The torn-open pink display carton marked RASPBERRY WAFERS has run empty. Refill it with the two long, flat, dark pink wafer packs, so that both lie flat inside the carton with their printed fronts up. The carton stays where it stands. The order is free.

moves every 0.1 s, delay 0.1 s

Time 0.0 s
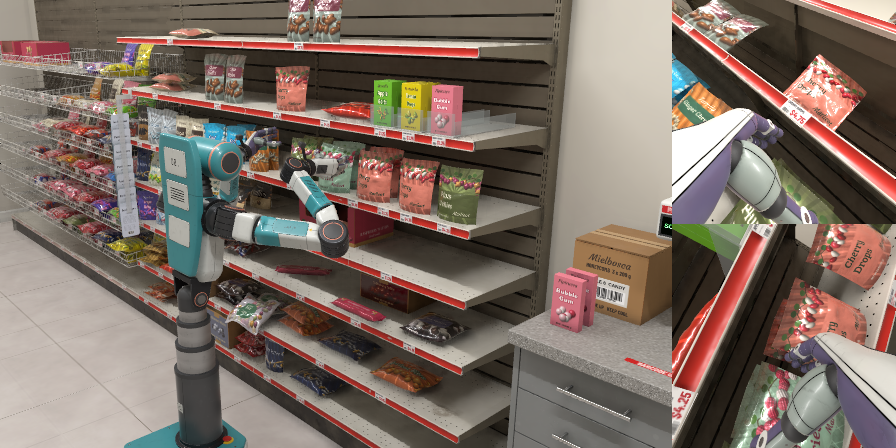C516 R500616868518484597596523486093t515490622i521603619m504605623r487605619l472601598e501665768 L444607921598490518521532408093t515510622i521397619m504395623r487394619l472398598e383690929

hold
L496496504500501503500t500499500r500503500l500502501
L489492511499503507500t500492501i500504501m500502500
R499499500 L478491518498505511500t500499500i500501501r500501500l500501500
L467494522498506515500t500495501i500502501r500501500l500501500
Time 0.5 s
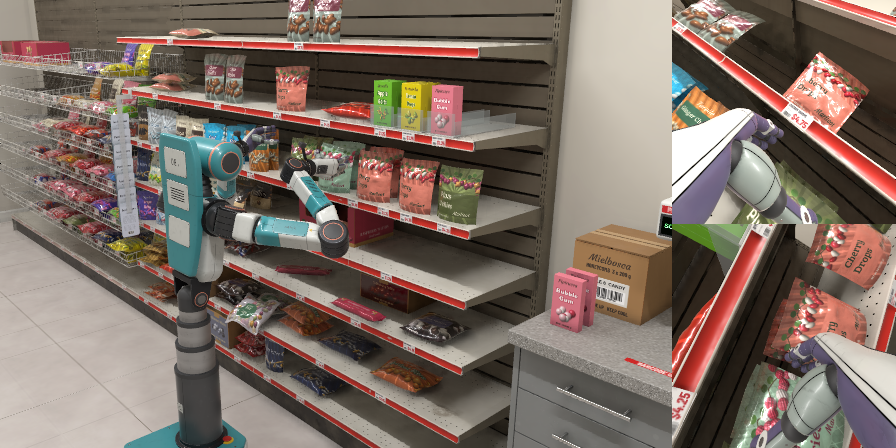C516 R500616868518484597596523486093t515490622i521603619m504605623r487605619l472601598e501665768 L439605925599499514513532406093t515505623i521399620m504396623r487397619l472400599e379686933

L461504523498507517500t500488502i500505502m500504501l500500501
L461516522498508517500t500501500i500499500m500501500
L465528521497508515500t500496500i500502500m500503500
L470536520497507514500t500508498i500497499m500499499e455522497
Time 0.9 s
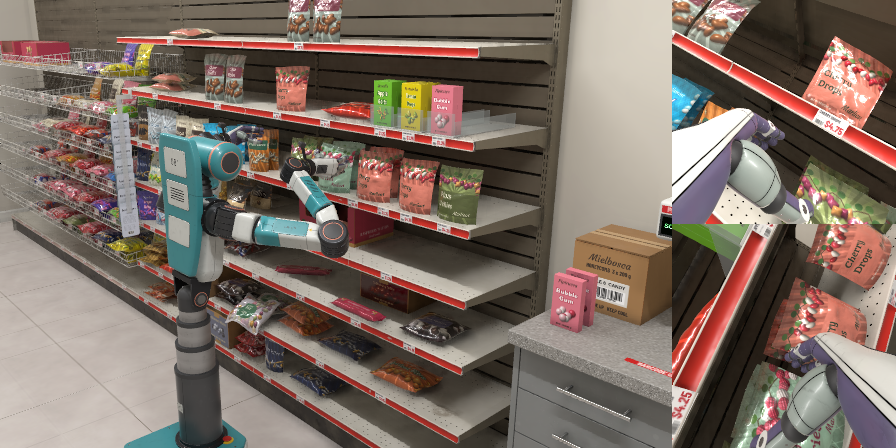C516 R500616868518484597596523486093t515490622i521603619m504605623r487605619l472601598e501665768 L422612934597524502495530405088t515502623i521400620m504399623r488398620l472401600e363686937

L475541518497507513500i500499500m500499500e447525493
L479544516497506511500t500505499e456529487
L483547514497504510500
L486548513497503509500
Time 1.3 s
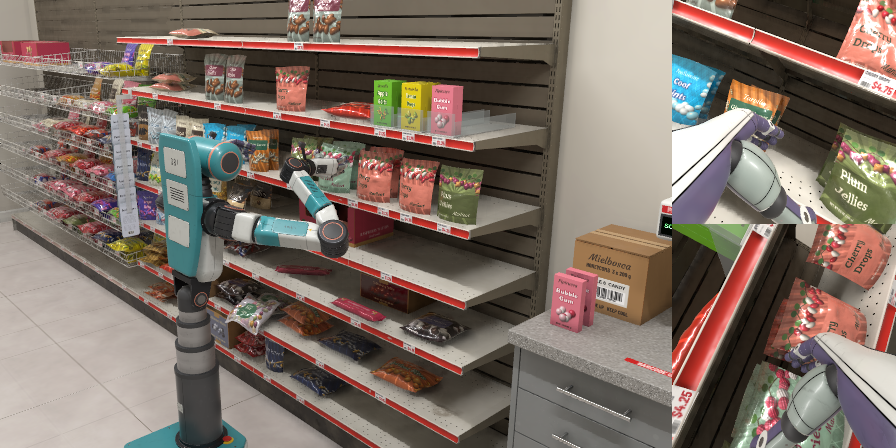C516 R500616868518484597596523486093t515490622i521603619m504605623r487605619l472601598e501665768 L413633941591540492482523404093t515507622i521399620m504398623r488398620l472401600e345700931

L487549512497503508500
L488549510498502507500
L490550508498501507500
L491551506498501507500
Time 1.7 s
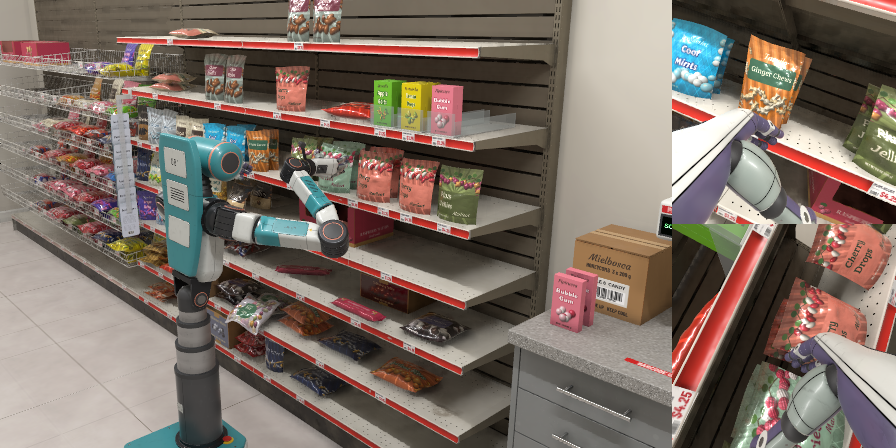C516 R500616868518484597596523486093t515490622i521603619m504605623r487605619l472601598e501665768 L407658946586550487476517404093t515507622i521399620m504398623r488398620l472401600e338715918

L493552505498500506500e492532462
L496553504498499505500
L498552502499499504500
L498552500499499504500
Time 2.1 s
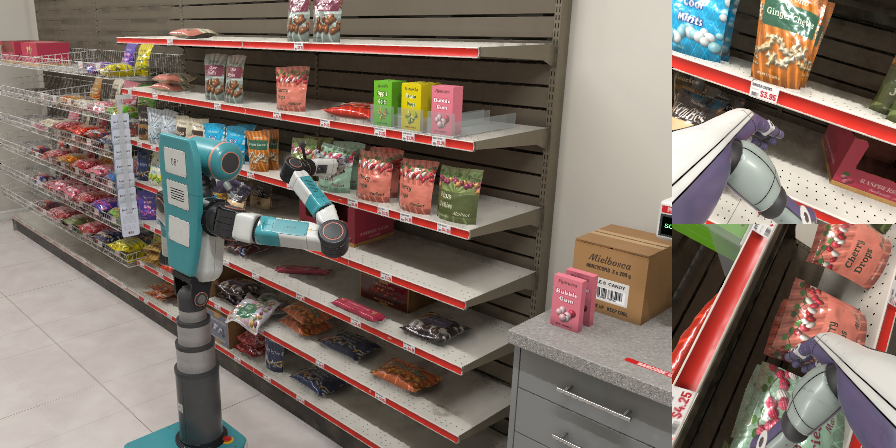C516 R500616868518484597596523486093t515490622i521603619m504605623r487605619l472601598e501665768 L405681947582555487476513404093t515507622i521399620m504398623r488398620l472401600e335729900

L498552499500498504500
L500552497500498504500
L501553496500498504500
L502554496501497504500e499513454
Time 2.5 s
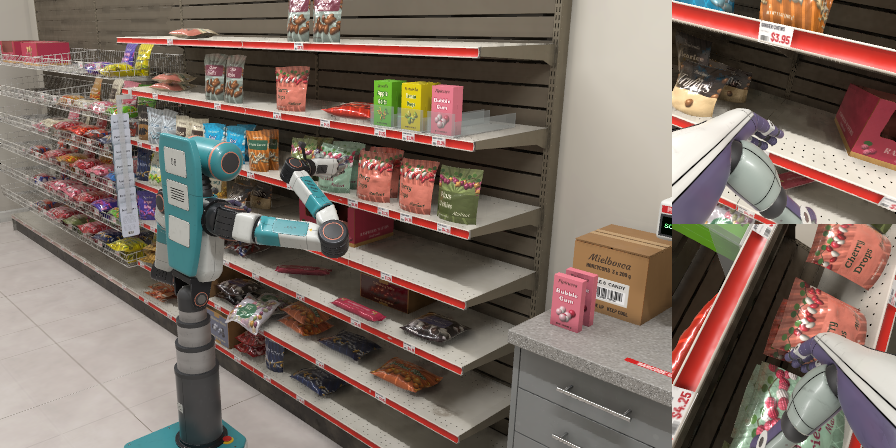C516 R500616868518484597596523486093t515490622i521603619m504605623r487605619l472601598e501665768 L405705946579560489478512403093t515507622i521399620m504398623r488398620l472401600e332736880

L504553498501497504500e499509458
L507552500502497504500e488502469
L511551504503498503500e481498481
L516550507503498503500e489499489
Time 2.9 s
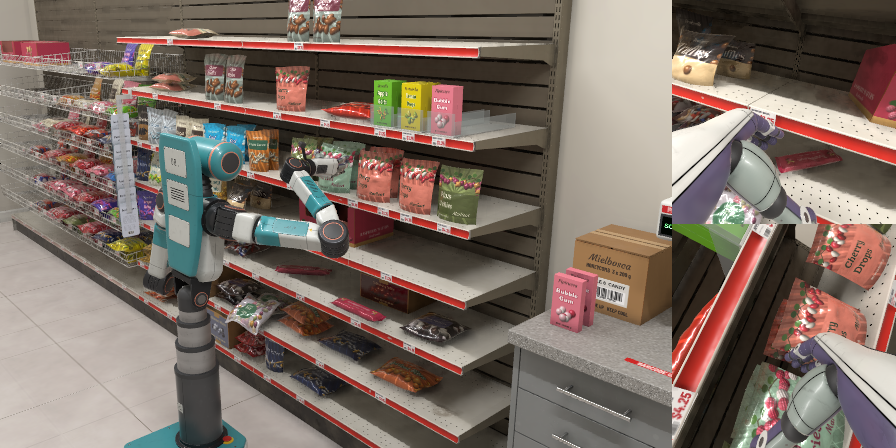C516 R500616868518484597596523486093t515490622i521603619m504605623r487605619l472601598e501665768 L408726947576564493480513403093t515507622i521399620m504398623r488398620l472401600e328738866

L524546511504498503500e505501497
L531540515505498503500e510502509
L535534520505499503500e518503516
L537529524506499503500
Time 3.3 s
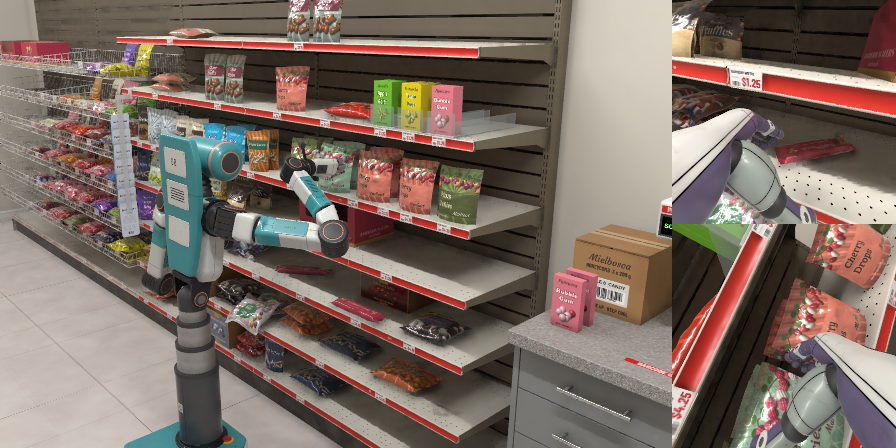C516 R500616868518484597596523486093t515490622i521603619m504605623r487605619l472601598e501665768 L422746955573568500481520404093t515507622i521399620m504398623r488398620l472401600e331739869

L540525525506500503500
L542522525505500504500
L538518524504500504500e528497528
L531512520503500504500e520494527
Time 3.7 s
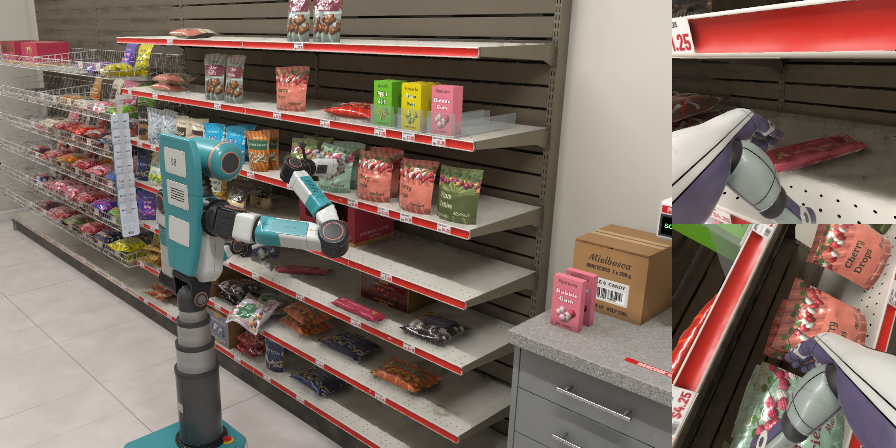C516 R501616868518484597596523486093t515490622i521603619m504605623r487605619l472601598e501665768 L439757966569573504479525405093t515507622i521399620m504398623r488398620l472401600e346739879

L519506514502500503500e515496516
hold
L501499502
L501499501
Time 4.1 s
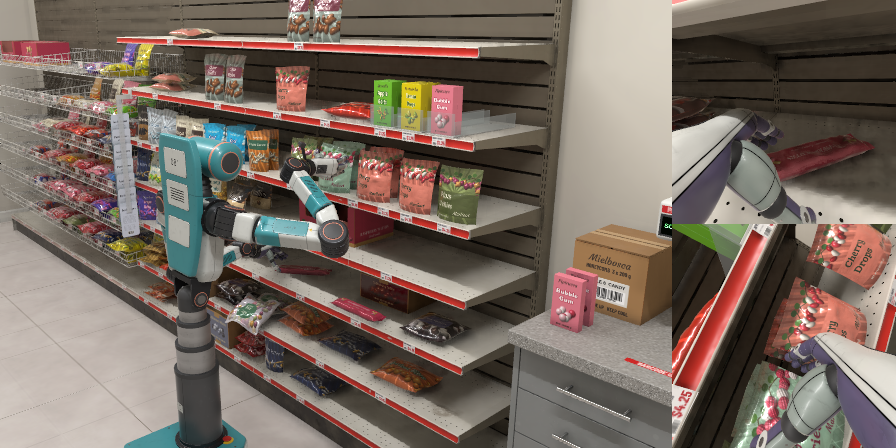C516 R500616868518484597596523486093t515490622i521603619m504605623r487605619l472601598e501665768 L442758968567574505479526406093t515507622i521399620m504398623r488398620l472401600e349738883

hold
L506501503503499499500
L514504508506499499500
L522507514506498500500e520496509
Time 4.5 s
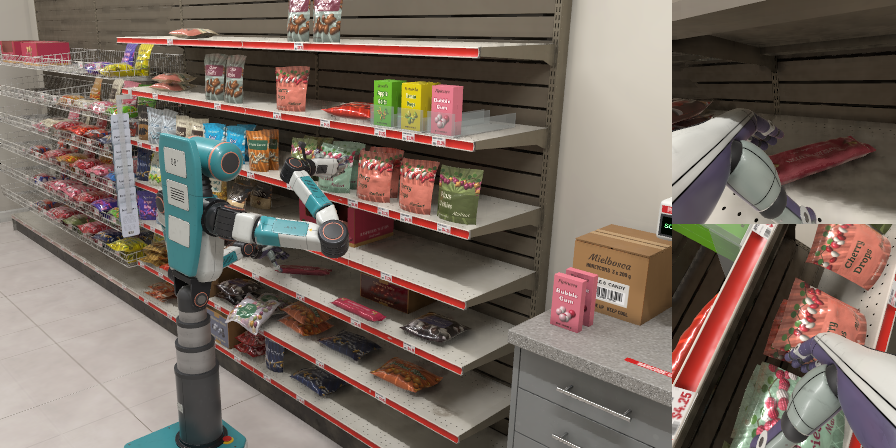C516 R500616868518484597596523486093t515490622i521603619m504605623r487605619l472601598e501665768 L445759970568573509480530407093t515507622i521399620m504398623r488398620l472401600e352738884

L528507520505497502500e527493515
L531508519501497504500e533490519
L532512515495497506500e533486522
L529513508491498508500e529484523
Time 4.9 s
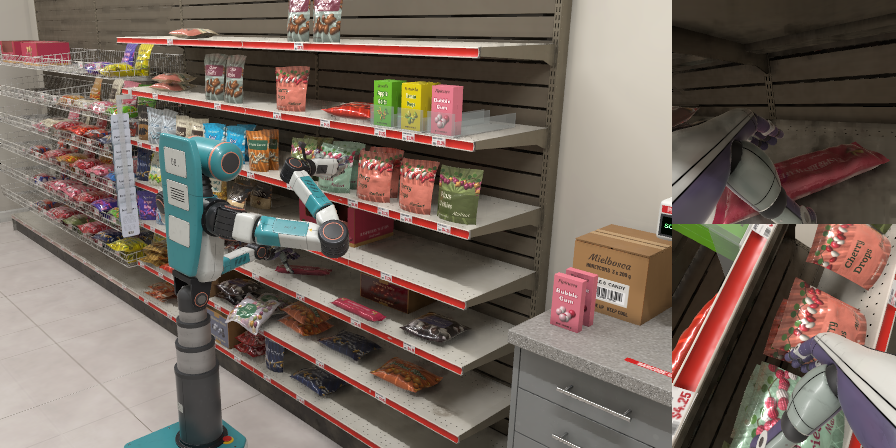C516 R500616868518484597596523486093t515490622i521603619m504605623r487605619l472601598e501665768 L458763978563576512482529406093t515507622i521399620m504398623r488398620l472401600e365733892

L523513502490499508500e523485520
L516511499491499507500e516488515
L510507498494499506500e511491511
L506503499497500504500e506494507
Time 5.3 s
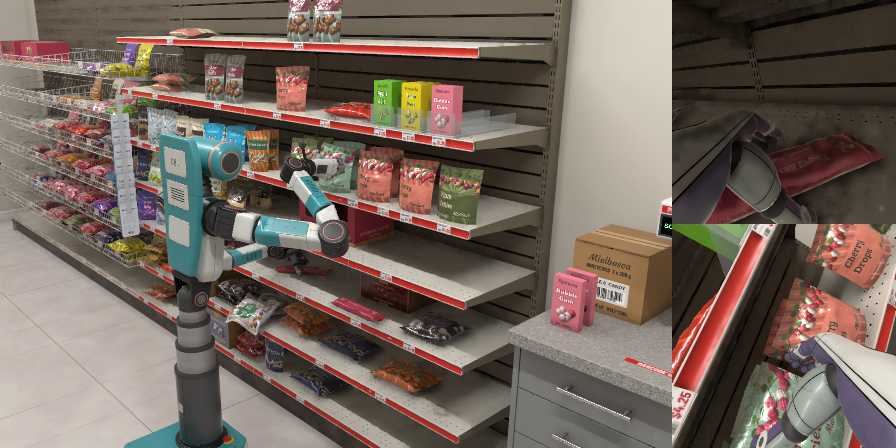C516 R500616868518484597596523486093t515490622i521603619m504605623r487605619l472601598e501665768 L466768978555584502481515403093t515507622i521399620m504398623r488398620l472401600e373728900

L502502499
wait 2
Lt501500500i500501500m500501500l500501501
Lt499499500i500514503m500513501r499506501l500509504
Lt498499500i500516503m500516501r499516503l497512505
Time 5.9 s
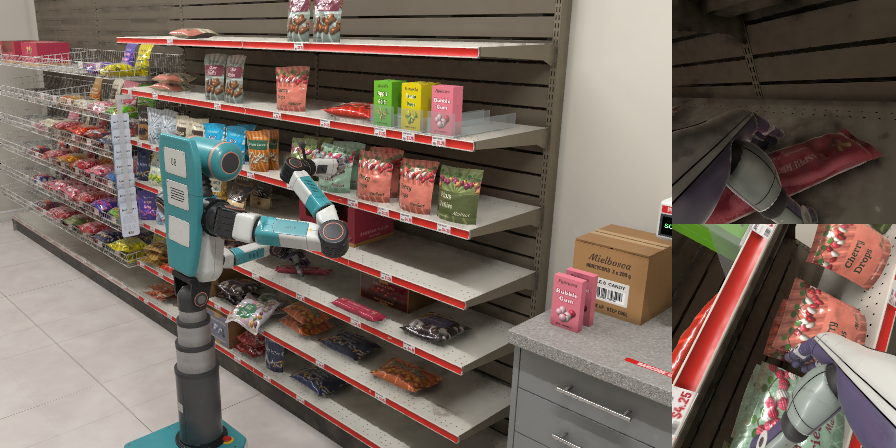C516 R500616868518484597596523486093t515490622i521603619m504605623r487605619l472601598e501665768 L466768978554584501480514403086t516507622i521406622m504404624r487401620l471405602e374727900

Lt496486500i500516502m500516500r499516503l497511505
Lt491486501i500516501m500515499r500516501l499508503
Lt485486500i500513500m500514499l501507502
Lt484491499m500512499r501507499l503510502
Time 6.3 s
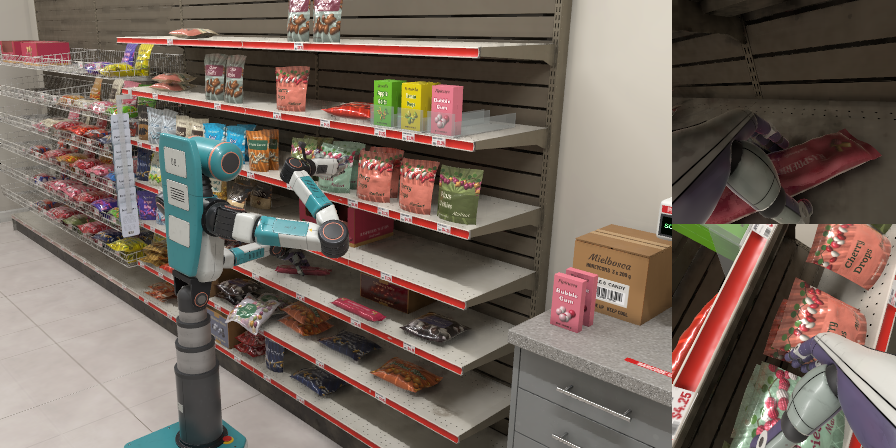C516 R500616868518484597596523486093t515490622i521603619m504605623r487605619l472601598e501665768 L467768978554584501480513403060t512497623i521423623m504421623r487418622l469416606e374727901

L499502500500499500500t484493498r501506499l503510502
Lt486495498r500506499l502508501
R500500501 L498504500t490497499r500505498
R500500502 Lt495498500r500505498
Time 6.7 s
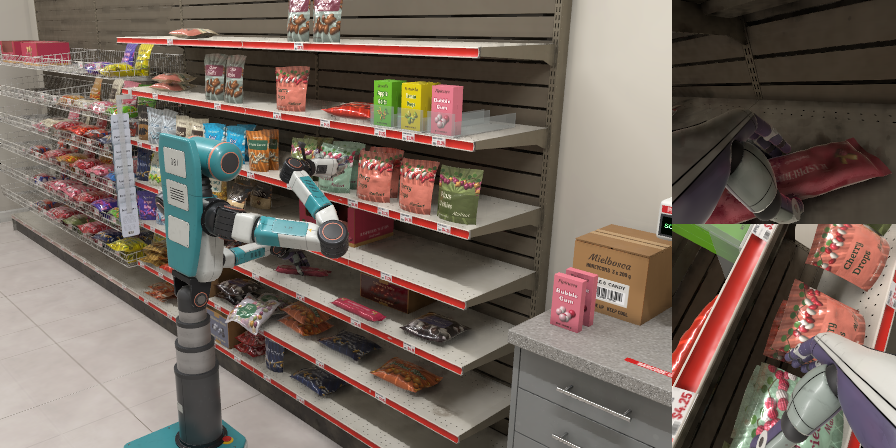C516 R500616867518484597596523486093t515490622i521603619m504605623r487605619l472601598e501665768 L467767978554584501482513403052t506494623i521427623m504427623r487426620l472425607e374727900

Lt499498500
Lt503499500
L498504500501501500500t506500500
R500499500 Lt508500501
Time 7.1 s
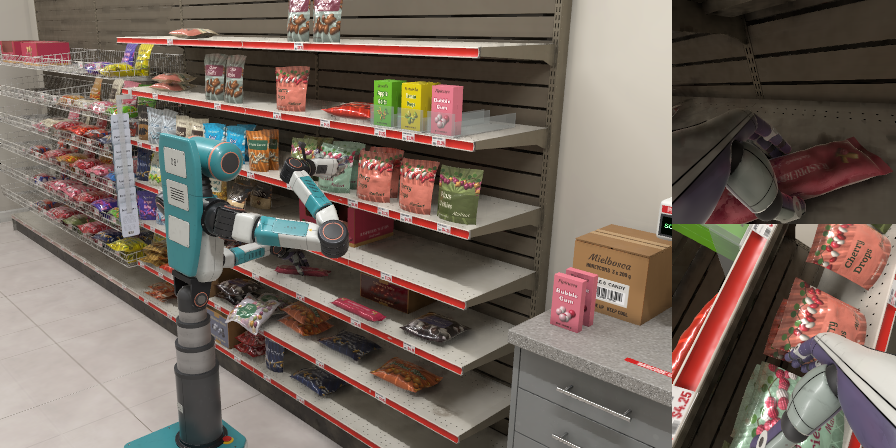C516 R500616868518484597596523486093t515490622i521603619m504605623r487605619l472601598e501665768 L466768978554584501481513403052t510494623i521427623m504427623r487427619l472426607e374727900

L500503499t507500501
Lt505499500
R500500499 Lt500495500
L500499499498500498500t496493499
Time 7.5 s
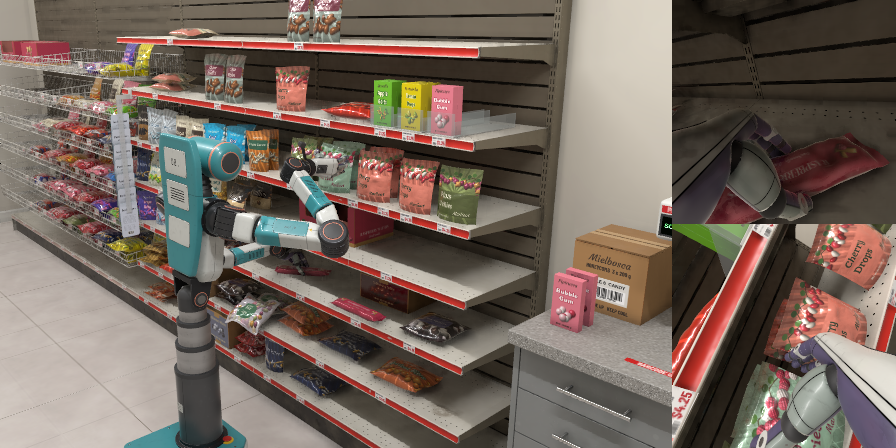C516 R500616868518484597596523486093t515490622i521603619m504605623r487605619l472601598e501665768 L466768978554584501481514403052t517494624i521427623m504427623r487428619l472426608e374727900

L501497499495501494500
L500496500495501494500t497494500
hold
L500498500499500499500
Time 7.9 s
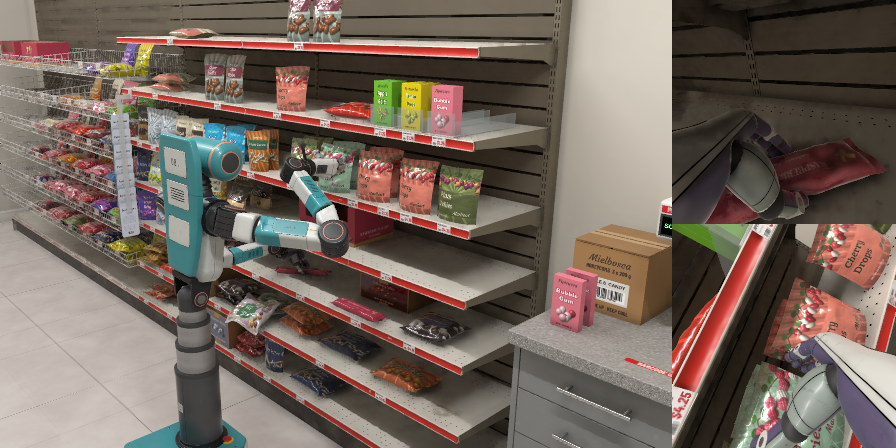C516 R500616868518484597596523486093t515490622i521603619m504605623r487605619l472601598e501665768 L467767978559581496480509402049t513492624i521427623m504427623r487428619l472426607e372727901

hold
L500499500
Lt502489498
Lt502479498
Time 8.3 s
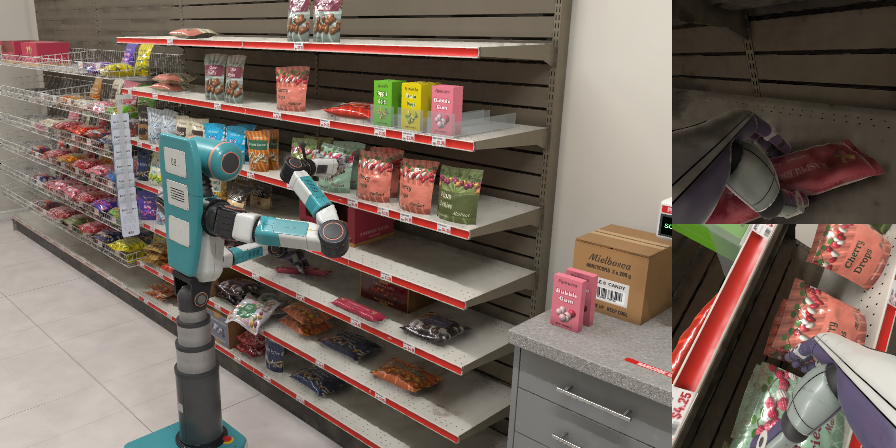C516 R500616868518484597596523486093t515490622i521603619m504605623r487605619l472601598e501665768 L467767978559580495480509402048t513490624i521427623m504427623r487428619l472426607e373727901

hold
hold
hold
L500500500
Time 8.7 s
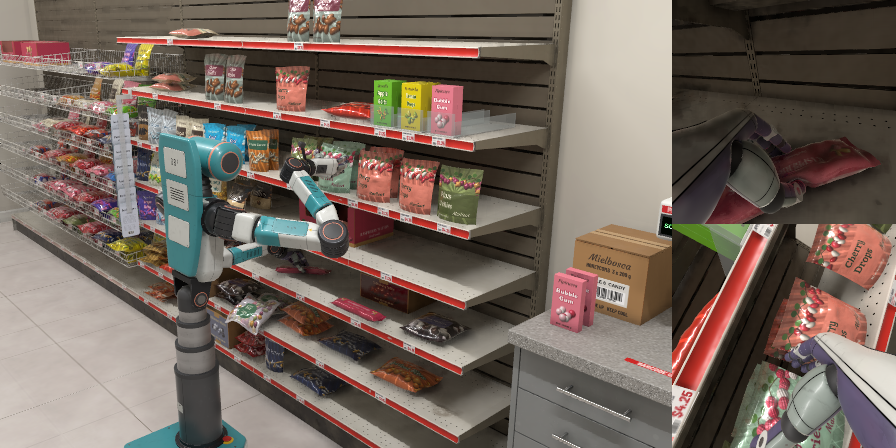C516 R500616868517484597596523486093t515490622i521603619m504605623r487605619l472601598e501665768 L467767978559580496481509402038t516479623i521426623m504426623r487427619l472425607e372727901

L501499500
hold
hold
hold
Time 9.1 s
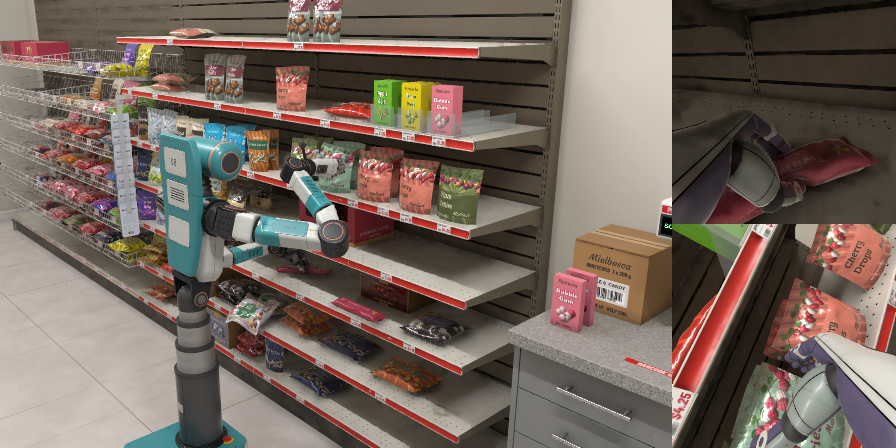C516 R500616868518484597596523486093t515490622i521603619m504605623r487605619l472601598e501665768 L467767978559580495480509402037t516479623i521427623m504426623r487427619l472425607e373727902

hold
L498500500
hold
L496498498502500499500
L493495494505501498500
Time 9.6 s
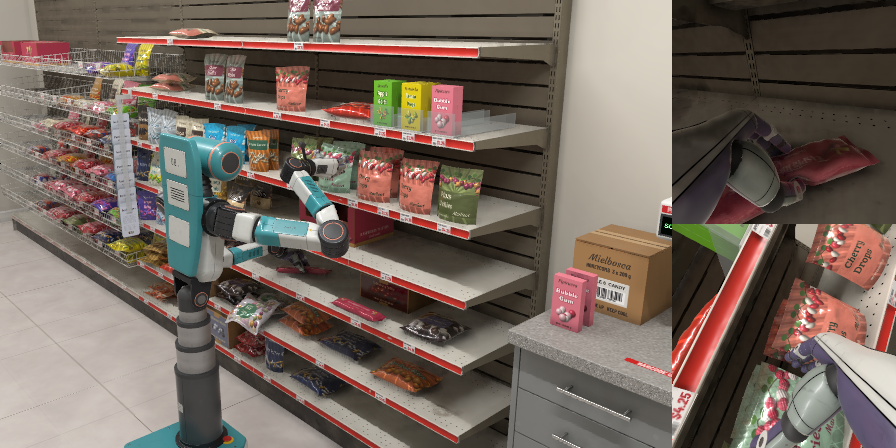C516 R500616868518484597596523486093t515490622i521603619m504605623r487605619l472601598e501665768 L466767978560580496480510402037t516478623i521427623m504426623r487427619l472425607e372727901

L489491488509503498500
L484488484512505498500
L482485481513506499500
L483483478512506500500
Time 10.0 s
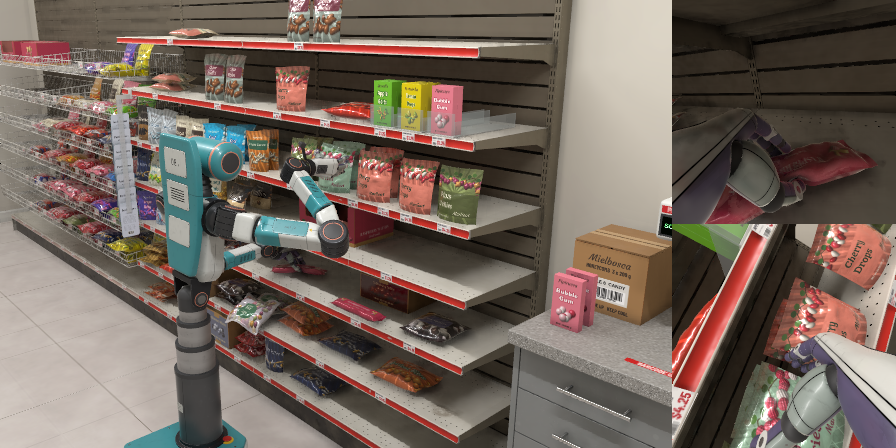C516 R500616868518484597596523486093t515490622i521603619m504605623r487605619l472601598e501665768 L459761970561579507474529408037t516478623i521427623m504426623r487427619l472426607e360733895

L485482474510507500500
L485482471509507499500
L488484474507506499500
L492489482504504499500
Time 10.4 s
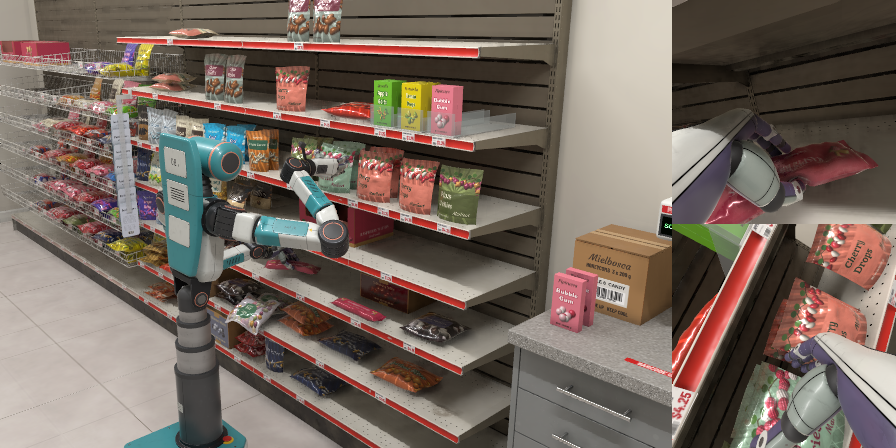C516 R500616868518484597596523486093t515490622i521603619m504605623r487605619l472601598e501665768 L453754959562577511466540415037t516478623i521427623m504426623r487427619l472426607e348736889

L497495490501503499500
L499498496
L499499499500500500500
hold
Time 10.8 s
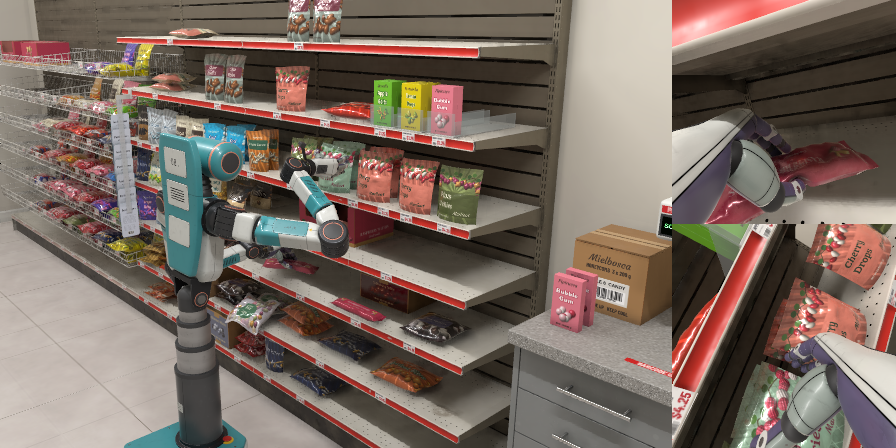C516 R500616868518484597596523486093t515490622i521603619m504605623r487605619l472601598e501665768 L453754957563577510465540416037t516478623i521427623m504426623r487427619l472426607e346736888

hold
hold
hold
hold
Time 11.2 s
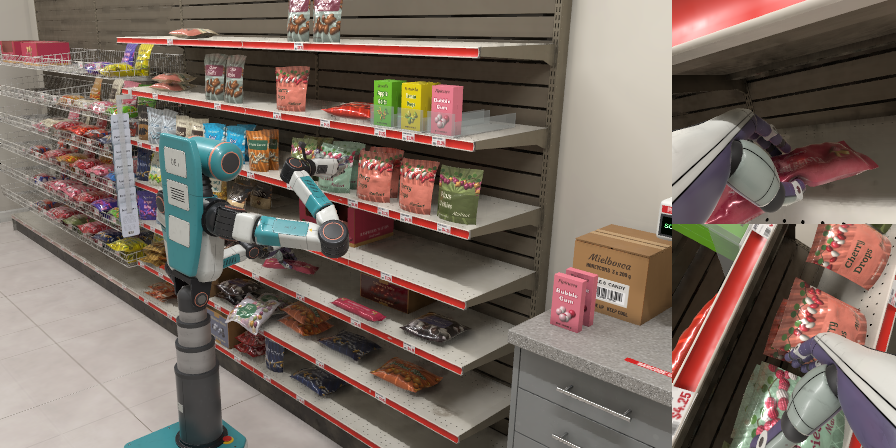C516 R501616868518484597596523486093t515490622i521603619m504605623r487605619l472601598e501665768 L453754958563577510465540416037t516478623i521427623m504426623r487427619l472426607e346736888

hold
R499499499 L497496493501501499500
L495495485501502498500
L491492477502503496500
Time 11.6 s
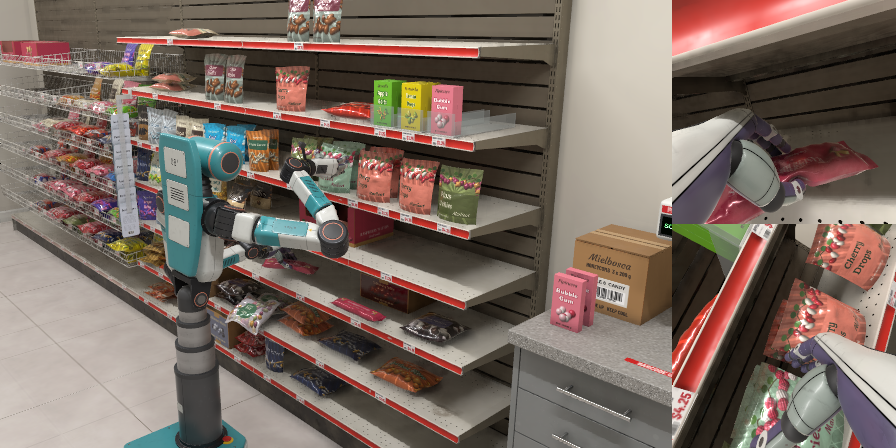C516 R500616868518484597596523486093t515490622i521603619m504605623r487605619l472601598e501665768 L452752953565575510464542417037t516478623i521427623m504426623r487427619l472426607e343737886

L489490470503504495500
R499500500 L488488465503505494500e474501481
L487485461503505494500e472500481
L487484460503506494500e472498481
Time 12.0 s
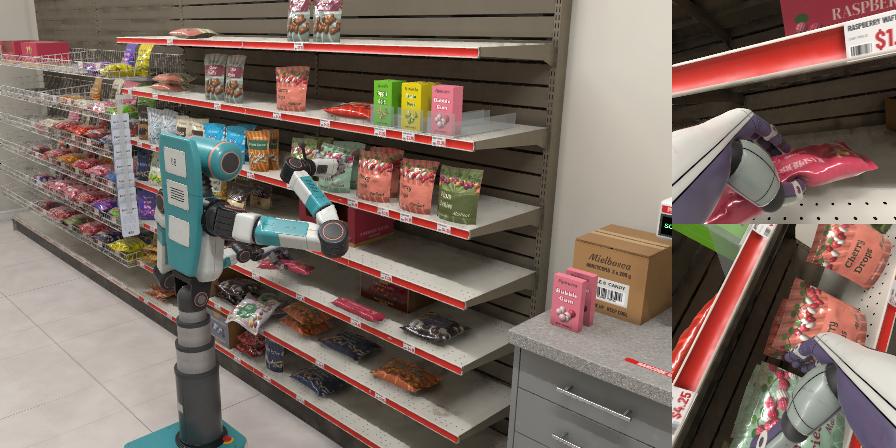C516 R500616868518484597596523486093t515490622i521603619m504605623r487605619l472601598e501665768 L447747939571570509462548421037t516478623i521427623m504426623r487427619l472426607e333737877

L488483460503507494500
R500499499 L487481462502508495500
L486478464502508495500
L489474466502508495500
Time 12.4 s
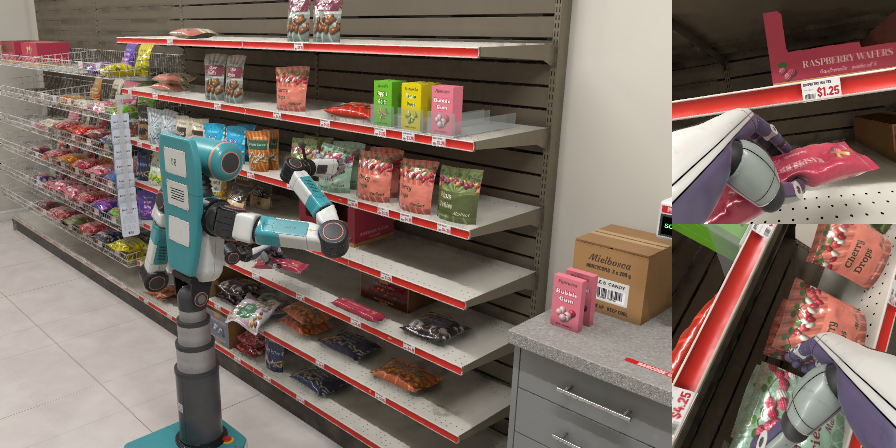C516 R500616868518484597596523486093t515490622i521603619m504605623r487605619l472601598e501665768 L442739922577564504458555428037t516478623i521427623m504426623r487427619l472426607e321735871

L493471467502508495500
L497468471502508494500
L501465476502507494500
L507462484502505494500
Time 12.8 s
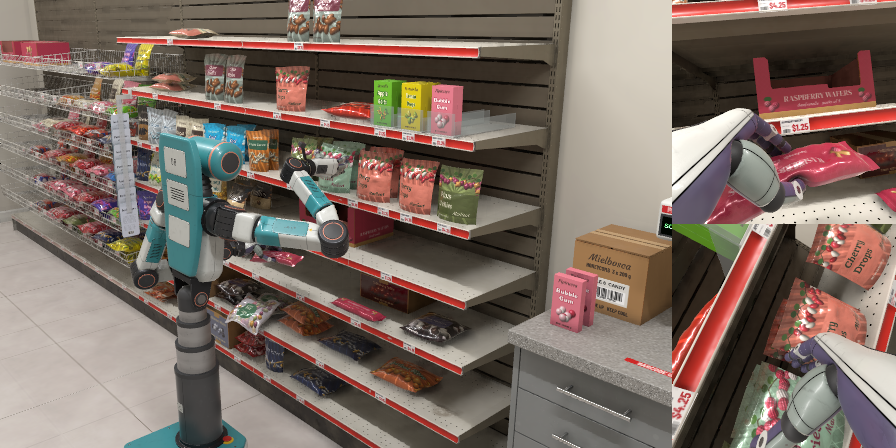C516 R500616868518484597596523486093t515490622i521603619m504605623r487605619l472601598e501665768 L441723908583556497455561435037t516478623i521427623m504426623r487427619l472426607e315732871

L512460491502504494500
L518462497502502494500
L520467502502500495500
L518476504501499497500
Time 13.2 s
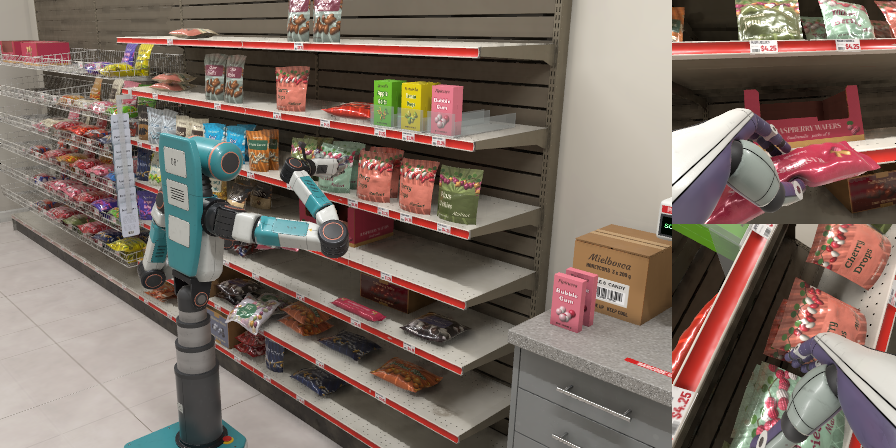C516 R500616868518484597596523486093t515490622i521603619m504605623r487605619l472601598e501665768 L448709908586550496459566438037t516478623i521427623m504426623r487427619l472426607e324735876

L513485504501498498500
L506492503
L502497501
hold
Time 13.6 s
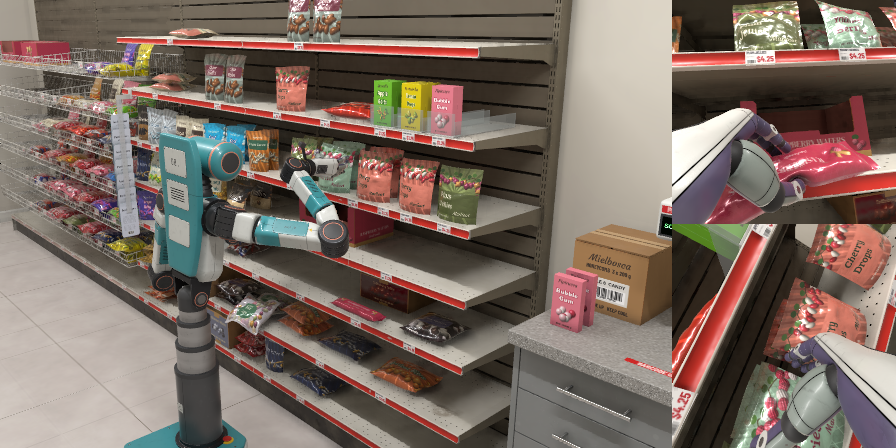C516 R500616868518484597596523486093t515490622i521603619m504605623r487605619l472601598e501665768 L451704909587549498461568437037t516478623i521427623m504426623r487427619l472426607e331737877

hold
L504495502500499500500
L510490505500497500500
L517483506500494500500
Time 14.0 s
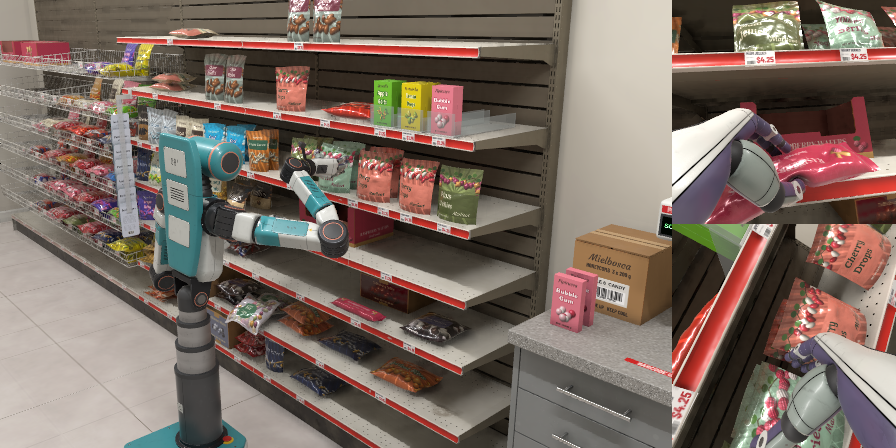C516 R500616868518484597596523486093t515490622i521603619m504605623r487605619l472601598e501665768 L455702911587549501463567436037t516478623i521427623m504426623r487427619l472426607e335738877

L524476507500492499500e546507497
L529473506502491498500e549503503
L531474506503490497500e547499507
L532476505504490496500e544496508
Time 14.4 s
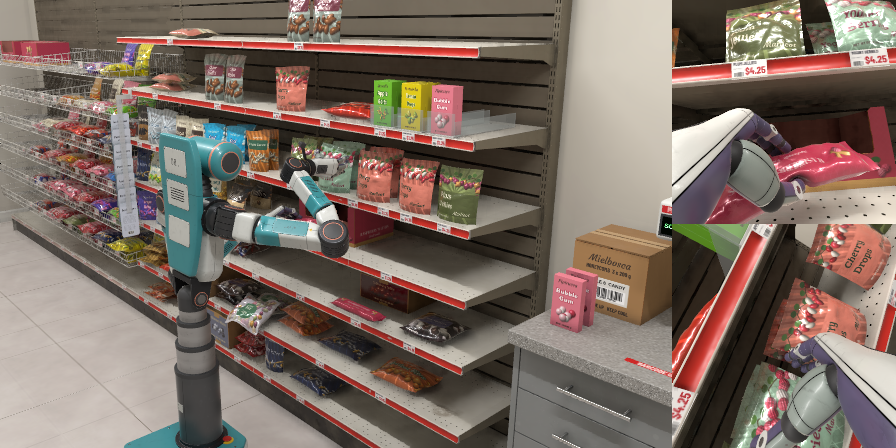C516 R501616868518484597596523486093t515490622i521603619m504605623r487605619l472601598e501665768 L466692914588546513473570434037t516478623i521427623m504426623r487427619l472426607e355739878

R499499499 L533477504506490496500e541494508
L534481504506491497500e538491511
R500500500 L534485504506493499500e534488517
R500500500 L535488502506495501500e531484522
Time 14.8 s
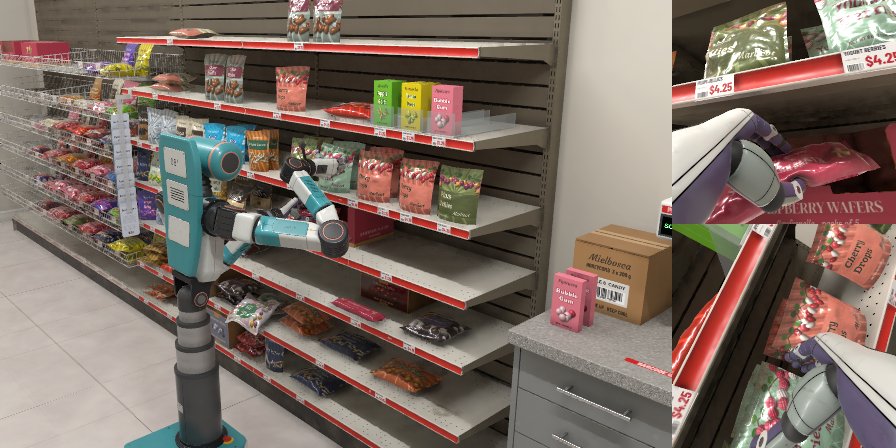C516 R500616868518484597596523486093t515490622i521603619m504605623r487605619l472601598e501665768 L483683917586541530485577438037t516478623i521427623m504426623r487427619l472426607e372736883

L535490500506496504500e529480526
R500499499 L534493499506498506500e527477531
L532495500506500508500e523474535
L528498507505501508500e517470538
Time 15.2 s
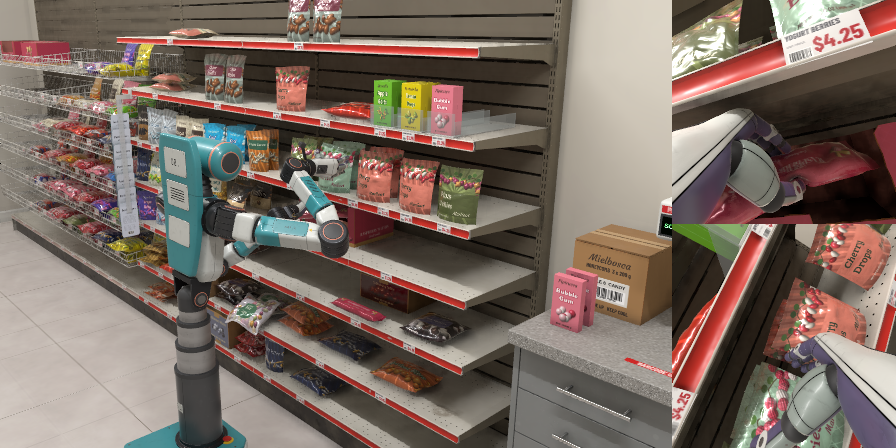C516 R501616868518484597596523486093t515490622i521603619m504605623r487605619l472601598e501665768 L497681917582545535480580444037t516478623i521427623m504426623r487427619l472426607e384726896

L524499515504502507500e510469538
L520500521502504505500e506475529
L518501523500505503500e504482520
L516506524496506502500e502486515
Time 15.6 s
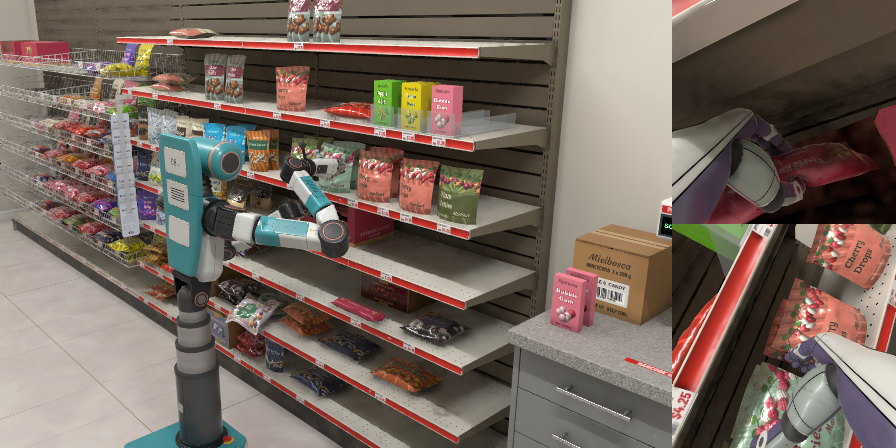C516 R500616868518484597596523486093t515490622i521603619m504605623r487605619l472601598e501665768 L506682926580550533471580448037t516478623i521427623m504426623r487427619l472426607e388715909

L515511524492506503500e501487512
L514516523488505504500e503487511
L514520521485505506500
L514521518484504508500
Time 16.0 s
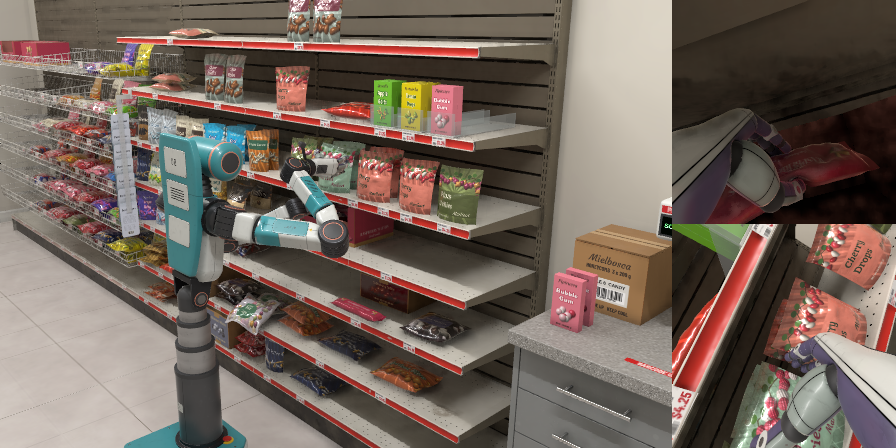C516 R500616868518484597596523486093t515490622i521603619m504605623r487605619l472601598e501665768 L513689935578560517462568438037t516478623i521427623m504426623r487427619l472426607e389709914

L513519516485503508500
L513518512485502509500
L513518511485502510500
L514519509486502510500
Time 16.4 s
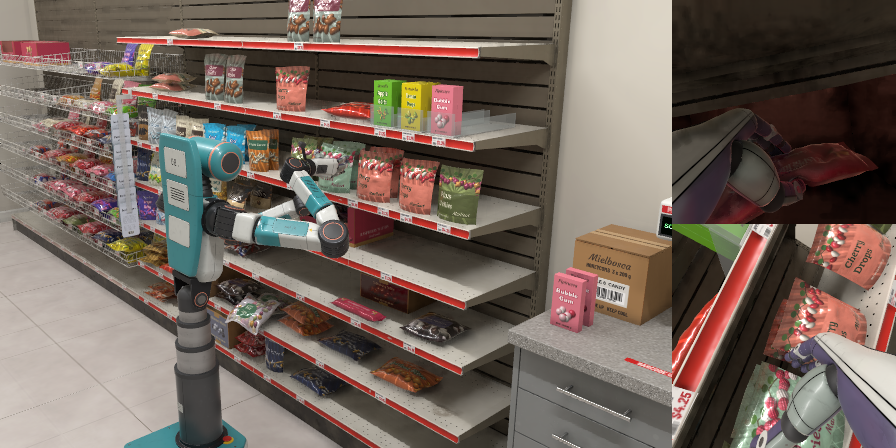C516 R500616868518484597596523486093t515490622i521603619m504605623r487605619l472601598e501665768 L519698940570572499451546426037t516478623i521427623m504426623r487427619l472426607e395701917

L516520508487502510500e519475503
L516516507489501508500e519475501
L514512507492501506500
L510509504495501504500
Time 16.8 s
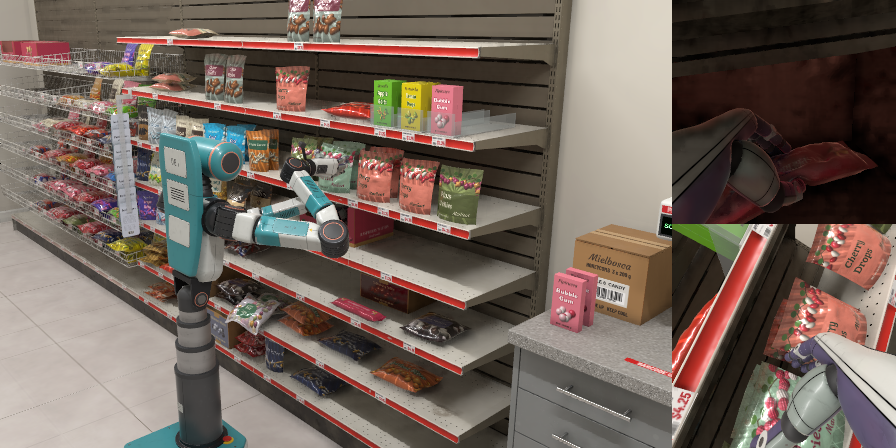C516 R500616868518484597596523486093t515490622i521603619m504605623r487605619l472601598e501665768 L525706943560578484445526421037t516478623i521427623m504426623r487427619l472426607e403691916

L507505502497500502500
L503502501
hold
L500499500
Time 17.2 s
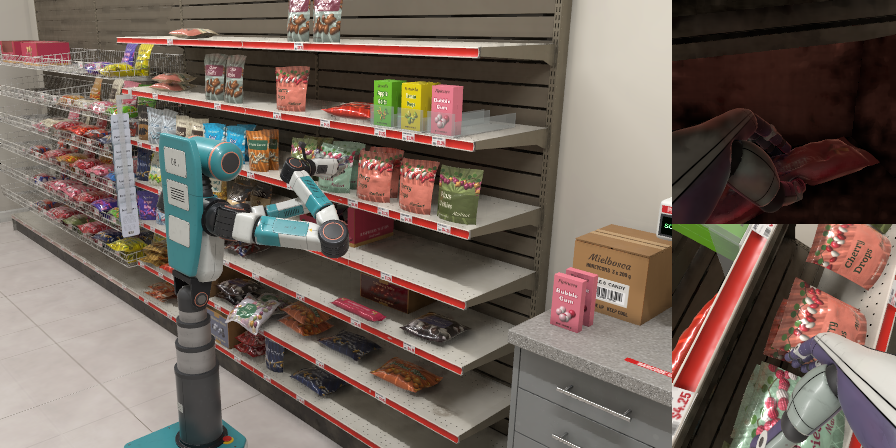C516 R500616868518484597596523486093t515490622i521603619m504605623r487605619l472601598e501665768 L527708944559579482444523420037t516478623i521427623m504426623r487427619l472426607e406689915

hold
Lt498500498m500501499r500499500l501500500
Lt498504498i500496500m500497499r500495500l501495499
Lt498508498i500492500m500493499r500490500l501491498
Lt498510499i499487500m501489500r500488500l501487497
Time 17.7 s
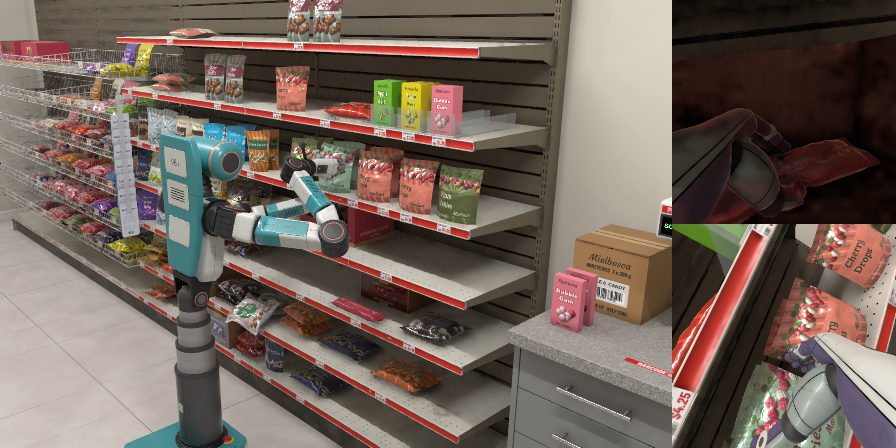C516 R501616868518484597596523486093t515490622i521603619m504605623r487605619l472601598e501665768 L527708944559579482444523420046t515484622i521423623m504422623r487422619l473421607e406689915

Lt499512499i500488500m501486500r500489500l500488497
Lt500511500i500490500m501487500r500490500l499491497
Lt501508500i500493499m500492500r500492500l499494498
Lt501504501
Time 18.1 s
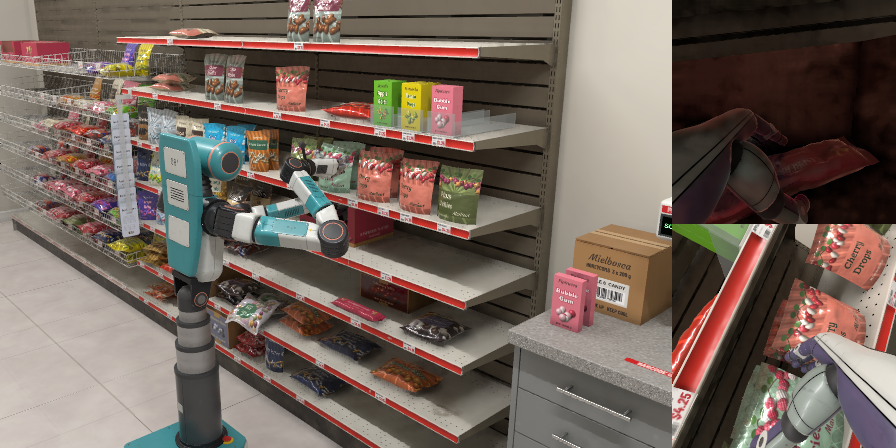C516 R500616868518484597596523486093t515490622i521603619m504605623r487605619l472601598e501665768 L527708944559579482444523420073t515497621i521410623m505407623r487409620l472408603e406689915

hold
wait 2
L499500500t499500500
L499499499
L499495498502500498500
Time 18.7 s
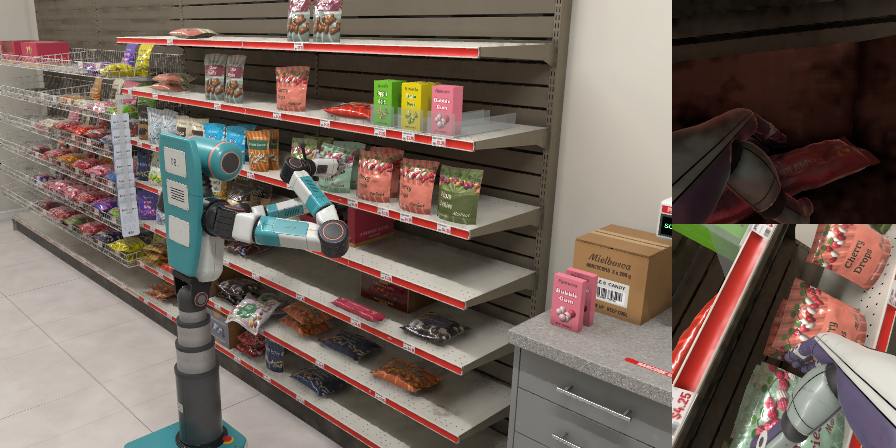C516 R500616868518484597596523486093t515490622i521603619m504605623r487605619l472601598e501665768 L527708944559579482444523420076t516498622i521407622m504406623r487407620l472407603e406689915

L498489495504501495500
L496482491506501492500
L494477488507501490500
L491476486508502488500
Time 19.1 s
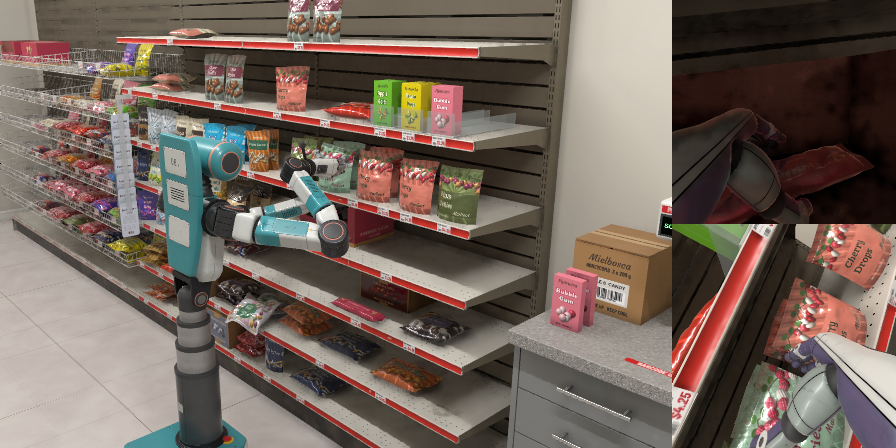C516 R500616868518484597596523486093t515490622i521603619m504605623r487605619l472601598e501665768 L526701941567574488447536423076t515498622i521407622m504406623r487407620l472407603e401694916

L488476485509502486500
L485477484509502486500
L483478482508502486500
L480482480506502487500
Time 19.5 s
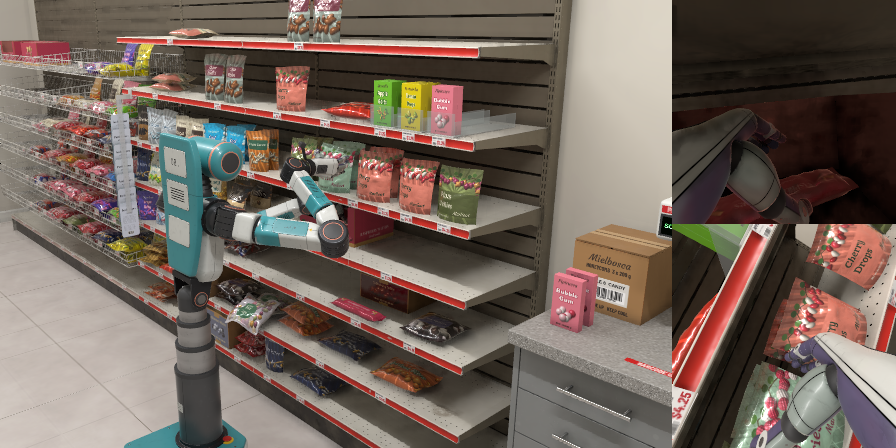C516 R500616868518484597596523486093t515490622i521603619m504605623r487605619l472601598e501665768 L521691935579562494453554430076t515498622i521407622m504406623r487407620l472407603e393704916

L479485478504502488500
L480486476503502490500e483520493
L481487476502502493500
L485490480500502495500
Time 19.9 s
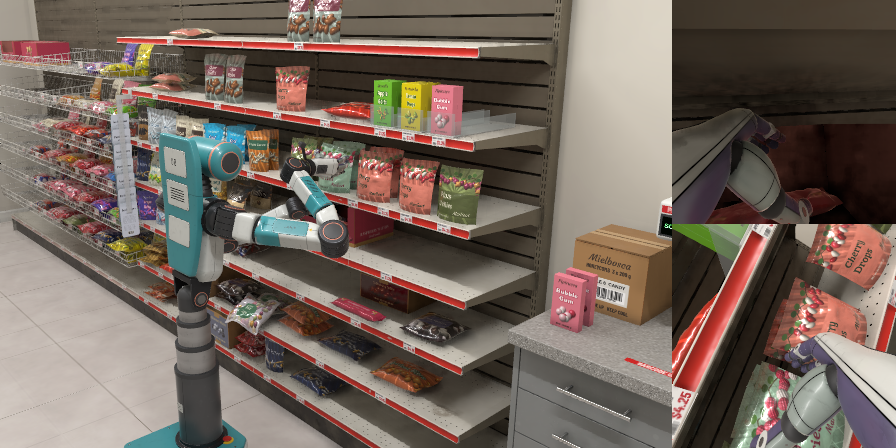C516 R500616868518484597596523486093t515490622i521603619m504605623r487605619l472601598e501665768 L513684925587548496461565435076t515498622i521407622m504406623r487407620l472407603e386713912

L489493485
L494496491
hold
hold
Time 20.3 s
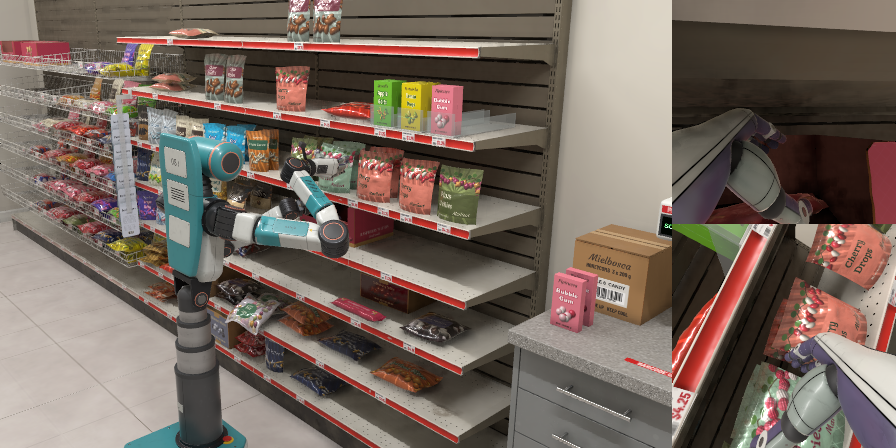C516 R500616868517484597596523486093t515490622i521603619m504605623r487605619l472601598e501665768 L508681919589545495462566435076t515498622i521407622m504406623r487407620l472407603e384715911

hold
L501500499
hold
L501499498
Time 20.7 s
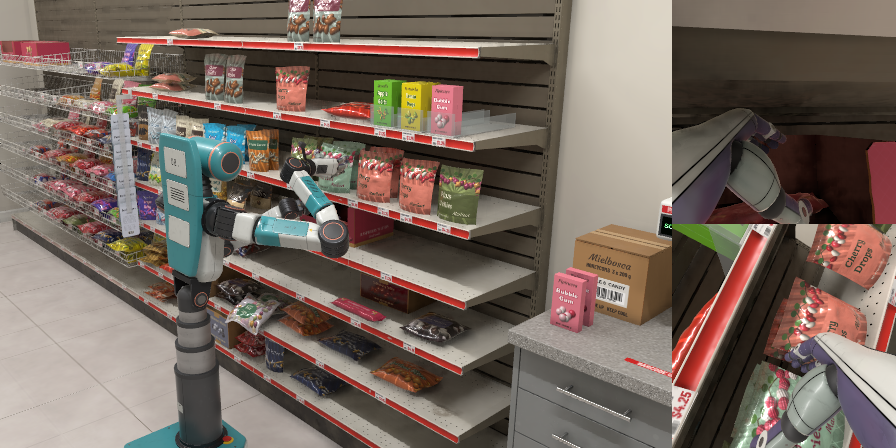C516 R500616868518484597596523486093t515490622i521603619m504605623r487605619l472601598e501665768 L509682919589545494462566436076t515498622i521407622m504406623r487407620l472407603e384715911

hold
hold
hold
L493499493499501499500t500502500i500498500m500498500r500498500l500499499
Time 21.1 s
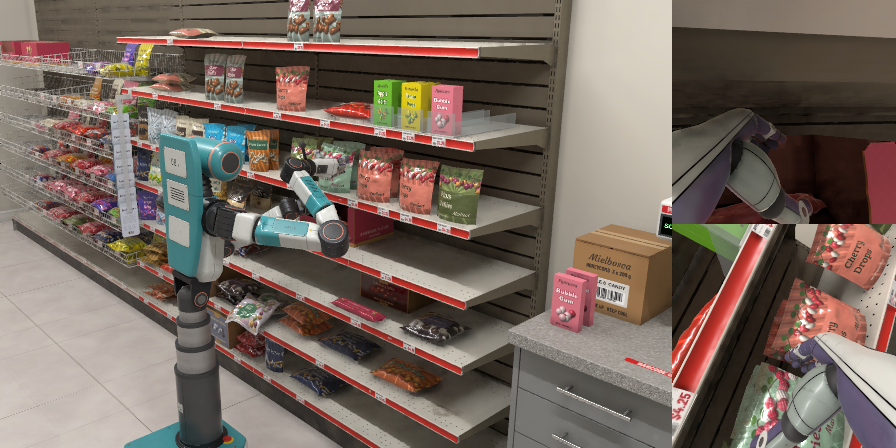C516 R501616868518484597596523486093t515490622i521603619m504605623r487605619l472601598e501665768 L509681919589545494462566436076t515498622i521407622m504406623r487407620l472407603e385715911

L488499485t500505500i500495499m500495500r500494500l500496498
L484502475499502499500t500508500i500492498m500492500r500491500l500494497
L483507467498503500500e488513491
L481513461498504502500
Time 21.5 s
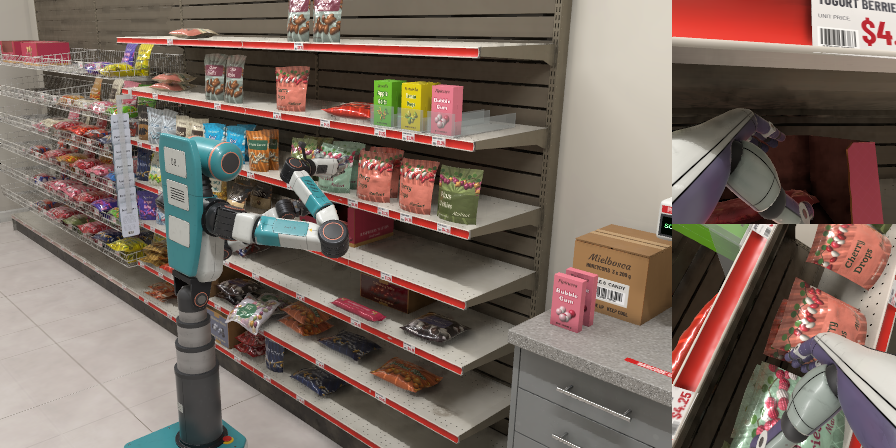C516 R500616868518484597596523486093t515490622i521603619m504605623r487605619l472601598e501665768 L504682911589544491461566435088t515504622i521402621m504400623r487399620l472402600e380720908

L480516459498504503500
L481519457498504504500
L483521456498504504500
L483522457498503504500e488515481
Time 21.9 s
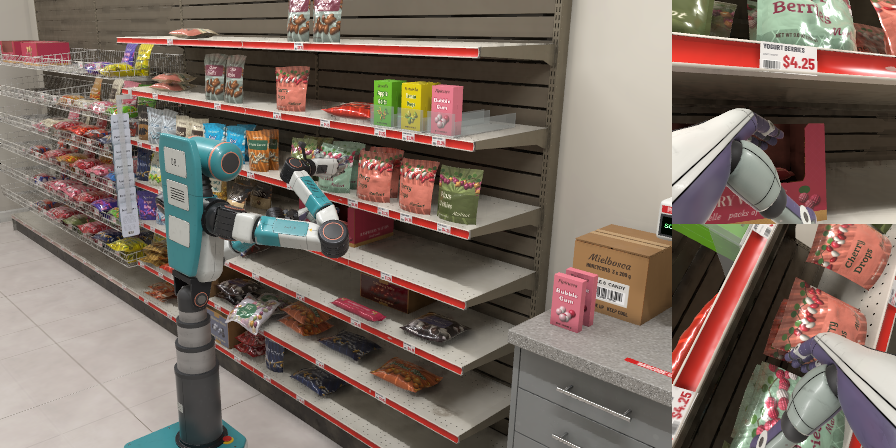C516 R500616868518484597596523486093t515490622i521603619m504605623r487605619l472601598e501665768 L496690892586548485455561436093t515507622i521399620m504398623r487397620l472401600e374728899

L483523457498503505500
L483525459498504505500
L484527460497504505500
L486529462497503505500
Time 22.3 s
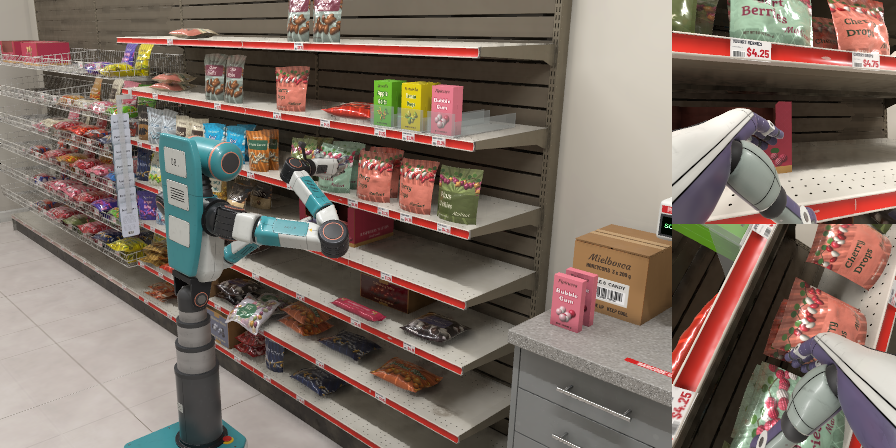C516 R500616868518484597596523486093t515490622i521603619m504605623r487605619l472601598e501665768 L488701873582553479447556436093t515507622i521399620m504398623r487397620l472401600e368734890

L489531463497503506500e488510479
L495538468496503507500e490507483
L502544475496503508500
L509546482496503508500
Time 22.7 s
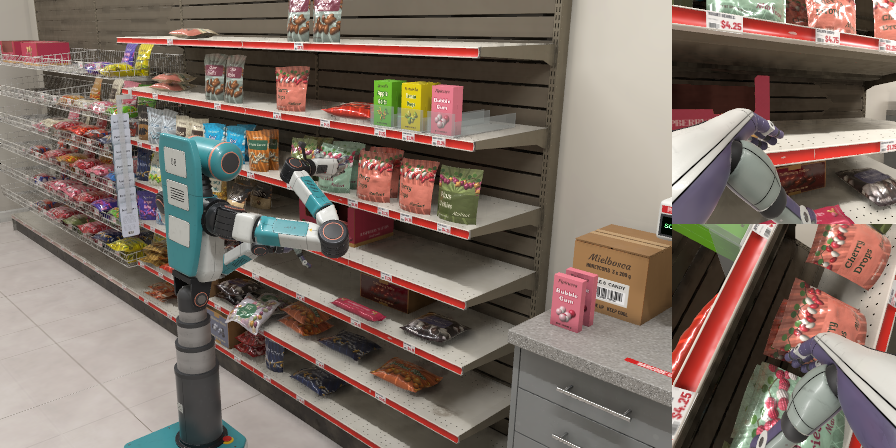C516 R500616868518484597596523486093t515490622i521603619m504605623r487605619l472601598e501665768 L484717858576559473440547435093t515507622i521399620m504398623r487397620l472401600e364738881

L516546489497502508500
L523544497497501509500e516498498
L529540503497501509500
L535535510498501509500
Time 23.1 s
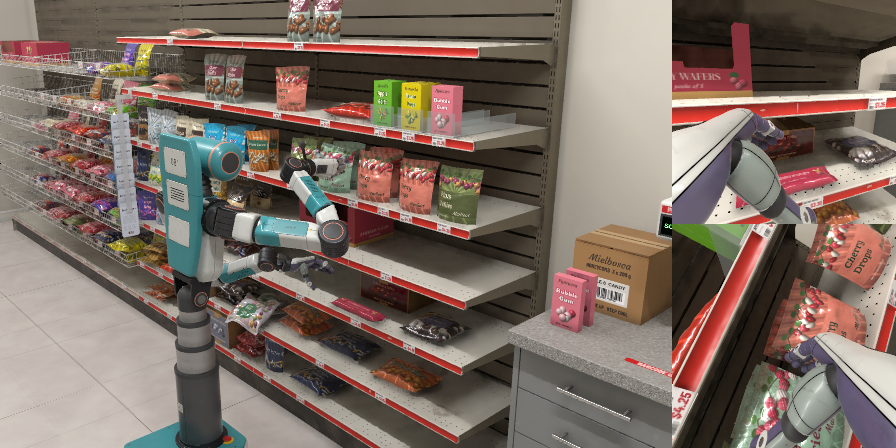C516 R500616868518484597596523486093t515490622i521603619m504605623r487605619l472601598e501665768 L492737854567567468433536435093t515507622i521399620m504398623r487397620l472401600e370737879

L537530514499500509500
L531521512499500507500
L522513509499500505500
L511505505
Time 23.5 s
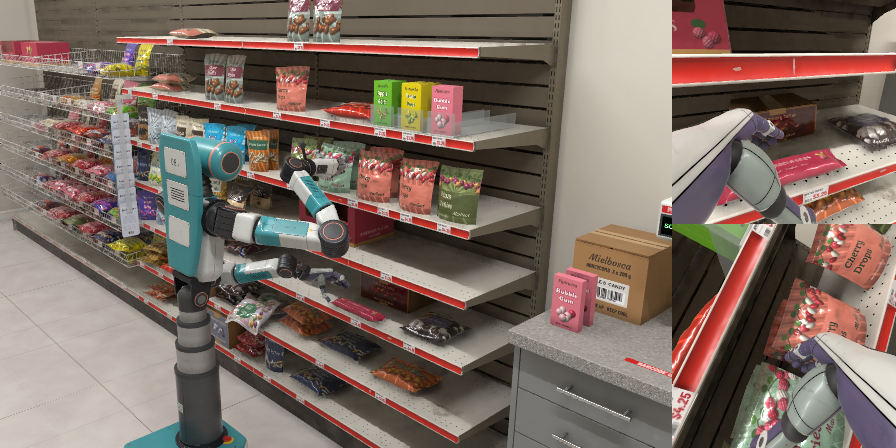C516 R500616868518484597596523486093t515490622i521603619m504605623r487605619l472601598e501665768 L506749859558574465429526435093t515507622i521399620m504398623r487397620l472401600e383733880

L503500501500499501500
L500499500
hold
hold
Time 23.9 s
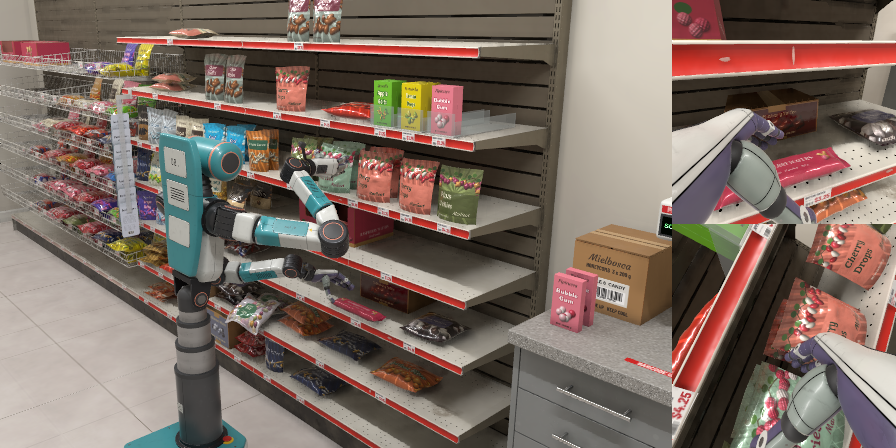C516 R500616868518484597596523486093t515490622i521603619m504605623r487605619l472601598e501665768 L508750860557575466429524434093t515507622i521399620m504398623r487397620l472401600e384733879

hold
L499500500
L499500501
hold
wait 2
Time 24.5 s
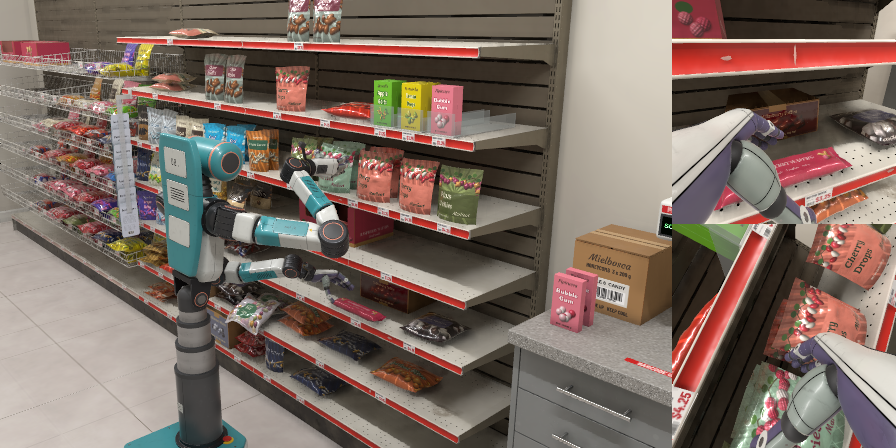C516 R500616868518484597596523486093t515490622i521603619m504605623r487605619l472601598e501665768 L508750860557575466429524434093t515507622i521399620m504398623r487397620l472401600e383733880

L508503504500500502500
L517508509500500504500e518489507
L524512511500500505500
L527516511499500507500e531480508
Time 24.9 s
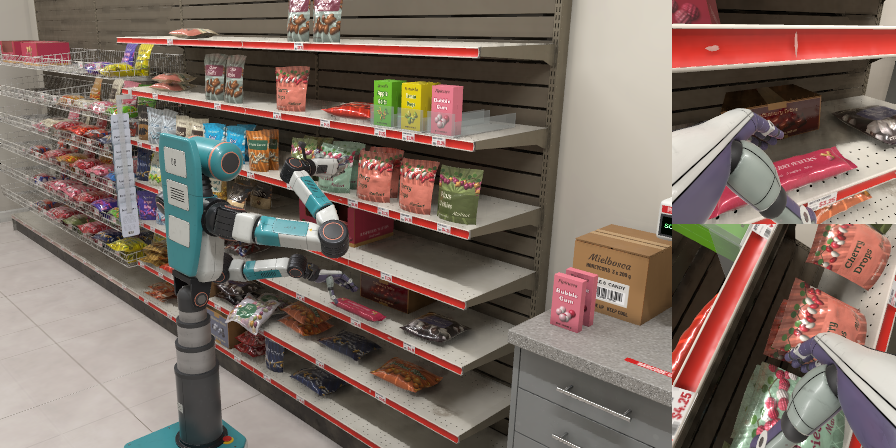C516 R500616868518484597596523486093t515490622i521603619m504605623r487605619l472601598e501665768 L514754863553577466428521434093t515507622i521399620m504398623r487397620l472401600e390729881

L525519509499500508500e533476512
L521520508499499508500e531475511
L514519504499499506500e524479505
L509517499499499505500e518484500
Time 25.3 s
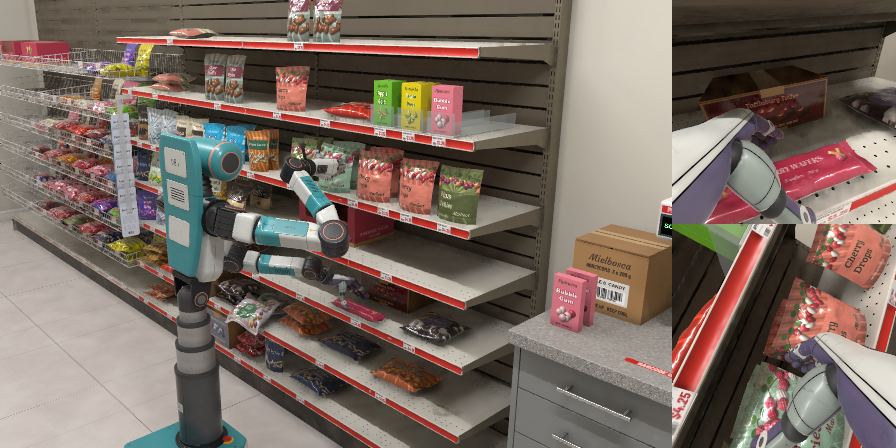C516 R500616868518484597596523486093t515490622i521603619m504605623r487605619l472601598e501665768 L523763866545582464426511433093t515507622i521399620m504398623r487397620l472401600e403719885

L505514498e513490499
L503509498500500502500e508494499
Le504497499
L500500500
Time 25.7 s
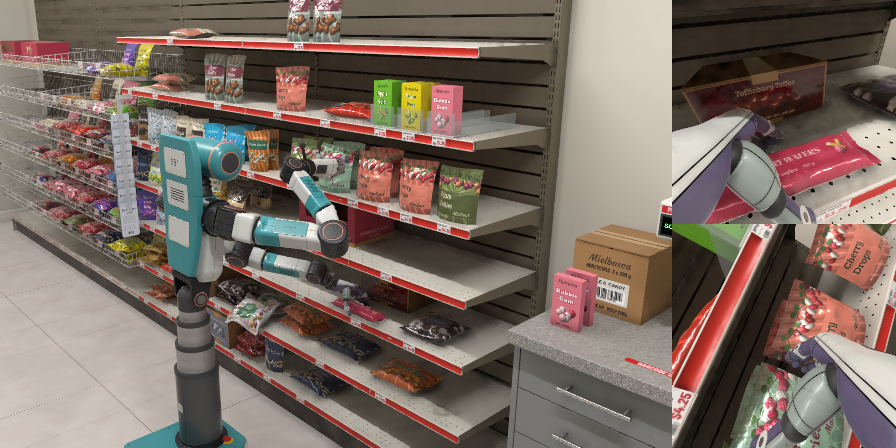C516 R500616868518484597596523486093t515490622i521603619m504605623r487605619l472601598e501665768 L525767865542583464426508433093t515507622i521399620m504398623r487397620l472401600e407716885

L499500501
hold
hold
L500499500
Lt500486500i500513503m500513501r500505501l500509504
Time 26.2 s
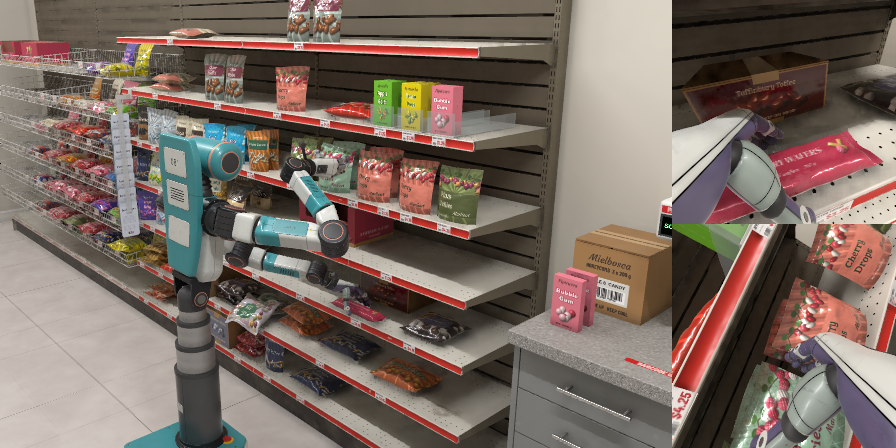C516 R500616868518484597596523486093t515490622i521603619m504605623r487605619l472601598e501665768 L525768866542583464426508433093t515507622i521399620m504398623r487397620l472401600e407716885

L500499499t498483502i501516503m499516501r499516503l497511505
Lt498477503i501516503m499516501r499516503l497511505
Lt500480501i500515501m500514499r500516502l499509503
Lt501486500i499512500m500513499r501510500l501509503
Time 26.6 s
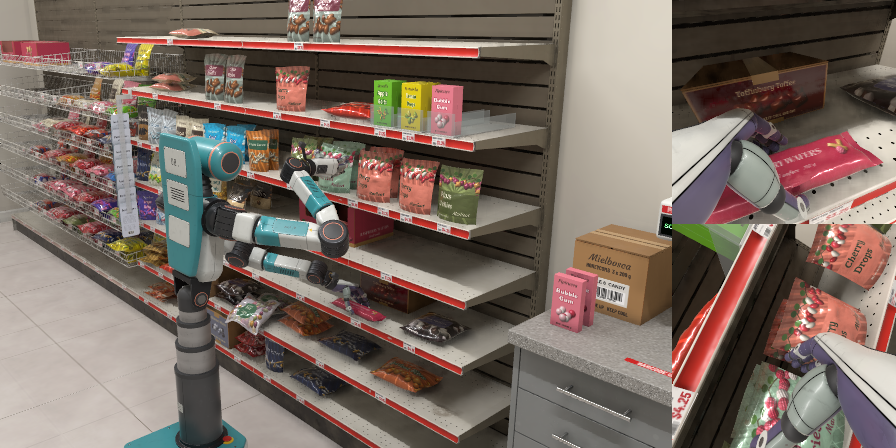C516 R500616868518484597596523486093t515490622i521603619m504605623r487605619l472601598e501665768 L525767866542583464426508433053t513485625i522418624m503416624r486414623l469413605e407716885

Lt500493500i499507500m501513499l502510502
Lt500494499i500506499r500506499l502509502
Lt500492499r500506499l502508501
Lt501489497r500506499
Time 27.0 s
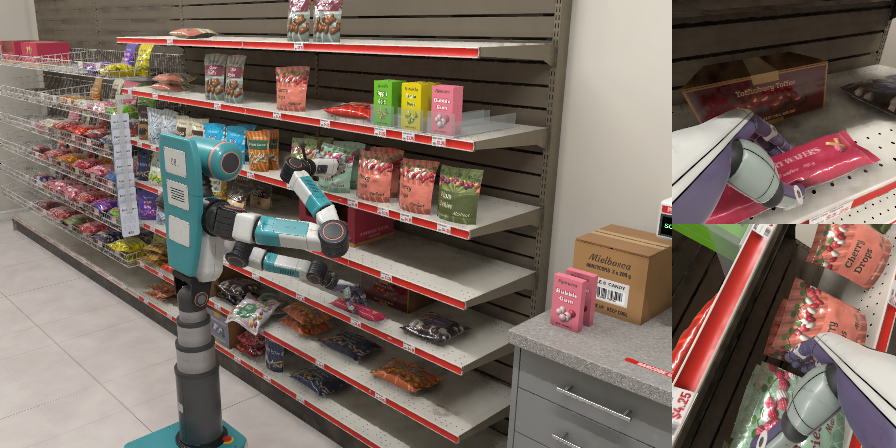C516 R500616868518484597596523486093t515490622i521603619m504605623r487605619l472601598e501665768 L525767866542583464426508433041t514481625i521425623m504426623r487421622l471423607e407716885

Lt501489497i500502500r500505498
Lr500504498
Lr500504498
L500500500r500504499
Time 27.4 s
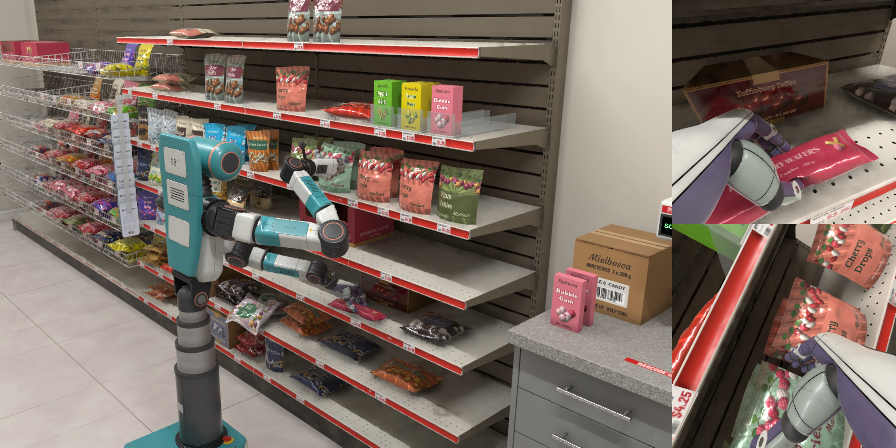C516 R500616868517484597596523486093t515490622i521603619m504605623r487605619l472601598e501665768 L525768866542583464426508433036t515477623i521425623m504427623r487426620l472426608e407716885

L500499499r500503499
hold
L500499499
hold
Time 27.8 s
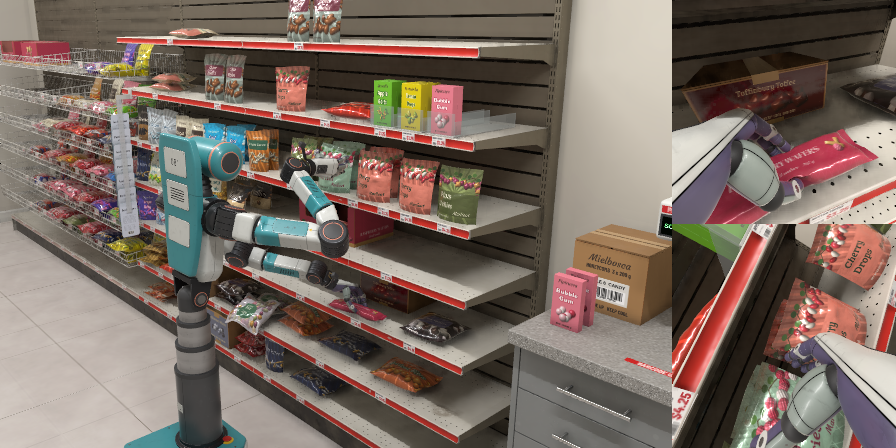C516 R501616868518484597596523486093t515490622i521603619m504605623r487605619l472601598e501665768 L525768865542583464426508433035t515476623i521425623m504427623r487427619l472426608e407716885

Lr500501500
hold
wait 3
L497495503500500498500e495501508
L493490505501500495500e490502515
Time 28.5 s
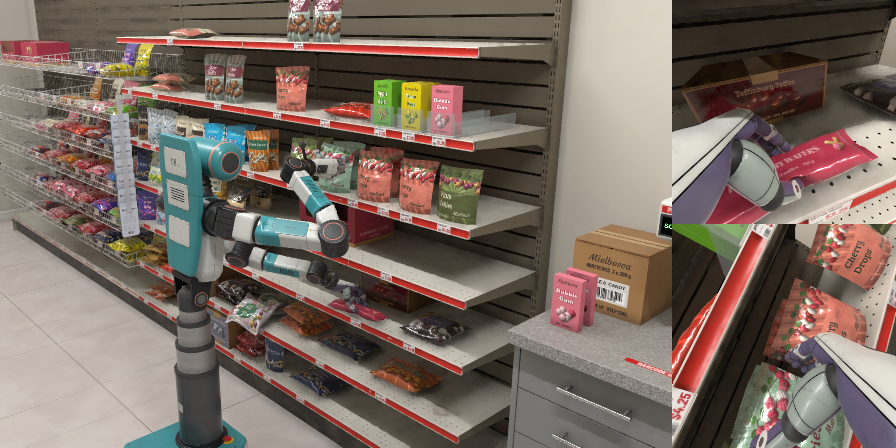C516 R501616868518484597596523486093t515490622i521603619m504605623r487605619l472601598e501665768 L525767866543583464426509433035t515476623i521425623m504427623r487426620l472426608e407716886

L489484508502500492500e483504520
L487479508503501490500e479508519
L487481506503501491500e478510514
L488485504502500493500e482509508
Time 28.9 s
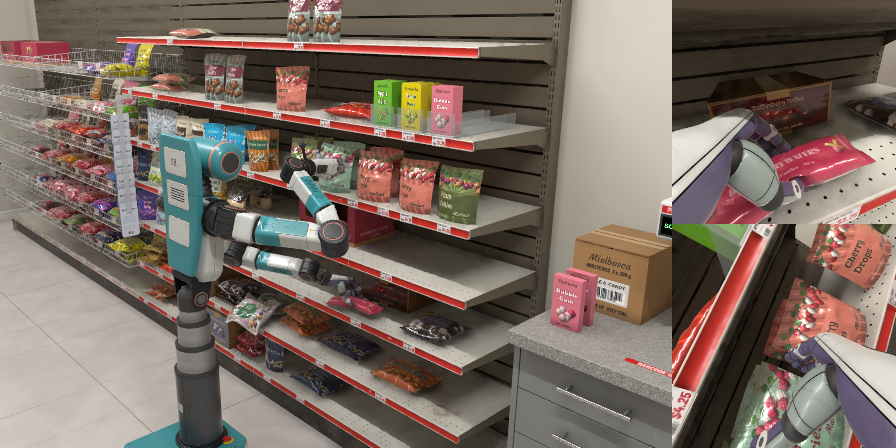C516 R500616868518484597596523486093t515490622i521603619m504605623r487605619l472601598e501665768 L519759869554578467428522434035t515476623i521425623m504427623r487426620l472426608e398719893

L493492502501500496500e489505504
L498497501e497501501
hold
hold
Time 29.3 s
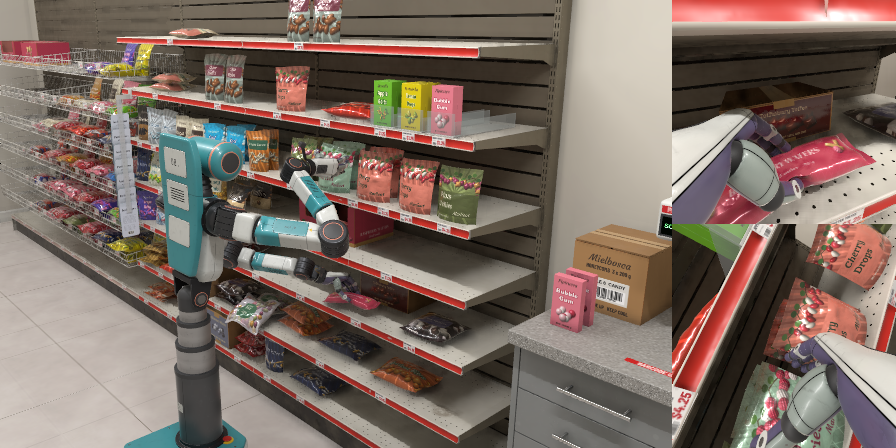C516 R500616868518484597596523486093t515490622i521603619m504605623r487605619l472601598e501665768 L518757870556577468429524434035t515476623i521425623m504427623r487426620l472426608e396720894

hold
hold
hold
hold
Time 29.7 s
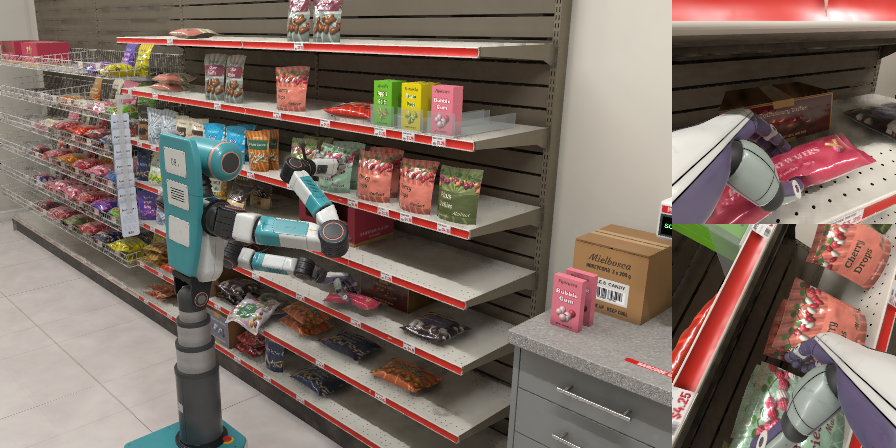C516 R500616868518484597596523486093t515490622i521603619m504605623r487605619l472601598e501665768 L518757870556577468429524434035t515476623i521425623m504427623r487426620l472426608e396720894

hold
hold
hold
R500500500 L500500500
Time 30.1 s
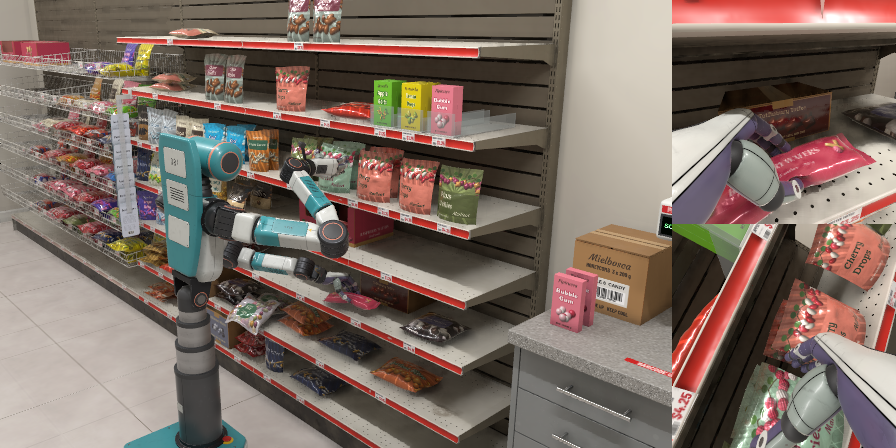C516 R500616867518484597596523486093t515490622i521603619m504605623r487605619l472601598e501665768 L518757869556577468428524435035t515476623i521425623m504427623r487426620l472426608e396720894

R499500501 L499499501
hold
hold
R500499499
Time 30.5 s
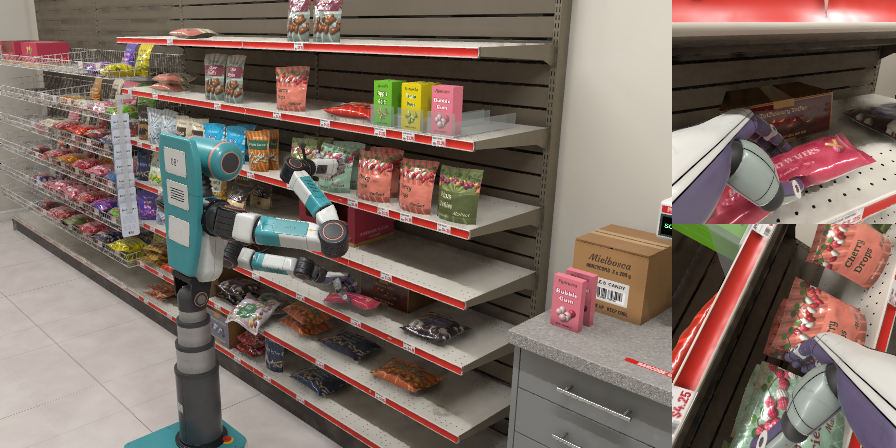C516 R500616868518484597596523486093t515490622i521603619m504605623r487605619l472601598e501665768 L518757870556577468429524434035t515476623i521425623m504427623r487426620l472426608e395720894

R500499498 L500498498
L498492498501500499500
L493485497502500498500
L484482496502499496500
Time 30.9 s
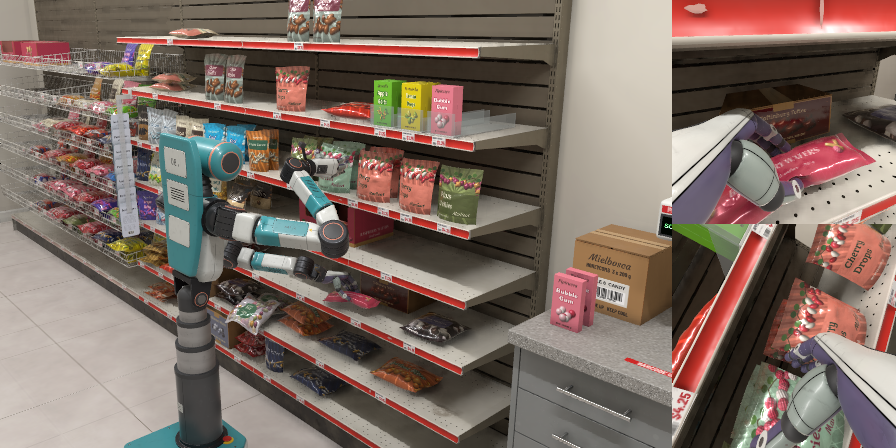C516 R500616868518484597596523486093t515490622i521603619m504605623r487605619l472601598e501665768 L517754869557576469429526435035t515476623i521425623m504427623r487426620l472426608e394721895

L474481494503499494500e476511507
L465481492504499492500e467514507
L460481492504499491500e461516503
R499499500 L459480492504498490500e460516500
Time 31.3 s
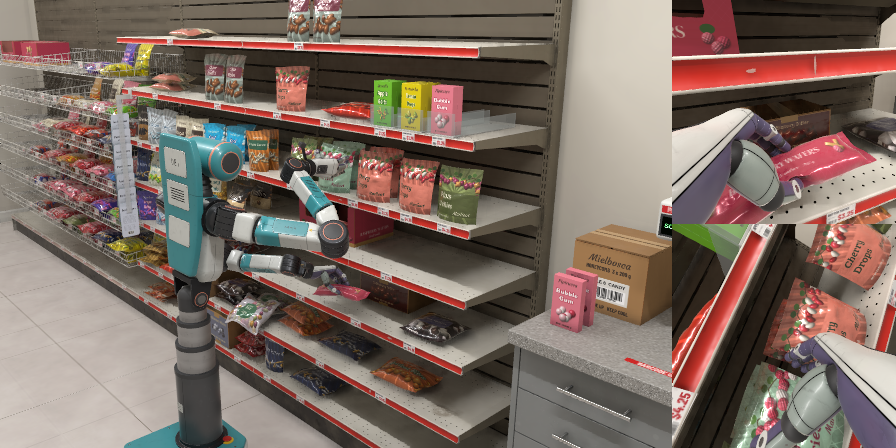C516 R500616868518484597596523486093t515490622i521603619m504605623r487605619l472601598e501665768 L503746866565571474434537435035t515476623i521425623m504427623r487426620l472426608e380727897

L460478494504497490500
L463474496504497491500
L466470499504497492500
L468467503505497493500e476501506
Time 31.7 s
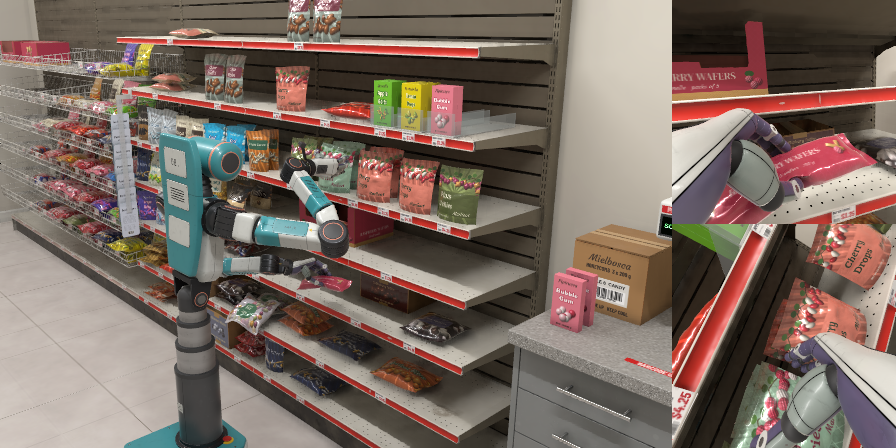C516 R500616868518484597596523486093t515490622i521603619m504605623r487605619l472601598e501665768 L485732865576562483444551435035t515476623i521425623m504427623r487426620l472426608e365731897

L471465506505496494500e481498508
L475464509505495494500e486498507
L479464512505494494500e490498506
L485465517505493495500
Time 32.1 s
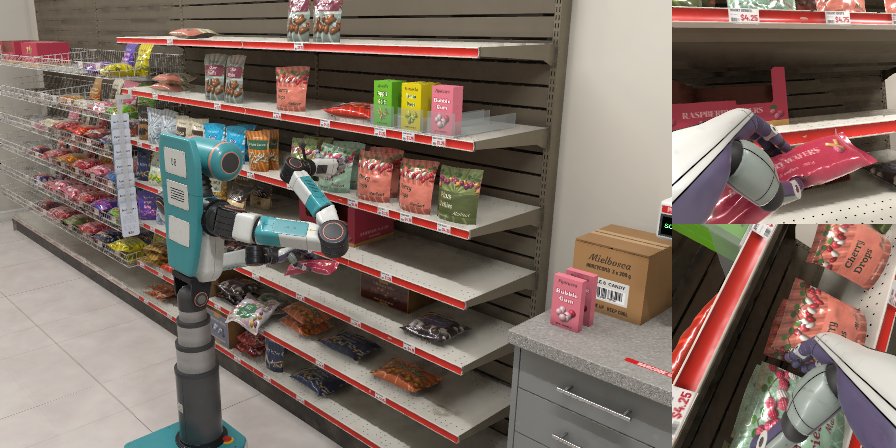C516 R500616868518484597596523486093t515490622i521603619m504605623r487605619l472601598e501665768 L476719869582557492452560435035t515476623i521425623m504427623r487426620l472426608e358731900

L490466521505492496500
L495468524505492496500
L499473526505492497500e507494509
L500481522504493498500e507494508
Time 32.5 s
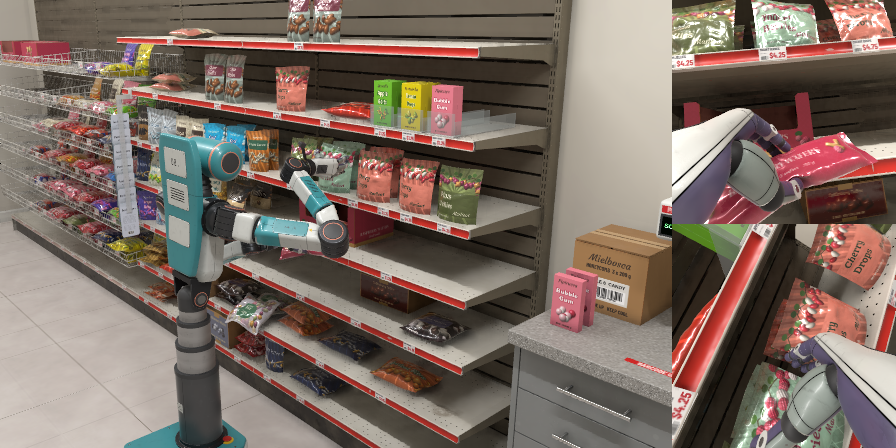C516 R500616868518484597596523486093t515490622i521603619m504605623r487605619l472601598e501665768 L474705880585552506463567435035t515476623i521425623m504427623r487427620l472426608e359729903

L500487515502495499500
L500493507
hold
L499499500
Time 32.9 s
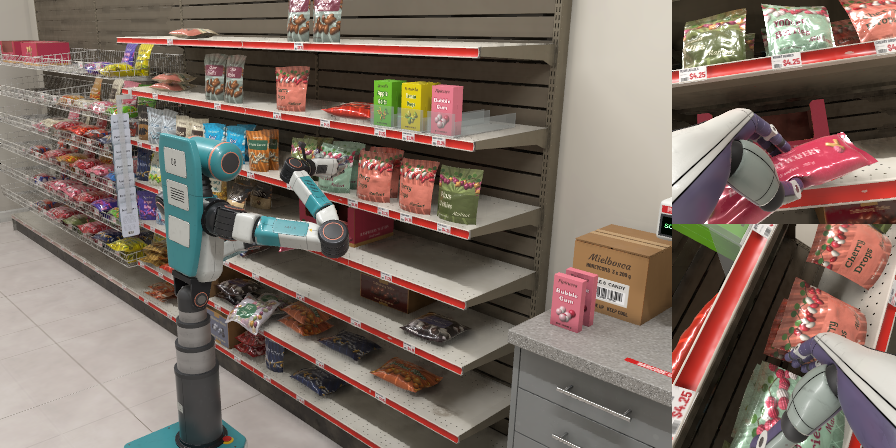C516 R500616868517484597596523486093t515490622i521603619m504605623r487605619l472601598e501665768 L473702884585552511467568435035t515476623i521425623m504427623r487427620l472426608e360728904

L500500499
hold
hold
hold
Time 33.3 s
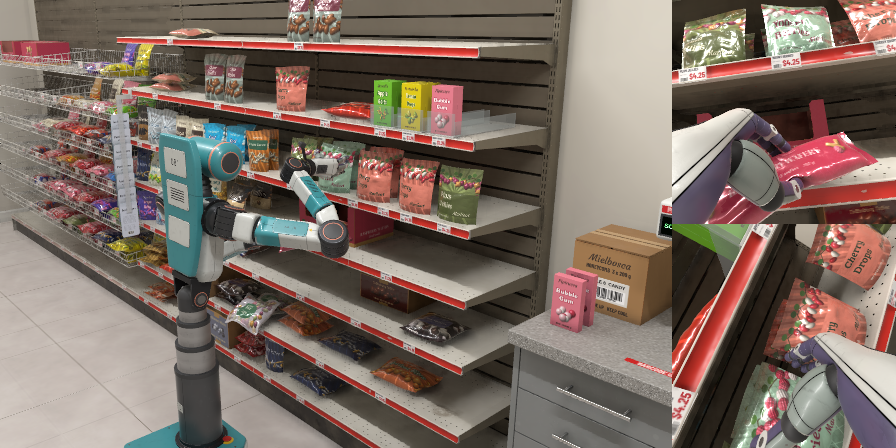C516 R500616868518484597596523486093t515490622i521603619m504605623r487605619l472601598e501665768 L474702884585552511467568435035t515476623i521425623m504427623r487427620l472426608e360728904

hold
hold
hold
L500496506501499499500
L500491513502497499500
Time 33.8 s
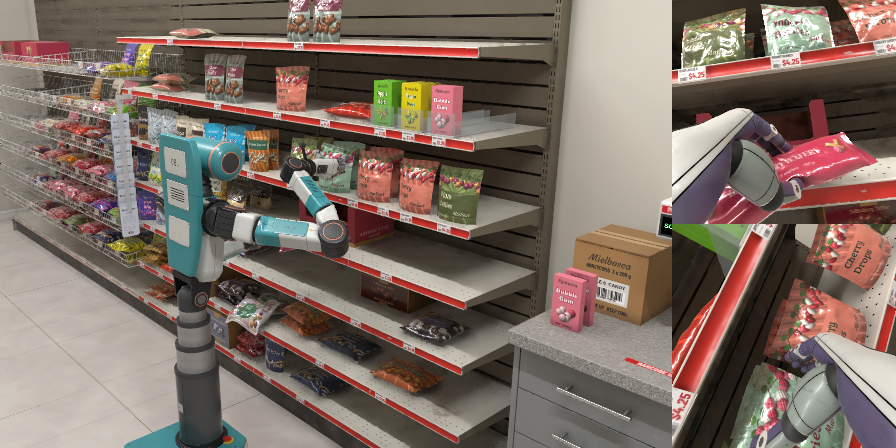C516 R500616868518484597596523486093t515490622i521603619m504605623r487605619l472601598e501665768 L474701885585551511467569435035t515476623i521425623m504427623r487427620l472427608e361728904

L501486522503495499500
L503481529504494498500
L504479534504494498500e505487516
L505478536503494498500e506486517
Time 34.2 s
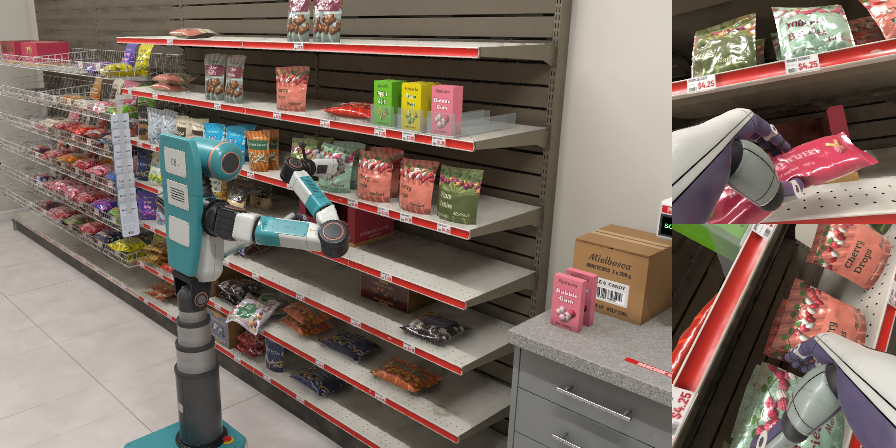C516 R500616868518484597596523486093t515490622i521603619m504605623r487605619l472601598e501665768 L475693900585548522475573437035t515476623i521425623m504427623r487427620l472427608e362724909

L507478534503493497500e508488513
L511479531504493497500
L517481528504494498500
L522484524504494500500
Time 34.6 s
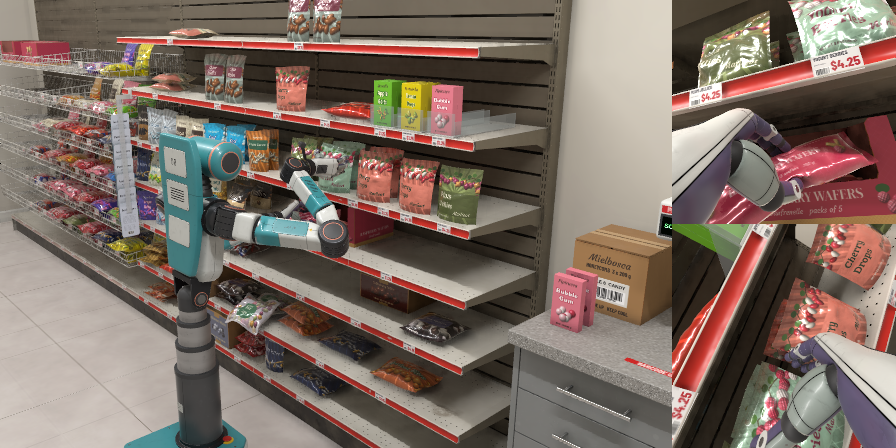C516 R500616868518484597596523486093t515490622i521603619m504605623r487605619l472601598e501665768 L482684914584544533484577439035t515476623i521425623m504427623r487427620l472427608e368719914

L528487515505494503500e532488502
L532490505506495507500
L534494499507496512500
L533497498507497515500
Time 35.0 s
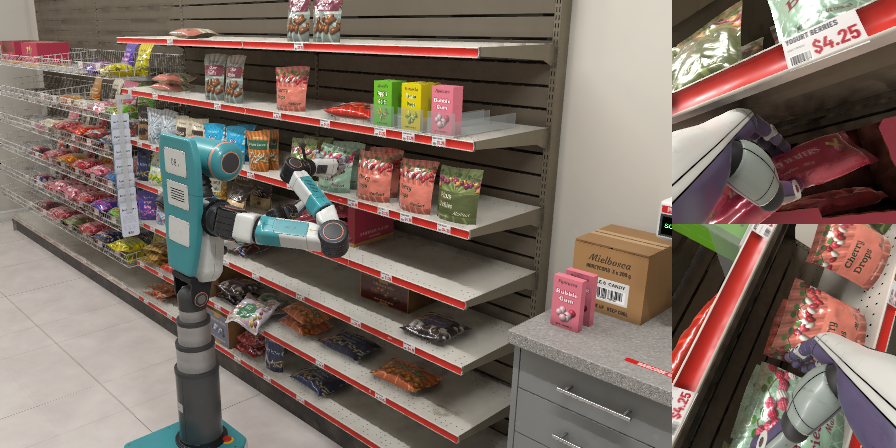C516 R500616868518484597596523486093t515490622i521603619m504605623r487605619l472601598e501665768 L494681917576549542479580444035t515476623i521425623m504427623r487427620l472427608e383713914

L530499504507499515500
L527500512507500514500e521477507
L523501518505503511500
L519503522503505507500
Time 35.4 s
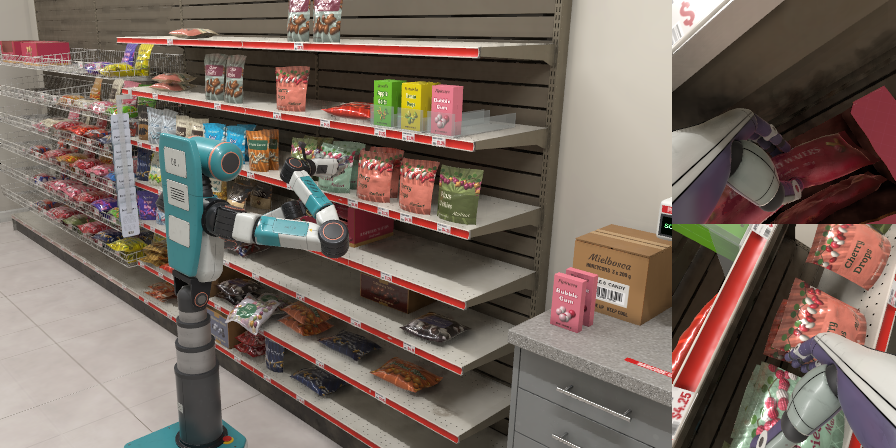C516 R500616868518484597596523486093t515490622i521603619m504605623r487605619l472601598e501665768 L507682923565560546461579452035t515476623i521425623m504427623r487427620l472427608e393704915

L513509525498507502500
L508514526493508498500
L505516524488509497500
L503516521484508497500i500502500e487498510
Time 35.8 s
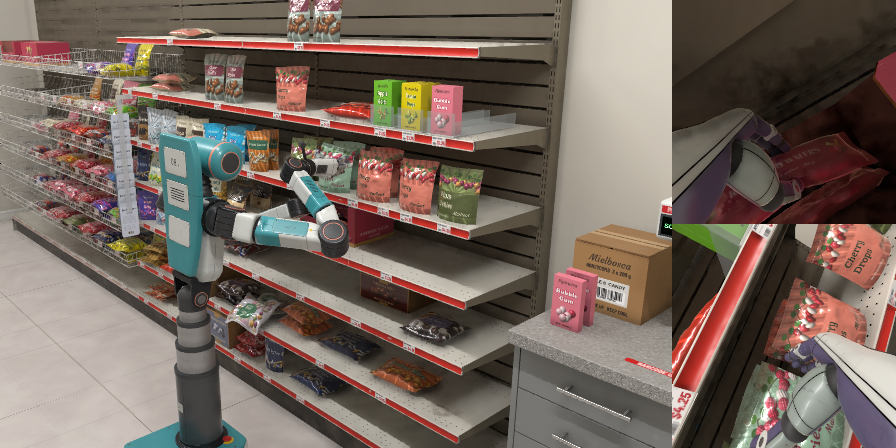C516 R500616868518484597596523486093t515490622i521603619m504605623r487605619l472601598e501665768 L511688932569564534457574449035t515476623i521425623m504427623r487427620l472427608e390703919

L503515516483507500500
R499499499 L505513511483506502500
L506513508483506504500
L504514506483505507500
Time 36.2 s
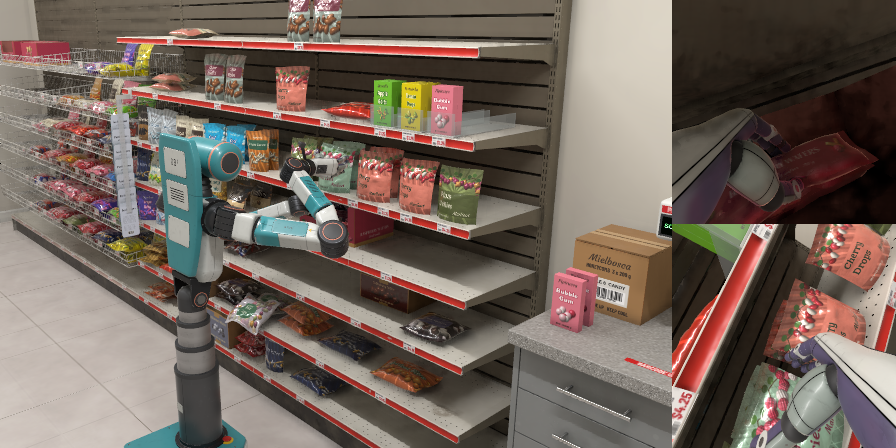C516 R501616868518484597596523486093t515490622i521603619m504605623r487605619l472601598e501665768 L513696936569572506448555435035t515476623i521426623m504427623r487427620l472427608e388699922

L502513502484504508500
L501512498485504509500
L499513494486503510500
L498511493487503510500
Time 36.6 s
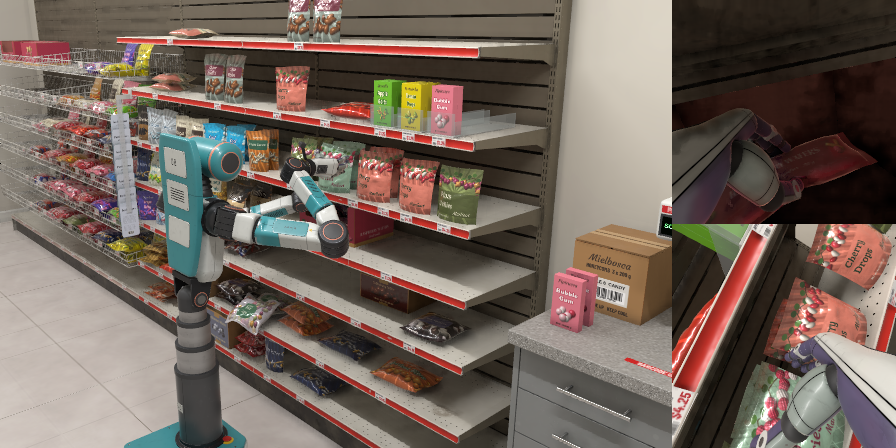C516 R500616868518484597596523486093t515490622i521603619m504605623r487605619l472601598e501665768 L513701935560579487440534428035t515476623i521426623m504427623r487427620l472427608e390695924

L498511492489503509500e505490502
L498511494491502508500e504491502
L498510497493501506500
L500507500495501504500
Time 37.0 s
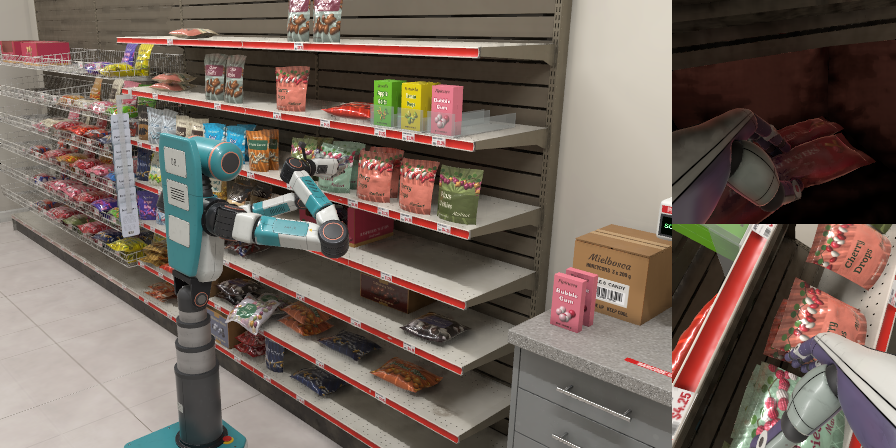C516 R500616868518484597596523486093t515490622i521603619m504605623r487605619l472601598e501665768 L512707932549583473434515426035t515476623i521426623m504427623r487427620l472426608e392692925

L500503501
L500501500500500501500
hold
hold
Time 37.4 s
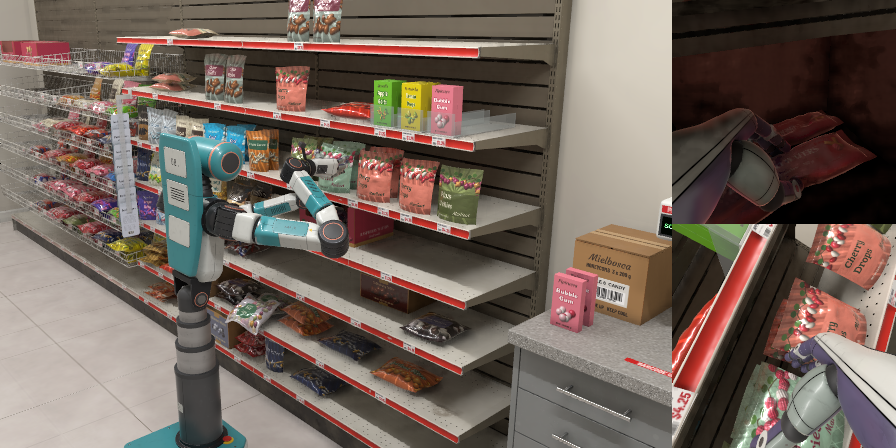C516 R500616868518484597596523486093t515490622i521603619m504605623r487605619l472601598e501665768 L512707932548583472434513426035t515476623i521426623m504427623r487427620l472426608e393691924

L499499500
hold
hold
hold
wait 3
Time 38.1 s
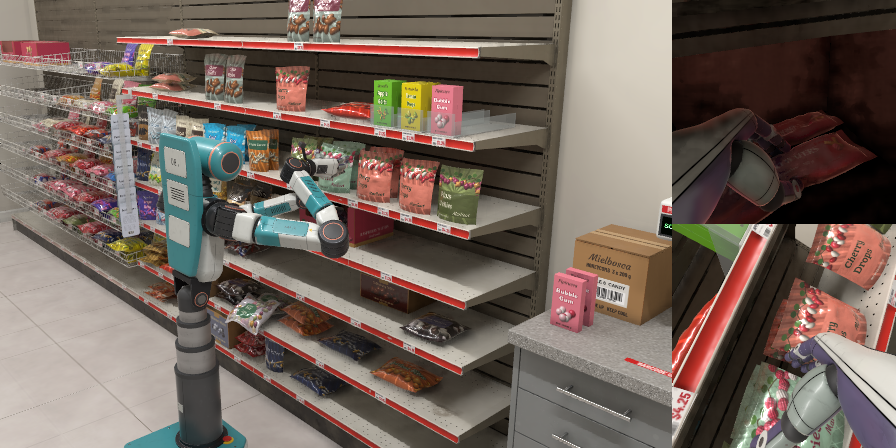C516 R501616868518484597596523486093t515490622i521603619m504605623r487605619l472601598e501665768 L512707932548583472434513426035t515476623i521426623m504427623r487427620l472426608e393691924

hold
hold
R500500500 L500499500
L501499499
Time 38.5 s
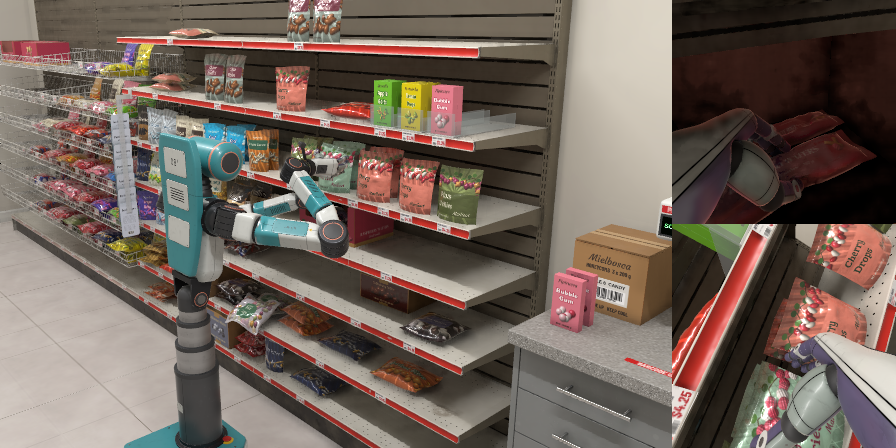C516 R500616868518484597596523486093t515490622i521603619m504605623r487605619l472601598e501665768 L512707932548583472434513426035t515476623i521426623m504427623r487427620l472426608e392691924

hold
hold
hold
hold
hold
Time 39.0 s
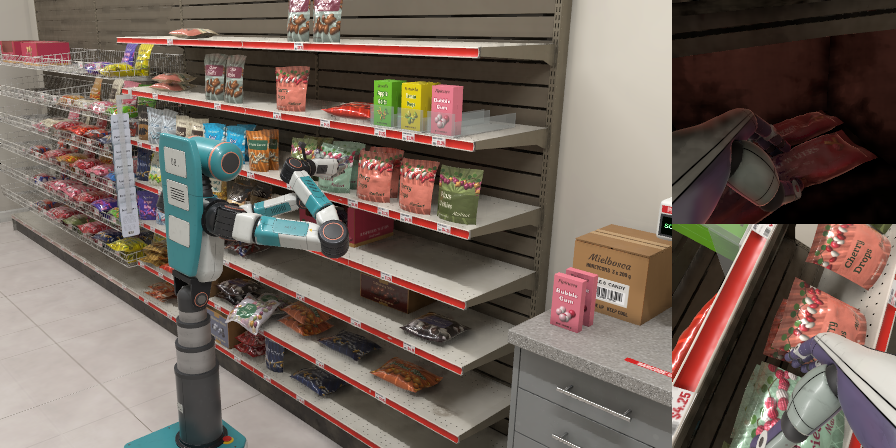C516 R500616868518484597596523486093t515490622i521603619m504605623r487605619l472601598e501665768 L512707932548583472434513426035t515476623i521426623m504427623r487427620l472426608e393691924

hold
R499499500
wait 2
Lt500506499i500492500m500492500r501492500l500493499
Lt500517500l500492499
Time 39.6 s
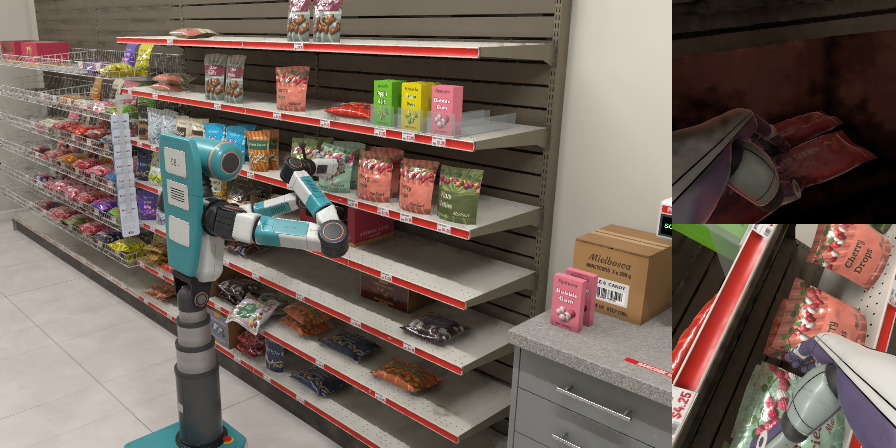C516 R500616868518484597596523486093t515490622i521603619m504605623r487605619l472601598e501665768 L512707932548583472434513426038t515478623i521424623m504425623r487425620l472425607e392691924

Ll500492499
Lt500510499r500497500
hold
hold
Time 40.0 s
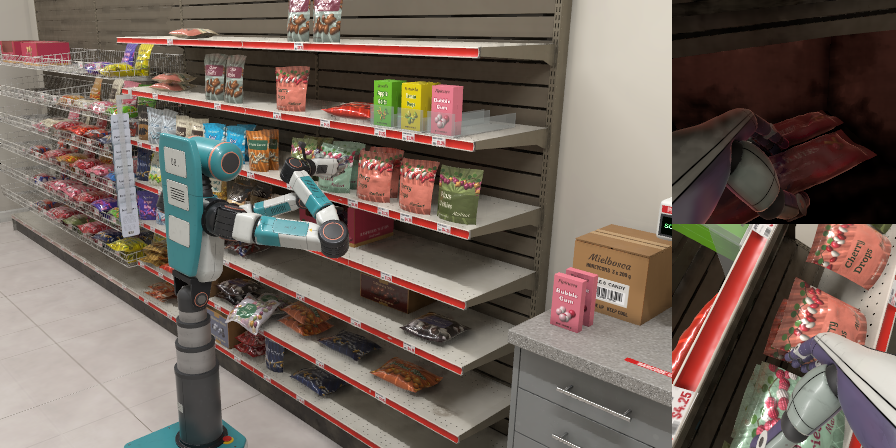C516 R500616868518484597596523486093t515490622i521603619m504605623r487605619l472601598e501665768 L512707932548583472434513426059t515492622i521418623m504419623r488418620l472418606e392691924

Ll500499500
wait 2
L501495499501500498500
L503490499502501495500
L505486499503501491500
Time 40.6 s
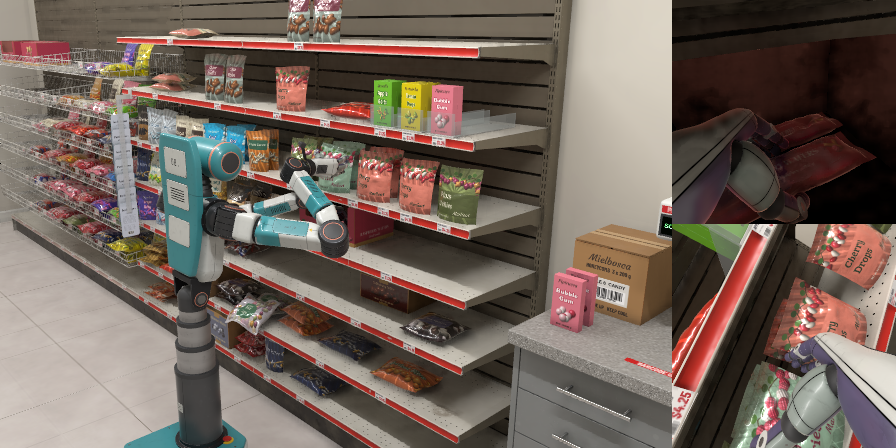C516 R500616868518484597596523486093t515490622i521603619m504605623r487605619l472601598e501665768 L513704932552581473434518427059t515492622i521418623m504419623r488418620l472417606e392691924

L506485500505501489500
L506485500506501487500
L506485501507501486500
L504485502508500486500
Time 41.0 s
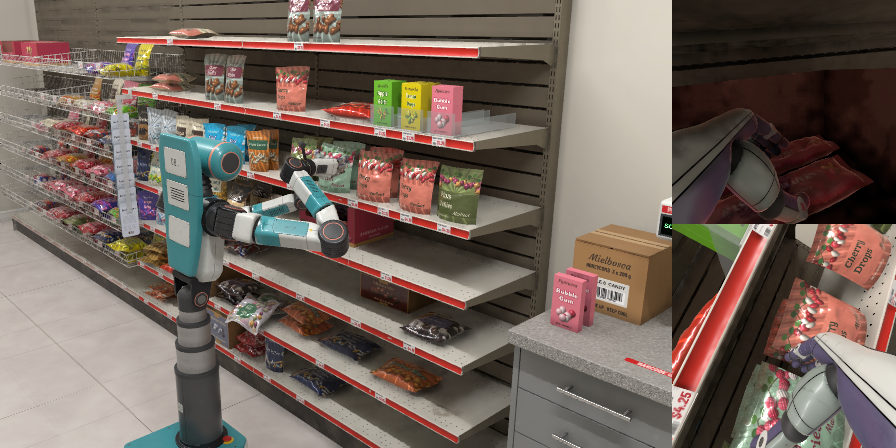C516 R500616868518484597596523486093t515490622i521603619m504605623r487605619l472601598e501665768 L517698933567572480439538431059t515492622i521418623m504419623r488418620l472417606e390695924

L502484501508500487500
L499484498508500487500
L497483496508500487500
L496486495507500489500
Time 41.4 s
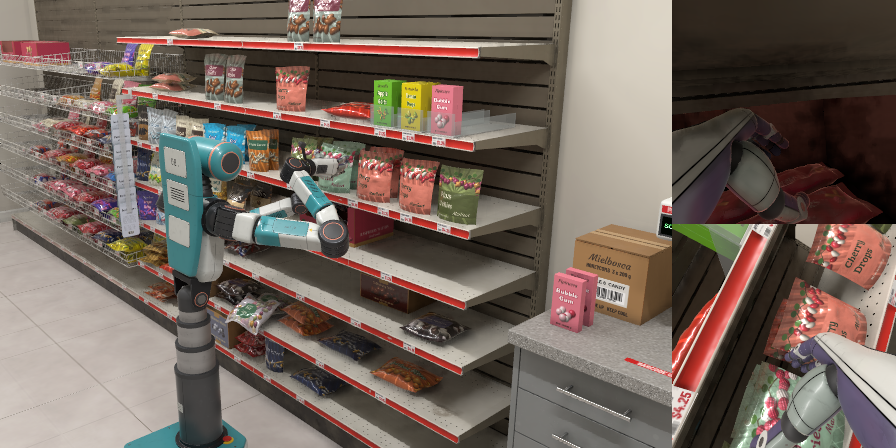C516 R500616868518484597596523486093t515490622i521603619m504605623r487605619l472601598e501665768 L517690932579560488448557437059t515492622i521418623m504419623r488418620l472417606e388701921

L496489495505500491500
L497494497503500495500
hold
hold
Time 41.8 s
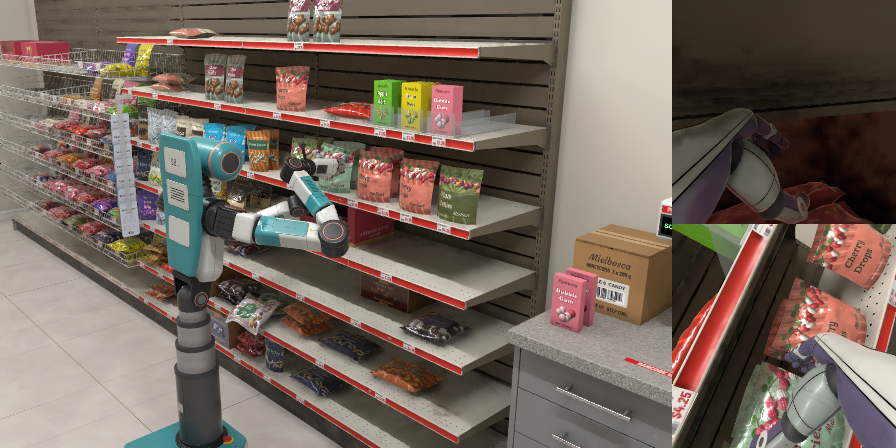C516 R500616868518484597596523486093t515490622i521603619m504605623r487605619l472601598e501665768 L516688931583555491451563439059t515492622i521418623m504419623r488418620l472417606e387704919

hold
L494495495502500496500t500501500i500494500m500492500r500493500l500493498
L487489490504499492500t500505500i500490499m500489499r500489500l500492497
L478484482505498491500t500507500i500489498m500487499r500488500l500490496e486522488
L472483475505497491500t500506500r500492500e483526484
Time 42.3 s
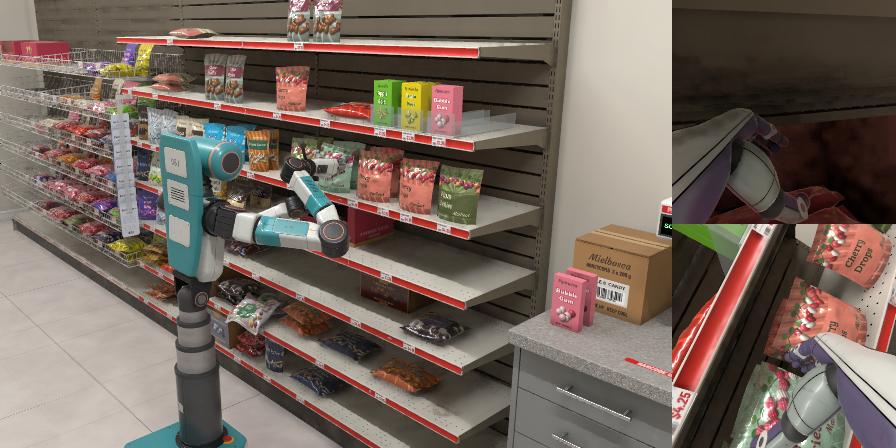C516 R500616868518484597596523486093t515490622i521603619m504605623r487605619l472601598e501665768 L511684927588548494458570442073t515497622i521409622m504409623r488408620l472409604e383710916

L470490473503497493500m500496500l500496498e483528480
L471499475501496496500e483527479
L471505476500494499500e483525478
R499499499 L470508476500493501500
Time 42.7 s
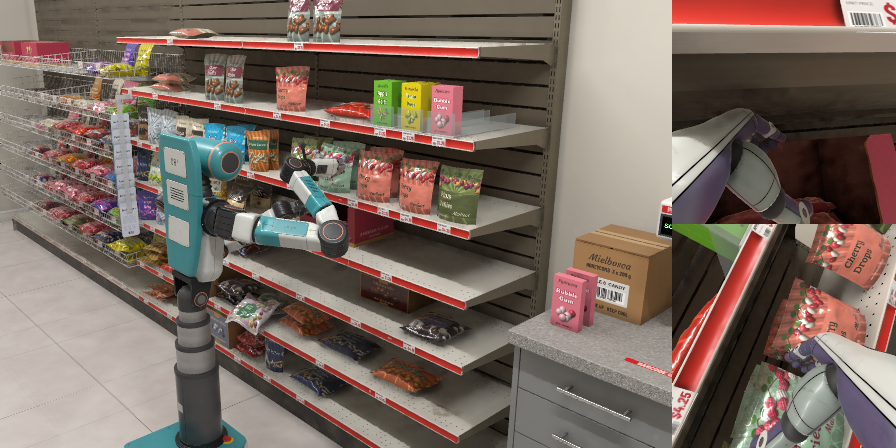C516 R500616868518484597596523486093t515490622i521603619m504605623r487605619l472601598e501665768 L500682917591542501466574442079t515499622i521405622m504405623r488405620l472405602e375722907

L468510474500492502500
L466511472500492503500
L464509471501491504500e483519473
L463506471501490504500e485516474
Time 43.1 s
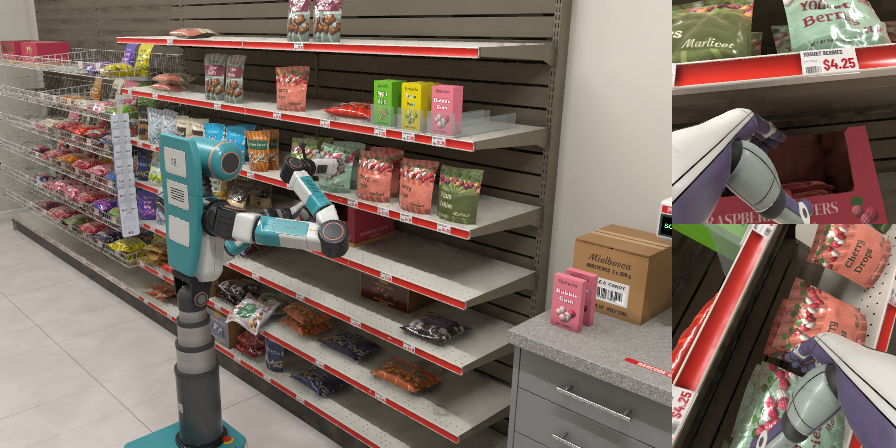C516 R500616868518484597596523486093t515490622i521603619m504605623r487605619l472601598e501665768 L485686906589545512471573438079t515499622i521405622m504405623r488405620l472405602e368732895

L463505472500491504500
L465504474500492504500
L471503480501494503500
L479502487500496502500
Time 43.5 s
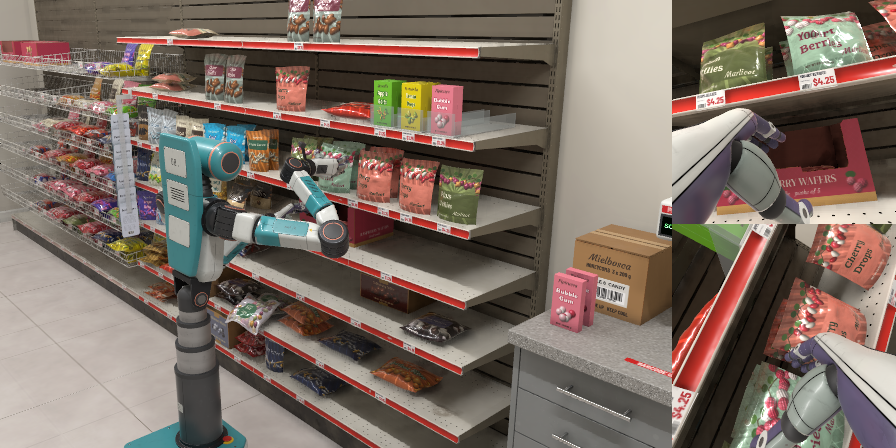C516 R500616868518484597596523486093t515490622i521603619m504605623r487605619l472601598e501665768 L469688895584549524476572435079t515500622i521405622m504405623r488405620l472405602e362737883

L489502493500498502500
L497500497500499501500
L500500499
hold
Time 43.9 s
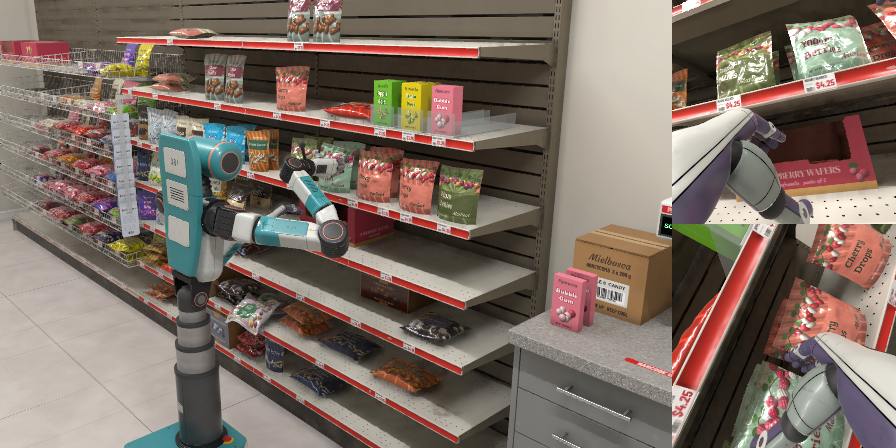C516 R500616868518484597596523486093t515490622i521603619m504605623r487605619l472601598e501665768 L465689893582550526477572435079t515500622i521405622m504405623r488405620l472405602e360738881

L500500499
hold
L501500499
hold
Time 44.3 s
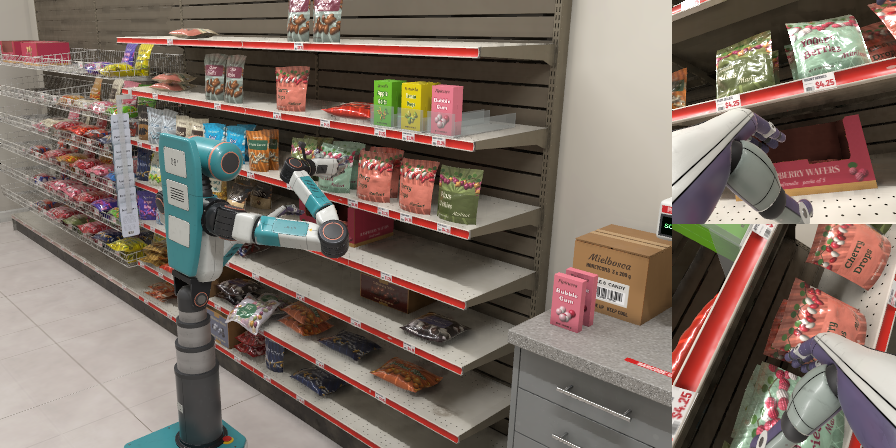C516 R500616868518484597596523486093t515490622i521603619m504605623r487605619l472601598e501665768 L465689893582550526476572435079t515500622i521405622m504405623r488405620l472405602e361738880

hold
hold
hold
hold
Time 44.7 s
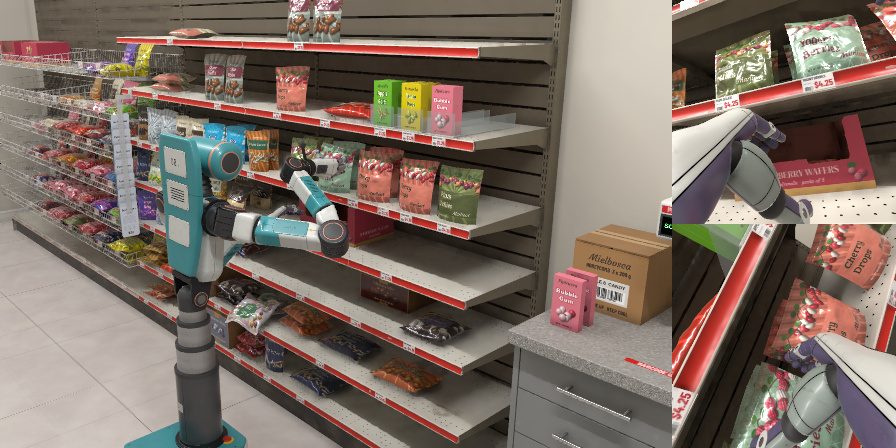C516 R500616868518484597596523486093t515490622i521603619m504605623r487605619l472601598e501665768 L466689893582550526476572435079t515500622i521405622m504405623r488405620l472405602e361738880

hold
hold
hold
hold
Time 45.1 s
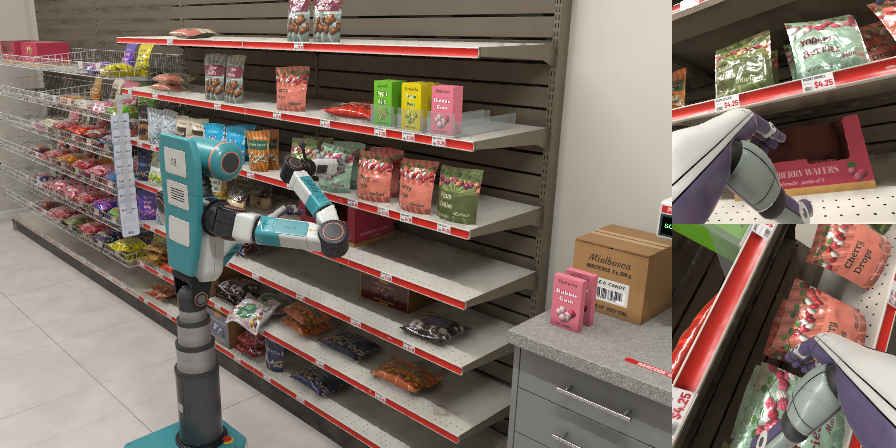C516 R500616868518484597596523486093t515490622i521603619m504605623r487605619l472601598e501665768 L466689893582550526476572435079t515500622i521405622m504405623r488405620l472405602e361738880

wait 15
R499499500 L499499500
done
